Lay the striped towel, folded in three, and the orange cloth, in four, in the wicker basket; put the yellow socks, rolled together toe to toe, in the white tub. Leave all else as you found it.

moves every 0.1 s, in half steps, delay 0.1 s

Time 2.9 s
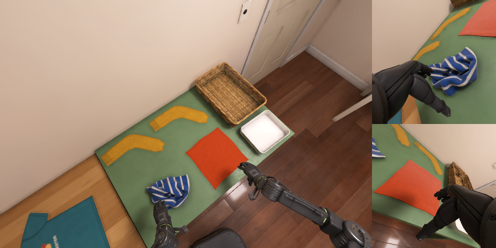C566 R569737284500600500459500591080t513490603i518589604m503590605r489590602l476588586e642691222 L470738241500600500541500409081t513510603i518411604m503410605r489410602l476412586e439683156

R501498498 L501498498
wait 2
Re499506502 Le499506502
Re501510504 Le498510501
Re500514506 Le495512503
R501496498e502518507 Le495514503
Re502520507 L501496498e495518503
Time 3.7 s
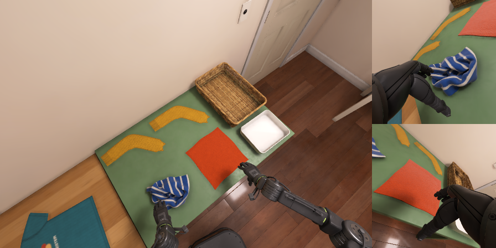C566 R569737284500600500459500591080t513490603i518589604m503590605r489590602l476588586e643692222 L470738241500600500541500409081t513510603i518411604m503410605r489410602l476412586e439684156

Re502522509 Le493520502
Re501526511 Le493522502
Re501528511 Le493526504
Re501532513 Le493528504
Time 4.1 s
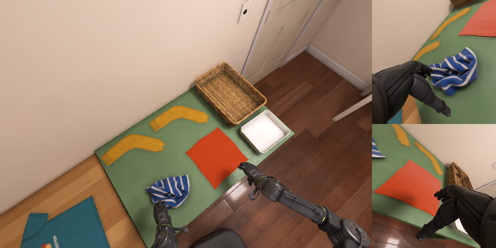C566 R569737284500600500459500591080t513490603i518589604m503590605r489590602l476588586e643696223 L470737241500600500541500409081t513510603i518411604m503410605r489410602l476412586e438688156

Re501534513 Le492530506
Re500536515 Le492532506
Re500536515 Le492534506
Re500538515 Le494534509
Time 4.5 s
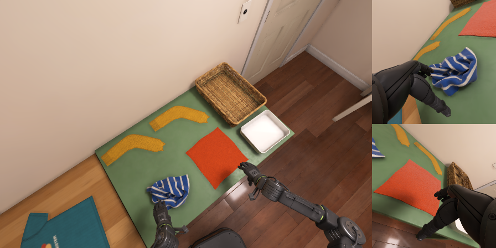C566 R569737284500600500459500591080t513490603i518589604m503590605r489590602l476588586e644701225 L470737241500600500541500409081t513510603i518411604m503410605r489410602l476412586e436692157

Re498538516 Le494534509
Re496540515 Le489524510
Re496540515 Le486508513
Re495536517 Le484496514
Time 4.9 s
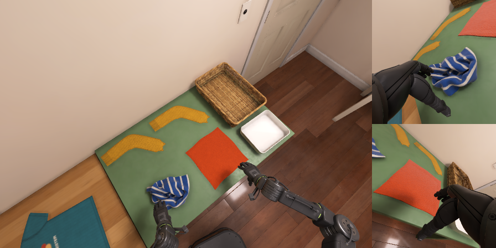C566 R569737284500600500459500591080t513490603i518589604m503590605r489590602l476588586e644707227 L470737241500600500541500409081t513510603i518411604m503410605r489410602l476412586e435698158

R499498498e501524521 Le484490514
Re506510524 Le486490513
Re510500525 Le489492510
Re510496523 Le490496508
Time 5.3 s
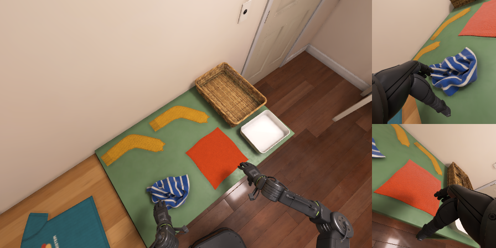C566 R569737284500600500459500591080t513490603i518589604m503590605r489590602l476588586e644711230 L471737241500600500541500409081t513510603i518411604m503410605r489410602l476412586e432697160

Re511496521 Le492498508
Re510498519 Le494502507
Re508500517 Le497504505
Re505502514 L499500498e497506503
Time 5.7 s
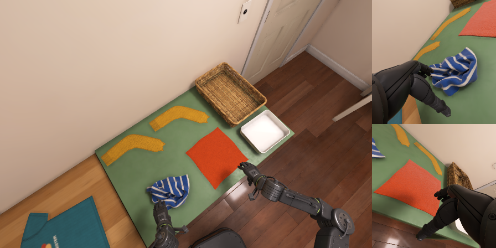C566 R569737284500600500459500591080t513490603i518589604m503590605r489590602l476588586e646711234 L470737241500600500541500409081t513510603i518411604m503410605r489410602l476412586e431696161

Re505502512 Le499504504
R501500498e503506511 Le499506504
Re501508511 Le499508502
Re500508508 Le501508502
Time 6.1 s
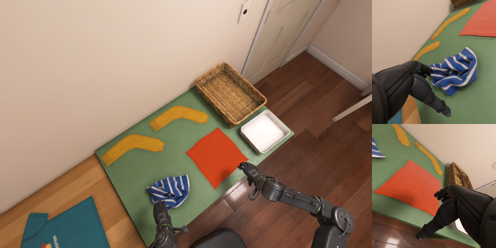C566 R569737284500600500459500591080t513490603i518589604m503590605r489590602l476588586e647711236 L470738241500600500541500409081t513510603i518411604m503410605r489410602l476412586e430697161

Re500504506 Le501506502
L501500498
R501500496e499502502 Le502504501
Re499502502 Le501504502
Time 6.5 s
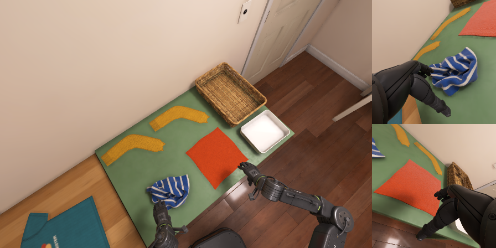C566 R569737284500600500459500591080t513490603i518589604m503590605r489590602l476588586e647712237 L470737241500600500541500409081t513510603i518411604m503410605r489410602l476412586e430698161

hold
hold
hold
hold
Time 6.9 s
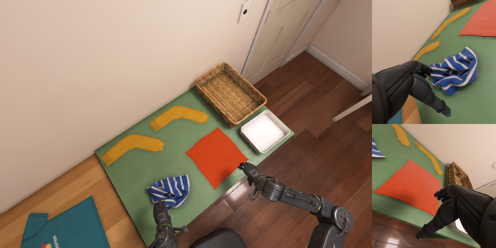C566 R569737284500600500459500591080t513490603i518589604m503590605r489590602l476588586e648712237 L470737241500600500541500409081t513510603i518411604m503410605r489410602l476412586e430698161

B503497504
B509490514
B518480527
B528471539
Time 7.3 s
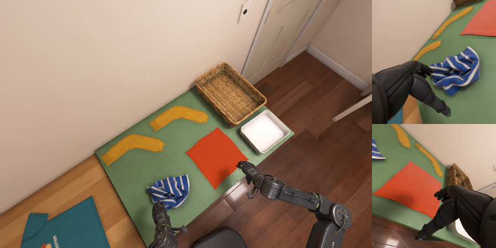C566 R566736287500600500456500590080t513490603i518589604m503590605r489590602l476588586e647712241 L469737241500600500544500410081t513510603i518411604m503410605r489410602l476412586e431698161

B535464549
B540459557
B543456561
B544456561
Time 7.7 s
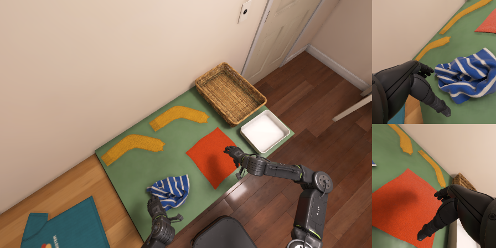C566 R551737309500600500443500582080t513490603i518589604m503590605r489590602l476588586e639712272 L462738249500600500557500418081t513510603i518411604m503410605r489410602l476412586e437699163

B542458558
B537463552
B530469544
B522477532
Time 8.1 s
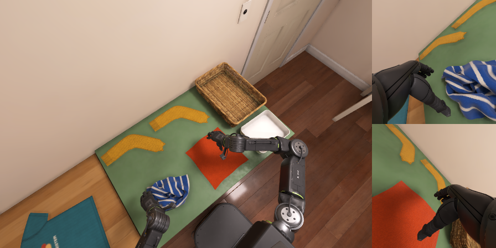C566 R531737329500600499430501572080t513490603i518589604m503590605r489590602l476588586e623712308 L453738255500600500570500429081t513510603i518411604m503410605r489410602l476412586e443698165

B513486519
hold
hold
hold
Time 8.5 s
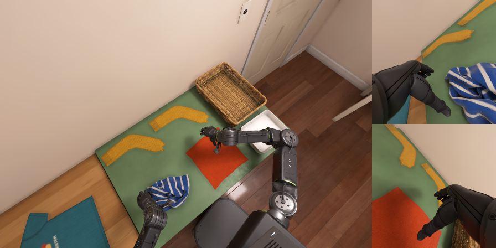C566 R525737333500600500427500568080t513490603i518589604m503590605r489590602l476588586e616712320 L451738255500600500573500432081t513510603i518411604m503410605r489410602l476412586e445698166

hold
hold
R491500485500502500500t500504501i500496501m500496500r500496500l500497502e488488505 L498500506499494496500t500496501i500504501m500504500r500505500l500503502e499492510
R480500466500506500500t500510501i500490501m500490500r500490500l500493504e479470509 L495500511496488493500t500490501i500510501m500510500r500510500l500507504e501478521
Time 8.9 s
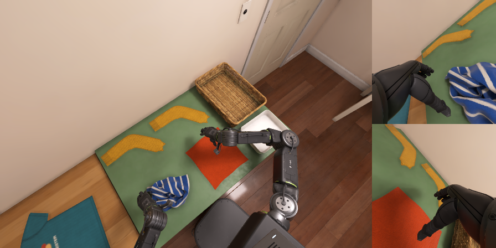C566 R525737333500600500427500568080t513490603i518589604m503589605r489590602l476588586e616712320 L451738255500600500573500432081t513510603i518411604m503411605r490410602l476412586e445698166

R459500436500514500500t500511501i500487501m500488500r500488500l500491504e454440517 L488500522493478486500t500489501i500513501m500512500r500512500l500509504e502466540
R442504413500520500500t500512500i500488500m500488500r500488500l501490504e427412518 L481502532491468479500t500488500i500512500m500512500r500512500l501510504e505456559
R430506395500524500500t500511500i500489500m500488500r500488500l501491502e399386515 L477504542488460474500t500489500i500511500m500512500r500512500l501509502e509454570
R426506386500526500500t500503500i500499500m500499500r500494500l500495501e375370503 L473504547487456472500t500497500i500501500m500501500r500506500e513454578
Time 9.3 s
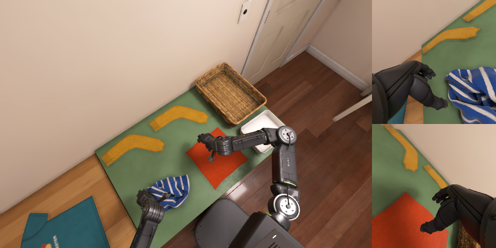C566 R518737322500600499432500574058t513504605i518573606m503575605r490575602l477577591e610704322 L449738259510599496581490442058t513496605i518427606m503425605r490425602l477423591e445694171

R425506382500526500500t501514499i500494499m500496499r500495500l500495500e355364485 L473504547485454471500t500486499i500506499m500504499r500505500l500505500e518458583
R425504382500528500500t500504500i500497500m500496500l500497500e342370465 L475502547485454471500t500496500i500503500m500504500e524460585
R429504384502528501500t500509499i500495500e338384446 L476504545487456472500t500491499i500505500e526466583
R431506391502526501500t499497500i500500501e346402431 L478504544488458474500t500502500i500501500e529472580
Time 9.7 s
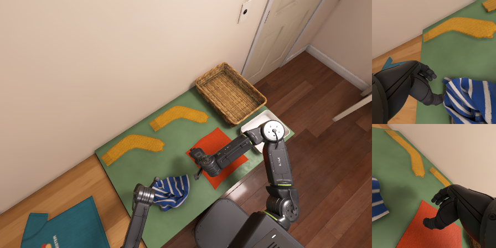C566 R505739303500600499444501583042t513513604i518568605m503569605r490569602l477570591e587683321 L445739267528596492590471467042t513487604i518432605m503431605r490432602l477430591e448687184

R445504409500520500500i500501500e376422429 L483502535491466479500t500503500i500499500e526480567
R460502432500514500500i500501500e411442438 L487502526493476486500i500499500e522486551
R478500459e448466460 L494498515496486493500
R490500481500504500500
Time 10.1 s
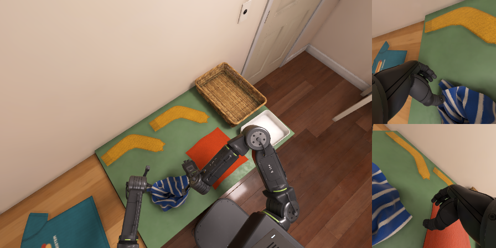C566 R496740289500600500454500589044t512511604i518568606m503568605r490568602l477570591e566668310 L442740273541591493590458485044t513489604i518433605m503432605r490432602l477430591e452683195

hold
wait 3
R502498499
hold
R503496497 L503498497
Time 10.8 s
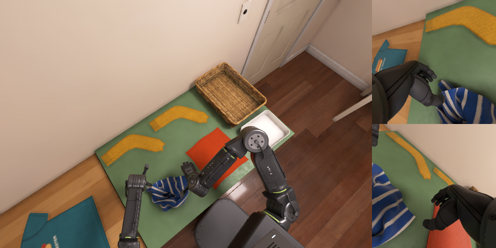C566 R495740287500600500455500589044t512511604i518568606m503568605r490568602l477570591e562666308 L442740274542591493590458487044t513489604i518433605m503432605r490432602l477430591e453682197

hold
hold
R502498499
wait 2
R501514498500504500500e490496491 L502504501498504491500e501502511
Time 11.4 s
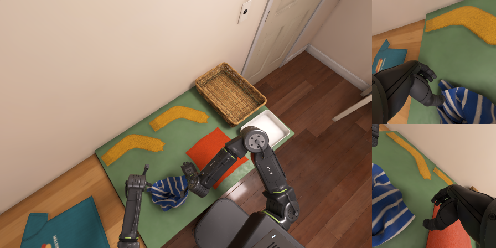C566 R495739287500600500455500589044t512511604i518568606m503568605r490568602l477570591e563666308 L442740273542591493590458487044t513489604i518433605m503432605r490432602l477430591e453682197

R499534496500508500500e474490481 L499512502497508481500e507504520
R498564493500514500500e450488462 L497526505491516465500e512514540
R496588493500520500500e432502458 L496538507488524451500e527516565
R496596493500522500500e430524467 L500542506487526447500e541514583
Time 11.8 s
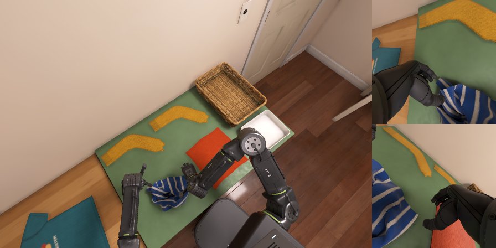C566 R495746286500600500459500591044t512511604i518568606m503568605r490568602l477570591e559665305 L442742274553584488583446484044t513489604i518433605m503432605r490432602l477430591e453682199

R495594495500520500500e437542480 L505540505490524452500e556506595
R499580496500516500500 L514532504494518466500e548504577
R501564496 L523528500499510479500e524508541
R501548496 L531528493501506490500e502510507
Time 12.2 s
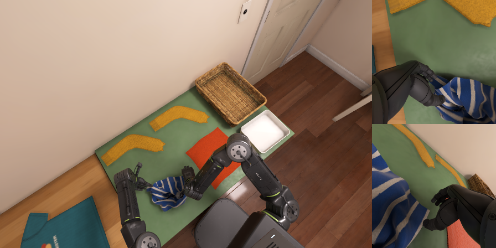C566 R494761286501600499469501595044t512511604i518568606m503568605r490568602l477570591e549670300 L444749274570567475563425479044t513489604i518433605m503432605r490432602l477430591e461683213

R501538496 L535530486e488508489
R501528498 L530526487e486508484
R502520499 L525520490e487510486
L518512492
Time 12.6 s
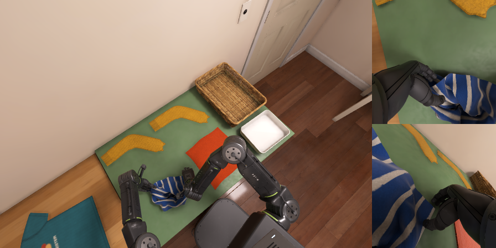C566 R493767285501600500471501596044t512511604i518568606m503568605r490568602l477570591e545674300 L449754273572564474560423478044t513489604i518433605m503432605r490432602l477430591e460684212

R502508499
hold
R502508501
Rt501500501
hold
Rt501504500i500496500m500496500r500496500l500495500 Lt500496500i500504500m500504500r500504500l500505500
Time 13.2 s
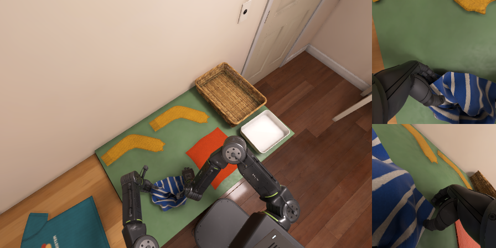C566 R493767285500600499471501596044t512511604i518568606m503568605r490568602l477570591e545675300 L450755272572564474560424478044t513489604i518433605m503432605r490432602l477430591e459684211

R502508499502500501500t501505500i500495500m500495500r500495500l500494500 Lt500495500i500505500m500505500r500505500l500507500
Ri500495500m500495500r500495500l500494500 Lt500495500i500505500m500505500r500505500l500506500
Ri500495500m500495500r500495500l500494500 Lt500496500i500505500m500505500r500505500l500506500
Rt501505500i500494500m500495500r500495500l500495500 Lt500496500i500505500m500505500r500505500l500506500
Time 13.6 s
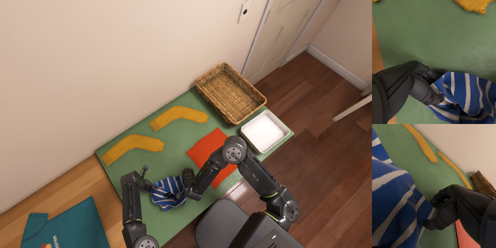C566 R494767285500600499471501596040t512511605i518565606m503563605r490564602l477564591e545675300 L450755272572564474560424478035t513485604i518437605m503437605r490437602l477436591e459684211

Ri500494500m500495500r500495500l500495500 Lt500496500i500505500m500505500r500505500l500505500
Rt501505500i500493500m500495500r500495500l500495500 Lt500496500i500505500m500505500r500505500l500505500
Rt501506500i500492499m500495500r500495500l500495500 Lt500496500i500505500m500505500r500505500l500505500
Ri500492499m500495500r500495500l500495500 Lt500496500i500505500m500505500r500505500l500504500
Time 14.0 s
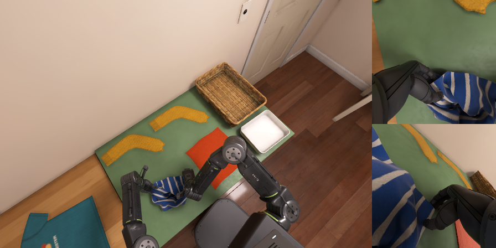C566 R493767285500600500471500596035t512511605i518562606m503557605r490557602l477558592e545675300 L450755272572564474560424478025t513480604i518443605m504443605r490443602l477443591e459684211

Rt501507500i500492499m500495500r500495500l500495500 Lt500496500i500506500m500505500r500505500l500504500
Ri500495500m500495500r500494500l500495500 Lt500496500i500506500m500505500r500505500l500504500
Rt501507500i500495500m500495500r500494500l500495500 Lt500496500i500506500m500505500r500505500l500504500
Rt501503500i500495500m500495500r500494500l500495500 Lt500495500i500506500m500505500r500505500l500504500
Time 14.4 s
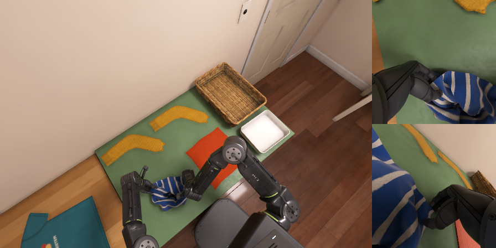C566 R494767285500600499471501596026t512513605i518553605m503551605r490551602l477551592e545675300 L450755272572564474560424478013t513476605i518450606m504449605r490449602l477449591e459684211

Ri500495500m500494500r500494500l500495500 Lt499495500i500506500m500505500r500506500l500504500
Ri500495500m500494500r500494500l500495500 Lt499495500i500506499m500506500r500506500l500504500
Ri500494500m500494500r500494500l500495500 Lt500495500i500507498m500506500r500506500l500504500
Ri500494500m500494500r500495499l501495500 Lt500495500m500506500r500506500l500504500
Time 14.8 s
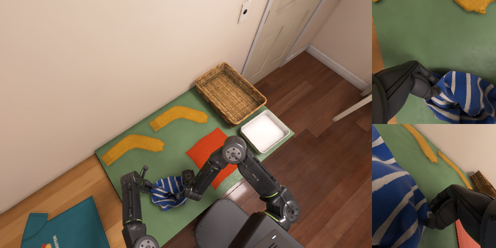C566 R493767285500600499471501596021t512513605i518548606m503544606r489543603l476545592e545675300 L450755272572564474560424478001t512470605i518457606m504456606r490456603l477454591e459684211

Ri500493499 Lt500494500l500505500
Ri500493498 Lt500492499
Rt501517498i499494498m500497499 Lt501488496i499506497m500505497
Rt503529493i499490495m501494496 Lt503476490i498513494m501508495
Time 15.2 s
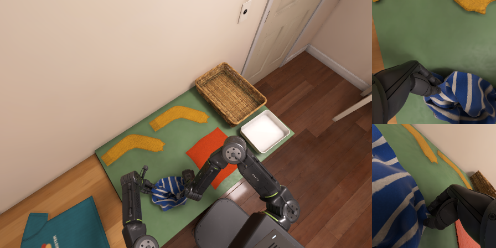C566 R493767285500600499471501596014t512513605i518541605m503538606r489539602l477540592e545675300 L450755272572564474560424478000t512469606i518459605m503459607r490462603l476459592e459684211

Rt504539487i498485492m501492495 Lt505466483i497518491m501511494
R501504502t504531487 L502496501t505466482i497518491m501511494
R501492504t504530488 L499486502502504507500
R503472505t504530487i497486492 L496468501505508514500t505467482e498480485
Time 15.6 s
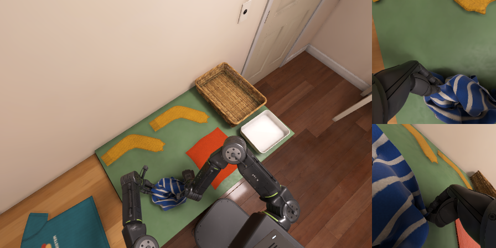C566 R494768285500600499471501596000t512525604i518536603m504536604r489538602l477540592e545675300 L450755272572564474560424478000t512467605i518461605m505459607r490462603l477460591e459684211

R504440507 L491442502510514525500e498460475
R504408507 L489418501516520533500e503438466
R502384509505498503500t504526488 L485396500524524543500e510416455
R497366510511494505500e550410476 L482382499529526547500e511412443
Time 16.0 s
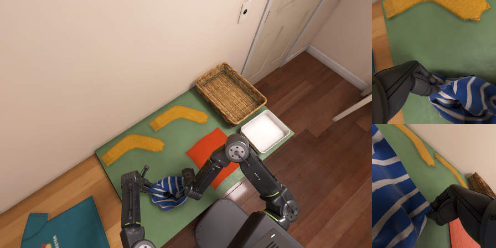C566 R494760287500600500471500596000t512530603i518538604m504533603r489538602l477540592e548670300 L448748272562573472567432470000t512467605i518461604m504459607r490462603l477460591e459678207

R493354513517488506500e556400461 L478372498535528550500e506420427
R491344512521484507500e561390441 L476364498538528553500e499438417
R489338512525484508500e565400440 L472360497542530554500e498448411
R489336512524482510500e569416450 L472358497544530555500e494464410
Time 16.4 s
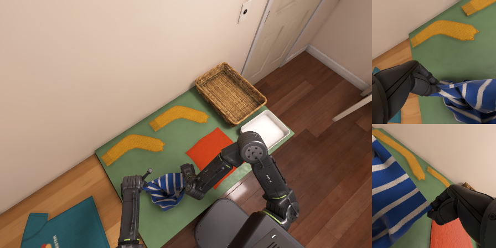C566 R492737289496600507465492593000t512530603i518539604m504533603r489538602l477540592e558654295 L444728273535592480576460449000t511467605i518462604m504459607r490462603l477460591e460664195

R487336511526482511500e568436462 L472360495544530555500e496472412
R485338509524484512500e564450469 L470362494542526552500e499476417
R480342497521490516500e550460467 L468364490539522547500e503480424
R472350480517494523500e532466463 L461368484535518540500e505484431
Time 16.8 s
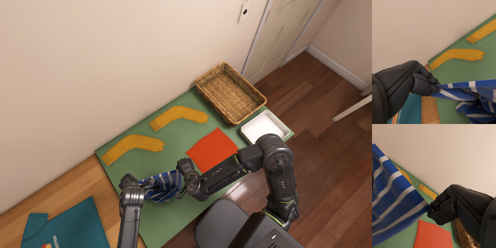C566 R490710291489597520457477587000t512530603i518539604m504534603r489538602l477540592e569641288 L437705273503600501573499431000t511467605i518462604m504459607r490462603l477460591e460658180

R462358461511500528500e514470454 L455372476531514533500e503490439
R456366447506506533500e497472448 L450376470528510526500e503494447
R450370438503508536500e486476443 L446378468525506523500
R449372435501510537500e479480439 L444378467526504521500
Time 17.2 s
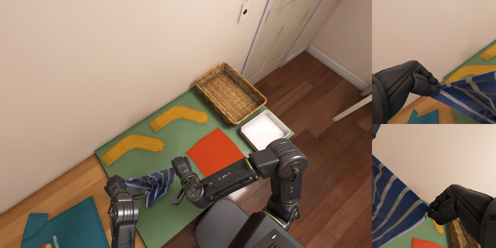C566 R483686287476593527460465585000t512531603i518539604m504534603r489538602l477540592e573636281 L430684270483597520564526427000t511467605i518462604m504459607r490462603l477460591e460656169

R449374433501510537500e475484436 L445378465526504521500
R451374434501510537500e475480419 L445378465526504521500
R449374433501510537500e474482411 L445378465526502521500
R449374433501510537500e461494426 L446378468524502521500
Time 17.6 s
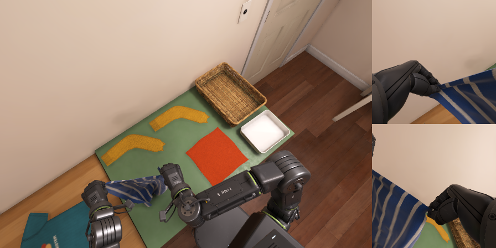C566 R474665276459586530473458587000t512531603i518539604m504534603r489538602l477540592e570632270 L420664265473590534558543431000t511467605i518462604m504459607r490462603l477460591e461655163

R451378436501508537500 L448382468524502521500
R457390443502508533500 L451394473522504520500
R466414456501506527500e463510445 L462416478519502515500
R477438467501504521500e473508454 L475440485513502512500
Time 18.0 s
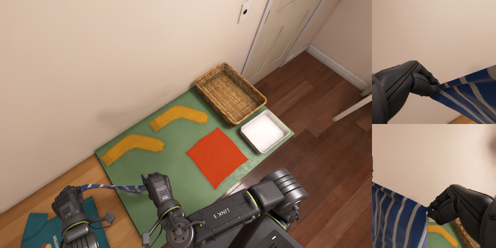C566 R465644265445577532487454588000t512531603i518539604m504534603r489538602l477540592e563632258 L410644260464582546551558436000t511467605i518462604m504459607r490462603l477460591e461655162

R489464481 L488466491
hold
Rt504525488
R504498501
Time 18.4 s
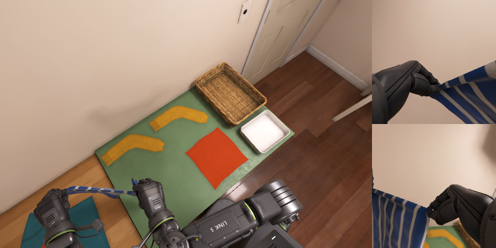C566 R461636261439572533493453588000t512531603i518539604m504534603r489538602l477540592e560633252 L406637258461577550547564439000t511467605i518462604m504459607r490462603l477460591e461655163

hold
hold
hold
R506498502 L504496501
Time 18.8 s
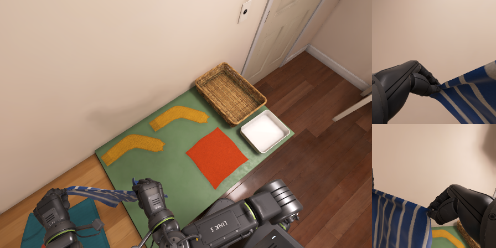C566 R461636261439571533493453588000t512531603i518539604m504534603r489538602l477540592e560633252 L406637258461577551547564439000t511467605i518462604m504459607r490462603l477460591e461655163

L506496502
R506500502
R506500502
hold
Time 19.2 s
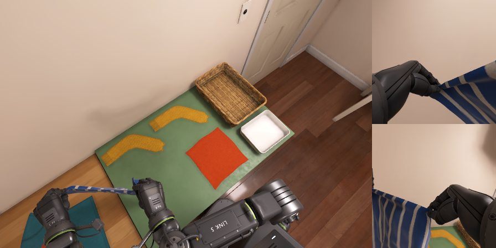C566 R461636261439571533493453588000t512531603i518539604m504534603r489538602l477540592e560633252 L406636258461577550547564439000t511467605i518462604m504459607r490462603l477460591e461655163

hold
hold
hold
hold
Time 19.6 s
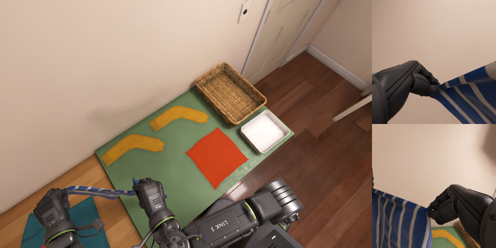C566 R461636261439571533493453588000t512532603i518539604m504534603r489538602l477540592e560633252 L406636258461577551547564439000t511467605i518462604m504459607r490462603l477460591e461655163

hold
hold
hold
hold
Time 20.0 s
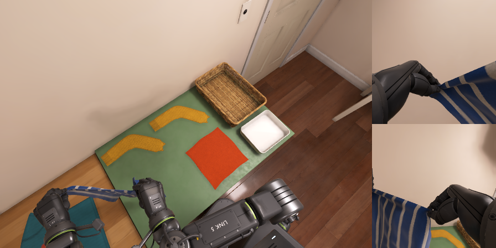C566 R461636262439571533493453588000t512532603i518539604m504534603r489538602l477540592e560633252 L406636258461577551547564439000t511467605i518462604m504459607r490462603l477460591e461655163

hold
hold
hold
hold
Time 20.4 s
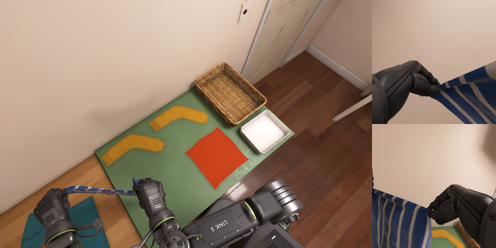C566 R461636262439571533493453588000t512532603i518539604m504534603r489538602l477540592e560633252 L406636258461577551547564439000t511467605i518462604m504459607r490462603l477460591e461655163

hold
hold
hold
hold
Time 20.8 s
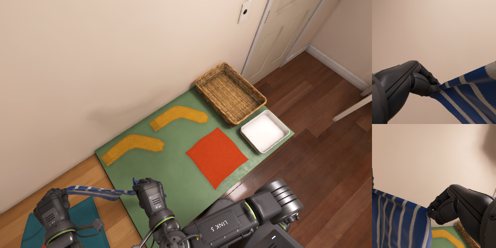C566 R461636262439571533493453588000t512532603i518539604m504534603r489538602l477540592e560633252 L406636258461577551547564439000t511467605i518462604m504459607r490462603l477460591e461655163

hold
hold
hold
B501500497
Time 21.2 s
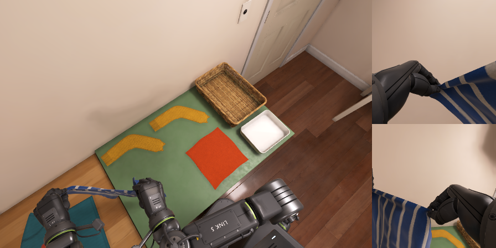C566 R461636262439571533493453588000t512532603i518539604m504534603r489538602l477540592e560633252 L406636258461577551547564439000t511467605i518462604m504459607r490462603l477460591e461655163

B504499490
B509497481
B514496471
B518494461
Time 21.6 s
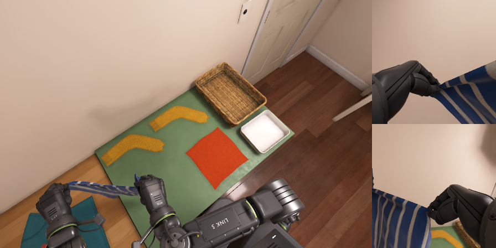C566 R462636265440571536495452588000t512532603i518539604m504534603r489538602l477540592e561633254 L408636264462577552545564438000t511467605i518462604m504459607r490462603l477460591e459655168

L503500505 B521493452
B524492444
B528491437
B531489431
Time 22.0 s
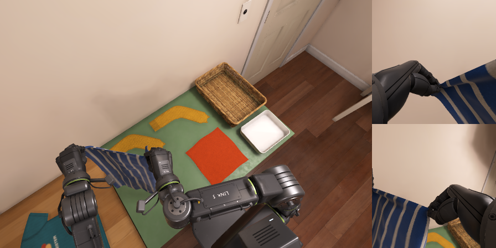C566 R469636289445571543508453588000t512532603i518539604m504534603r489538602l477540592e565633263 L414636295470577556536564432000t511467605i518462604m504459607r490462603l477460591e452655192

B532488426
B533488423
B535488421
B536487419
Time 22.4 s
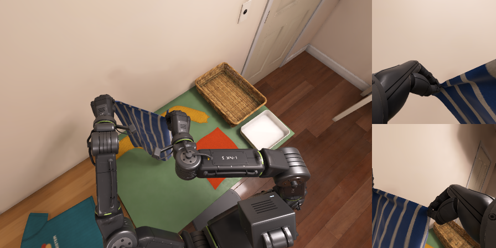C566 R485637323456572554527453584000t512532603i518539604m504534603r489538602l477540592e573633276 L433637341483577561521564426000t511467605i518463604m504459607r490462603l477460591e448655232

B535487419
B534487421
B533488424
B532489428
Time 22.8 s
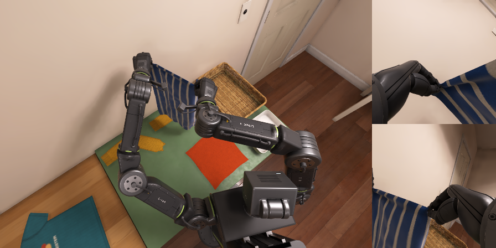C566 R511637354470572563546453575000t512532603i518539605m504534603r489538602l477540592e586633288 L465637384498577564502564423000t511466605i518463604m504459607r490462603l477460591e453655275

B530490433
B527491439
B524492446
B520493454
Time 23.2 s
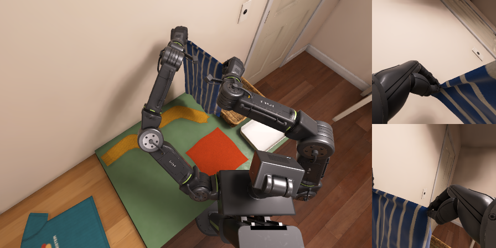C566 R539636376484572568560453564000t512532603i518539605m504534603r489538602l477540592e598633295 L500637414511577563486564424000t511466605i518463604m504459607r490462603l477460591e465655309

B516494463
B512496473
B508498483
B503499493
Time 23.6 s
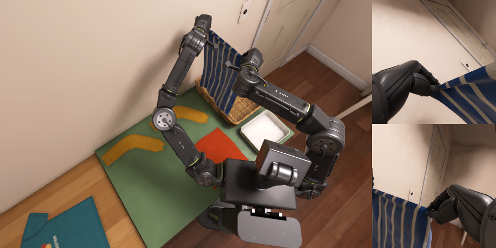C566 R557636385492571569567453557000t512532603i518539605m504534603r489538602l477540592e606633298 L523636428519577561478564426000t510466605i518463604m504458607r490462603l477460591e476655328

hold
hold
hold
hold
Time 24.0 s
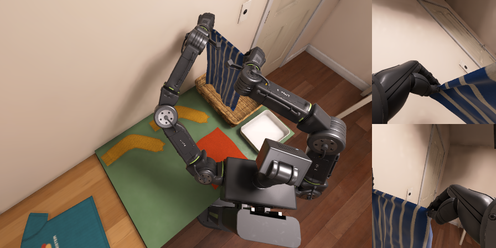C566 R558636385493571570568452556000t512532603i518539605m504534603r489538602l477540592e607633298 L525636428520577561477564427000t510466605i518463604m504458607r490462603l477460591e477655330

hold
hold
hold
hold
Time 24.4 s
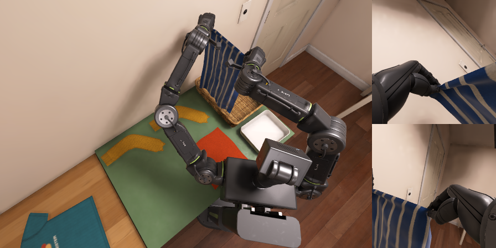C566 R558636386493571570568453556000t512532603i518539605m504534603r489538602l477540592e607633298 L525637429519577561477564427000t510466605i518463604m504458607r490462603l477460591e477655330

hold
hold
hold
R503514497 L503514497
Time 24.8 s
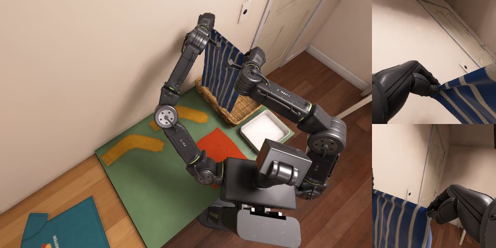C566 R558636385493571570568453556000t512532603i518539605m504534603r489538602l477540592e607633298 L525636429519577561477564427000t510466605i518463604m504458607r490462603l477460591e477655330

R503532495498500501500 L503532495498500501500
R503562495496502501500 L505562495496500501500
R506586493493502502500 L507586496493502502500
R509602496493502502500 L511602497493502502500e469528498
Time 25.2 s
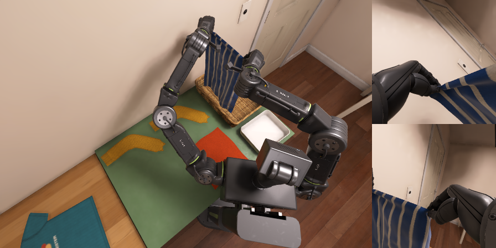C566 R558641385493572569568453556000t512532603i518539605m504534603r489538602l477540592e608633299 L525641428519578560477563426000t510466605i518463604m504458607r490462603l477460591e475657329

R516606500491502504500e527510530 L518606501493502504500e479524501
R532592512e539516541 L534594513493500502500
R549574527493500502500e550520548 L551576528493500502500
R568556542495500503500e556520546 L568554542
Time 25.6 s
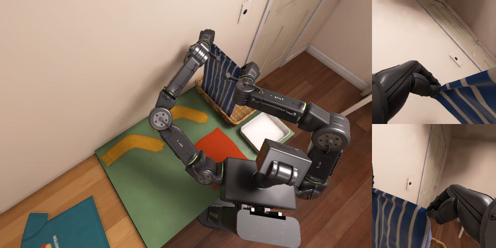C566 R560658386492575566570456557000t512532603i518539605m504534603r489538602l477540592e612634302 L527658429518580557475560424000t510466605i518463604m504458607r490462603l477460591e471661329

R579542554495500503500e558520538 L580542552496502501500
R582536556496500501500 L583534555496502501500
R581534556496500501500 L581534556496500501500
R579536554494500500500 L579536554495500503500
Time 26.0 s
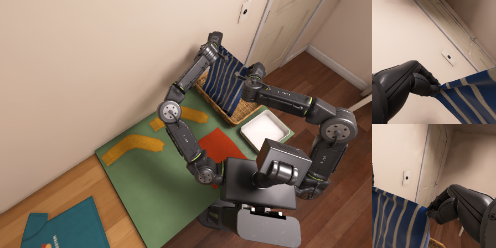C566 R572666394491576564570459558000t512532603i518539605m504534603r489538602l477540592e622637309 L539666437518582554475557422000t510466605i518463604m504458607r490462603l477460591e480661337

R576540551493500502500 L575538553495500503500
R569546547491500502500 L569546547493500502500
R560556540491502504500e534524527 L560554540493500502500
R546568530488502505500e526526527 L546566530491500504500
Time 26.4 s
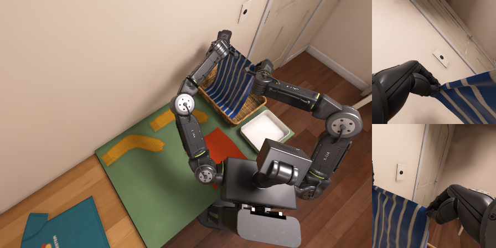C566 R584673403491579561570462560000t512532603i518540605m504534603r489538602l477540592e630641314 L551673447517584551474554420000t510466605i518463604m504458607r490462603l477460591e494663345

R532580521486500505500e519528530 L532578521488500505500
R520586511484500504500e513530530 L518586511486500507500
R507588504484500506500e507530531 L508590502484500506500
R488586489484500506500e496526530 L488588489484500504500
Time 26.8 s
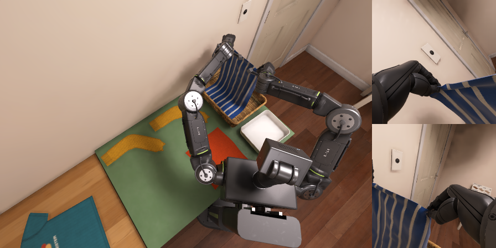C566 R590686408489583555571468563000t512532603i518540605m504534603r489538602l477540592e634645318 L557686451515588545472547416000t510466605i518463604m504458607r490462603l477460591e501668350

R471584476484500504500e487522528 L471584476486500505500
R456580464486500505500e475518526 L454580463486500505500
R445580457486500505500e467518524 L443578456486500505500
R440578453486500505500 L440578453486500505500
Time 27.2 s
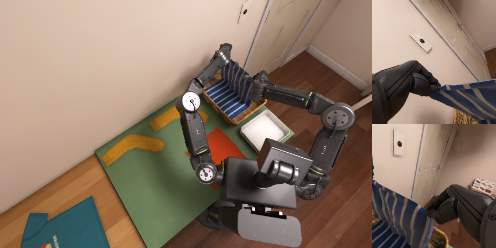C566 R587700405486587548572476565000t512532603i518540605m504534603r489538602l477540592e633648322 L554700449512592538471540413000t510466605i518463604m504458607r490462603l477460591e497671351

R440578453486500505500 L440578451486500505500e441512481
R440576453486500505500 L440578451486500505500
R438578451486500505500 L440578451486500505500
R438578451487500503500e464542536 L438578451486500505500e437540482
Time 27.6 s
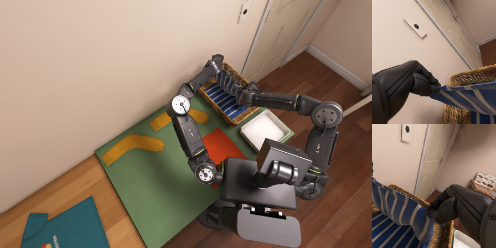C566 R576713398484590541573483566000t512533603i518540605m504534603r489538602l477540592e626651326 L544713441510595531471533410000t510466605i518463604m504458607r490462603l477460591e486673347

R440578451487500503500e474558545 L440576451486500505500
R448576460489498503500e488576553 L449576458486500505500
R462576470489498503500e497580551 L463574468486500505500
R488572489489496503500e510574542 L489572487487500503500
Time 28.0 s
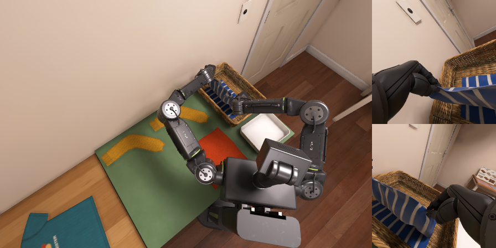C566 R566727390483592535573488567000t512533603i519540605m504534603r489538602l477540592e621659332 L533727433508597524470525408000t511466605i518463604m504458607r490462603l477460591e476678344

R514570508489494501500e517558529 L515570506489500503500
R537568524490492499500e519532515 L537568524491500504500
R551566536490492497500e518520509 L551566536493500504500
R560564540491492496500 L558564540493500502500
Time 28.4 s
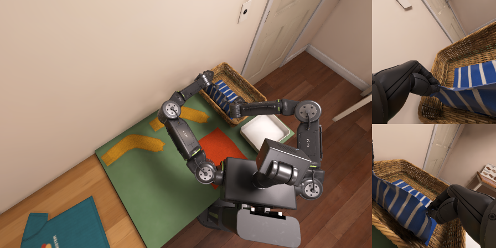C566 R566739390481594528571493570000t512533603i519540605m504534603r489538602l477540592e623669338 L534739433506598518470518407000t511466605i518463604m504458607r490462603l477460591e478682347

R561562543491492496500e535542515 L562564541493500502500
R561562543491490496500 L563564543493500502500
R563562545491490496500 L563562543493500502500
R559562542493490496500e544564515 L561560543495500503500
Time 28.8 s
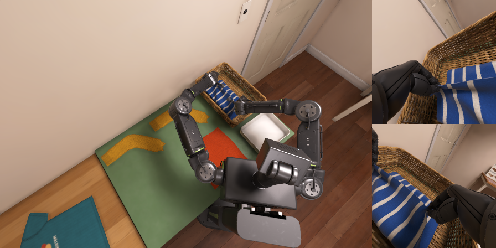C566 R576750397482596522567496574000t512533603i519540605m504534603r489538602l477540592e628674340 L543750440504599513469513406000t511465605i518463604m504458607r490462603l477460591e491688354

R556558539493492496500e542566513 L556556539495500503500
R546546530495494497500e535556509 L548546531
R536534522497496497500e525546507 L536534522
R522520512 L520518511500500500500
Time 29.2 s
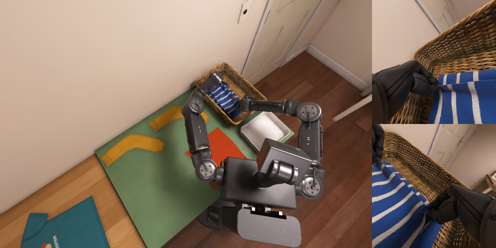C566 R585759404484597516563498577000t512533602i519540605m504534603r489538602l477540592e635684342 L552760447503600508469509405000t511465605i518463604m504458607r490462603l477460591e505698359

hold
R502502499
hold
hold
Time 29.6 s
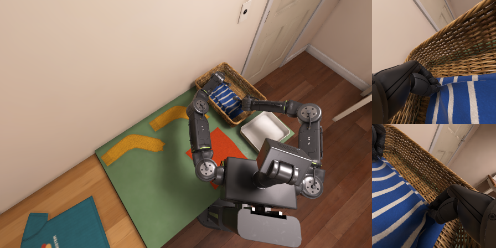C566 R587762406484598515563498578000t512533602i519540605m504534603r489538602l477540592e637687342 L554762449503600508469509405000t511465605i518463604m504458607r490462603l477460591e509701360

R501498498 L501498496
hold
L501498496
R498498499
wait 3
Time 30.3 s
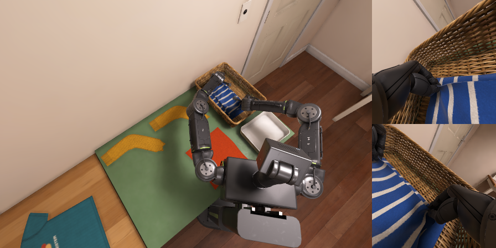C566 R587762406484598516563498578000t512533602i519540605m504534603r489538602l477540592e636687342 L554762449503600508469509405000t511465605i518463604m504458607r490462603l477460591e510701360

R501498498
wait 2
Rt503519491i497486493m500499499r500503501l498503501 Lt505473486i498511494m500509494r499497500l499498501
R502498499t501502499i499503500m499514503r499513502l496511502 Lt503493496i500495501m499494498r498486502l497488503
Rt500481502i500523502m499531504r499526502l498526502 Lt502518500i501473503m499476500r498475501l498475502
Rt501474502i500526501m499533502r500529500l500527500 Lt502528501i501470502m499474499r499470500l501472499
Rt501474501i499522499m501522499r501519498 Lt502531500i499475499r502481499
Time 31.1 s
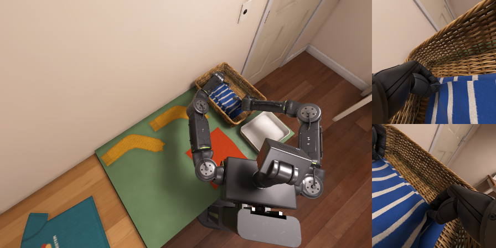C566 R587762406484598516563498578004t512531603i518547606m503548606r488552604l473552594e636687342 L554762449503600508469509405002t511466603i518454606m503449607r488449604l474447594e510701360

R501498498t500487500i499513498m501511498r501509498 Lt501516499i499487498m500490498r502490498
Rr501504499l502505498 Lt500505499i499495499m500496499l502496499
Ri500503500m500502500r500502500
hold
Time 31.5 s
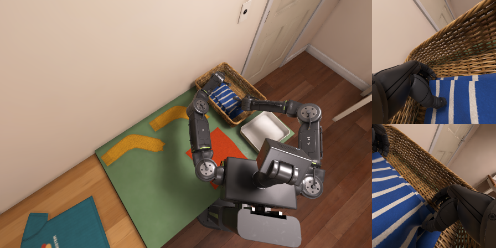C566 R587762406484598516563498578052t513507604i518571605m504572605r490571602l475571593e636687342 L554762449503600508469509405053t513494604i518429605m503428605r489429602l476428592e510701360

hold
Rt500501500 L503496497
R502496499 L504496499
R506496502 L506496500
R507496504 L510496503
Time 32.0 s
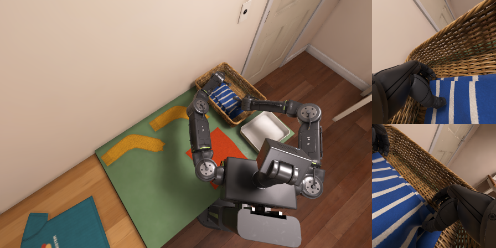C566 R587762406484598516563498578052t512507604i518572605m504572605r489572602l477574591e636687342 L555762449503600508469509405053t513493604i518428605m503428605r489428602l477427592e510701360

R511498505 L513496505
R513498505 L518496509
R514498508 L520496511
R513496507 L518496509
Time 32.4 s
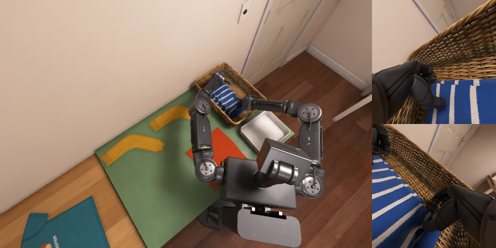C566 R588762407484598515563498578052t512507604i518572605m504572605r489572602l477574591e637687342 L556762451503600508469509405053t513493604i518428605m503428605r489428602l477427592e513703360

R507494504e508512500 L511494505
R502492499e506508500 L505494497
R499490496 L498490493
R495488495 L492488490
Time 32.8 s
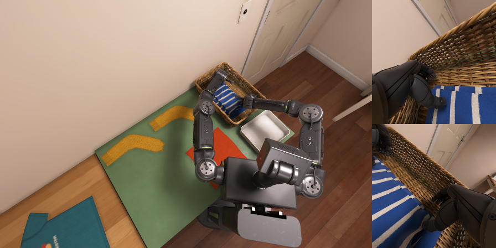C566 R590761408484598515563498578052t512507604i518572605m504572605r489572602l477574591e639688342 L559761453503600508469508405053t513493604i518428605m503428605r489428602l477427592e518705361

R494488492 L489486487
R494488492 L487486486
R492482492500498500500 L487482486
R492474492499494498500 L487474486500498500500
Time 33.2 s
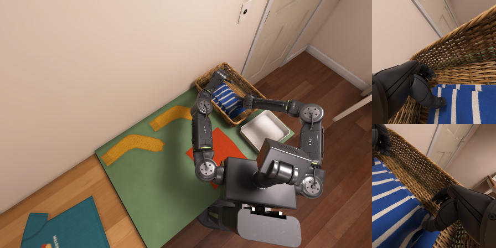C566 R589759407484598516563498578052t512507604i518572605m504572605r489572602l477574591e639687342 L557759451503600508469509405053t513493604i518428605m503428605r489428602l477427592e514702361

R488458489498486493500 L486458484500496500500
R485440486497476487500 L482438483500494500500e474450495
R481420485498468483500 L480418480500494500500e471442492
R477404484497460479500 L479404478500492500500
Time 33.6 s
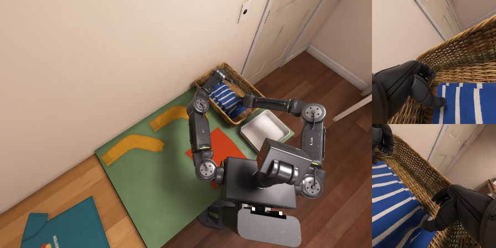C566 R587754406486598514557497582052t512507604i518572605m504572605r489572602l477574591e639684341 L555754450503600509471509405053t513493604i518428605m503428605r489428602l477427592e509697360

R476398481497458479500e497440481 L479398478500492500500
R478398482495458478500e497442479 L478398480500492500500
R479412484497462481500e497452481 L482410483499492502500
R485432488498470485500e498466485 L487430486
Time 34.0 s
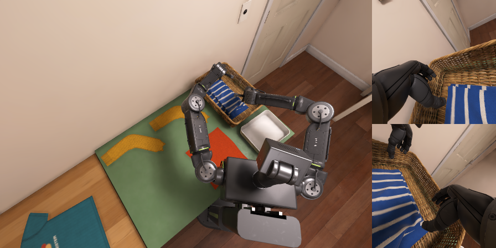C566 R584738404496599510536492593052t512507604i518572605m504572605r489572602l477574591e639674337 L551738447502600509475510404053t513493604i518428605m503428605r489428602l477427592e503686358

R490454491499480489500 L492454490498496499500
L496476493498498499500
L499488496
hold
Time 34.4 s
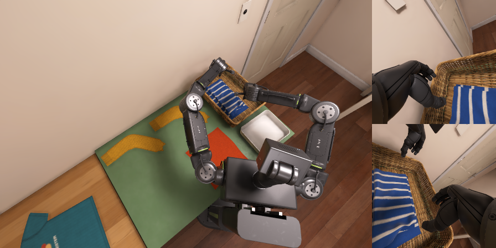C566 R582729402502600509523491597052t512507604i518572605m504572605r489572602l477574591e639669335 L549729445502600509478509403053t513493604i518428605m503428605r489428602l477427592e501681356

hold
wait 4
R503500497
hold
hold
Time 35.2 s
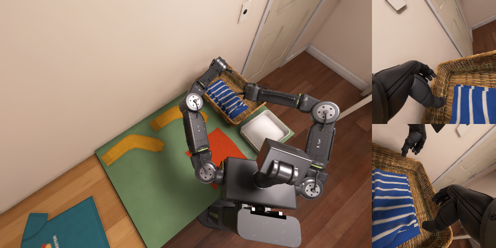C566 R582729402502600509522491597052t512507604i518572605m504572605r489572602l477574591e639669335 L549728445502600508478508403053t513493604i518428605m503428605r489428602l477427592e501681356

hold
R511498488t500503500i500498500m500497500r500497500l500496500 L506500479t500496500i500503500m500503500r500503500l500502500
R523498477498498499500t500506500i500495500m500495500r500495500l500494500 L510500455500498500500t500493500i500505500m500505500r500505500l500505500
R545500456498498501500m500495500r500495500l500494500 L520500416498498501500i500505500m500505500r500505500
R562500437496496501500t500505500i500495500m500495500r500495500l500496500 L528498383496496501500t500495500i500505500m500505500r500505500l499504500e456450470
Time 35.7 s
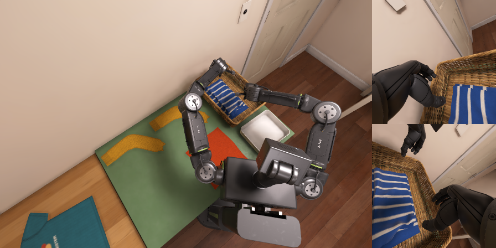C566 R583729401502600508522491597047t512510604i518569605m504569606r489570602l477570591e640668335 L550729443502600508478509403047t513490604i518431605m503431605r489431602l477429592e500680355

R575502424496496501500i500498500m500499500r500496500 L535500356494496500500i500502500m500501500l500503500e458444464
R583500418494496500500t501512498i500494499m500497499 L539500341494496500500t501488498i500506499m500503499l500502500e464444464
R588502415494494500500t500501500i500499500m500499500 L539502334493494502500t500499500i500501500m500501500e472452466
R589502413494494500500t500507499i500495499m500496499 L541502333493494502500t500493500i500505500m500504500e483456469
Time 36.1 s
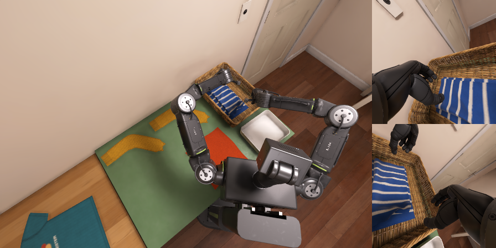C566 R594729390501600507520493598035t513517604i518564605m504565605r489564602l477566591e654666328 L555729422502600507480507402035t513483604i517436605m503434605r489436602l477434592e492671349

R589502413494494500500t500495501i500501500m500499500 L539504332491494502500t499505501i500499500m500501500e492460473
R589502413494496500500 L539504334491496502500i500499500e504462478
R584502414491496502500 L538502338491496502500m500499500e513462483
R579502419492496500500t500498500 L535502348493496502500e522464485
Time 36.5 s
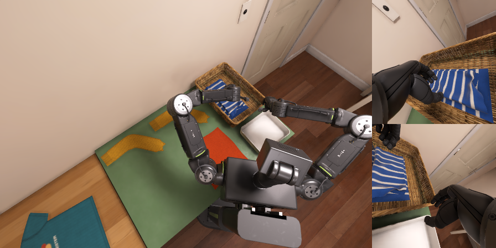C566 R609729376500600504517496598033t513517604i518563605m504563605r489564602l477566591e670667316 L562729396501600504483504401033t512483604i517438605m503437605r489436602l477434592e489664344

R565502434494496500500 L528502377494496500500e525470490
R547502452 L520502408
R528500472 L510500447496498501500
L505500472
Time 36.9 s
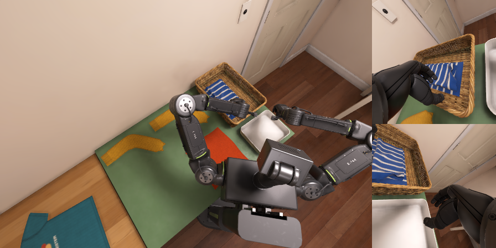C566 R620730365500600501515499599036t513515604i518563605m504563605r489564602l477566591e682670304 L567730374500600502486502401036t512485604i518437605m503436605r489436602l477434592e493658342

L501500490
hold
hold
hold
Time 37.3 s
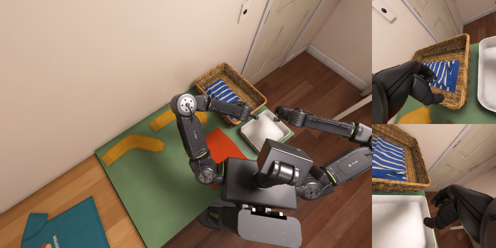C566 R622730363500600500515500599036t513515604i518563605m504563605r489564602l477566591e683671302 L568730371500600500486500401036t512485604i518437605m503436605r489436602l477434592e494657342

hold
R496498499 L498500499
hold
hold
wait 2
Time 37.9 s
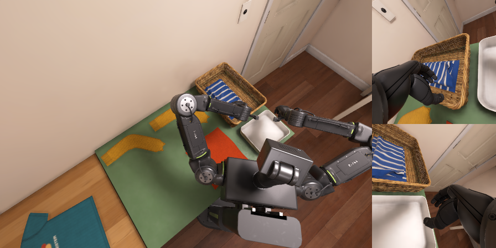C566 R622730364500600500515500599036t513515604i518563605m504563605r489564602l477566591e683671302 L568730371500600500486500401036t512485604i518437605m503436605r489436602l477434592e494658342

B498499503
B494497510
B488494521
B481491533
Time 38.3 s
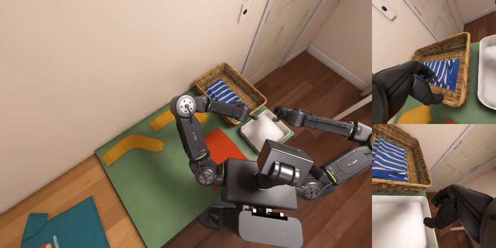C566 R620730363500600500513500599036t513515604i518563605m504563605r489564602l477566591e683671302 L566730370500600500488500401036t512485604i518437605m503436605r489436602l477434592e493658340

B474487544
B469484553
B464482561
B460480568
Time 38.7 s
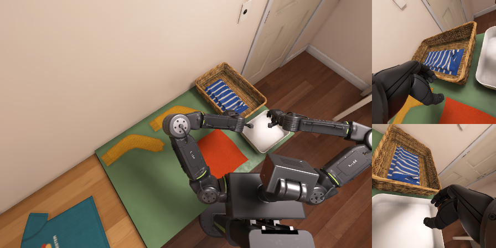C566 R609730357500600500499500600036t513515604i518563605m504563605r489564602l477566591e680671305 L555730356500600500502500400036t512485604i518437605m503436605r489436602l477434592e487657319

B458477573
B456476576
B455476578
B455476579
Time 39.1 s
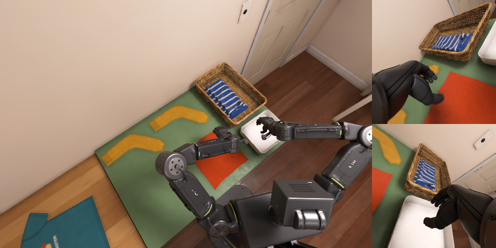C566 R594730344500600500476500597036t513515604i518563605m504563605r489564602l477566591e675671310 L541730331500600500524500403036t512485604i518437605m503436605r489436602l477434592e484658281

B456476577
B458477573
B461479568
B464481561
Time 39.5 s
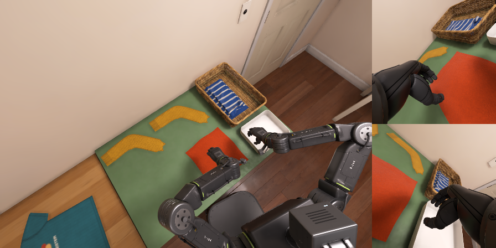C566 R582730329500600500455500589036t513515604i518563605m504563605r489564602l477566591e668671314 L534730304500600500546500411036t512485604i518437605m503436605r489436602l477434592e489658242

B469484553
B475487544
B481490534
L498500499 B487494522
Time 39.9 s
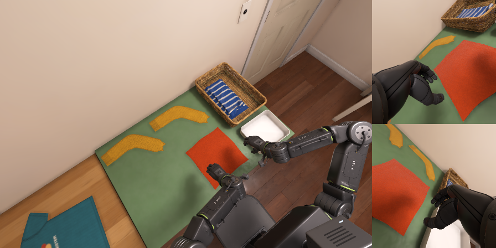C566 R577730317500600500442499581036t513515604i518563605m504563605r489564602l477566591e663671315 L533730285500600500558500419036t512485604i518437605m503436605r489436602l477434592e498658215

B493497511
hold
hold
hold
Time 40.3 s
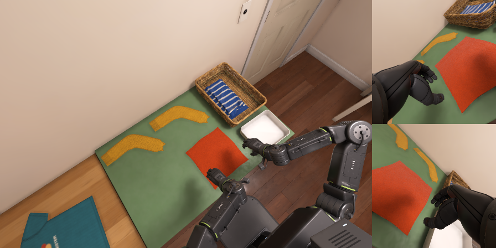C566 R576730315500600500440500580036t513515604i518563605m504563605r489564602l477566591e662671315 L532730281500600500561500421036t512485604i518437605m503436605r489436602l477434592e502658208

hold
hold
R503512495 L503512495
R503530495 L506530493
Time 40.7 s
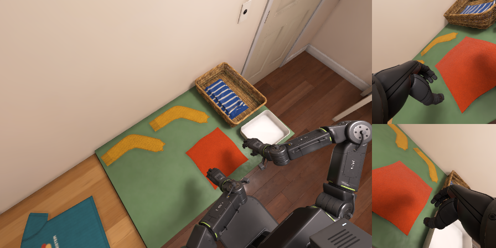C566 R576730315500600500440500580036t513515604i518563605m504563605r489564602l477566591e662671315 L533730281500600500561500421036t512485604i518437605m503436605r489436602l477434592e502658208

R504560491502500501500 L509560490502500501500
R507584487501498502500 L512584487
R508604484503498503500e478546521 L515604483503498503500e494544554
R511612482e475552525 L518612480e497556561
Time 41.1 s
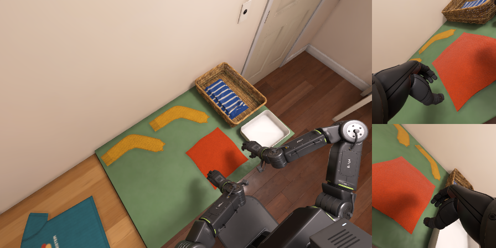C566 R576740314499600501439499579036t513515604i518564605m504563605r489564602l477566591e661674317 L534740280499600501561501421036t512485604i518437605m503436605r489436602l477434592e501661212

R511612482e471554524 L518612480503498503500e499564562
R511606482501498502500e472558522 L517606482504500501500e498568557
R508592486 L512590487
R505572489 L509572490502500501500
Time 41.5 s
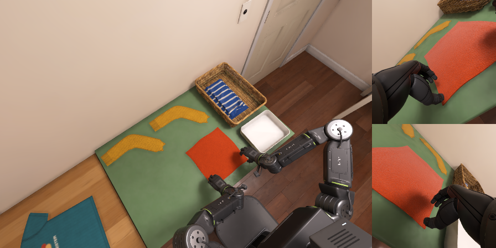C566 R578758311498600502439497579036t513515604i518564605m504563605r489564602l477566591e657683321 L536758277498600502562503421036t512485604i518437605m503436605r489436602l477434592e500671222

R503550495 L504550493
R501532496 L502532494
L501516496
R501508498 L501508498
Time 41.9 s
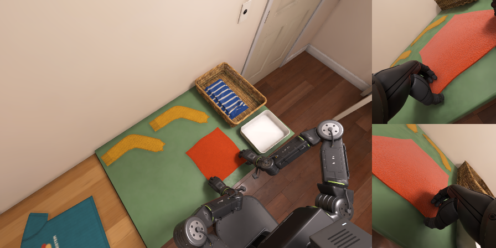C566 R578767310498600502438497579036t513515604i518564605m504563605r489564602l477566591e654689323 L537767277498600503562503421036t512485604i518437605m503436605r489436602l477434592e500678227

R501502498
hold
hold
Rt500505500i500496500m500496500r500495500l500494500 Lt501495500i500504500m500504500r500505500l500504500
hold
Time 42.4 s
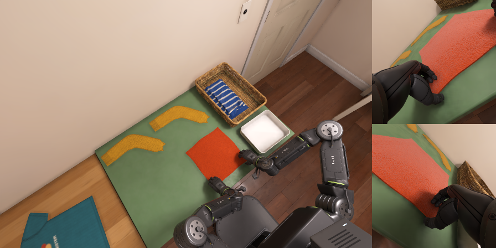C566 R578767310497600503438496579036t513515604i518564605m504563605r489564602l477565591e654690323 L537767277497600503562504421036t512485604i517437605m503436605r489436602l477434592e500679227

Ri500496500m500496500r500495500l500494500 Lt500495500i500504500m500504500r500505500l500504500
Rt500504500i500496500m500496500r500495500l500495500 Lt500496500i500504500m500504500r500505500l500505500
Rt500504500i500496500m500496500r500495500l500495500 Lt500497500i500505500m500504501r500505500
Ri500496500r500495500l500495500 Lt500497500m500504501r500505500l500505500
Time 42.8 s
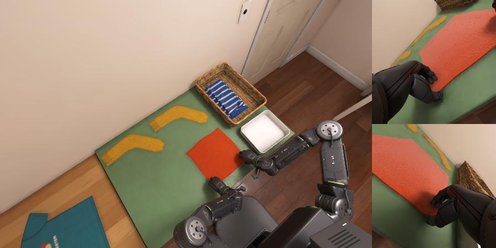C566 R578767311497600503438496579026t513520604i518560605m504559605r489557602l476557592e654690323 L537767277497600503562504421026t513479604i517440605m503441605r489443602l477440592e500679227

Rt500504500i500496500m500496500r500495500l500495500 Lt500496500i500505500m500504500r500505500l500505500
Rt500504500i500496500m500496501r500495500l500495500 Lt500496500i500505500m500505500r500505500l500505500
Rt500504500i500495500r500495500l501495500 Lt500496500i500505500m500505500r500505500l500505500
Rt499504500i500495500m500496500r500494500l501495500 Lt500495500i500506500m500505500r500505500l500505500
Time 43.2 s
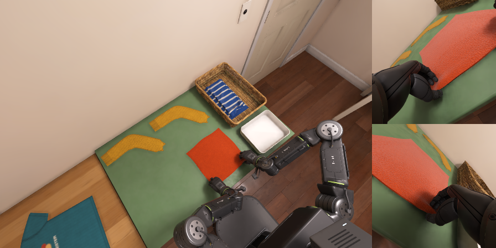C566 R578767311497600503438496579018t513525604i518556605m504555605r489551602l476551592e654690323 L537767277497600503562504421020t513476605i517444606m503444605r489449602l477446592e500679227

Rt499504500i500495500m500495500r500494500l500495500 Lt500495500i500506500m500506500r500505500l500505500
Rt500505500i500495500m500495500r500494500l500495500 Lt500494500i500507500m500501500r500505500l500506500
Rt500505500i500495500m500496500r500494499l500495500 Lt500493499i500508499r500505500l500506500
Rt500505500i500494500m500495500r500494499l500495500 Lt500492499i500504499r500505500l500506500
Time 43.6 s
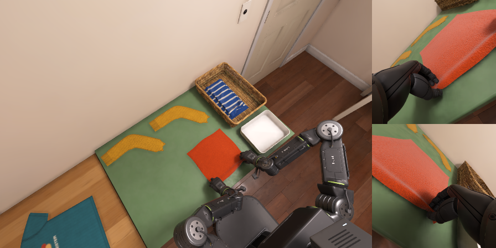C566 R578767311497600503438496579008t513530605i518550606m504550605r489544603l477545592e654690323 L537767277497600503562504422015t513474605i517448607m503445606r489456602l477453592e500679227

Rt500505500i500494500l500496500 Lt500490497i500507497m500505498r500499500l500499500
Rt500506499i500493499m500495500 Lt501481492i500513495m501508497l500498500
Rt500508499i500493499m500495500 Lt502473486i499518492m501510496
Rt500504499i500497499m500494499 Lt502472485i499518493
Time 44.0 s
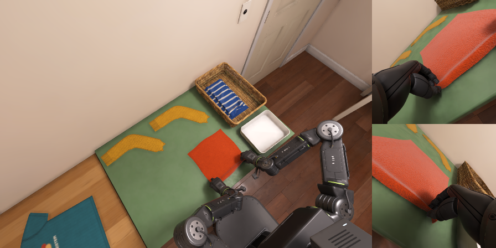C566 R578767311497600503438496579004t513531606i518547606m504547606r489539602l476540592e654690323 L537767277498600503562504422005t514467604i518451605m504449604r489456602l476454592e500679227

Rt501516495i499490497m500496498
Rt503529488i498483494m500492496r500499500 Lt503475487
Rt504538480i498480490m500489494 Li498518493m500504499
Rt504537481 Lt502475486r500501500
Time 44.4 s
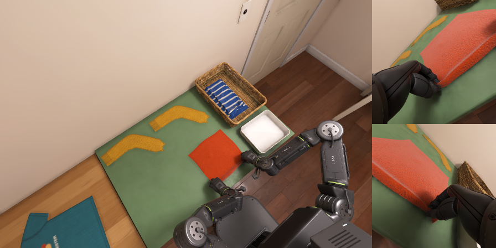C566 R578767310497600503438496579002t514531606i520544606m503546606r489539602l477540592e654690323 L537767277498600503562504422001t515465603i519451605m504453603r489455602l476454592e500679227

R500500500t503537481 L500500500l500501500
R499490504t504537481i497479490m503489495 L498490501498500499500t503475486i500519492
R496474509499500498500 L492474506497500497500
R488452515497500497500e504462491 L488454513497500497500m500504498e500460475
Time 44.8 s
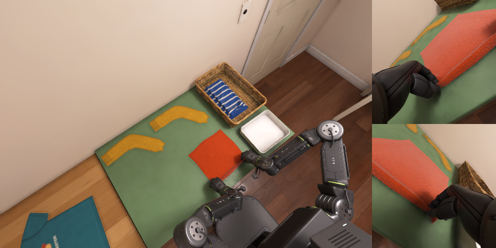C566 R578766311498600502438497579001t513532606i518546606m503547606r489538602l477540592e654690323 L537766277498600503562503421000t515465603i518450606m504453603r489456602l476455592e500679227

R482434522495500495500e503450488 L480436522495500497500t502475486e502448468
R471424532495500495500e499446487 L473426532495500497500m500503499r500501500e503446466
R463424546495500495500e493452488 L464424544495500495500e503454466
R454430556495500497500e484458490 L456428557495500495500
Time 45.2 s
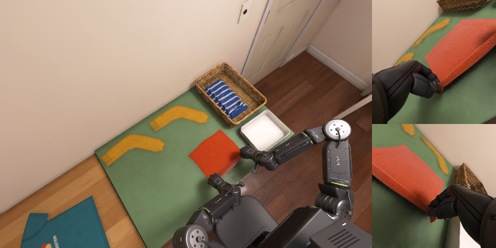C566 R575756315500600500438500579001t514533606i518546606m504547607r489538602l477540592e655683321 L534756281500600500562500421000t516464603i519450606m504455603r489457602l476455592e500672222

R446438567495500497500 L448438565495500495500
R442450572495500497500 L444450572495500497500i497520492
R439468575495500497500 L439468575495500497500
R436486579495500497500 L439488577495500497500t501474486l501501500
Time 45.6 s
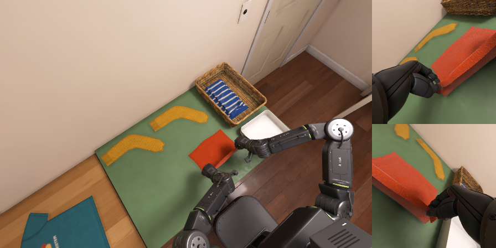C566 R566747326503600496438505579001t514533606i518546606m504547607r489538602l477540592e651677320 L525747292503600496562495422000t516464603i521451606m504455603r489457602l476455592e500667219

R439508577495500497500e436510506 L439508577495500495500m500503499e506530534
R441526576497500497500e430520507 L442526574r500501500
R447540569497500497500e430530507 L445540568497500497500l500501500
R451550562497500497500e434538506 L451552560497500497500t502475486i494520491m500504498
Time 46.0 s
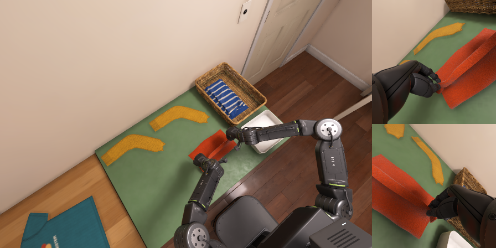C566 R556748339506600492439509578001t514533606i518546606m504547607r489538602l477540592e642678321 L515748305506600493562491422000t515463603i522451606m503455603r489458602l477456592e501671223

R457556553497500497500 L458558551497502497500
R466558545497500497500 L466560543497500497500
R474554535 L473554534
R481542524499500498500 L481544524498500499500
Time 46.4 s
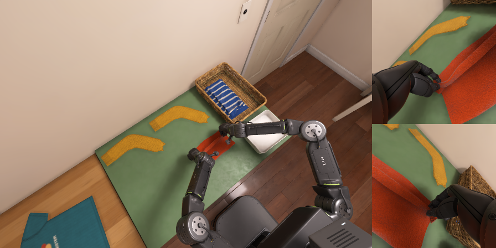C566 R549757348508599489439513578001t514533606i518546606m504547607r489538602l477540592e632684322 L508757314508599490561487422000t514461602i523451606m503455603r489458602l477457592e502679230

R490528516 L488528513
R494516507 L495516505
L498506499500500500500
R501502498
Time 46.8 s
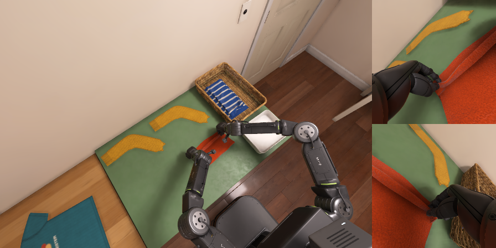C566 R547762351509599489439514578001t514533606i518546606m504547607r489538602l477540592e627688322 L506762316508599489561486422000t514460602i523452606m503454603r489458602l477457592e503685234

Lt503478487
hold
Lt503479488i493519492m501505498
Rt502526488i498486494m499493496r500505501l499504501 Lt502487493i494514494m501501499r500497500l499497500
Rt500506496i499500498m499503498r499513502l499510501 Lt500504500i495502498m501495501r500491500l499491500
Rt499491499i500510500m499509499r500516500l500516500 Lt500517502i497492499m500490501r500487500l500485500
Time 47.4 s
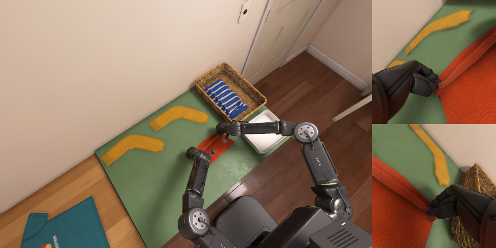C566 R547762351509599489439514578001t514532606i518546606m504547606r489539602l476541592e627689322 L506762316509599489561486422000t512460602i521452606m503454604r489458602l477456592e503685234

Rt499489499i500510499m500509499r500510500l501512500 Lt501519503i498492499m500489502r501491500l500489500
Rt499488499i500511499m500508500r501506499l501506499 Lt500519503i498493499m500491501r500493500
Rt500494500i500504499m500503500r501504500l501505499 Lt500508501i499497500m500497501l501498500
Rt500499500 Lt500501500m500501500
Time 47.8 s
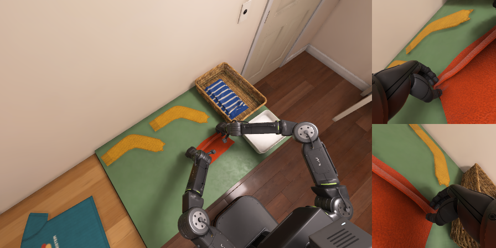C566 R547762351509599489439514578021t512523604i517556605m503557605r489554603l476555592e627689322 L506762316509599489561486422021t513477604i518444605m503443605r490445602l476443592e503685234

Ri500499500m500499500r500502500 Lm500501500
R498500499501500502500 L499500502502500501500i500501500m500501500
R495500503505500503500 L497500505505500503500
R492502508509500506500 L491502510509500506500e497518503
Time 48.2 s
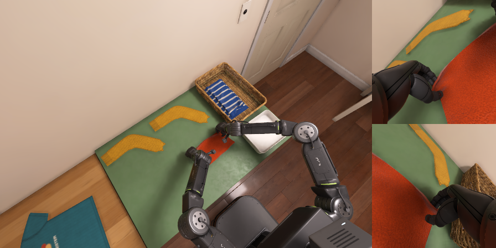C566 R547762351509599489439514578023t512522604i518557605m503557605r490557602l477559591e627689322 L506762316508599489561486422023t513479604i517443605m503443605r489443602l477441592e503685234

R488502513510500509500 L488502513510500509500e496522501
R485502519512500509500 L483502518512500509500
R482496520512500509500 L482496520512500509500
R488478515510500509500 L488478515512500509500
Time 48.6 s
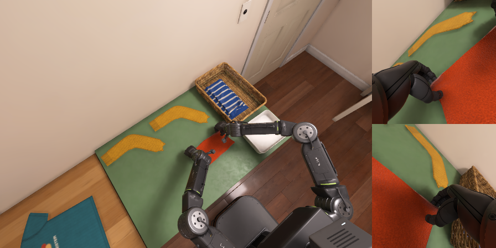C566 R544762353504600494438507578022t512522604i518557605m503557605r490557602l477559591e627690322 L504762319504600494562493422022t513478604i517444605m503443605r489443602l477441592e503688234

R497456505509500506500e507480498 L497456503
R509430490e519462497 L509430488507500504500
R518412478503500503500e530450495 L517414475
R519418474e531452493 L519418474
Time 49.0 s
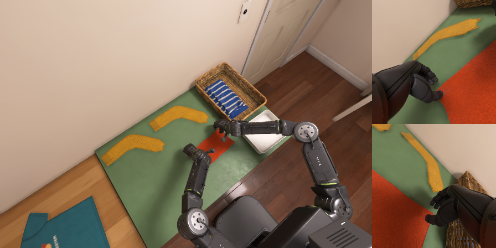C566 R543757355501600499438501579022t512522604i518557605m503557605r490557602l477559591e628687321 L502757321500600499562499421022t513478604i517444605m503443605r489443602l477441592e502685233

R516436477e522466495 L516436479
R510462486 L510462486
L504482493
hold
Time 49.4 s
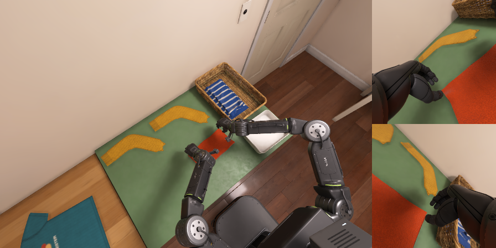C566 R546745352500600500438500579022t512522604i518557605m503557605r490557602l477559591e633680321 L505746318500600501562501421022t513478604i517444605m503443605r489443602l477441592e501678228

hold
hold
R503500495502488501500t500494500i500506500m500506500r500506500l500506500 L497492487t500506500i500494500m500494500r500494500l500494500
R507502496502474501500t500490500i500510500m500510500r500509500l500508500 L491484471501500502500t500508500i500492500m500492500r500492500l500492500
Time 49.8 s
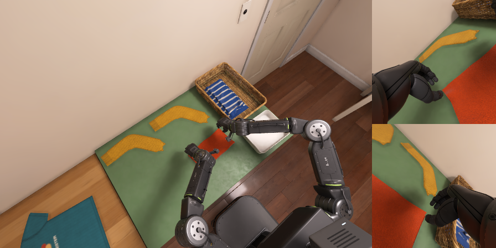C566 R546745352500600500438500578023t512522604i518557605m503557605r490557602l477559591e633680321 L505745317500600500562500421023t513479604i517443605m503443605r489443602l477441592e501677228

R512506493501448502500r500509500 L479472447505500503500
R517510490499426502500l500504500 L470462424507500506500t500503500
R519512489499410504500 L462454408507502506500e462468406
R519514489501400504500 L458450398509502506500e464470392
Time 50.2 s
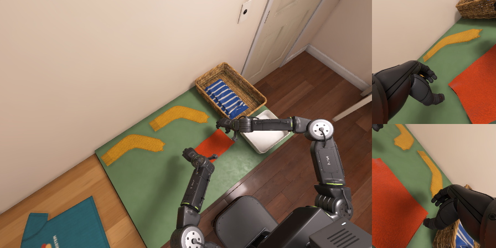C566 R548746350500600500417500556041t512513604i518567605m503567605r489567602l477568592e638683322 L502740309498600503562504421038t513486604i517436605m503436605r489435602l477434592e498675221

R519514490500396506500l500501500 L457448394509502506500
R519516490500392506500 L457448394509502506500e464498375
R521516491500392508500 L455448393507502506500e465516371
R521518489498392508500 L455448393507500506500
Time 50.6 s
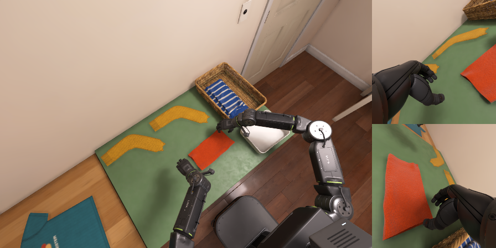C566 R551749349499600499400499501042t512512604i518567605m503567605r489567602l477569592e643693324 L494732292494599509560511421038t513486604i517436605m503435605r489435602l477434592e492671201

R519524489498400508500 L458452398507500506500
R518532488498410506500 L465456410507500506500
R513550491499432504500 L474468433
R508564494499454502500e453538490 L483478454501500502500
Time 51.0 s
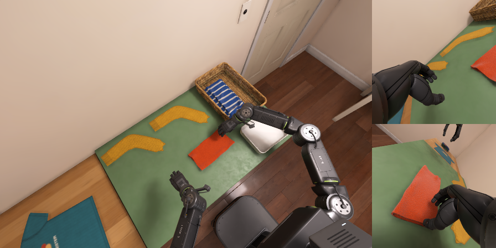C566 R554753348496600497414495448042t512512604i518567605m503567605r489567602l477569592e638704324 L488724277491599514560517421038t513486604i517436605m503435605r489435602l477434592e488674180

R505568497e467532491
R504562499
R502546499
R502530499
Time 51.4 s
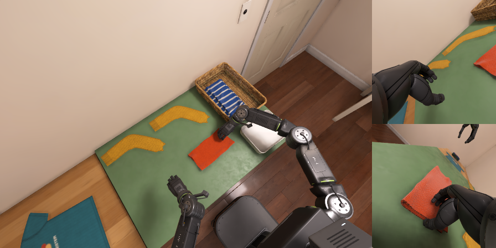C566 R554764347496600496423495436042t512512604i518567605m503567605r489567602l477569592e632710323 L486722273490599514559517421038t513486604i517436605m503435605r489435602l477434592e488677174

hold
hold
R502504499
hold
Ri500499501m501500501
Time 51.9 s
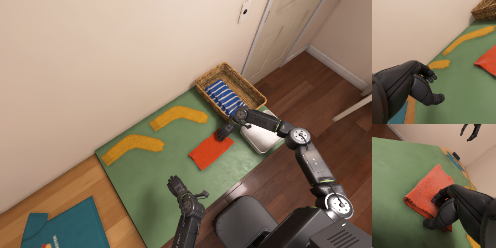C566 R554767347496600496423495436042t512512604i518567605m503567605r489567602l477569592e631711323 L486722272490599514560517421038t513486604i517436605m503435605r489435602l477434592e488676174

hold
Rt500505500i500495500m500495500r500495500l500494500
Ri500495500
Rt500505500i500494500m500495500r500495500l500495500
Rt500504500i500494500m500495500r500494500l500495500
Rt500504500i500494500m500495500r500494500l500495500
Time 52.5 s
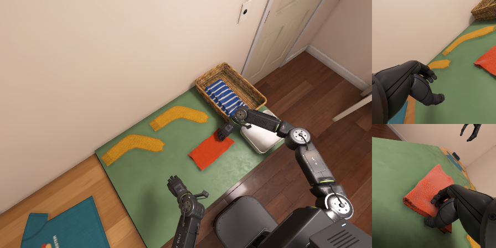C566 R554767347496600496423494436034t512517604i518563606m503563605r490562602l477563592e631712323 L486722272490599514560517421038t513486604i517436605m503435605r489435602l477434592e488676174

Rt500504500i500493499m500495500r500494500l500495500
Rt500504500i500493499m500495500r500494500l500495500
Rt500504500i500493500m500495500r500494500l500495500
Rt500505500m500495500r500494500l500495500
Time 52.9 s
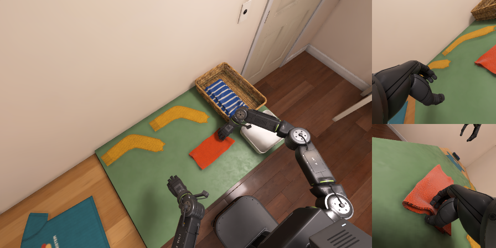C566 R554767347496600496423494436024t512521605i518557605m503558605r489554603l477556592e631712323 L486722272490599514560517421038t513486604i517436605m503435605r489435602l477434592e488676174

Rt500505500i500494500m500495500r500494500l500495500
Rt500505500i500492499m500495500r500494499l500495500
Rt500505500i500492499m500495500r500494499l500495500
Rt500505500i500492499m500495500r500494500l500495500
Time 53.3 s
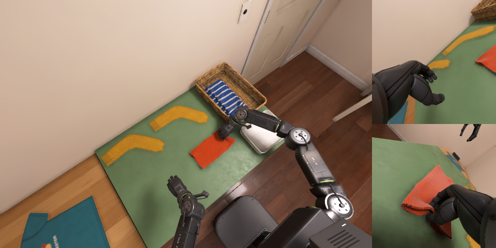C566 R554766347496600496423494436014t512526605i518552606m503553605r489547602l476550592e631711323 L486722272490599514560517421038t513486604i517436605m503435605r489435602l477434592e488676174

Rt500506499i500493499m500495500r500495500l500495500
Rt500507499i500498499m500495500r500495500l501495500
Rm500495500r500495500l501495500
Rt500506500m500495500l500496500
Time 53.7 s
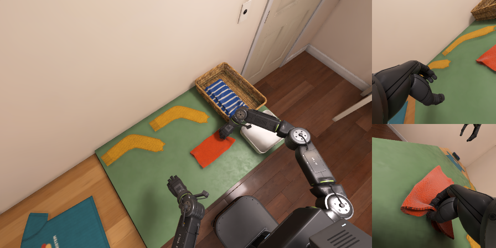C566 R554766347496600496423494436007t513529605i518549606m503549605r489541603l477543592e631711323 L486722272490599514560517421038t513486604i517436605m503435605r489435602l477434592e488676174

Rt500507498i500496499m500498499r500502499l500501500
Rt502519492i499489496m501495497r500502499l500502500
Rt503530485i499483494m501491496r500501500l500501500
R501500498t504532483i499482493m501490496
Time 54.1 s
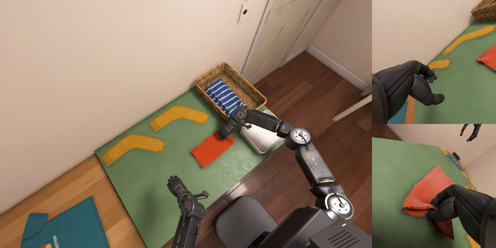C566 R554766347496600496423494436003t513532605i518548605m503548605r489541602l477543592e631711323 L486722272490599514560517421038t513486604i517436605m503435605r489435602l477434592e488676174

R499490496502500499500
R492474490503500495500
R482454483506500493500
R470436472508500492500
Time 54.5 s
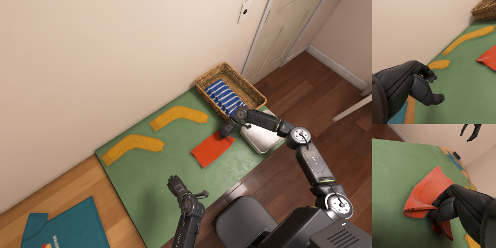C566 R553764346497600498423496436002t511532605i514547605m504546605r489541603l477542592e631711323 L486722273490599514559517421038t513486604i517436605m503435605r489435602l477434592e488676174

R459426460509500490500
R448428452509500490500e458448493 Le499500504
R438434445509500488500
R429446440509500488500
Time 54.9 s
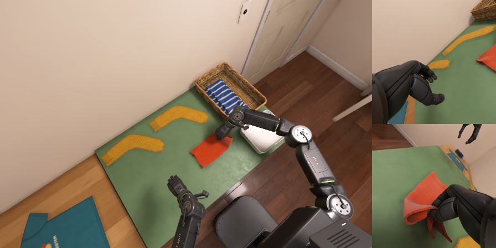C566 R546753340503600502423504436002t511532605i514547605m504546605r489541603l477542592e628704323 L486722273490599514560517421038t513486604i517436605m503435605r489435602l477434592e488676174

R424458435509500488500
R421476430509500490500
R421494430508500492500
R426514435508500494500e422494465
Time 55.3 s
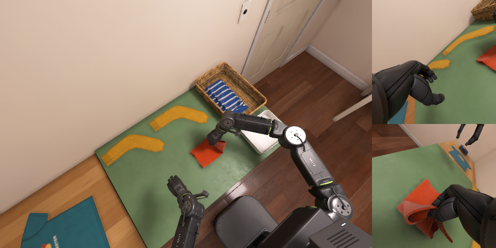C566 R534747330510599508424513437002t511531605i514546605m504546605r489541603l477542592e617697320 L486722272490599514560517421038t513486604i517436605m503435605r489435602l477434592e488676174

R433532441506500493500
R443544448505500495500
R453552457505500495500
R465550466505500497500
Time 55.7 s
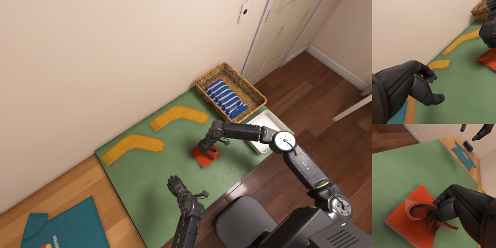C566 R523752321514598511424518437002t511532605i514546605m504546605r489541603l477542592e605698314 L486722272490599514560517421038t513486604i517436605m503435605r489435602l477434592e488676174

R477540476505500497500i503483492
R487526486
R494514492
hold
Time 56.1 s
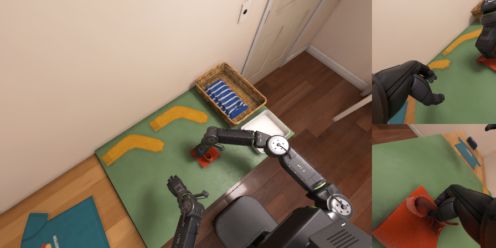C566 R518759317516598513425521437002t511532605i514546605m504546605r489541603l477542592e599701310 L486722272490599514560517421038t513486604i517436605m503435605r489435602l477434592e488676174

hold
hold
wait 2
R504498499 L502498499
R506498502
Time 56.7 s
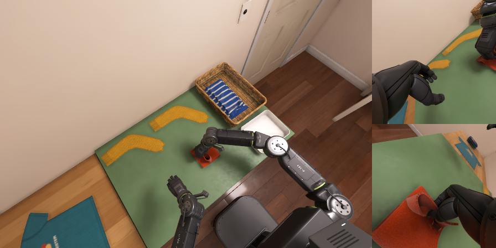C566 R518759317516598513425521437002t511532605i514546605m504546605r489541603l477542592e598702310 L486722272490599514560517421038t513486604i517436605m503435605r489435602l477434592e488676174

hold
hold
hold
hold
Rt505528486i503486493m500495497r500502500l499503501
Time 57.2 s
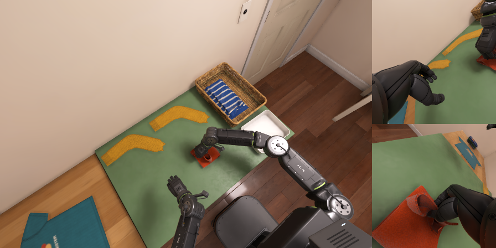C566 R518759317516598513425521437002t511532605i514546605m504546605r489541603l477542592e599702310 L486722272490599514560517421038t513486604i517436605m503435605r489435602l477434592e488677174

Rt502508496i503499498m499507500r499513501l498513502
Rt500483501i502519501m499520501r498528501l499524501
Rt499474500i500523500m499522500r499527500l501525499
Rt500473500i500522500m500518500r501516498
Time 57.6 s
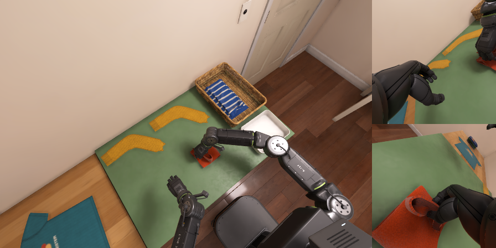C566 R518759317516598513425521437020t512525605i517557606m503559606r488560604l475560594e599702310 L486722272490599514560517421038t513486604i517436605m503435605r489435602l477434592e488677174

Rt500486499i500510499r502507498l502509498
Rt500496500i500503500m500503500
hold
hold
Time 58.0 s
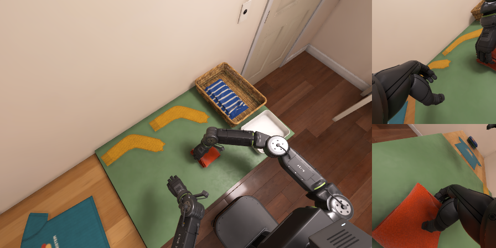C566 R518759317516598513425521437053t512506605i517572605m503572605r489572602l477573592e599702310 L486722272490599514560517421038t513486604i517436605m503435605r489435602l477434592e488677174

R503498497
hold
R501496496
hold
R497498495
R494500492497500503500
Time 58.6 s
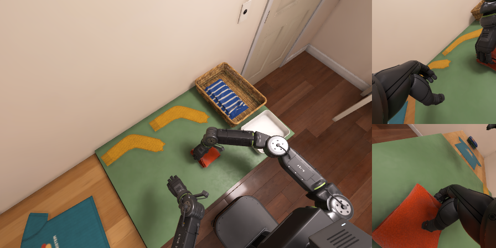C566 R518759317516598513425521437053t512507605i517572605m503572605r489572602l477573592e598701310 L486722272490599514560517421038t513486604i517436605m503435605r489435602l477434592e488677174

R489502487495500505500
R484504483494500509500
R478506480491500510500
R479502478491500512500
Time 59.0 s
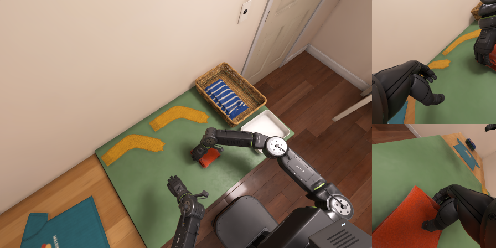C566 R516759315514598511424518437053t512507605i517572605m503572605r489572602l477573592e597703309 L486722272490599514560517421038t513486604i517436605m503435605r489435602l477434592e488677174

R482494481491500512500
R494476490490500514500
R509456504488500515500
R529448522487500517500e547484533
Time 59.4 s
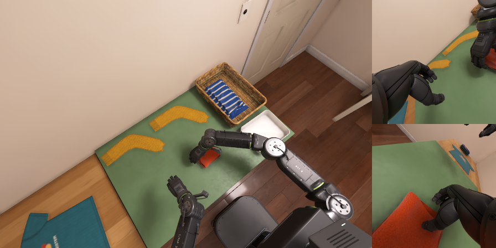C566 R512759312507600506423509436053t512507605i517572605m503572605r489572602l477573592e597705309 L486722272490599514560517421038t513486604i517436605m503435605r489435602l477434592e488677174

R552448538485500517500
R569460553485500517500
R581474562486500515500
R579486562488500513500
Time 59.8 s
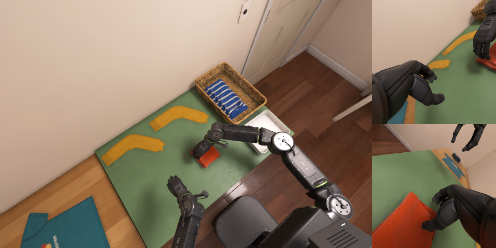C566 R518751317497600498423497436053t512507605i517572605m503572605r489572602l477573592e607702315 L486722272490599514559517421038t513486604i517436605m503435605r489435602l477434592e488677174

R566494550491500510500
R543496532
R525498517
hold
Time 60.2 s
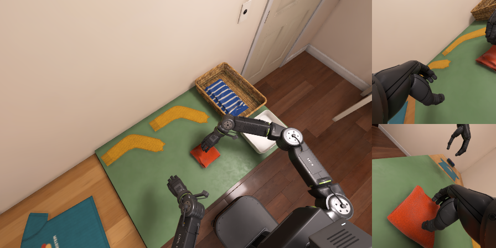C566 R529749326491599493424488437053t512507605i517572605m503572605r489572602l477573592e618705320 L486722272490599514560517421038t513486604i517436605m503435605r489435602l477434592e488677173

hold
hold
hold
R504512499
R508530502500502500500
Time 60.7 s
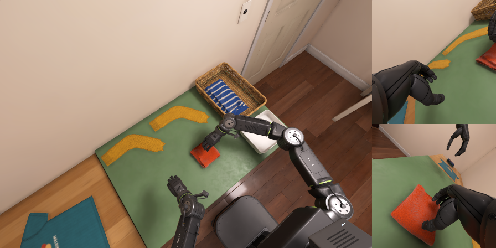C566 R530749327491599493424488437053t512507605i517572605m503572605r489572602l477573592e619705321 L486722272490599514560517421038t513486604i517436605m503435605r489435602l477434592e488677173

R512554503e504524499
R515570506500504500500e509532498
R515574506e505532497
R512566503
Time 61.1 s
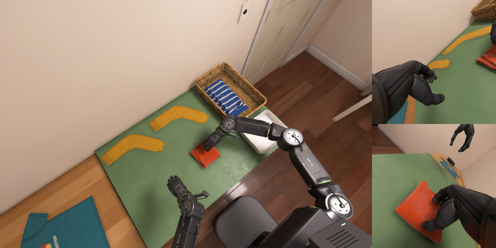C566 R531757327491599493423488437053t512507605i517572605m503572605r489572602l477573592e620709321 L486722272490599514560517421038t513486604i517436605m503435605r489435602l477434592e488677174

R506548502
R504532499
R502516499
hold
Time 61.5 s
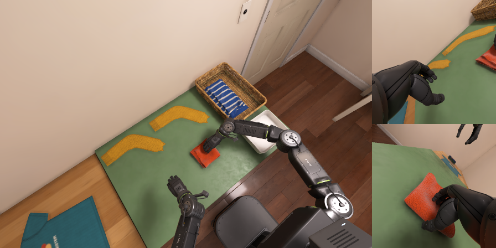C566 R532766328491599493422488438053t512507605i517572605m503572605r489572602l477573592e620713320 L486722272490599514560517421038t513486604i517436605m503435605r489435602l477434592e488677173

Ri500499500
Rm500499500
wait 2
Rt500503499i500495500m500495500r500495500l500494500
hold
Rt500504499i500495500r500495500l500495500
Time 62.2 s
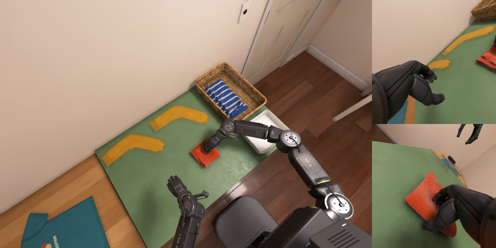C566 R532766328490599492423487438052t512507605i517572605m503571605r489571602l477572592e620713320 L486722272490599514560517421038t513486604i517436605m503435605r489435602l477434592e488677174

Rt500505500i500495500m500495500r500495500l500495500
Rt500505500i500495500r500495500l500495500
Rt500505500i500495500m500495500r500495500l500495500
Rt500504500i500495500r500495500l500495500
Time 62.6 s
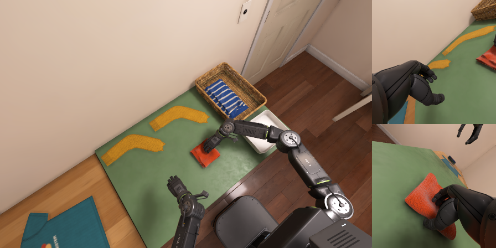C566 R532766328490599492423487438043t512513604i517569605m503568605r489566602l477564592e620713320 L486722272490599514560517421038t513486604i517436605m503435605r489435602l477434592e488677174

Rt500504500m500495500r500495500l500495500
Ri500495500r500495500l500495500
Rt500504500m500495500r500495500l500495500
Ri500495500r500495500l500495500
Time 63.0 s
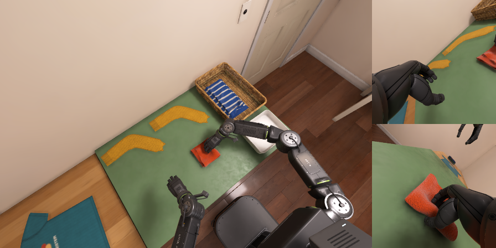C566 R532766328490599492423487438036t513517604i517567605m503565605r489561602l477558592e620713320 L486722272490599514560517421038t513486604i517436605m503435605r489435602l477434592e488677174

Rt500503500m500496500r500495500l500495500
Rt500503500i500495500m500496500r500494500l500495500
Rt500504500m500496500r500494500l500495500
Rt500504500i501495500m500496500r500493499l500495500
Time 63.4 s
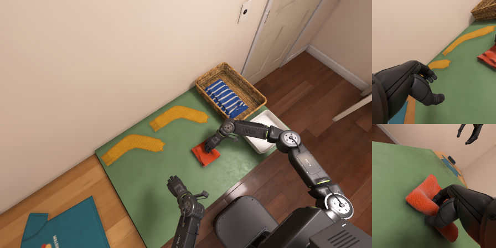C566 R532766328490599493423487438030t513520604i517564605m503562605r489557603l477551592e620713320 L486722272490599514560517421038t513486604i517436605m503435605r489435602l477434592e488677174

Rt500504500i501495500m500496500r500493499l500495500
Rt500504500i500495500m500496500r500493499l500495500
Rt500505500i500494500m500496501r500493499l500495500
Rt500506500i500494500m500496501r500493499l500495500
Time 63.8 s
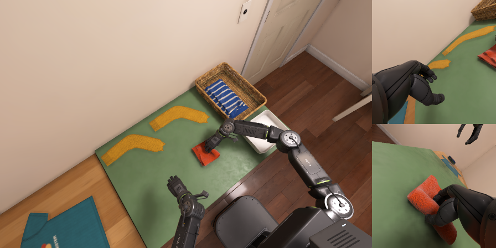C566 R532766328490599493423487438025t513522605i517562606m503559605r489552603l476545592e620713320 L486722272490599514560517421038t513486604i517436605m503435605r489435602l477434592e488677174

Rt500507499i500493499m500495500r501493499
Rt500508499i500492499m500494499r501493499l501498500
Rt500504499i500496499m500494499r501493499
Rt500511497i500494499m501497499r500502499l500508500
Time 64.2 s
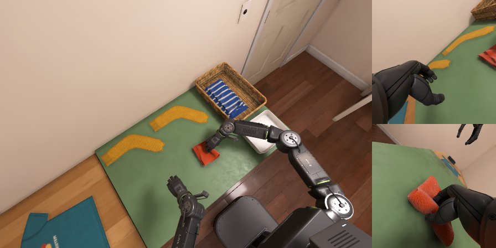C566 R532766328490599493423487438021t513524605i517559606m503556606r489548603l476540592e620713320 L486722272490599514560517421038t513486604i517436605m503435605r489435602l477434592e488677174

Rt501523492i500488497m501495498l500511500
Rt503533486i500483495m501492497
Rt503532485i500482494m500491497r500499499
Rt504525487r501496498
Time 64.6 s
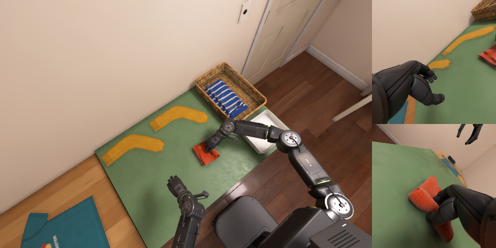C566 R532765328490599493422488438010t512533603i517556605m504555605r489550602l477550592e620713320 L486722272490599514559517421038t513486604i517436605m503435605r489435602l477434592e488677174

hold
R504504499
R502494499m500491497r500497499
R499474496503500495500
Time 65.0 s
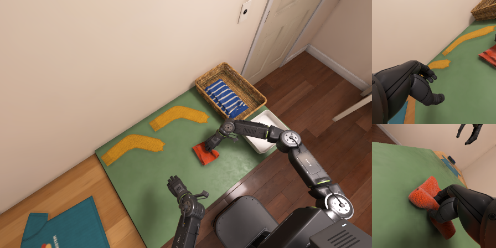C566 R532765328490599493423488438007t513535602i518555605m503555605r490550602l477551592e620713320 L486722272490599514560517421038t513486604i517436605m503435605r489435602l477434592e488677174

R496448493506500491500
R494424492507500489500m501491497
R492408490509500490500
R499402489507506489500i499484495l500499500e496434501 L501498498502504501500e501500504
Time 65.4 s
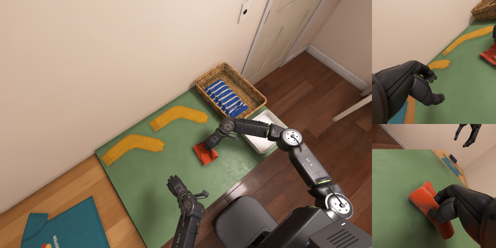C566 R531757327494600495422493438006t513535602i518555605m503553605r489551602l477551592e619709320 L486722273490599514560517421038t513486604i517436605m503435605r489435602l477434592e488677174

R512404493506516491500t503523488e519430507 L496498499502508501500e501500496
R539410500505534495500 L490496497500516500500
R572416508502556499500t503524487m500491496 L484496498500526500500
R600420513501572502500i499484494 L480494499499534502500
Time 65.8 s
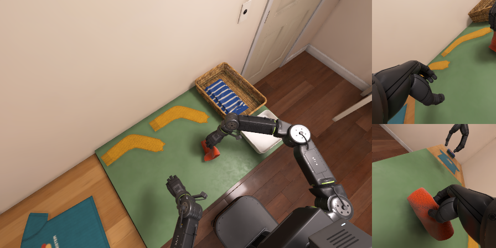C566 R534742327499600500415499447006t513535603i518554605m503553605r489551602l477550592e622698322 L484722272491599515555517418038t513486604i517436605m503435605r489435602l477434592e488677172

R618424514499584504500e659428502 L476492498500540500500e495530480
R626426514498590506500e659430485 L472492497500542500500e494532482
R628428515496592507500i498484494e652436471 L470492496500544500500
R626430514496592507500e640454464 L469492498502542501500
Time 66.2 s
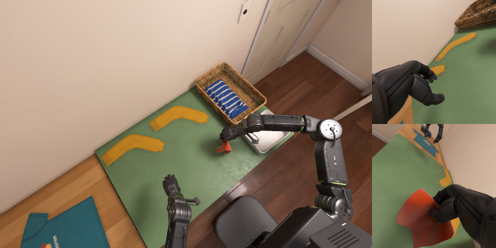C566 R552729330497600502400497492006t512535602i519554605m503553605r489551602l477550592e647686323 L480721272494599515535516408038t513486604i517436605m503435605r489435602l477434592e487681169

R622432515498590508500e624470460 L469490498502542501500
R608442515498578506500e598484463 L474492497502536501500
R583454513499562504500 L480494499502528501500
R556468508500540500500 L488496499502520501500
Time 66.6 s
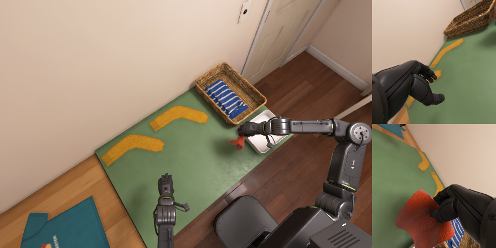C566 R571719332493600503408492539006t510535602i518554605m503553605r489551602l477550592e669679317 L476720272498599517514517402038t513486604i517436605m503435605r489435602l477434592e487684168

R530482506501522498500
R514492502
hold
hold
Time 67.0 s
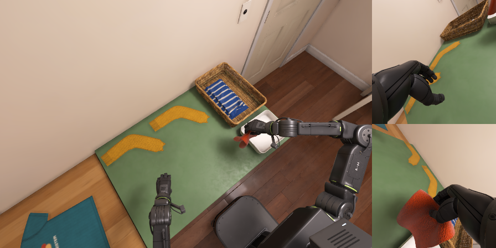C566 R576716333494600504414492551006t510535602i518554605m503553605r489551602l477550592e675679314 L474720272499598518507518402038t513486604i517436605m503435605r489435602l477434592e486684168

hold
hold
hold
R501500498
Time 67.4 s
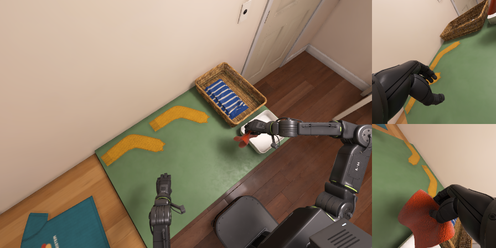C566 R577716333494600504414493551006t510535602i518554605m503553605r489551602l477550592e675679314 L474720272499598518507518402038t513486604i517436605m503435605r489435602l477434592e486685168

hold
R501500498
hold
hold
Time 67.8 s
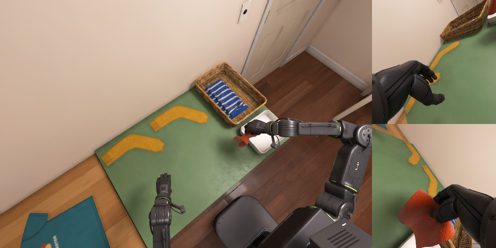C566 R576716333494600504414493551006t510535602i518554605m503553605r489551602l477550592e675679314 L474720272499598518507518402038t513486604i517436605m503435605r489435602l477434592e486685168

hold
hold
R501498498
hold
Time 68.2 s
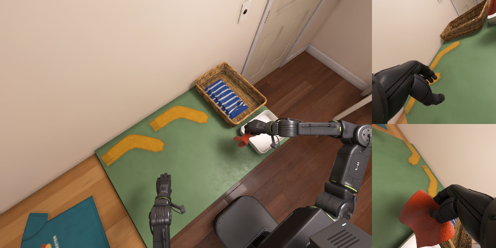C566 R576716333494600504414493551006t510535602i518554605m503553605r489551602l477550592e675679314 L474720272499598518507518402038t513486604i517436605m503435605r489435602l477434592e486685168

hold
hold
hold
hold
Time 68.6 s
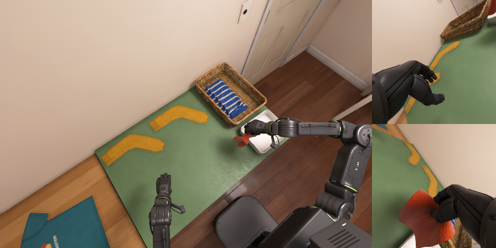C566 R576716333494600504414493551006t510535602i518554605m503553605r489551602l477550592e674679314 L474720272499598518507518402038t513486604i517436605m503435605r489435602l477434592e486685168

hold
hold
hold
hold
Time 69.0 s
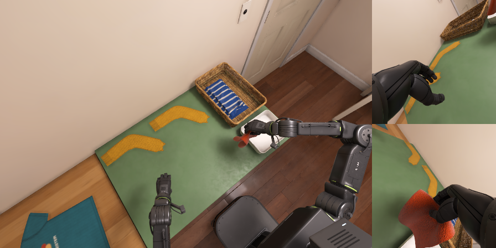C566 R576716333494600504414493551006t510535602i518554605m503553605r489551602l477550592e674679314 L474720272499598518507518402038t513486604i517436605m503435605r489435602l477434592e486685168

hold
B504501500
B511504501
B520507502
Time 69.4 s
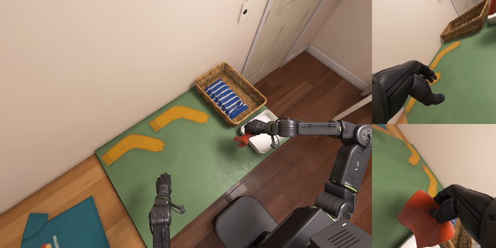C566 R576716333494600504414493551006t510535602i518554605m503553605r489551602l477550592e674679315 L474719273499598518507518402038t513486604i517436605m503435605r489435602l477434592e486685168

R495502503498502499500 B528510503
B536513503
B543516503
B549518504
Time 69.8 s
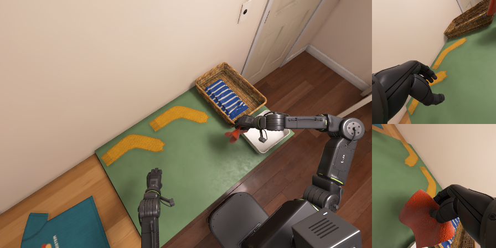C566 R562716341494600503414493550006t510535602i518554605m503553605r489551602l477550592e663679322 L461720279499598518508518402038t513486604i517436605m503435605r489435602l477434592e476684174

B553519505
B556520505
B558521505
B558521505
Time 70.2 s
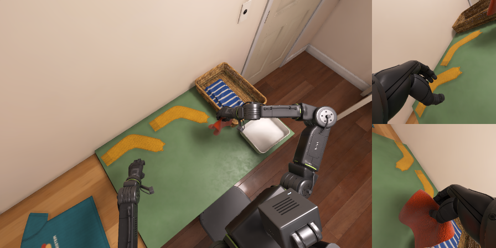C566 R539716354494600503413493549006t510535602i518554605m503553605r489551602l477550592e641679336 L439720291499598518509518402038t513486604i517436605m503435605r489435602l477434592e456684185

B557521505
B555520504
B552519504
B547517504
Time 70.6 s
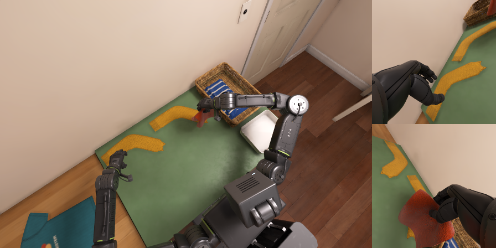C566 R515716367494600503413493548006t510535602i518554605m503553605r489551602l477550592e617679350 L416720302499598518511518402038t513486604i517436605m503435605r489435602l477434592e434685197

B542515504
B535512503
B527509502
B518507501
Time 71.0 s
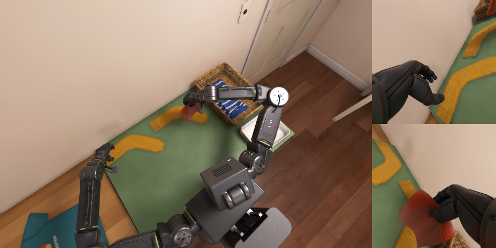C566 R498716376494600503412493547006t510535602i518554605m503553605r489551602l477550592e599679361 L399720310499598518512518402038t513486604i517436605m503435605r489435602l477434592e418685206

B510504501
hold
hold
hold
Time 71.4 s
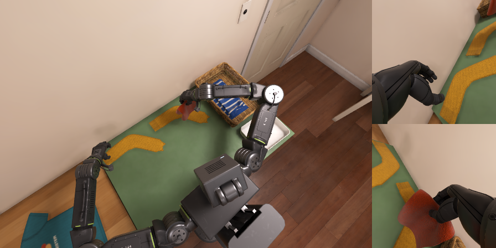C566 R495716378494600503412493547006t510535602i518554605m503553605r489551602l477550592e594679364 L396720312498598518512518402038t513486604i517436605m503435605r489435602l477434592e413685208

hold
hold
hold
hold
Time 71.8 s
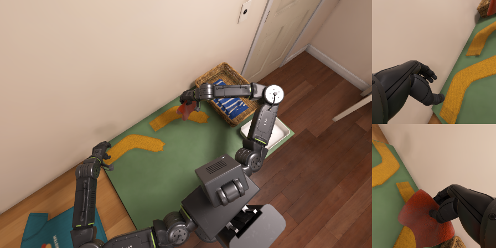C566 R495716378494600503412493547006t510535602i518554605m503553605r489551602l477550592e594679364 L396720312498598518512518402038t513486604i517436605m503435605r489435602l477434592e413685208

hold
hold
hold
hold
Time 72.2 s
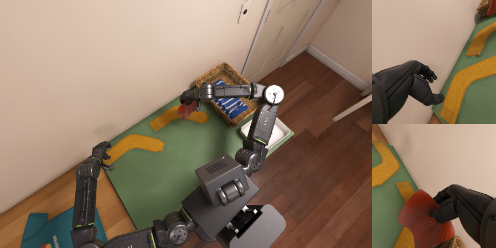C566 R495716378494600503412493547006t510535602i518554605m503553605r489551602l477550592e594679364 L396720312498598518512518402038t513486604i517436605m503435605r489435602l477434592e413685208

R513496514500504500500
R525490531499506498500
R548482564499512498500
R566476589499516496500
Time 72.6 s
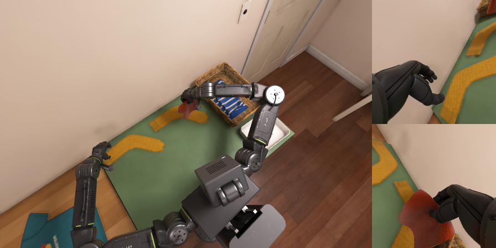C566 R497715381494600503413494549006t510535602i518554605m503553605r489551602l477550592e595680364 L396720312498598518512518402038t513486604i517436605m503435605r489435602l477434592e413685208

R583472612497522495500
R590468622497524495500e525510490
R595468628497524495500e518506492
R596470630497524495500e510498494
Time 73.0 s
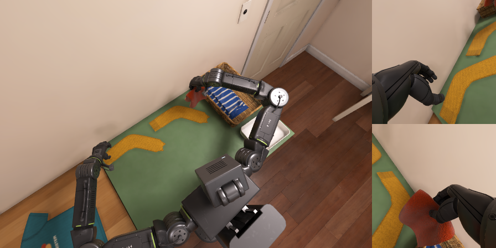C566 R510711399497600501419497559006t510535602i518554605m503553605r489551602l477550592e600682362 L396720312498598518512518402038t513486604i517436605m503435605r489435602l477434592e413685208

R599482627498526493500
R600496625498528493500l500499500
R604520618498528493500
R605540612499528496500
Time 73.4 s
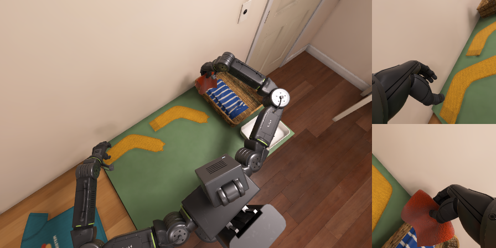C566 R525709420500600499428501569006t510535602i518553605m503553605r489551602l477550592e601683362 L396720312498598518512518402038t513486604i517436605m503435605r489435602l477434592e413685208

R599560596501526496500
R592572575502522499500
R576582542506514502500t507525487
R565588511509508504500
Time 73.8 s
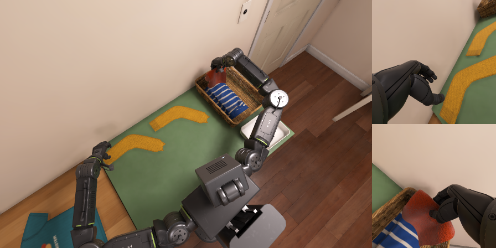C566 R541718436501600498438502578006t509535602i518553605m503553605r489551602l477549592e602687362 L396720312498598518512518402038t513486604i517436605m503435605r489435602l477434592e413685208

R555584479511504507500
R552576458513502507500
R550566443514502510500
R551560432514500510500
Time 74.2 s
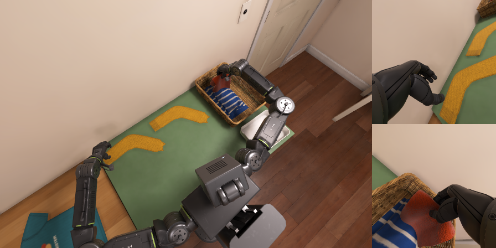C566 R550732433497600504440495580006t509535602i518553605m503553605r489552602l477549592e612695357 L396720312498598518512518402038t513486604i517436605m503435605r489435602l477434592e413685208

R550554428513500512500
R550552428513500512500e569562419
R551552431512500509500e561564417
R549554432512500509500e551566416
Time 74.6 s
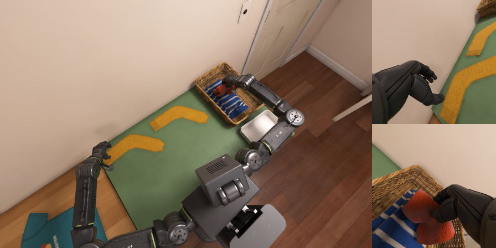C566 R559742423491599513441484579006t509535602i518553605m503554605r489552602l477549592e625705345 L396720312498598518512518402038t513486604i517436605m503435605r489435602l477434592e413685208

R545556437510500509500
R540554442510500509500m501490496
R533552451508500508500
R529550458507500506500
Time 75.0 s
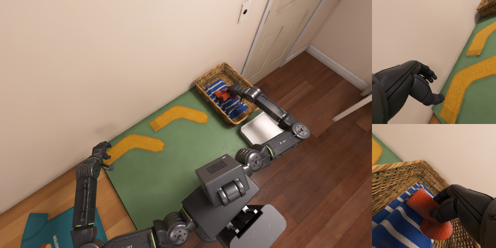C566 R566751413486597519442476578005t509535602i518554605m503554605r489552602l477549592e633715331 L396720312498598518512518402038t513486604i517436605m503435605r489435602l477434592e413684208

R523540469505500505500
R516530477
R510516486
hold
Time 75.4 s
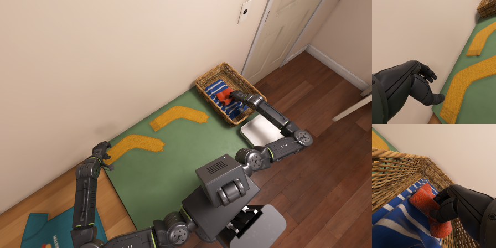C566 R569757408484596522442473577005t510536602i518554605m503554606r489552602l477549592e636719323 L396720312498598518512518402038t513486604i517436605m503435605r489435602l477434592e413684209

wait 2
Rt506524488
Rt505514494i499490497m501495498r501499499l500504500
Rt504494500i500502499m500504499r500507500l499511501
Rt503481502i500510500m500510500r500508500l500514500
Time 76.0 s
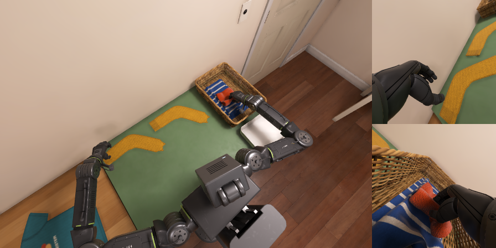C566 R570758408484596522442473577007t510535603i518554605m503555606r489553603l477552592e636719322 L396720312498598518512518402038t513486604i517436605m503435605r489435602l477434592e413684209

Rt503479502i500511500m500510500r500509500l500509500
Rt501482501i500509500m500507500r500508500l501508499
Rt500493500i500503500m500502500r500505500
Rt500499500
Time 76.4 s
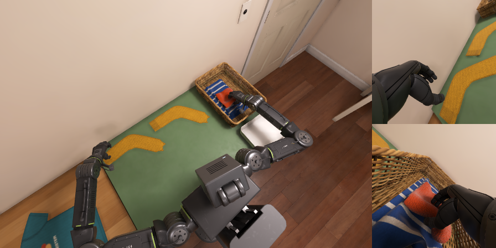C566 R570758408484596522442473577039t513513604i518565605m503565605r489564603l477565592e636719322 L396720312498598518512518402038t513486604i517436605m503435605r489435602l477434592e413684209

Rl500501500
R503500497
R506500493497500497500e501506496
R509500488493500494500
R511500482490498491500
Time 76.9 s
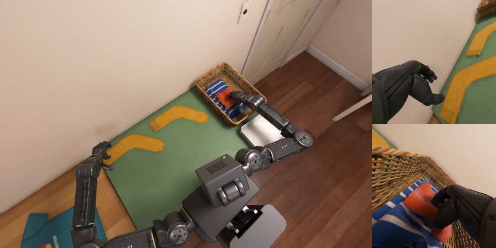C566 R570758407484597521442474577039t513513605i518565605m503565605r489565603l477567592e636719322 L396720312498598518512518402038t513486604i517436605m503435605r489435602l477434592e413684209

R513498481488498491500
R511494480486500490500
R505474487486500490500
R496450493486500490500
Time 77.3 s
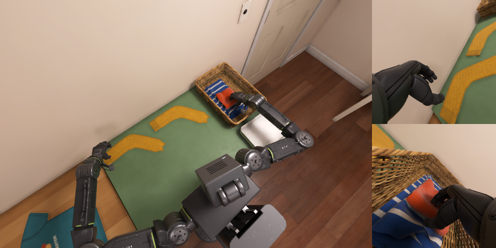C566 R572758404489598514441482579039t513514605i518565605m503565605r489565603l477567592e637719321 L396720312498598518512518402038t513486604i517436605m503435605r489435602l477434592e413685209

R483418504487500488500
R472396511487500488500e477468564
R469386517486500490500e471462573
R468386519488500491500e466460574
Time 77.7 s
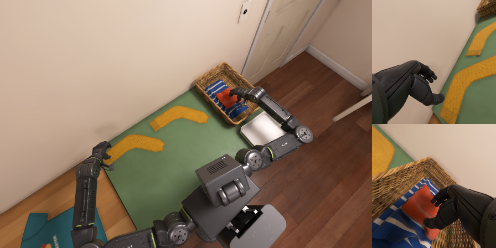C566 R569745405496600506440492580038t513514605i518565605m503565605r489565603l477567592e635715327 L396720312498598518512518402038t513486604i517436605m503435605r489435602l477434592e413685209

R474406514489500493500e470464560
R479428509493500494500
R489456503
hold
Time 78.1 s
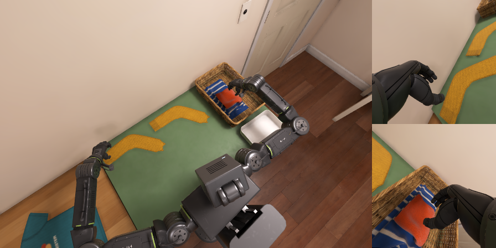C566 R565730407499600501440499580038t513514605i518565605m503565605r489565603l477567592e630709337 L396720312498598518512518402038t513486604i517436605m503435605r489435602l477434592e413684209

hold
hold
hold
R487498486500498500500 L496502499500502500500
R470500472500494500500 L492506500500506500500
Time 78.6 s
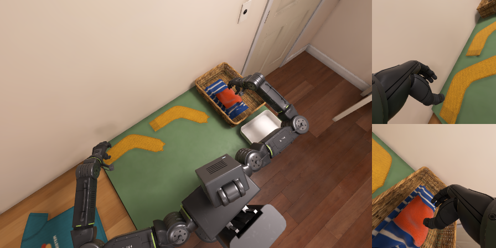C566 R565729407500600500440500580038t513514605i518565605m503565605r489565603l477567592e630708339 L396720312498598518512518402038t513486604i517436605m503435605r489435602l477434592e413684208

R441500448500486500500 L485510500498510499500
R418498427500480500500 L479516501498514499500
R398498407500476500500 L475520502498518501500
R390498397500474500500 L470520503498520501500
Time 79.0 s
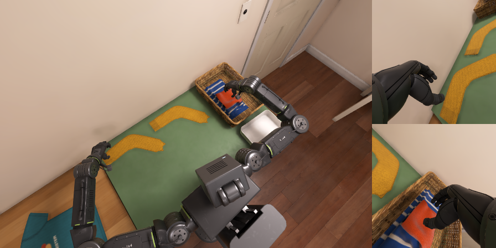C566 R557729401500600501435500576038t513514605i518565605m503565605r489565603l477567592e629707340 L394721312499599517507517402038t513486604i517436605m503435605r489435602l477434592e413685210

R385500394498472499500 L470522503498520501500
R383500391498472501500 L470522505498520499500
R381502393498472501500 L470524505498520499500
R381504395499474502500 L470524503498520501500
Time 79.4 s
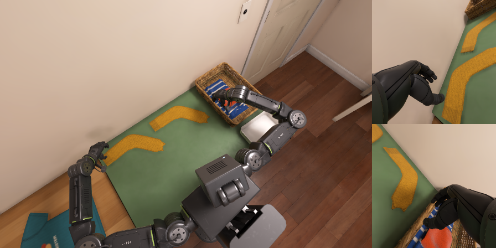C566 R539728384501600501425500566038t513514605i518565605m503565605r489565603l477567592e625703345 L389725313501599515496515401038t513486604i517436605m503435605r489435602l477434592e411687214

R377510402499474502500e418448570 L473526501498520501500
R373516409499476502500 L475526502498522501500
R369524416498476501500 L477530500498522501500
R365530422498478501500 L479532501498522501500
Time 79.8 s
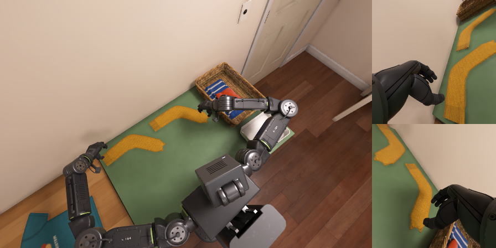C566 R518730368500600501416500554038t513514605i518565605m503565605r489565603l477567592e613695356 L384730314502599513484513402038t513486604i517436605m503435605r489435602l477434592e410690219

R362534425498478501500 L482534499498522501500
R362534427499480502500e339462554 L482534497497522503500
R361534429499480502500e335468540 L482534497495522503500
R361534429499480502500 L482532497495524503500
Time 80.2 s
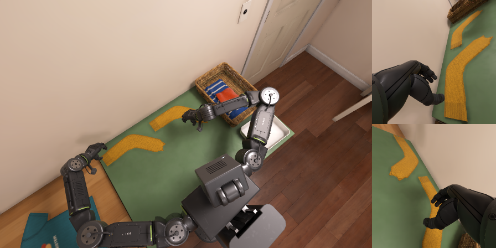C566 R496735356501600500410501544038t513514605i518565605m503565605r489565603l477567592e590687367 L381735314503599511472512405038t513486604i517436605m503435605r489435602l477434592e409693224

R361534429499478502500 L482532499496524501500
R361534429501480502500 L484532500496522501500
R365534430501480504500e344510489 L484532500498522501500
R374532434499482504500 L486530498497520503500
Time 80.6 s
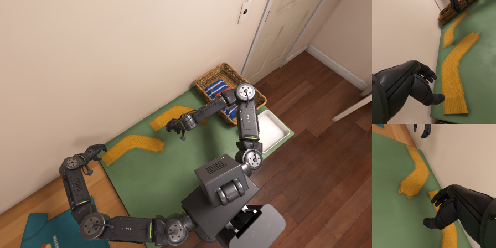C566 R473741345501600500406501533038t513514605i518565605m503565605r489565603l477567592e562685371 L377741314504600508459509409038t513486604i517436605m503435605r489435602l477434592e409696231

R398526447499484504500 L488524499498516501500
R426518460499488502500 L494516500498512501500
R458510477 L498508499
hold
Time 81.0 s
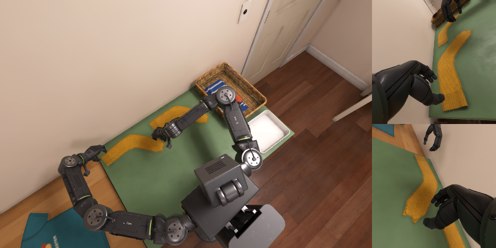C566 R455746336501600500403501524038t513514605i518565605m503565605r489565603l477567592e543687367 L375746313504600507450508414038t513486604i517436605m503435605r489435602l477434592e409699238

R495500497
hold
hold
hold
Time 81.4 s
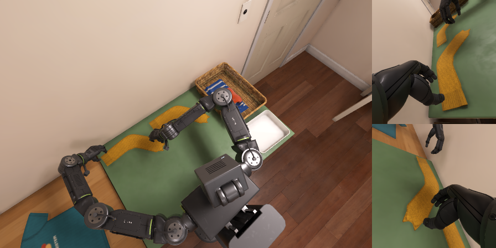C566 R452746334501600500403501523038t513514605i518565605m503565605r489565603l477567592e540687367 L374746313504600506449507414038t513486604i517436605m503435605r489435602l477434592e409699239

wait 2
R504498501 L504496501
hold
R504498501
L504498499
hold
L504498499
hold
R501508498501500502500 L504506501
R499522498 L503522503498500501500
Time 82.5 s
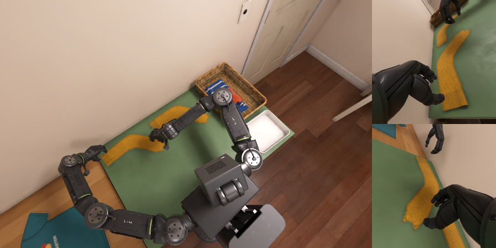C566 R452746335501600500403501523038t513514605i518565605m503565605r489565603l477567592e540688367 L374746314504600506449507414038t513486604i517436605m503435605r489435602l477434592e409699239

R495548495501500504500 L503548505e502518523
R489574493501500504500 L502576507495502503500e507526531
R489590493501500504500 L500588508
R489590493501500504500 L500588506497500503500
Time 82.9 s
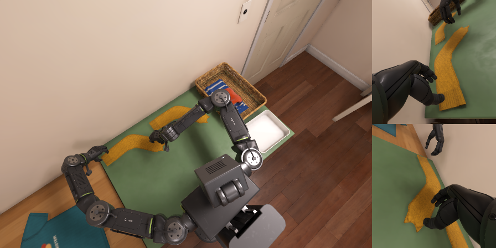C566 R451753334499600501403499523038t513514605i518565605m503565605r489565603l477567592e538692367 L374753314503600505449506414038t513486604i517436605m503435605r489435602l477434592e410701241

R495572495e483548495 L501570504
R499550496e490532497 L504548501
R501528498e494520498 L504528499499500502500
R502514499e498510499
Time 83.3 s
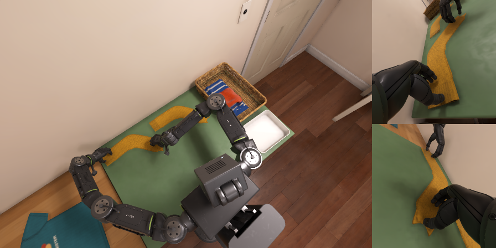C566 R449766333497600501403497523038t513514605i518565605m503565605r489565603l477567592e535700366 L374766315502600503448504414038t513486604i517436605m503435605r489435602l477434592e411707245

Re498506499
hold
hold
hold
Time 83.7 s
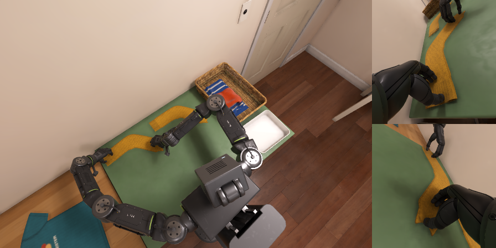C566 R450767333497600501403497523038t513514604i518565605m503565605r489565603l477567592e535701366 L374767315501600503448503414038t512486604i517436605m503435605r489435602l477434592e411708245

R500502500t500505500i500496500m500495500r500494500l500496500 L504502501t500495500i500505500m500505500r500505500l500503499
hold
R498502501i500495500m500494500r500494500l500496500 L505502503t500495500i500505500m500505500r500505500l500503500
R498502501t500504500i500496500m500494500r500494500l500496500 L507502506t500496500i500504500m500506500r500505500l500505500
R495502503t500504500i500496500m500494500r500494500l500495500 L507502506t500496500i500504500m500506500r500505500l500505500
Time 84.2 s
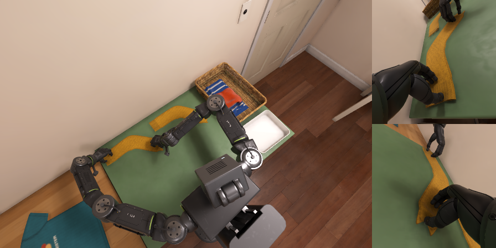C566 R449767333497600501403497522030t513517605i518560605m503559606r489559603l477563592e535701366 L374767315501600503448503414030t512483604i517441605m503440606r489441602l477437592e411708246

R495502503t500504500i500496500m500494500r500494500l500495500 L507502506t500496500i500504500m500506500r500505500l500505500
R495502503t500505500i500496500m500494499r500494500l500495500 L507502506t501495500i500505500m500506499r500505500l500505500
R496502501t500505500i500496500m500494499r500494500l500495500 L507502506i500505500m500506499r500505500l500505500
R496502501t500505500i500496500m500494500r500494499l500494500 L507502506t501495500i500505500m500506500r500506500l500505500
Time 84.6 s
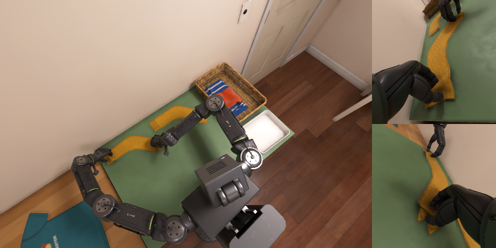C566 R448767333497600501403497522020t512521605i518555605m503553605r489551603l477556592e534701366 L375767316501600503449503414021t512480604i517446605m503448605r489447602l477444592e411708246

R496502501t500505500i500496500m500495500r500494499l500494500 L507502506t500495500i500505500m500505500r500506500l500505500
R496502501t500506500i500496500m500495500r500494500l500494500 L507502506t500495500i500505500m500505500r500506500l500505500
R498502501t500506500i500496500m500494500r500495500l500494500 L507502504t500494500i500505500m500505500r500506500l500505500
R497502503t500506500i500496500m500495500r500495500l500494500 L507502504t500494500i500506500m500505500r500506500l500505500
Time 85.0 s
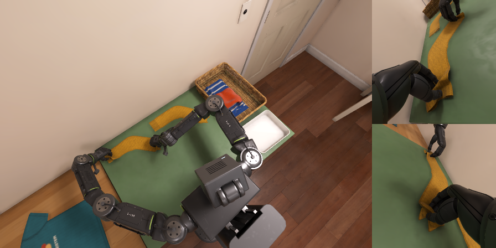C566 R447767334497600501403497522009t512527605i518550605m503547606r489544602l476549592e533701365 L375767317501600503449503414010t512476605i517452606m503454605r489454603l477450592e411708247

R495502503t500506499i500496500m500494499r500495500l501494500 L507502504t501494500i500506500m500506500r500506500l500505500
Rt500507499i500496500m500494499l501494500 L507502506t501493500i500506499m500506500l500505500
R496502501t500507499i500495500 L507504506t501493499i500506498l500505500
R496502501t500503500i500495500m500499500 L507504506t501495499i500503499m500502499l500504500
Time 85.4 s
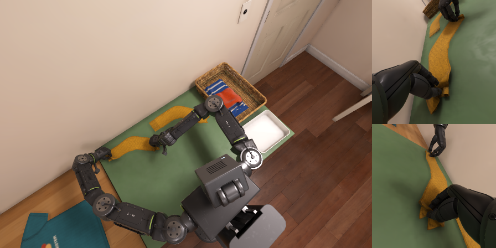C566 R446767334497600501403497523001t512530605i518545605m503542606r489538602l477541592e533701365 L376767318501600503448504414001t512472605i518458605m503460606r489461603l477457592e411708247

R495504503t500503499i500494499 L507504506t502484495i499508497m500504497
R496502501t501507498i500497499m501498499 Lt503473489i498514494m501507496
R498500501t502519494i499493497m501494497 L505498503t505466483i498518491m501510495
R499490502t503530488i499489495m501492496 L504488501
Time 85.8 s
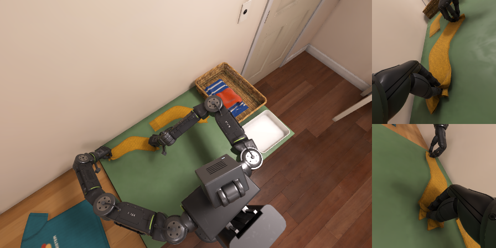C566 R445767334497600501403497522001t512528606i518541605m503542606r489538602l477540592e532701365 L376767319501600503448504414000t512471605i518460605m504460606r489461603l477460592e411708247

R500474500t505537481i498485492m501489494 L504474501498500499500m500510494
R502448501499500498500t504537481i497484492m501488494e501458498 L502448499498500501500
R502426499i495485492 L504424499497500503500
R504420499499500496500i497483492 L507418498495500503500
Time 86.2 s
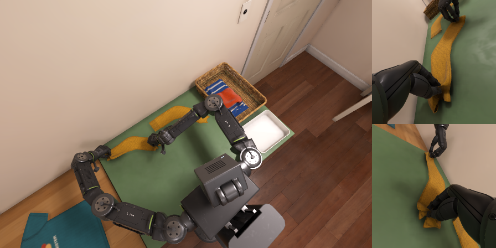C566 R445762334498600501403498523000t512531605i519542606m504542606r489538602l477540592e532699365 L376762320501600502448503414000t512471605i518460605m504460606r489461603l477460592e411706247

R502428499499500496500 L504428499
R502452501i497482491 L504452499
R502474501
hold
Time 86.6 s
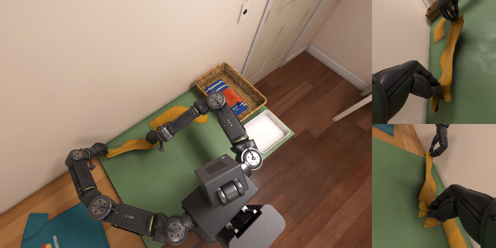C566 R445752334500600500403500523000t512531605i518543606m505542607r489538602l477540592e533691364 L377752319500600500448500414000t512471605i518460605m504460606r489461603l477460592e410700245

hold
hold
hold
R512492511 L516492510e504488507
R523484524500502500500 L531484523e502486509
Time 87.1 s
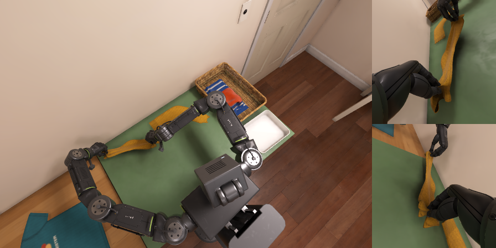C566 R445751334500600500403500523000t513531605i519543606m505542607r489538602l477540592e533690364 L377751319500600500448500414000t512471605i518460605m504460606r489461603l477460592e410700245

R541470548 L559470544499502502500e503478511
R557460566500504500500 L583456563499504502500e508470517
R570450582500504500500 L602448578e510466532
R575444592500504500500 L612442587500504500500e516464543
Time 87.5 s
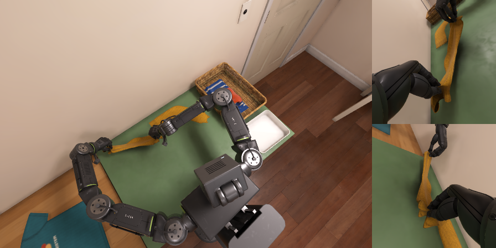C566 R451746342500600500403500524000t513531605i519543606m505542607r489538602l477540592e540688367 L386746327500600500447500415000t512471605i518460605m504460606r489461603l477460592e411696246

R579442595500504500500 L615440590501504498500e521464553
R581442595500504500500 L619442593501506498500e529464563
R583450596501504498500 L619450593
R582460598501504498500 L621458593502504501500
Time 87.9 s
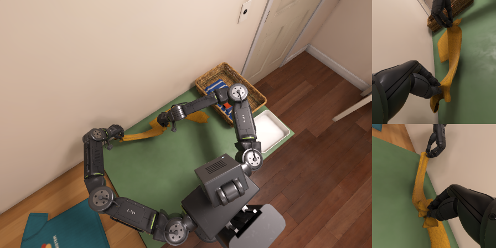C566 R464737358499600500403499526000t513531605i519543606m505542607r489538602l477540592e558685370 L404737342500600500445500416000t512471605i518460605m504460606r489461603l477460592e414690253

R584474600501504498500 L622474594502504501500
R584486600500504500500e585514497 L622486596502504501500e550490587
R585496603500506500500e580516494 L624496596500504500500e560496594
R585502603e572518492 L623500598500504500500e572500597
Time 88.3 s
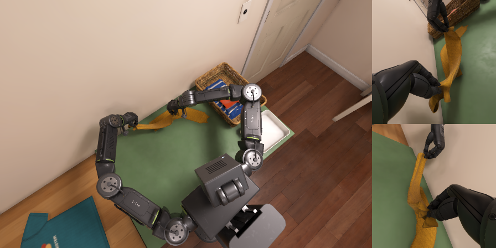C566 R477733375500600500404500528000t512531605i519543606m505542607r489538602l477540592e573686371 L424733358500600500443499418000t512471605i518460605m504460606r489461603l477460592e420686266

R585504603501504498500 L626504597502504501500e579508601
R586504601501504498500 L624506596502504499500e590516598
R581508595 L617510590502504499500
R574516583502504501500 L605516581502504501500
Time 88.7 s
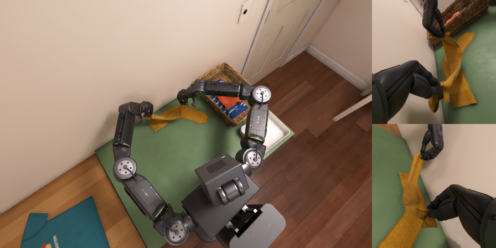C566 R491734392500600500405500531000t512531605i519543606m505542607r489538602l477540592e585689369 L444734375500600499441499419000t512471605i518460605m504460606r489461603l477460592e433686282

R557532560502504501500 L581532560e582552567
R543546534 L554548539e558556546
R531558502 L523562514e523558523
R526564478 L503566497e497556503
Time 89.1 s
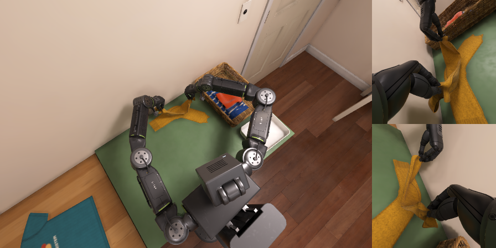C566 R501740402499600500405500532000t512531605i519543606m505542607r489538602l477540592e592693368 L457739385500600499440499420000t512470605i518460605m504460606r489461603l477460592e446693294

R529562458 L490562483
R537556445 L481556477
R542552443 L480552474
R542550443 L478550474
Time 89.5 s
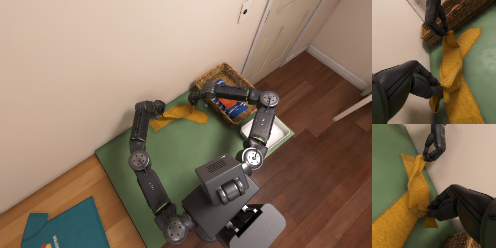C566 R506750396500600501405499532000t512531605i519543606m505542607r489538602l477540592e598697366 L455750384500600500440500420000t512470605i518460605m504460606r489461603l477460592e444701293

R541550446 L480550474
R537550452 L479550476
R536548458 L481548479
R533544461 L482544481
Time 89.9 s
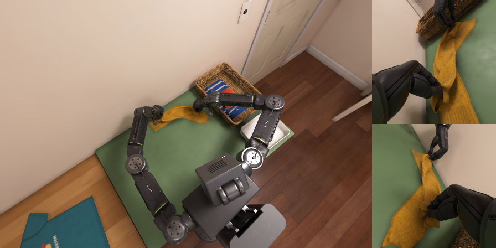C566 R512758388500600501405499532000t512531605i519543606m505542607r489538602l477540592e605700362 L452758380500600500440500420000t512470605i518460605m504460606r489461603l477460592e439705289

R527536468 L486536484
R519526476 L489526487
L494514490
R504506491
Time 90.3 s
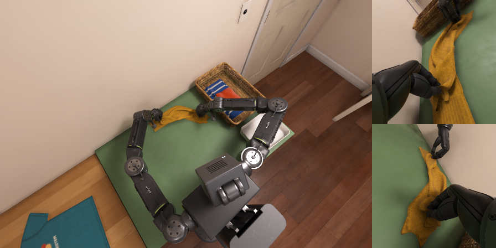C566 R517764383500600500405500532000t512531605i519543606m505542607r489538602l477540592e609702359 L450764378500600500440500420000t512470605i518460605m504460606r489461603l477460592e437709288

L499502496
hold
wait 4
R497498497 L497498495
hold
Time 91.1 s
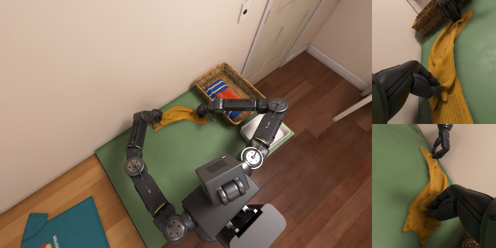C566 R517765383500600500405500532000t512531605i519543606m505542607r489538602l477540592e610703359 L450765378500600500440500420000t512470605i518460605m504460606r489461603l477460592e437710287

hold
L499498496
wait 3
R501500496t504531484i498485493m499490494r500502500l499502500 L499500496t504471486i498514493m500507495r500498500l499498500
R503502497t502514494i499502500m498503499r499511501l497511501 L499502496t502488495i500497500m499494499r500491501l498492501
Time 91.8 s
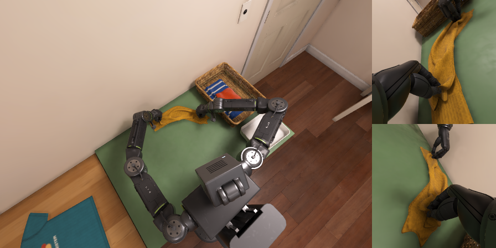C566 R517765383500600500405500532000t512531605i519543606m505542607r489538602l477540592e610702359 L449765378500600500440500420000t512470605i518460605m504460606r489461603l477460592e437710287

R503506495t500491499i500515500m498517500r499523502l498521501 L498506493t500509500i500482501m499480501r499480501l499479501
R505506495t500482500i501518500m498519499r500524501l500521500 L498506491t500518500i500479500m499481500r500477500l501476500
R508506494t500479500i500516499m499516499r501515499l502513499 L496506491t500521500i499482499m500487499l502486499
R508504494t500489500l502506499 L496502491t500511500i500489499m500491499l501493499
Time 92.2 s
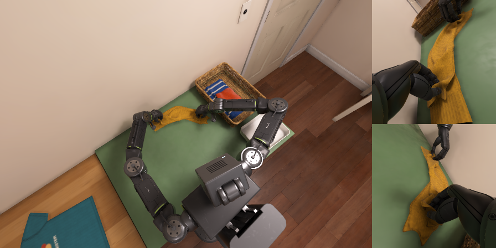C566 R517766382500600500405500532017t513526605i518555606m504556606r488558604l475559593e610703359 L449766377500600500440500420018t513476604i518445606m503444606r489443603l475441593e436710287

R508502494l501503499 L494500490t500503500i500495500r501497499l501497499
R508500494m500501500 L494500490
R508498494 L494500490m500499500
R508498494l500501500 L495500488i500501500
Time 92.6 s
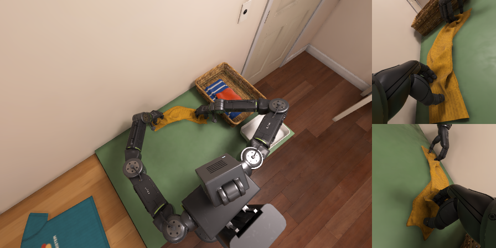C566 R519766382500600500405500532037t513514604i517564605m503564605r489564603l477565592e611703358 L448766376500600500440500420039t513486604i518435605m503435605r490435602l477434592e435710286

R507498496 L495498488i500501500
R509498496 L495498488
R509498496 L494496490
R510494494 L494492490
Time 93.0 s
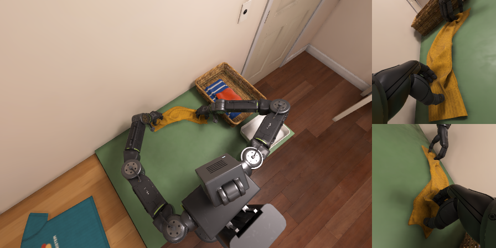C566 R520766381500600500405500532037t513514605i517564605m503564605r489564603l477566592e612703357 L447766375500600500440500420038t513486604i518435605m503435605r490435602l477433591e434710284

R508484494 L495472488
R505468495 L493448488
R503450495 L493418486
R505436495 L489396481
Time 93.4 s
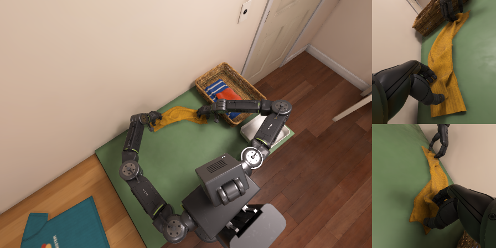C566 R521764381500600500405500532037t513514605i517564605m503564605r489564603l477566592e614703356 L446763374500600500440500420038t513486604i518435605m503435605r490435602l477433591e432708283

R505436495e508496494 L483390463502494499500e461436459
R503444495501500502500e510496492 L474396440505484497500
R503462495501502504500e511498490 L462416406507472498500
R503478495502502507500e511500488 L452434376509462496500
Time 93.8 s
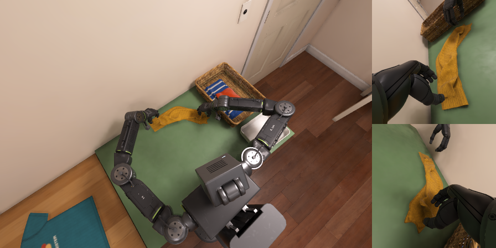C566 R522755381499600500405499532037t513514605i517564605m503564605r489564603l477566592e616702354 L444746369500600501443501418038t513486604i518435605m503435605r490435602l477433591e426699276

R505492495504502509500e513502489 L445448354510456494500
R505498495504500509500 L442456342512452493500
R508500494504500509500 L441460338512450493500
R506500493504502509500 L441462338512450493500
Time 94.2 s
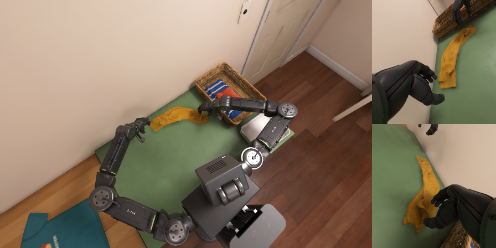C566 R523752380495600502406495533037t513514605i517564605m503564605r489564603l477566592e619702352 L435736348500600508463507407038t513486604i518435605m503435605r490435602l477433591e413689250

R505502495504502509500 L444462343510452492500
R505502495504502509500 L447466352510454494500
R503502497502500509500 L457472379507462496500
R505500497 L469480411505472497500
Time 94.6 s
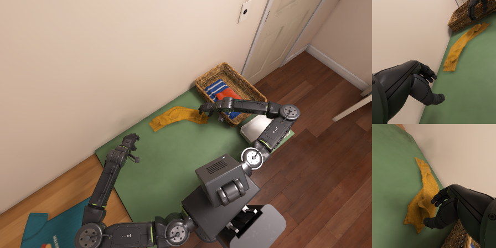C566 R523753380490599504407489534037t513514605i517564605m503564605r489564603l477566592e621703350 L425730323500599515491515402038t513486604i518435605m503435605r490435602l477433591e410688219

R502500499501500502500 L482488448
hold
L496498491
hold
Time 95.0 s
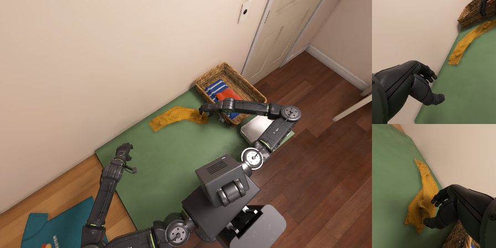C566 R524753380487599505407486534037t513514605i517564605m503564605r489564603l477566592e622703349 L421727312499598518503518402038t513486604i518435605m503435605r490435602l477433591e412691207

hold
hold
R494510498t500497500i500504500m500504500r500504500l500504500
R488524499
R480544499t500497500i500503500
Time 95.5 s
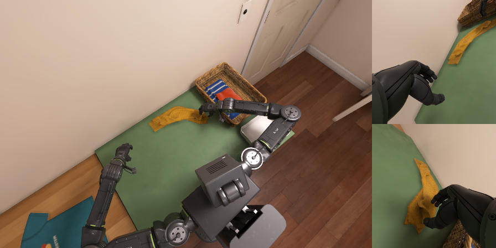C566 R523753380487599505407486534038t513514605i517565605m503565605r489565603l477567592e622703349 L421727311499598517503517402038t513486604i518435605m503435605r490435602l477433591e412691207

R476556498499500498500
R478560496
R486554498
R493540496
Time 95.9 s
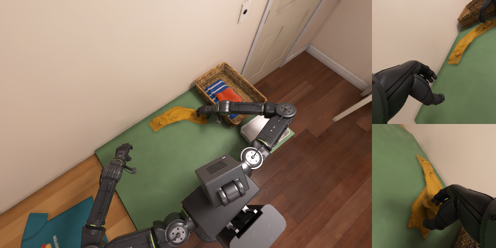C566 R520761380488599504407488534044t513511605i517568605m503568605r489568603l477570592e617704353 L421727311499599517503517402038t513486604i518435605m503435605r490435602l477433591e412691207

R499528498
hold
hold
hold
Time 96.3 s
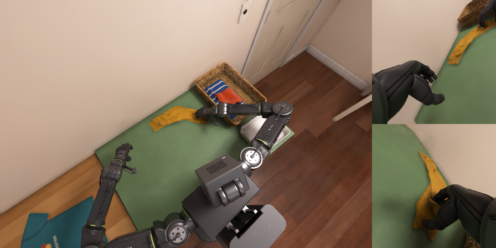C566 R519766379489599504407488534044t512511604i517568605m503568605r489568603l477570592e616704355 L421727311499598517503517402038t513486604i518435605m503435605r490435602l477433591e412691207

hold
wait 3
Rt501504500i500497500m500497500r500496500l500497500
Rt500505500i500495500m500495500r500495500l500495500
Ri500495500m500495500r500495500
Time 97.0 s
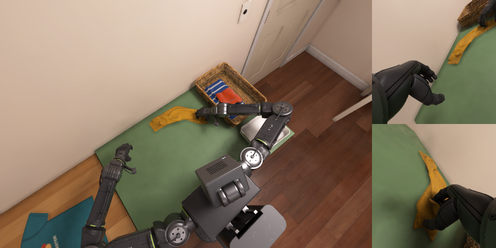C566 R519767379489599504407488534043t512511604i517567605m503567605r489567603l477569592e615704355 L421727311499598517503517402038t513486604i518435605m503435605r490435602l477433591e412691207

Rt500505500i500495500m500495500r500494500l500495500
Ri500495500m500495500r500494499l500495500
Rt501504500i500495500m500495500r500494499l500495500
Rt501504500i500495500m500495500r500494500l500495500
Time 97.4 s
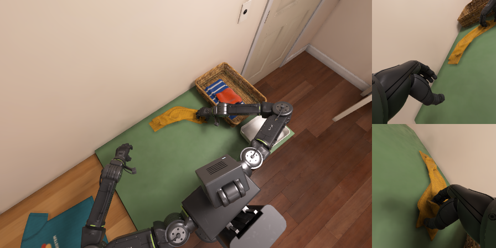C566 R519767379489599504407488534033t512515604i517561605m503561605r489559602l476562592e615704355 L421727311499598517503517402038t513486604i518435605m503435605r490435602l477433591e412691207

Rt500504500i500495500m500495500l500495500
Rt500504500i500495500m500495500r500495500l501495500
Rt500504500i500495500m500495500r500494500l501494500
Rt500504501i500495500m500494500r500495500l500495500
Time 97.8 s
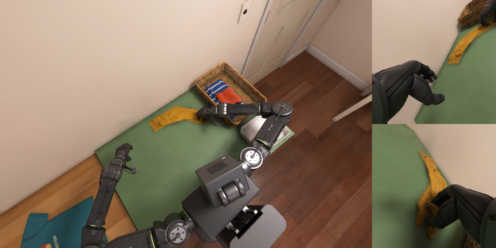C566 R519767379489599504407488534024t512518604i517555605m503555605r489553602l477556592e615704355 L421727311499598517503517402038t513486604i518435605m503435605r490435602l477433591e412691207

Rt501504501i500494500m500494500r500495500l500495500
Rt501505500i500494500m500494500r500494500l500495500
Rt501507500i500494500m500494500r500494500l500495500
Rt500507500i500494500m500494500r500494500l500495500
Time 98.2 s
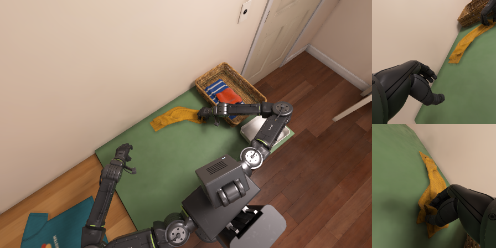C566 R519767379489599504407488534014t512522605i517548606m503548606r489546602l477549592e615704355 L421727311499598517503517402038t513486604i518435605m503435605r490435602l477433591e412691207

Rt500506500i500493499m500493499r501494500l500494500
Rt500507499i500493498m500493499l500494500
Rt500508499m500494499
Rt500506499i500497499m500498499
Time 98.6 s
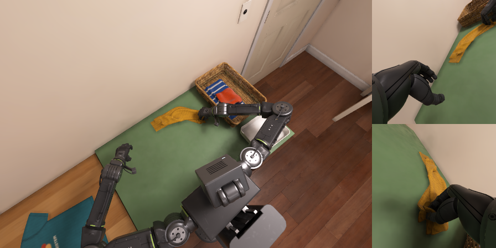C566 R519767379489599504407488534003t513526605i518542606m503542606r490539603l476542592e615704355 L421727311499598517503517402038t513486604i518435605m503435605r490435602l477433591e412691207

Rt502518494i499491496m501495497
Rt503529488i498485493m501491495
Rt504534483i497481491m501489494
R502502499
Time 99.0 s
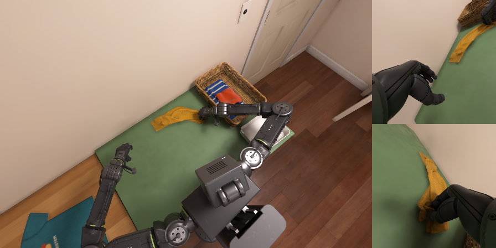C566 R519767379488599504407488534001t512528605i518543606m502541606r490539603l477540592e615704355 L421727311499598517503517402038t513486604i518435605m503435605r490435602l477433591e412691207

R498494501499500498500
R493482502498500493500
R483462504494500484500t504533483
R471444509491500477500
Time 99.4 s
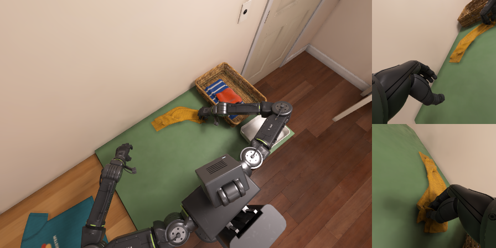C566 R518766380491600503406490534000t513529605i518542605m506542606r490538603l477540592e615704355 L421727311499599517503517402038t513486604i518435605m503435605r490435602l477433591e412691207

R455438515487500464500
R441446522483500454500
R428468525481500447500
R421490525481500446500
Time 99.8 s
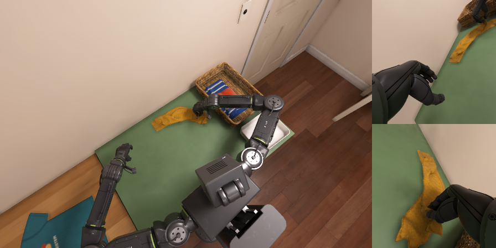C566 R511757383511599495407512534000t513528605i518542605m506541606r490538603l477540592e604701363 L421727311499599517503517402038t513486604i518435605m503435605r490435602l477433591e412691207

R424516522482500448500
R433532520485500453500t504534483e347492533
R448536516489500464500e373498519
R464530511492500475500
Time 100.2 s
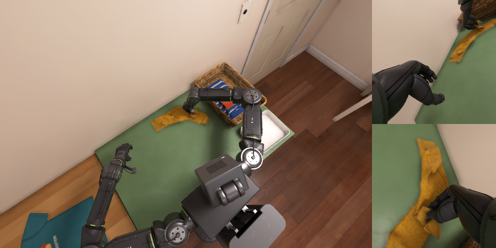C566 R500759387539591485415542531000t513528605i518541605m506541606r490538603l477540592e579698372 L421727311499599517503517402038t513486604i518435605m503435605r490435602l477433591e412691207

R480518505495500486500
R492508500500500494500
hold
hold
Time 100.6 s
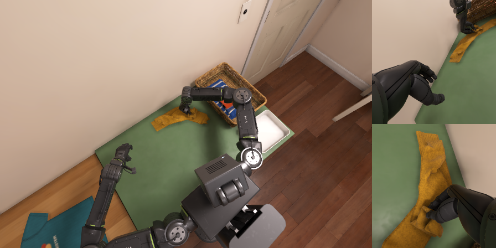C566 R497762387547587482419550530000t513528605i518541605m506541606r490538603l477540592e567698373 L421727311499598517503517402038t513486604i518435605m503435605r490435602l477433591e412691206

R502500501
hold
Rt504533484
R502500499501500502500t502522491i499494497m498497497r499507501l499505501
R501498498502500507500t500502498i499510501m498513500r499517501l498518501
R500500500503500511500t499488499i500519500m498523501r499521500l500524500
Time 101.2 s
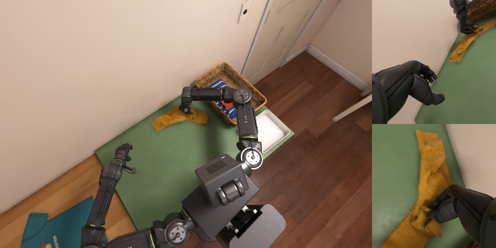C566 R497762388547587483419550530001t513528605i519542606m505541606r490540603l476541592e567698373 L421727311499598517503517402038t513486604i518435605m503435605r490435602l477433591e412691206

R498500499504500516500t500483500i499518500m500520500r500516500l501517499
R496500501508500518500i499514499r501507499
R493500502509500521500t500494500i499506499m500503499r501505499l501504499
R486500505509500521500
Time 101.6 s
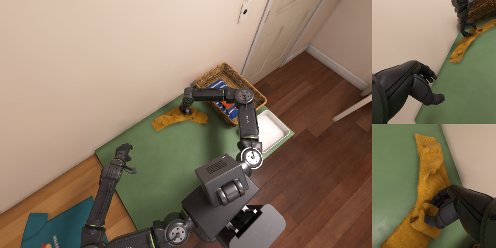C566 R496763388540590485415543531034t513516604i518562606m504563606r489560603l476563592e570699372 L421727311499598517503517402038t513486604i518435605m503435605r490435602l477433591e412691206

R480498507507500522500
R473494509507500522500
R473486508507500522500
R484464504509500523500
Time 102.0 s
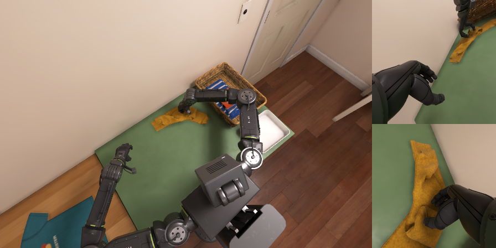C566 R492763389529595489411531533037t513514604i517564605m503564605r490564602l477566592e573700372 L421727311499598517503517402038t513486604i518435605m503435605r490435602l477433591e412691206

R502444499509500523500
R532434488510500525500
R559440478511500530500
R585456468512500532500
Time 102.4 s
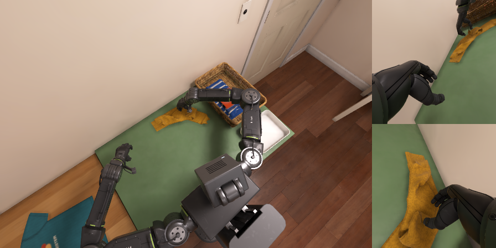C566 R491756390516599494407517534037t513514604i517564605m503564605r490564602l477566592e579699371 L421727311499598517503517402038t513486604i518435605m503435605r490435602l477433591e412691206

R596474465510500532500
R585488466508500527500
R565494473505500520500
R537498483503500511500
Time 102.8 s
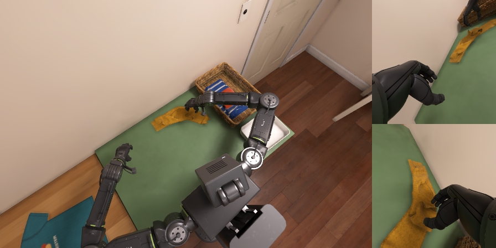C566 R504750385498600501406498534037t513514604i517564605m503564605r490564602l477566592e601700364 L421727311499598517503517402038t513486604i518435605m503435605r490435602l477433591e412691206

hold
hold
hold
R502498499
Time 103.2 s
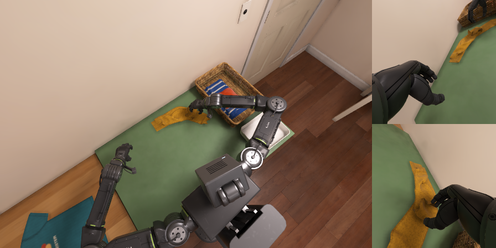C566 R509750383493600503406493534037t513514604i517564605m503564605r490564602l477566592e607701361 L421727311499599517503517402038t513486604i518435605m503435605r490435602l477433591e412691207

Rt500501500r500499500l500499500
R507504496t500503500i500499500m500499500
R515512491t500508499i500497500m500498499
R529528485501500502500t500502500i500499500m500499500
R545544477501502504500t500498500
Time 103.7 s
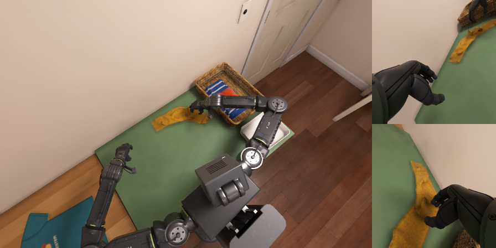C566 R510751382493600503406493534031t513519604i517562605m503563605r490563602l477565592e608702360 L421727311499599517503517402038t513486604i518435605m503435605r490435602l477433591e412691206

R553558472501502504500
R553562472501502504500
R541560478
R527552484
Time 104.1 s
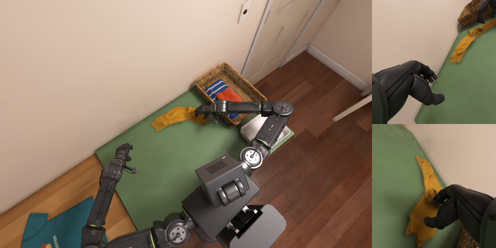C566 R518760379491600504407490535034t513516604i517563605m503563605r490563602l477565592e615703355 L421727311499598517503517402038t513486604i518435605m503435605r490435602l477433591e412691206

R515542491
R507530496
hold
R502508499
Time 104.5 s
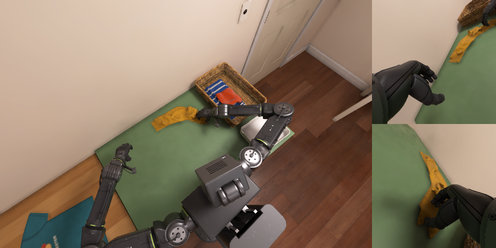C566 R520767377490599503407490535034t513516604i517563605m503563605r490563602l477565592e617705354 L421727311499599517503517402038t513486604i518435605m503435605r490435602l477433591e412691207

Rt500500501
hold
Rt500499501
hold
Rt500502500i500498500m500497500r500497500l500496500
Rt500504500i500496500m500495500r500495500l500495500
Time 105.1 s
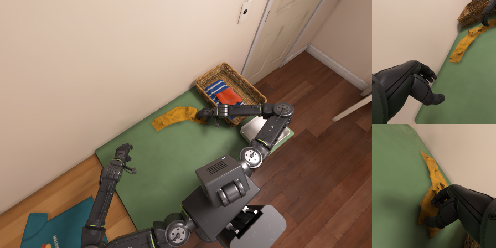C566 R521767377491600503407490535033t512517604i517563605m503563605r490563602l477565592e617705354 L421727311499598517503517402038t513486604i518435605m503435605r490435602l477433591e412691207

Rm500495500r500495500l500495500
Rt500504500i500496500m500495500r500495500l500495500
Rt500504500i500496500m500495500r500495500l500495500
Ri500496500m500495500r500495500l500495500
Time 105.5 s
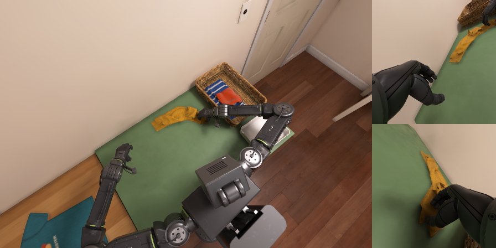C566 R521767377491600503407490535025t512520604i517558605m503556605r490556602l476558592e617705354 L421727311499598517503517402038t513486604i518435605m503435605r490435602l477433591e412691207

Rt500504500i500496500m500495500r500495500l500495500
Rt500504500i500496500m500495500r500495500l500495500
Rt500504500i500496500m500495500r500495500l500495500
Rt500504500i500496500m500495500r500495500l501495500
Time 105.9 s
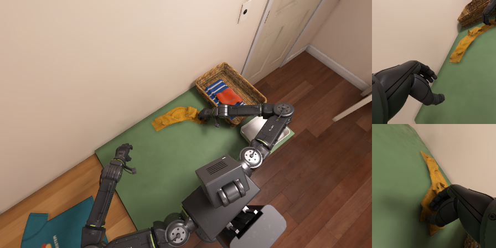C566 R521767377491600503407490535016t512523604i517553605m503550605r490550602l476552592e617705354 L421727311499598517503517402038t513486604i518435605m503435605r490435602l477433591e412691207

Rt500504500i500496500m500495500r500495500l501495500
Rt501504500i501496500m500495500r500495500l500495500
Rt501504500i501496500m500494499r500495500l500495500
Rt500504500i500496500m500494499r500495500l500495500
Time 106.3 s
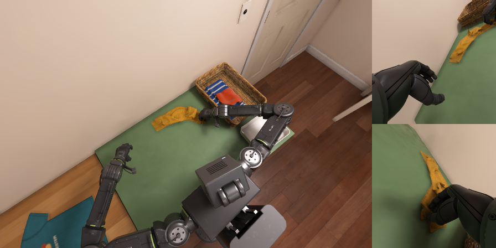C566 R521767377491600503407490535006t512527604i518548605m503544606r490544602l477545592e617705354 L421727311499598517503517402038t513486604i518435605m503435605r490435602l477433591e412691207

R501504498t500504500i500495500m500495500r500495500l500495500
Rt500504500i500495500
Rt500505500i500495499
Rt500506500i500494498
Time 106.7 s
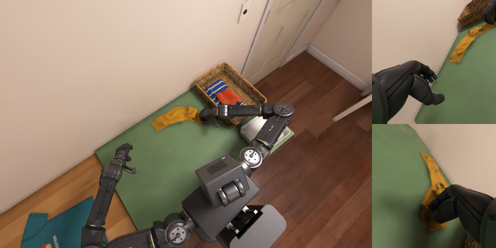C566 R520767377491599504407490535000t512530605i518543606m503540606r490538603l476540592e617705354 L421727311499598517503517402038t513486604i518435605m503435605r490435602l477433591e412691207

Rt501508498i499496499m501496498
Rt502520492i498490496m501493496
Rt504530485i498484492m501490494
Rt505532483i498483491m501489494
R500502500
R498492501501502498500
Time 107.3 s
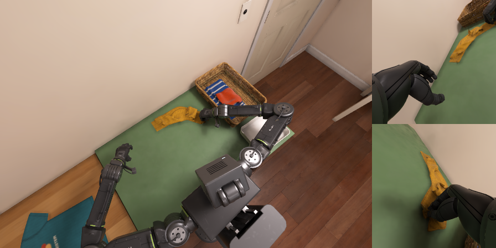C566 R520767377491599504407490535000t512532605i517541605m504540606r490538603l476540592e617705354 L421727311499598517503517402038t513486604i518435605m503435605r490435602l477433591e412691207

R493478504497502495500
R482456506495500488500t505529484i497484492
R470438511493500480500e458482535 Le500500500
R452430517490500468500e422474554
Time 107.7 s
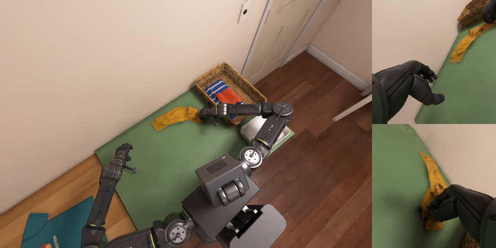C566 R519764378493600502407493536000t512534604i519540605m503540606r490538603l476540592e615704355 L421727311499599517503517402038t513486604i518435605m503435605r490435602l477433591e412691207

R434436524484500457500t505529484e384464571
R418458530480500449500
R409484532479500445500
R412512529481500447500
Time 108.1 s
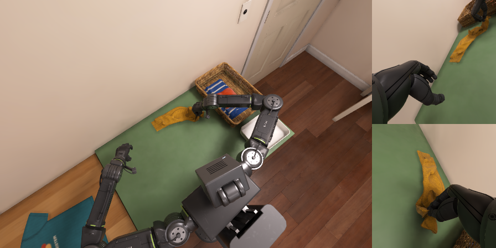C566 R511755382515599494408516536000t512534604i518541605m503540606r490538603l476540592e599700365 L421727311499599517503517402038t513486604i518435605m503435605r490435602l477433591e412691207

R421532525483500452500
R440538517487500464500e365498519
R457532514492498475500i497483491e401494507
R478518507497500487500e444494502
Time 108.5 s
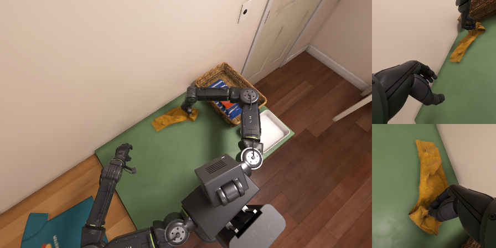C566 R498758386541590483416545532000t512535604i518541605m503540606r490538603l476540592e573698372 L421727311499599517503517402038t513486604i518435605m503435605r490435602l477433591e412691206

R491508504
R498502499501500498500
hold
hold
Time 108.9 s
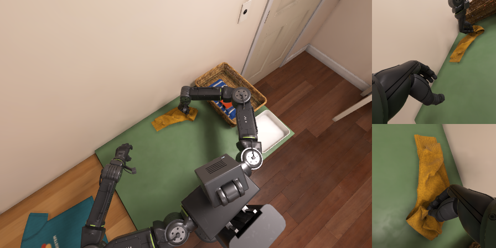C566 R495760387547587482419550531000t512535604i519541605m503540607r490538603l476540592e566697372 L421727311499598517503517402038t513486604i518435605m503435605r490435602l477433591e412691206

hold
hold
R502498501501500502500t505527486i497485492m501490494r500501500l500501500
R500498500502500507500t503514493i498495497m500500497r499509501l498506501
R500500500505500512500t501493500i500513501m500514499r499520501l498518501
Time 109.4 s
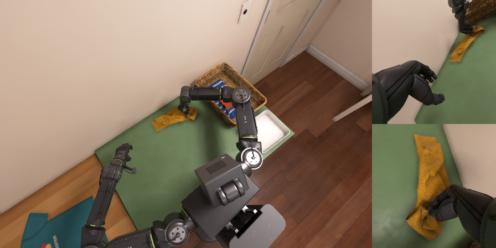C566 R495760387546587482419550531000t512535604i519541605m504541607r490539602l476540592e565697372 L421727311499598517503517402038t513486604i518435605m503435605r490435602l477433591e412691206

R498500499506500516500t501480501i500518500m499519499r500522500l500523500
R496500501508500518500t502477502i499518500m500516500l502515499
R493500502507500520500t500485501i499513500m500512500r501509499l501507499
R486500505509500521500t500495500m500505500r500504499l501505499
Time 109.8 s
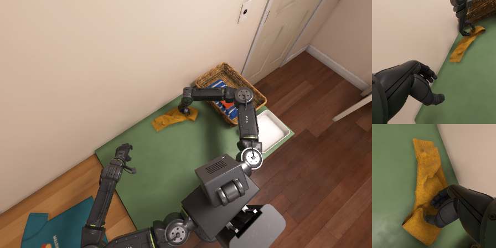C566 R494761387539591485415541533030t513517605i518560606m503560606r489561603l476562592e569697372 L421727311499598517503517402038t513486604i518435605m503435605r490435602l477433591e412691206

R480500507509500523500i500502500
R475496510509500523500
R475486510507500522500
R486464505509500521500
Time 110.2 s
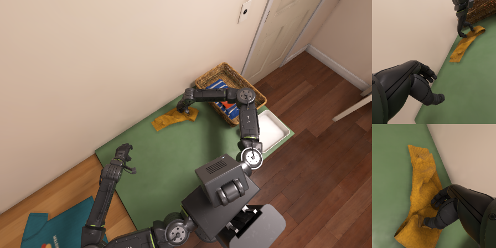C566 R490761389527596490411529534036t513515604i517564606m503563606r489564602l477566591e572699372 L421727311499598517503517402038t513486604i518435605m503435605r490435602l477433591e412691206

R502444499509500523500
R530436487510500525500
R558440476511500530500
R585456466512500532500
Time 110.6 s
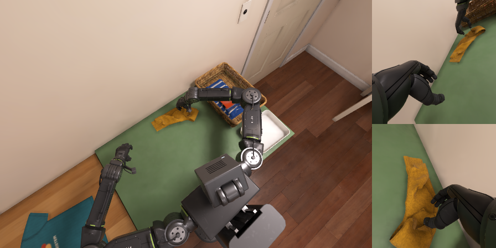C566 R490752389514599495408515535036t513515604i517564606m503563606r489564602l477566591e578698372 L421727311499598517503517402038t513486604i518435605m503435605r490435602l477433591e412691206

R597472461510500532500
R588486465509500527500
R567494472507500520500
R540498481
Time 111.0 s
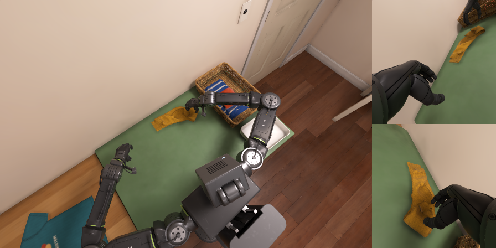C566 R504748384497600502407496536036t513515604i517564606m503563606r489564602l477566591e599699365 L421727311499598517503517402038t513486604i518435605m503435605r490435602l477433591e412691206

R519500490
hold
hold
hold
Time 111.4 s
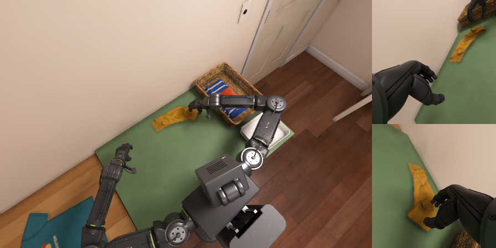C566 R507748382493600503407493536036t513515604i517564606m503563606r489564602l477566591e606701361 L421727311499599517503517402038t513486604i518435605m503435605r490435602l477433591e412691207

hold
hold
R502498499
hold
R502500499
R502500501
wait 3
R500514500
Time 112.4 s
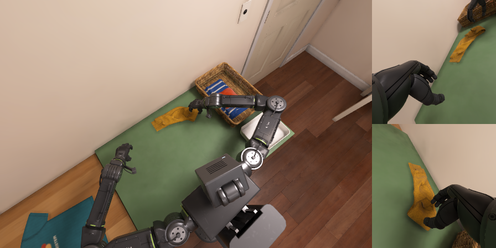C566 R508748383494600503407493536036t513515604i517564606m503563606r489564602l477566591e606701361 L421727311499599517503517402038t513486604i518435605m503435605r490435602l477433591e412691207

R499530504501500502500
R499558510501502504500
R498576514503502505500e492514506
R498582514501502504500e485514509
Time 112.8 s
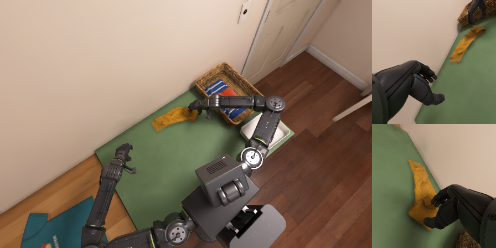C566 R507754384492600503407492536036t513515604i517564606m503563606r489564602l477566591e606702362 L421727311499598517503517402038t513486604i518435605m503435605r490435602l477433591e412691207

R499574510501502504500
R499554504501502502500
R502534501
R501518498
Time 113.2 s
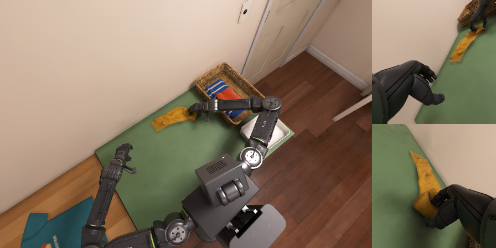C566 R507765386490599504408490537036t513515604i517564606m503563606r489564602l477566591e604704363 L421727311499599517503517402038t513486604i518435605m503435605r490435602l477433591e412691207

hold
hold
hold
Rt500503500i500497500m500498500r500497500l500496500
Rt500506500i500495500m500495500r500495500l500494500
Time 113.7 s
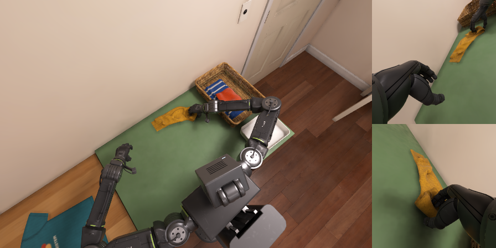C566 R507767386490599504408489537035t513515604i517563605m503563605r489564602l477566591e604705363 L421727311499598517503517402038t513486604i518435605m503435605r490435602l477433591e412691207

Ri500495500l500494500
Rt500505500i500494500m500495500r500495500l500494500
Rt500504500i500494500m500495500r500495500l500495500
Rt500504500i500493500m500495500r500495500l500495500
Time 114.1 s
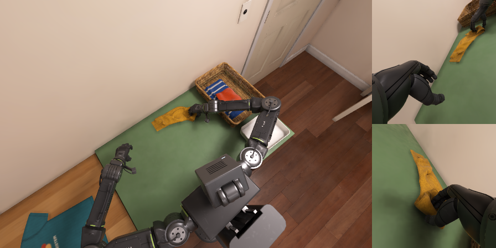C566 R507766386490599504408489537025t513521604i517559606m503558605r489558602l476558591e604705363 L421727311499598517503517402038t513486604i518435605m503435605r490435602l477433591e412691207

R504504499t500504500i500493499m500495500r500495500l500495500
Rt500504500i500492499m500495500r500495500l500495500
Rt500505500i500492499m500495500r500495500l500495500
Rt500505500m500495500r500495500l501495500
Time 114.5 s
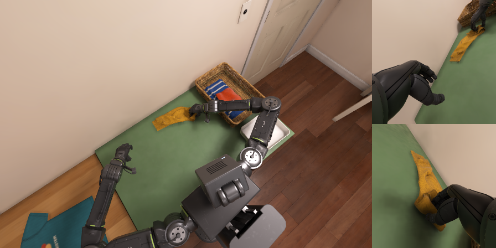C566 R507766386490599504408489537015t513525605i517553606m503553605r489552602l476552592e604705363 L421727311499598517503517402038t513486604i518435605m503435605r490435602l477433591e412691207

Rt500505500i500493500m500495500r500495500l501495500
Rt500506500i500499500m500495500r500495500l500495500
Rt500507499i500499499m501495500r500495500l500495500
Rt500508499m501494500r500495500l500495500
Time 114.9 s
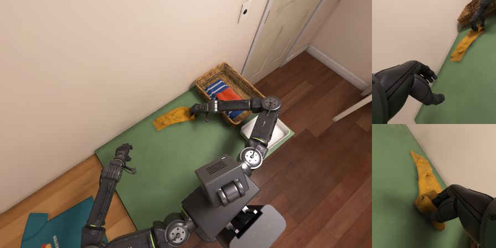C566 R507766386490599505408489537009t513528606i517551606m503549606r489546602l477545592e604705363 L421727311499598517503517402038t513486604i518435605m503435605r490435602l477433591e412691207

Rt499508499m500499499r500495500l500495500
Rt499505499i500497499m500498499r500499500l500499500
Rt501516494i500490497m500494497r500499500l500502500
Rt503526488i499484495m501490497
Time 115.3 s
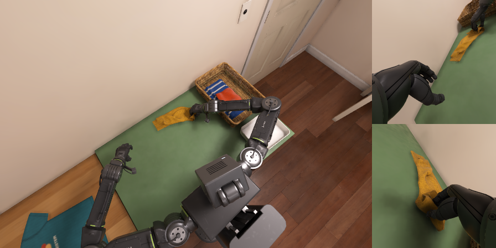C566 R507766386490599505408489537006t513531606i517552606m503549606r489542603l477541592e604705363 L421727311499598517503517402038t513486604i518435605m503435605r490435602l477433591e412691207

R502504499t504532482i499481492m501488495
R501496498499500498500
R496486499497500495500t503530483
R488466499494500490500
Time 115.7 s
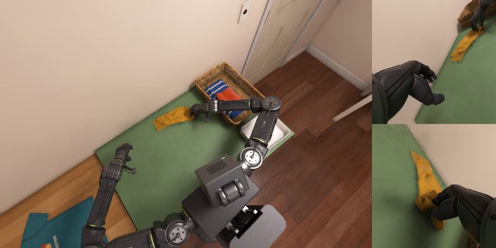C566 R507766386490599504408489537002t513535604i517550606m504549606r489542603l476543592e604705363 L421727311499598517503517402038t513486604i518435605m503435605r490435602l477433591e412691207

R477446500494498484500
R463434501491492477500
R449434499492484469500
R432446499490474460500
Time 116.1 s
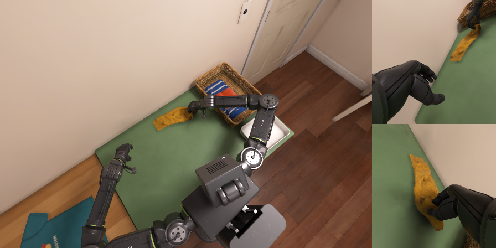C566 R503758386500600500407500536002t513535604i517550606m504549606r489541603l476543592e599702365 L421727311499599517503517402038t513486604i518435605m503435605r490435602l477433591e412691207

R420462498488464451500
R414486498488460449500e333466531
R414508496492460452500
R421530494495462457500
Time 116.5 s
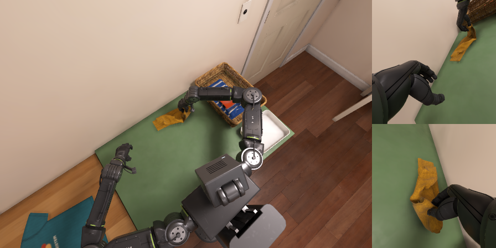C566 R491753386527596496405527516002t514535604i517550605m504548606r489541603l476543592e578696372 L421727311499599517503517402038t513486604i518435605m503435605r490435602l477433591e412691207

R431540495497466462500
R446540494498474468500
R462532496500482477500e409506485
R478520498501490488500
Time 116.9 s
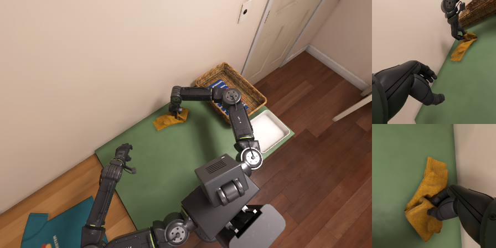C566 R480759386547588500412547498002t514534605i517550605m504547606r489541603l476543592e554697371 L421727311499599517503517402038t513486604i518435605m503435605r490435602l477433591e412691206

hold
hold
hold
hold
R502498499499500502500t503529484i500483493
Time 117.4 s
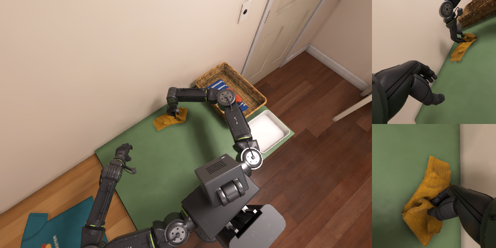C566 R478760386550587502413550496001t514534605i517550605m504547605r489541603l476543592e547697370 L421727311499598517503517402038t513486604i518435605m503435605r490435602l477433591e412691206

R501498498500500506500t501519491i500490496m500496498r500506500l499505501
R500496500499500512500t499498498i500503499m500508499r500514501l499513501
R498496499499500518500t498482500i500513500m500515500r499521500l500519500
R496496499498500522500t498480500i500514500m500514500r500516500l501514500
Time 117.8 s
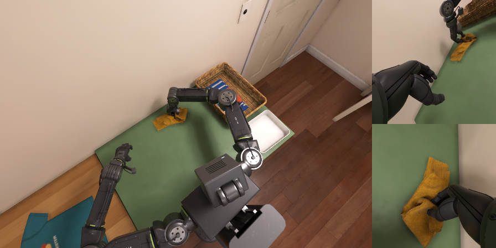C566 R478760386546589502412547496006t514533604i517552605m504552605r489551603l475552593e548697370 L421727311499598517503517402038t513486604i518435605m503435605r490435602l477433591e412691206

R490496497498500522500t499482500i500511500m500510500r501509499l501507499
R482494497498500522500t500493500i500504500m500504500l501505499
R474494497498500522500t500499500m500501500
R468490498500500523500i500499500r500501500
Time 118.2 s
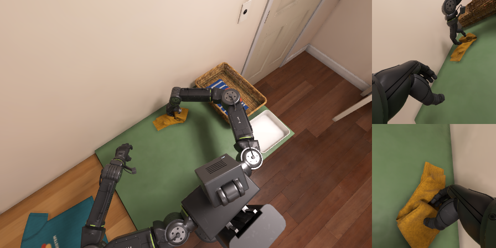C566 R475760386535594502406535495038t513514604i518565605m504564605r490563602l477564592e553698371 L421727311499598517503517402038t513486604i518435605m503435605r490435602l477433591e412691206

R468484498501500521500
R482468497500500523500
R502450499500504525500
R539444500500510531500
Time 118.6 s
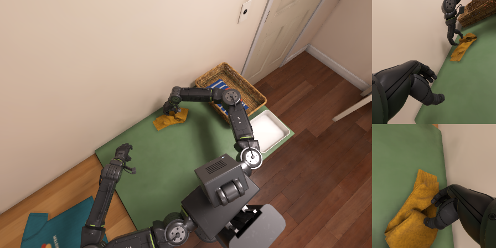C566 R470757385523597502403523495036t513515604i518564605m504564605r490564602l477566592e554699372 L421727311499598517503517402038t513486604i518435605m503435605r490435602l477433591e412691206

R573446498500518533500e623484503
R602460497501524535500
R615476495500528533500
R603488494499526527500
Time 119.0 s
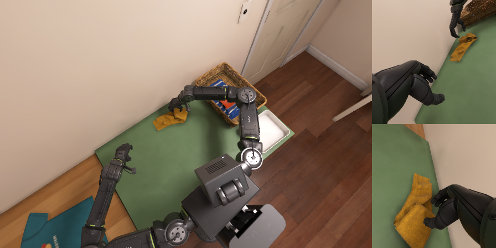C566 R481749386505600501400505506036t513515604i518564605m504564605r490564602l477566592e571697372 L421727311499598517503517402038t513486604i518435605m503435605r490435602l477433591e412691206

R578494493499520520500
R547498496
hold
hold
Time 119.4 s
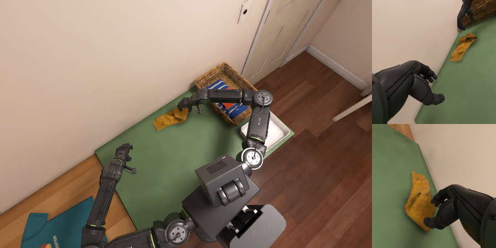C566 R492748385493600501402493516036t513515604i518564605m504564605r490564602l477566592e591698369 L421727311499598517503517402038t513486604i518435605m503435605r490435602l477433591e412691206

hold
hold
R498512499501502502500
R495530503
R490558508501502504500
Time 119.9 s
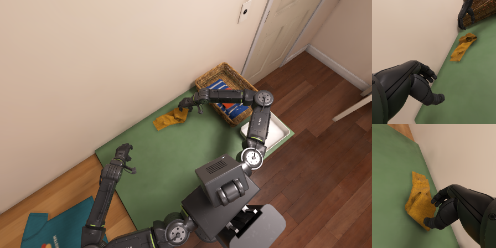C566 R493748385493600501402493517036t513515604i518564605m504564605r490564602l477566592e592699368 L421727311499598517503517402038t513486604i518435605m503435605r490435602l477433591e412691206

R487578509501504504500
R487582509501504504500
R492572506
R496552501
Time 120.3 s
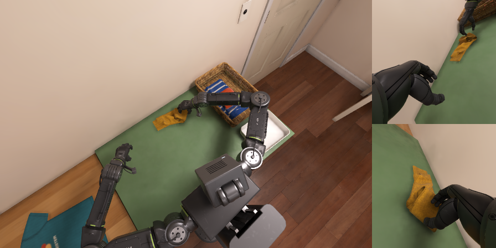C566 R491759387491600502402491519036t513515604i518564605m504564605r490564602l477566592e589703369 L421727311499599517503517402038t513486604i518435605m503435605r490435602l477433591e412691206

R500536500501500502500e493506502
Re496502501
hold
hold
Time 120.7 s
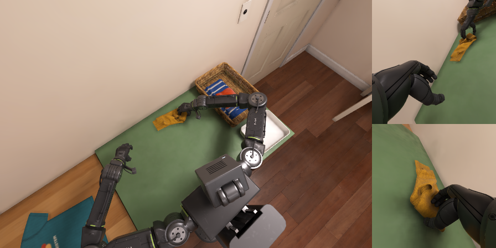C566 R490766387489599502402489519036t513515604i518564605m504563605r490564602l477566592e588705369 L421727311499598517503517402038t513486604i518435605m503435605r490435602l477433591e412691206

hold
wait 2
Rt500505500i500496500m500496500r500495500l500495500
hold
Ri500496500r500495500l500495500
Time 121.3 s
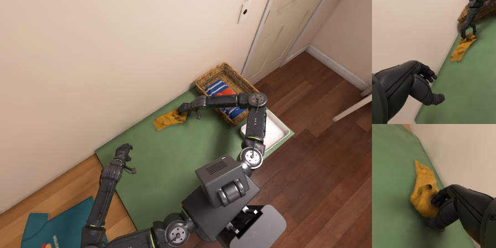C566 R490766387489599502402488519034t513516604i518563605m504563605r490563602l477565592e588705369 L421727311499598517503517402038t513486604i518435605m503435605r490435602l477433591e412691207

Rt500504500i500496500m500496500r500495500l500495500
Ri500496500m500496501r500495500l500495500
Rt500503500i500496500r500494500l500495500
Rt500504500i500495500m500496500r500494500l500495500
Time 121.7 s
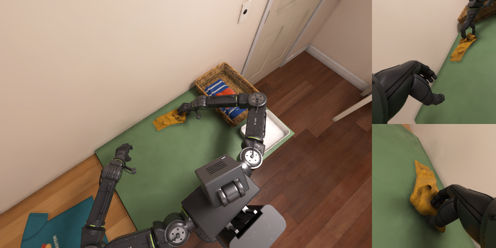C566 R489766387489599503402488519027t513521604i518561605m504560605r490556602l477558592e588705369 L421727311499598517503517402038t513486604i518435605m503435605r490435602l477433591e412691207

Rm500495500r500494500l500495500
Rt500504500i500495500m500495500r500494500l500495500
Rt500504500i500494500m500495500r500494500l500495500
Rt500504500i500494500m500495500r500494499l500495500
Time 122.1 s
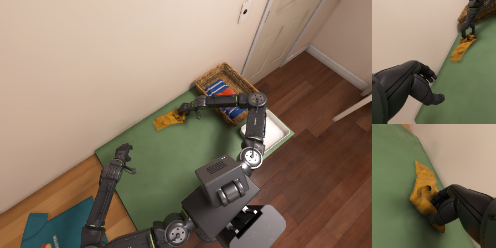C566 R489766387489599503402488519021t513524604i518559606m504557605r490550603l477551592e588705369 L421727311499598517503517402038t513486604i518435605m503435605r490435602l477433591e412691207

Rt500505500i500493500m500495500r500493499l500495500
Rt500505500i500497499m500495500r500494499l500495500
Rt500506500m500494500r500494500l501495500
Rt500507499m500494499l501495500
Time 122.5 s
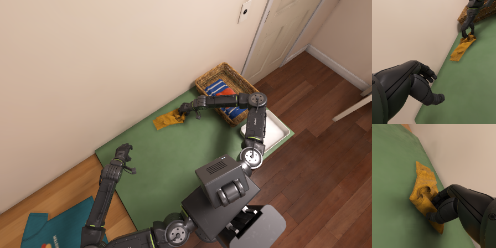C566 R489766387489599503402488519014t513527605i518556606m504553606r489543602l476545592e588705369 L421727311499598517503517402038t513486604i518435605m503435605r490435602l477433591e412691207

Rt500508499m500499499
Rt500508499i500499500
Rt500508499m500501500
Rt500508499i500499500
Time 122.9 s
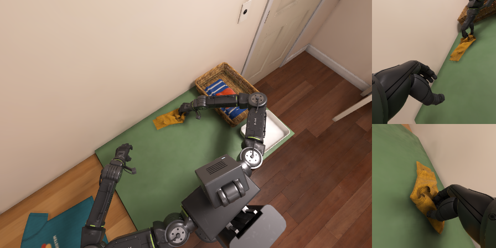C566 R490766387489599503402489519010t513531605i518556605m504551605r489540603l477540592e588705369 L421727311499598517503517402038t513486604i518435605m503435605r490435602l477433591e412691207

Rt500510497i500495499m500498500r500508499l499507500
Rt502521491i499488497m500495499r500507499l500509500
Rt504530483i499483494m500491497
R501504498t504529483i499482494
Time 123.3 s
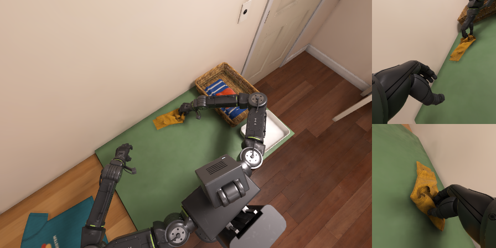C566 R490766387489599503402489519004t513537605i518555605m503552605r489545602l477545592e588705369 L421727311499598517503517402038t513486604i518435605m503435605r490435602l477433591e412691207

R499494498497500495500
R491474494498500491500
R484450492497500487500i500483494
R469432486497494481500m501491496
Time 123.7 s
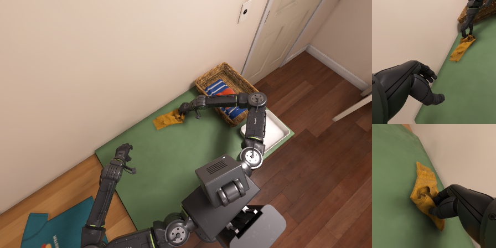C566 R489765387491600502402491519002t513538604i517554605m503552605r489547602l477549592e587704370 L421727311499599517503517402038t513486604i518435605m503435605r490435602l477433591e412691207

R455424482497484472500
R436430475499470463500
R422444467499456454500
R411468460501446449500e329466499
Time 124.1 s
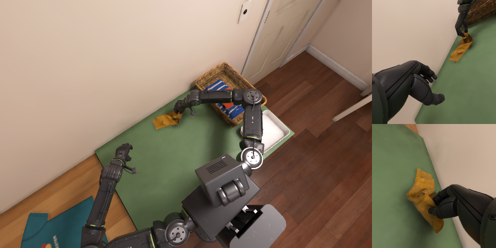C566 R483754385505600500401505512002t513538604i518554605m504551605r489548602l477549592e577699372 L421727311499599517503517402038t513486604i518435605m503435605r490435602l477433591e412691206

R410496458503442449500e320478484
R414520459506444452500
R423540462509448459500
R436548467509456465500e364512452
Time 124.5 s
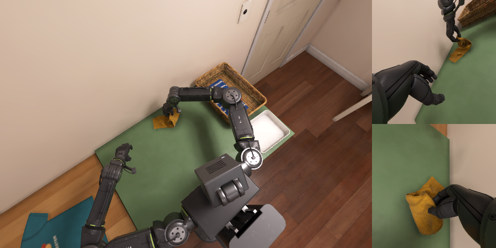C566 R469752379532594507407533482001t514538604i518554605m504551605r489548602l477549592e549695370 L421727311499599517503517402038t513486604i518435605m503435605r490435602l477433591e412691206

R453542475508466475500e394506456
R471528484506478483500
R486512492
hold
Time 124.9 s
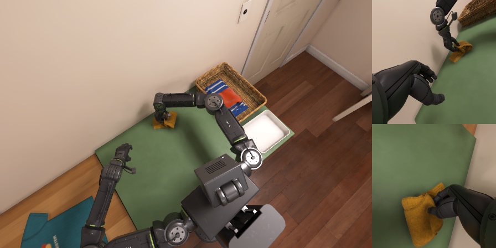C566 R460758375545587519420549465001t515539604i518554605m504551605r489548602l477549592e530696364 L421727311499598517503517402038t513486604i518435605m503435605r490435602l477433591e412691206

hold
hold
R502500499
Rt502527484i499484494m500492497
R502500499499500504500t501516491i499490496m500497498r500504500l499504500
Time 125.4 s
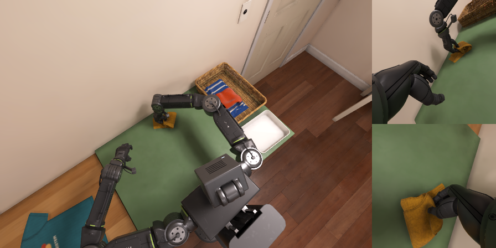C566 R459759374546586521422550463001t515539604i518554605m504551605r489548602l477549592e528696363 L421727311499598517503517402038t513486604i518435605m503435605r490435602l477433591e412691206

R502498499498500506500t499494499i500502499m500507500r501508500l499511501
R501498498495500511500t498478501i500510500m500512501r501516500l500514500
R501496498494500515500t498475501i500511501m500513501l500510500
R499496498492500516500t499480501r500509500l501508499
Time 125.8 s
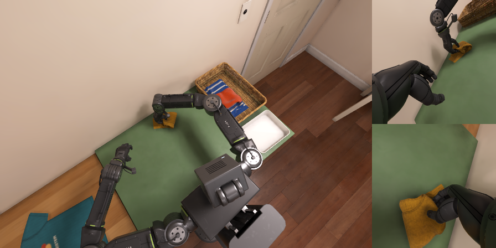C566 R459759374542588520420547463021t513526604i518560605m503560605r490559602l476561592e530696363 L421727311499598517503517402038t513486604i518435605m503435605r490435602l477433591e412691206

R497496497491500518500t500492500i500503500m500503500
R489496493491500518500
R484494492493500519500
R474494487493500519500
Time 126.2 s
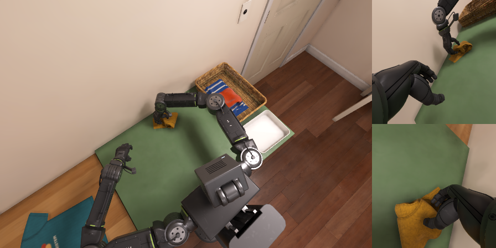C566 R457758373533593515416537461039t513513605i518565605m503565605r490565602l477567592e533697365 L421727311499598517503517402038t513486604i518435605m503435605r490435602l477433591e412691206

R472494487493500519500
R474484487491500518500
R482470489491500518500
R502452499491504520500e532486512
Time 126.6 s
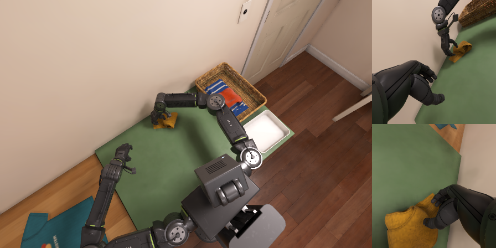C566 R452757371524597511412526459039t513513605i518565605m503565605r490565602l477567592e534699366 L421727311499598517503517402038t513486604i518435605m503435605r490435602l477433591e412691206

R527442507492510525500
R560448522491522527500
R587462531491530529500
R602476537491536529500
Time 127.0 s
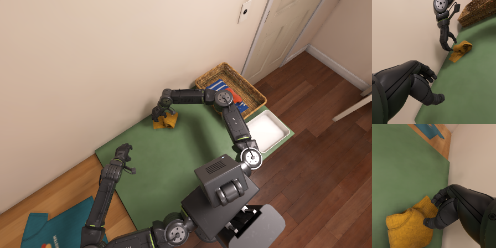C566 R457749373511599506407512465039t513513605i518565605m503565605r490565602l477567592e543697369 L421727311499598517503517402038t513486604i518435605m503435605r490435602l477433591e412691206

R606486536491536529500
R590492529492532523500e623508505
R567496519494524517500e589504498
R539496510
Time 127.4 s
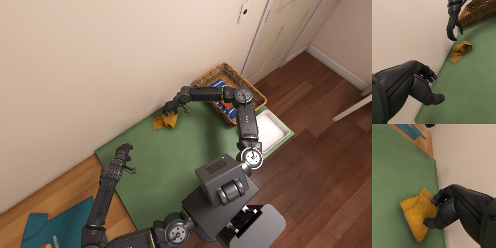C566 R472747378496600500401496484039t513513605i518565605m503565605r490565602l477567592e567697373 L421727311499598517503517402038t513486604i518435605m503435605r490435602l477433591e412691206

R519498505
hold
hold
hold
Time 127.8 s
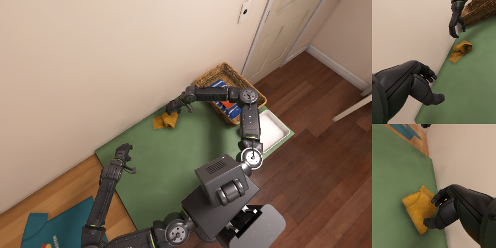C566 R475746380493600499401493488039t513513605i518565605m503565605r490565602l477567592e574697372 L421727311499599517503517402038t513486604i518435605m503435605r490435602l477433591e412691206

hold
R499514496499506502500
R493534494499510504500
R490562491501518504500
R487580488501522504500
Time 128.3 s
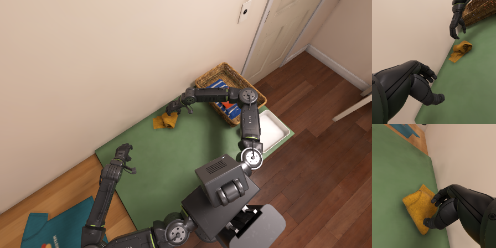C566 R474750379492600499401492491039t513513605i518565605m503565605r490565602l477567592e574698372 L421727311499598517503517402038t513486604i518435605m503435605r490435602l477433591e412691206

R489584487501520504500
R491576487499516504500e483520502
R496556491499510504500
R499538496i500499500
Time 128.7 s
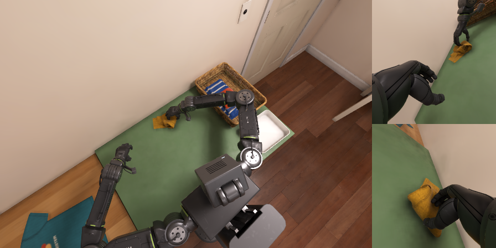C566 R472763378490600500400490502039t513513605i518565605m503565605r490565602l477567592e572702372 L421727311499598517503517402038t513486604i518435605m503435605r490435602l477433591e412691206

R501522498
hold
hold
hold
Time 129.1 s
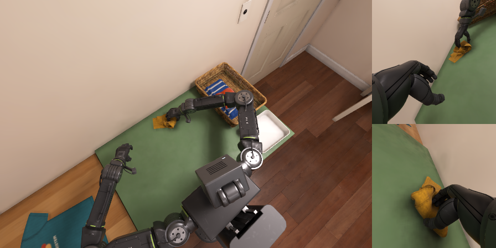C566 R472765377489599500401489504038t513513605i518565605m503564605r490565602l477567592e571703372 L421727311499598517503517402038t513486604i518435605m503435605r490435602l477433591e412691206

Ri500500501
R502508499
hold
R502506499
hold
R502504501m500501501
hold
hold
R502506499
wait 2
Ri501501500m500502500
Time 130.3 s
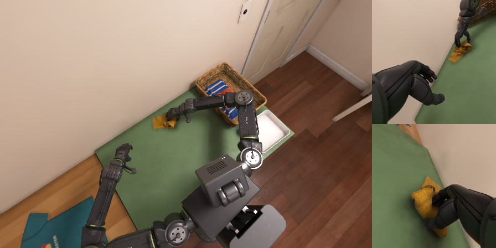C566 R472765377489599500401489504038t513513605i518564606m503564605r490565602l477567592e571703372 L421727311499598517503517402038t513486604i518435605m503435605r490435602l477433591e412691207

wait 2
Rt500504500i500497500m500497500r500497500l500496500
Rt500505500i500495500m500495500r500495500l500495500
Rt500505500m500495500r500495500l500495500
Rt500505500i500495500m500495500r500495500l500495500
Rt500505500i500495500m500495500r500495500l500495500
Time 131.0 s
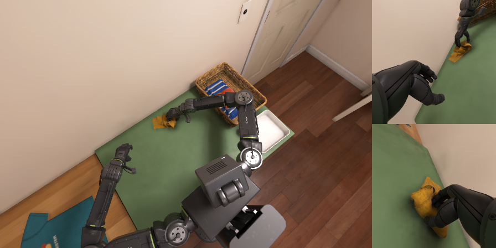C566 R472765377489599500401489504031t513518605i518562605m503561605r490560602l477562592e571703372 L421727311499598517503517402038t513486604i518435605m503435605r490435602l477433591e412691207

Rt500505500i500495500m500495500r500495500l500495500
Rt500505500i500497500m500495500r500495500l500495500
Rt500505500i500499500m500495500r500495500l500495500
Rt500505500m500495500r500495500l500495500
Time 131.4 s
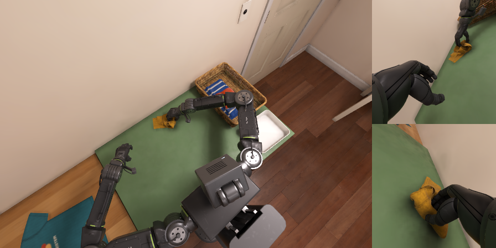C566 R472765377489599500401489504023t512523605i518561606m503556606r490554602l477555592e571703372 L421727311499598517503517402038t513486604i518435605m503435605r490435602l477433591e412691206

Rt500506500m500494500r500495500l500495500
Rt500506500m500494500r500495500l500495500
Rt500507499m500493499r500495500l500495500
Rt500508499m500497499r500495500l500495500
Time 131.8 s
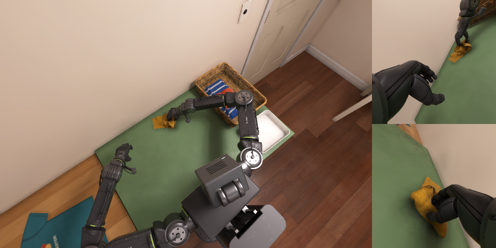C566 R472765377489599500401489504017t512527605i517561605m503553607r490548602l477549592e571703372 L421727311499598517503517402038t513486604i518435605m503435605r490435602l477433591e412691206

Rr500494500l500495500
Rt500507500r500494500l500495500
Rt500507500r500494499l500495500
Rt500509499r500496499
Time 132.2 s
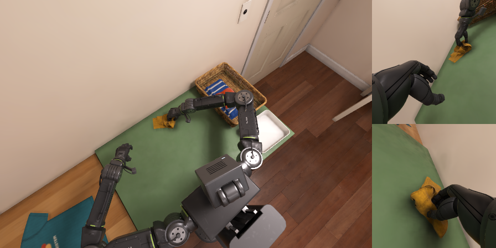C566 R472765377489599500401489504013t512531606i517561605m503553606r489541603l476543592e571703372 L421727311499598517503517402038t513486604i518435605m503435605r490435602l477433591e412691207

Rt501512496i500496499m500495498r500509499l500504500
Rt502524491i500488498m500490497r500509500l501509500
Rt504533483i500482495m500488495
R502504499t504532482i500483495m501487494
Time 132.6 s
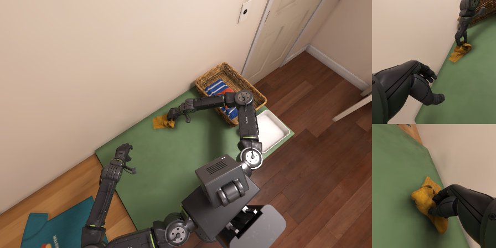C566 R472765377489599500401489504004t512538605i517558605m503552606r489547602l477547592e571703372 L421727311499598517503517402038t513486604i518435605m503435605r490435602l477433591e412691207

R501496498501500496500i500484495l500501500
R495482497500500492500t504531483r500499500
R486460492499500487500
R474440489500498484500
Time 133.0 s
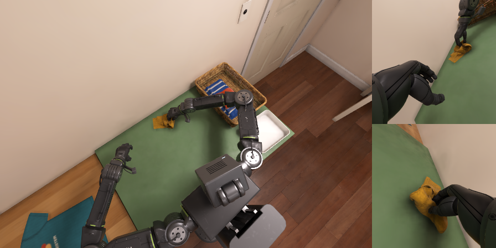C566 R471764377491600500400491504003t513539605i518558605m504553606r489548602l477549592e571702373 L421727311499599517503517402038t513486604i518435605m503435605r490435602l477433591e412691207

R459428483502490476500
R445428480502482468500
R427440471503472457500
R416458466504464452500
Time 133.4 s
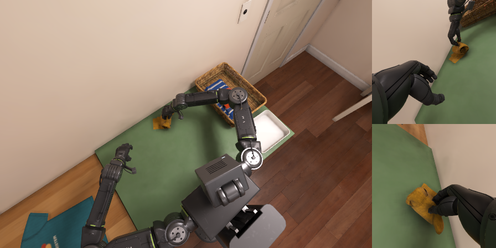C566 R465753375506600501400506498003t513540605i518558605m504553606r489547602l477549592e561697372 L421727311499599517503517402038t513486604i518435605m503435605r490435602l477433591e412691206

R411484462507460450500m500486495e321482448
R413510461508460453500
R419530462511464457500
R430542467511468464500
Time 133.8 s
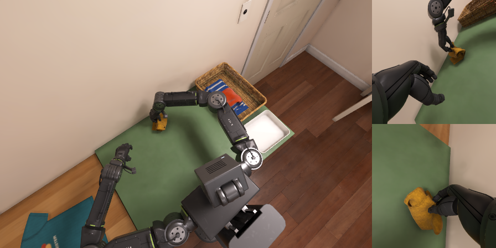C566 R451751370532594508408533477002t514540605i518558605m502552607r489547602l477549592e534693365 L421727311499599517503517402038t513486604i518435605m503435605r490435602l477433591e412691206

R445540473509474471500i499484495
R464532480507482479500
R480518489
R495510497505494495500
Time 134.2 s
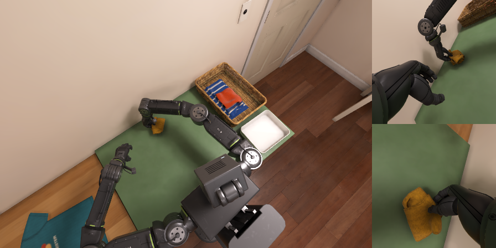C566 R442757366546587517419549467001t515540605i517558605m502551606r489547602l477549592e513699351 L421727311499598517503517402038t513486604i518435605m503435605r490435602l477433591e412691206

hold
hold
hold
R502498499
hold
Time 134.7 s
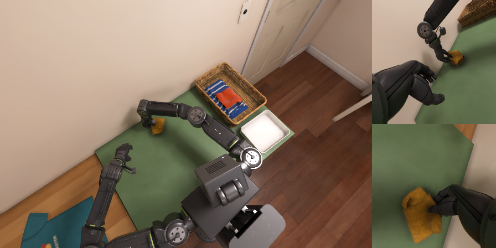C566 R441758366546586520421550466001t515540604i517558605m502551606r489547602l477549592e510700349 L421727311499598517503517402038t513486604i518435605m503435605r490435602l477433591e412691206

R502498499499500502500t501522489i500489498m501494497r500505501l499504501
R502498499497500505500t498492501i500507502m501513501r499520503l498516501
R502498499496500509500t498464502i500524501m501530501r500533502l499532497
R502496499494500515500t498450499i500529498m501533499r501534499
R499496498493500519500t499457496i500522497l501516495
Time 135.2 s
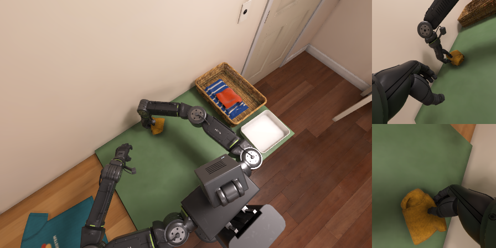C566 R441757366544588519419548466022t513531606i517567607m503564608r489567606l475567593e511700350 L421727311499598517503517402038t513486604i518435605m503435605r490435602l477433591e412691206

R495494497491502520500t500478496m500512498r500511497l501509496
R487494493490500522500l501506497
R482494489490500524500m500503499r500502499l500506497
R478486488490500524500
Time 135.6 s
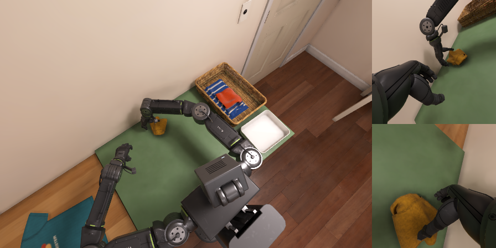C566 R439757365535593515415538464080t513489603i517589604m503589606r489589602l476585588e515700354 L421727311499598517503517402038t513486604i518435605m503435605r490435602l477433591e412691206

R480472489490500524500
R497456495489500526500e537484526
R524442504488500530500
R558442515485500533500
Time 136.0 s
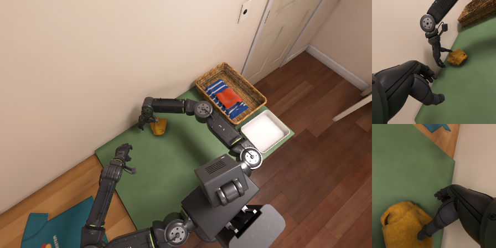C566 R435754363522597509411524462080t513489603i517589604m503590605r490590602l476588586e519700356 L421727311499598517503517402038t513486604i518435605m503435605r490435602l477433591e412691206

R587454524482500537500
R593470524483500535500
R582484519487500528500
R557490513491500518500
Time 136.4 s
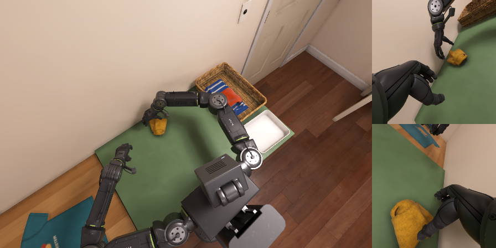C566 R446746366502600501408502461080t513489603i517589604m503590605r490590602l476588586e539699368 L421727311499598517503517402038t513486604i518435605m503435605r490435602l477433591e412691206

R531496506
R514498502497500503500
hold
hold
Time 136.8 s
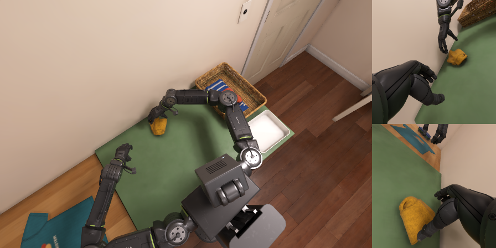C566 R452745368494600498408493461080t513489603i517589604m503590605r490590602l476588586e549701371 L421727311499598517503517402038t513486604i518435605m503435605r490435602l477433591e412691206

R502502499
R501510496501506498500
R496524493501512498500
R489546485502520494500e486502498
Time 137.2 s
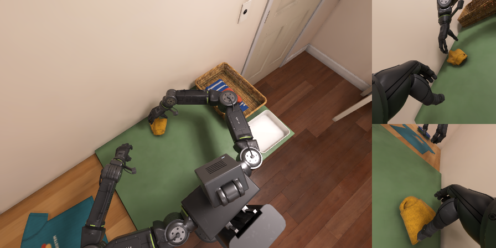C566 R452746367494600498408494462080t513489603i517589604m503590605r490590602l476588586e549701371 L421727311499598517503517402038t513486604i518435605m503435605r490435602l477433591e412691206

R485566480502528492500e479500494
R485576478503530490500
R488576482504526493500
R491566485503518497500
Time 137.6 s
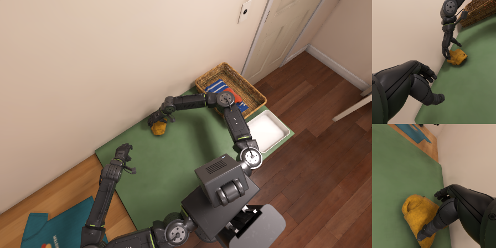C566 R450756365499600499403498477080t513489603i517589604m503590605r490590602l476588586e546701370 L421727311499598517503517402038t513486604i518435605m503435605r490435602l477433591e412691206

R496554493502510499500
R501540496
R502526499500502500500
R502514499
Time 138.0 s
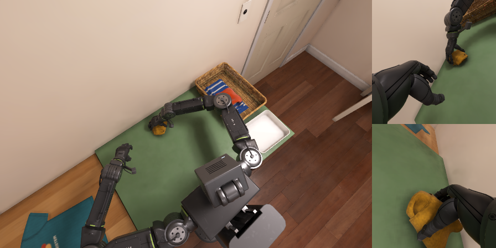C566 R449765363500600500402500482080t513489603i517589604m503590605r490590602l476588586e544704369 L421727311499598517503517402038t513486604i518435605m503435605r490435602l477433591e412691206

hold
hold
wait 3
Rt500506501i500492501m500494500r500494500l500496502
Rt500511501i500486501m500488500r500489500l501492504
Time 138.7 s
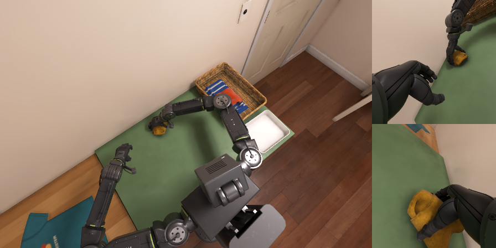C566 R449767363500600500401500483080t513489603i517589604m503590605r490590602l476588586e544705369 L421727311499598517503517402038t513486604i518435605m503435605r490435602l477433591e412691206

Rt500513501i500486500m500487500r500488500l501492504
Rt500513500i501489500m500488500r500488500l500494503
Rt500513500i501488500m500488500r500488500l500491502
Rt500513500i500487500m500488500r500488500l500489502
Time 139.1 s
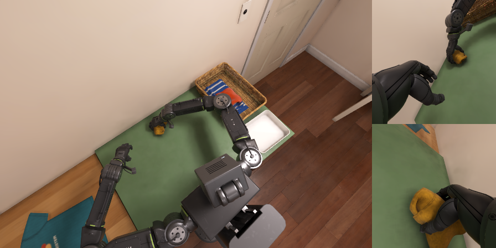C566 R449767363500600500401500483059t513502604i517573605m504576605r490577602l477579590e544705369 L421727311499598517503517402038t513486604i518435605m503435605r490435602l477433591e412691206

Rt500513500i500488500m500488500r500488500l500489501
Rt500511500i500488500m500488500r500488500l500488500
Rt500510500i500489500m500488500r500488500l500490500
Rt500510500i500494500m500490500r500489500l500490500
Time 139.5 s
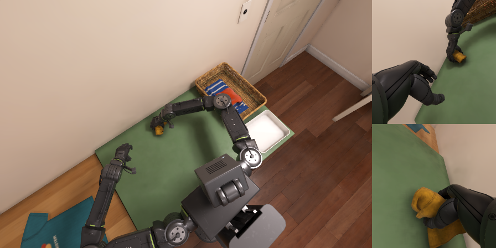C566 R449767363500600500401500483031t513516605i518558606m504561605r490562602l477565592e544705369 L421727311499598517503517402038t513486604i518435605m503435605r490435602l477433591e412691206

Rt500511500i500495500m500495500r500494500l500495500
Rt500506498i500494498m500498499r500493500l500493500
Rt501519494i499486496m500494498r500492500l500490500
Rt502529488i499481493m500490496r500491499
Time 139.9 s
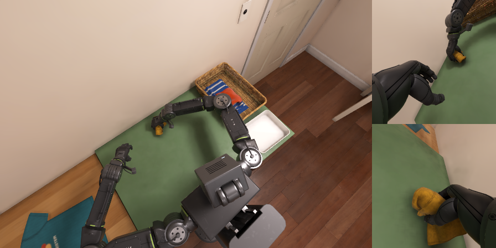C566 R449767363500600500401500483021t514520605i518553606m503554606r489553603l477555592e544705369 L421727311499598517503517402038t513486604i518435605m503435605r490435602l477433591e412691206

Rt502530489i499482494l501494499
Rt502527490i499484494r501494497
R504490499t501525490i498486494m500495498r501494498
R509476498t500522493i498487496r501496498l500498500
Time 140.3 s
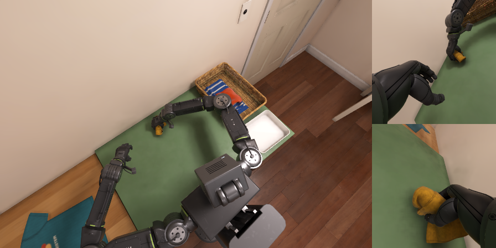C566 R449767363500600500401500483014t514522604i519549606m503549604r489547603l477547592e544705369 L421727311499598517503517402038t513486604i518435605m503435605r490435602l477433591e412691206

R515450498t499513497i499492498m500498500r501497499e515470506
R522418495t499509498i500493498e525454507
R528394495r500498499l501498500e531440506
R530382495t499509498i499493498l501498500
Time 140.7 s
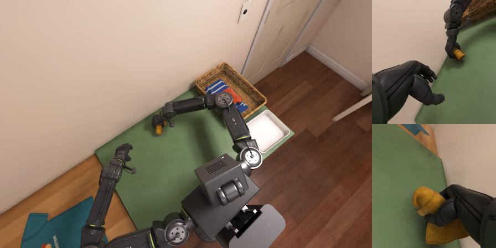C566 R450760363500600500401500483016t514521605i518550606m503549605r490547603l476546592e546701370 L421727311499598517503517402038t513486604i518435605m503435605r490435602l477433591e412691206

R528390495t499509499i499494499
R524410496
R517440496t499511498
R511468499t499510498
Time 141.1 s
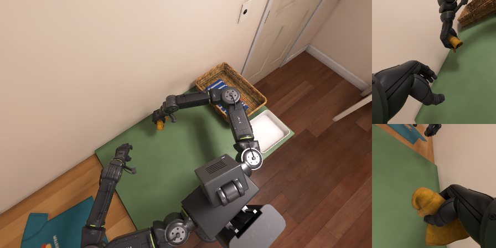C566 R455743363500600500401500483018t514519605i518549607m503549605r489547602l477544592e552692371 L421727311499598517503517402038t513486604i518435605m503435605r490435602l477433591e412691206

Rm500498500r500499500l500499499
R502494499t499509498i500495498
Rt499508499m501499500
R502498499
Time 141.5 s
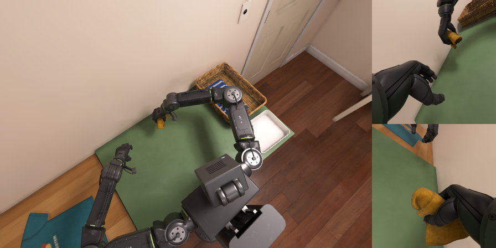C566 R456739362500600500401500483018t514519605i518549607m503549605r489547603l476544592e553691371 L421727311499598517503517402038t513486604i518435605m503435605r490435602l477433591e412691206

Rl501499500
hold
Rt499508499
hold
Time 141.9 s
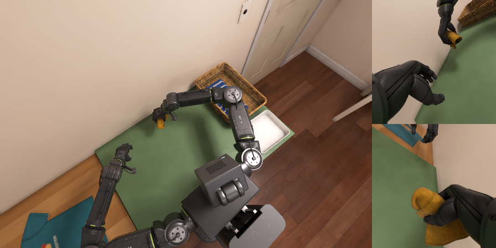C566 R456739362500600500401500483018t514518606i518549606m504549606r489547603l476544592e553691371 L421727311499598517503517402038t513486604i518435605m503435605r490435602l477433591e412691206

hold
hold
hold
hold
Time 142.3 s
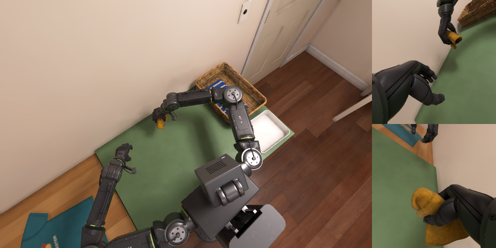C566 R456739362500600500401500483018t514518606i518549606m504549606r489547603l476544592e553691371 L421727311499598517503517402038t513486604i518435605m503435605r490435602l477433591e412691206

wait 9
R520492503
R540486506500498500500
R576474511
R608464515500496500500e600490505
R633454522500496500500e624490499
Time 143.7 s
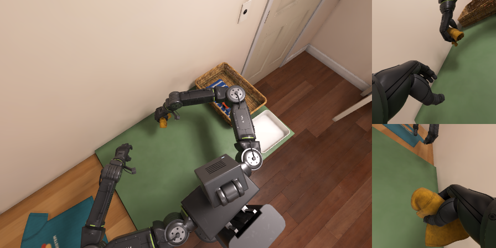C566 R461737363500600500402500482018t514518606i518549606m504549606r489547603l476544592e558690371 L421727311499598517503517402038t513486604i518435605m503435605r490435602l477433591e412691206

R647450524500496500500e637494490
R653452523500496500500
R654456519501496498500
R658466512499494498500
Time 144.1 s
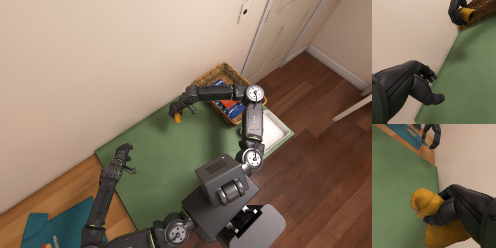C566 R483730367499600500402499481018t514518606i518549606m504549606r489547603l476544592e580689370 L421727311499598517503517402038t513486604i518435605m503435605r490435602l477433591e412691206

R660476504
R663486499499496498500
R663492495
R664496491499496498500
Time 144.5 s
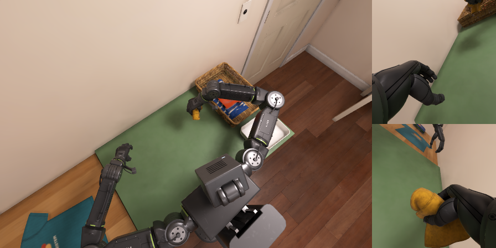C566 R509725369499600500402499479018t514518606i518549606m504549606r489547603l476544592e603694363 L421727311499598517503517402038t513486604i518435605m503435605r490435602l477433591e412691206

R664498489499496498500
R664500489
R664500489499496498500
R660502488e580524389
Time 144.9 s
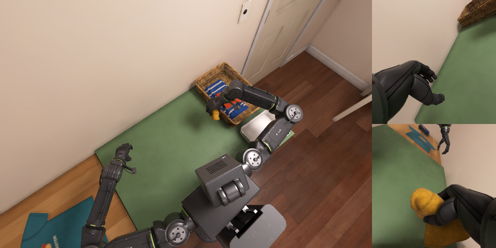C566 R535725368499600500403499477018t514518606i518549606m504549606r489547603l476544592e623701347 L421727311499598517503517402038t513486604i518435605m503435605r490435602l477433591e412691206

R658504487499496498500e573488378 Le499502502
R656510480501496498500e564456366
R656516472501496498500e553434359
R653526461501496496500e539426355
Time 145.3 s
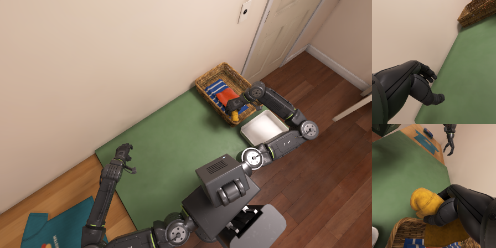C566 R561726366499600500403499475018t514518606i518549606m504549606r489547603l476544592e636702327 L421727311499598517503517402038t513486604i518435605m503435605r490435602l477433591e412691207

R650534454501494496500e523424363
R647542449e507424376
R645546451501494498500e495420393
R630556453e485420422
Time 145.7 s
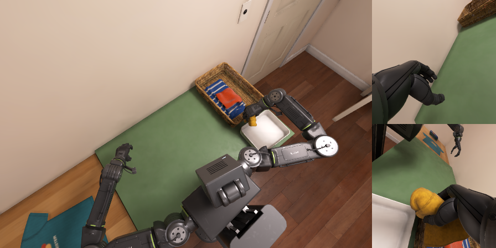C566 R586732360499600500404499473018t514518606i518549606m504549606r489547603l476544592e642690304 L421727311499598517503517402038t513486604i518435605m503435605r490435602l477433591e412691207

R611568461e481426454
R584586472499498498500e489458487
R560598484e498492508
R543600493e505516520
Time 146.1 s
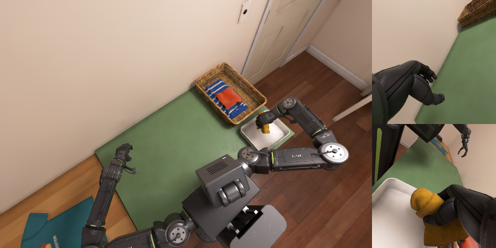C566 R605742354499600500404499471018t514518606i518549606m504549606r489547603l476544592e640679294 L421727311499598517503517402038t513486604i518435605m503435605r490435602l477433591e412691207

R533592498
R531576502
R530560504
R526544505
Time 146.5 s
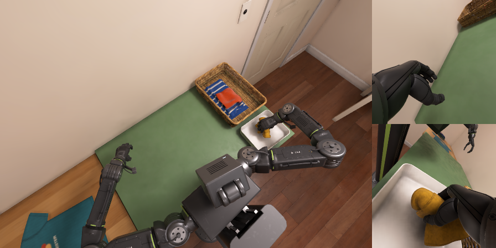C566 R611758353499600499404499471018t514518606i518549606m504549606r489547603l476544592e641683297 L421727311499598517503517402038t513486604i518435605m503435605r490435602l477433591e412691207

R520530503
R512516501
hold
hold
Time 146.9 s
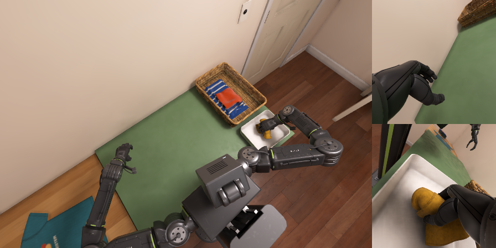C566 R615764354500600500404500471018t514518606i518549606m504549606r489547603l476544592e641686300 L421727311499599517503517402038t513486604i518435605m503435605r490435602l477433591e412691207

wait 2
Rt498506499i500499500m499501500r500501500l500502501
Rt498495500i500512502m499514502r500514502l497515503
Rt498482500i500526501m500528501r500530501l498528500
Rt499478499i499527499m500530499r500532499l501534495
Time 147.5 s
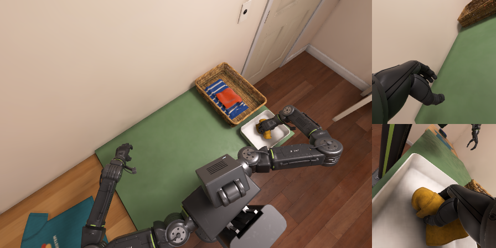C566 R615765354500600500404500471030t514515606i518557608m503558607r489556604l474554595e641686300 L421727311499599517503517402038t513486604i518435605m503435605r490435602l477433591e412691207

Rt499481498i499523497r501521498l503522495
Rt500491498i500512497r501510498l502512496
Rt500498499i500505499l501505498
hold
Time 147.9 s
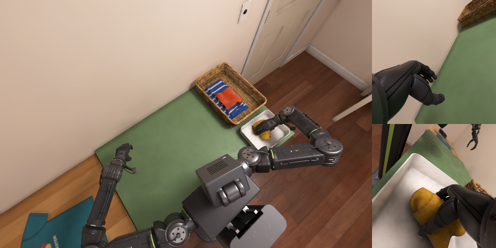C566 R615765354500600500404500471076t513494605i518583605m503583606r489583603l476582589e641686300 L421727311499599517503517402038t513486604i518435605m503435605r490435602l477433591e412691207

R501496498
R501494498
R501492498
R501492498
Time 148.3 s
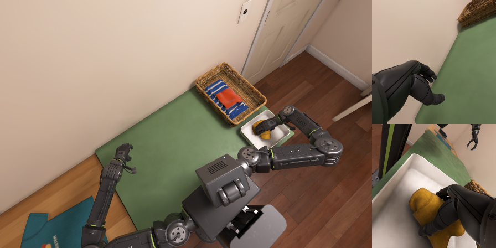C566 R615764354500600500404500471076t513495604i518584605m503583605r490584602l476584588e641685300 L421727311499599517503517402038t513486604i518435605m503435605r490435602l477433591e412691207

R500492500
R500492500
R500490500
R501490498
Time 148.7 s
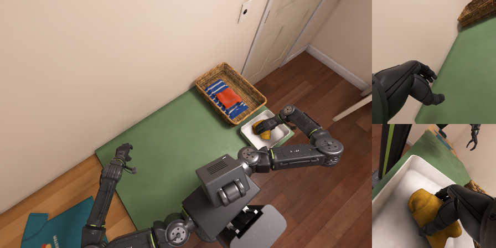C566 R615763354500600500404500471076t513495604i518584606m503583605r490584602l476584588e641685299 L421727311499599517503517402038t513486604i518435605m503435605r490435602l477433591e412691207

R501484498
R501472498e496482493
R501450498e490460491
R501426498e487450488
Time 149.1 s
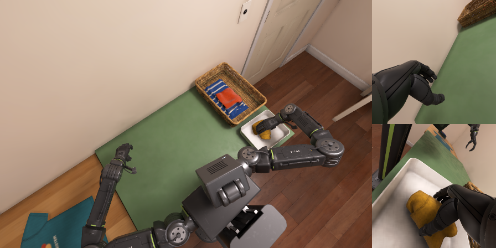C566 R615760354500600500404500471076t513495604i518584606m503583605r490584602l476584588e641684299 L421727311499599517503517402038t513486604i518435605m503435605r490435602l477433591e412691207

R501408498e484448481
R501396498e478438482
R501390498e475436483
R499390498e463416492
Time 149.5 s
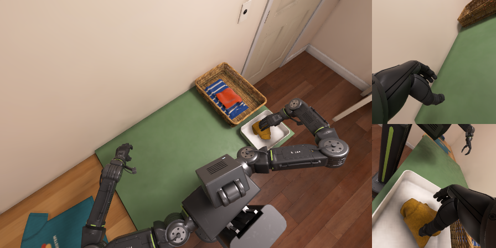C566 R615745354500600500404500471076t513495604i518584606m503583605r490584602l476584588e638675296 L421727311499599517503517402038t513486604i518435605m503435605r490435602l477433591e412691207

R498402499e451406504
R498424499e447408513
R498448499e455428515
R500472500e470458511
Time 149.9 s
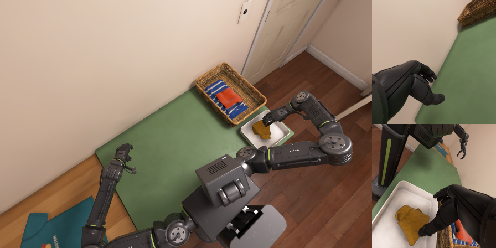C566 R615730354500600500404500471076t513495604i518584606m503583605r490584602l476584588e632661296 L421727311499599517503517402038t513486604i518435605m503435605r490435602l477433591e412691207

hold
hold
hold
hold
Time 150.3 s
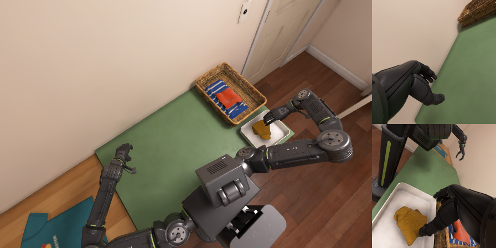C566 R615727354500600500404500471076t513495604i518584606m503583605r490584602l476584588e628656297 L421727311499599517503517402038t513486604i518435605m503435605r490435602l477433591e412691207

hold
hold
hold
hold
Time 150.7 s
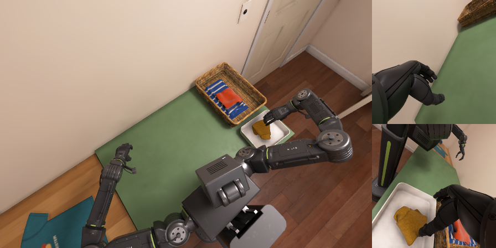C566 R615727354500600500404500471076t513495604i518584606m503583605r490584602l476584588e628656297 L421727311499599517503517402038t513486604i518435605m503435605r490435602l477433591e412691207

hold
hold
hold
hold
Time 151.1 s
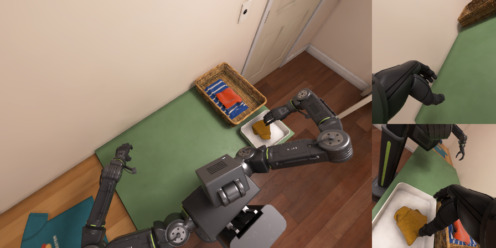C566 R615727354500600500404500471076t513495604i518584606m503583605r490584602l476584588e628656297 L421727311499599517503517402038t513486604i518435605m503435605r490435602l477433591e412691207

done
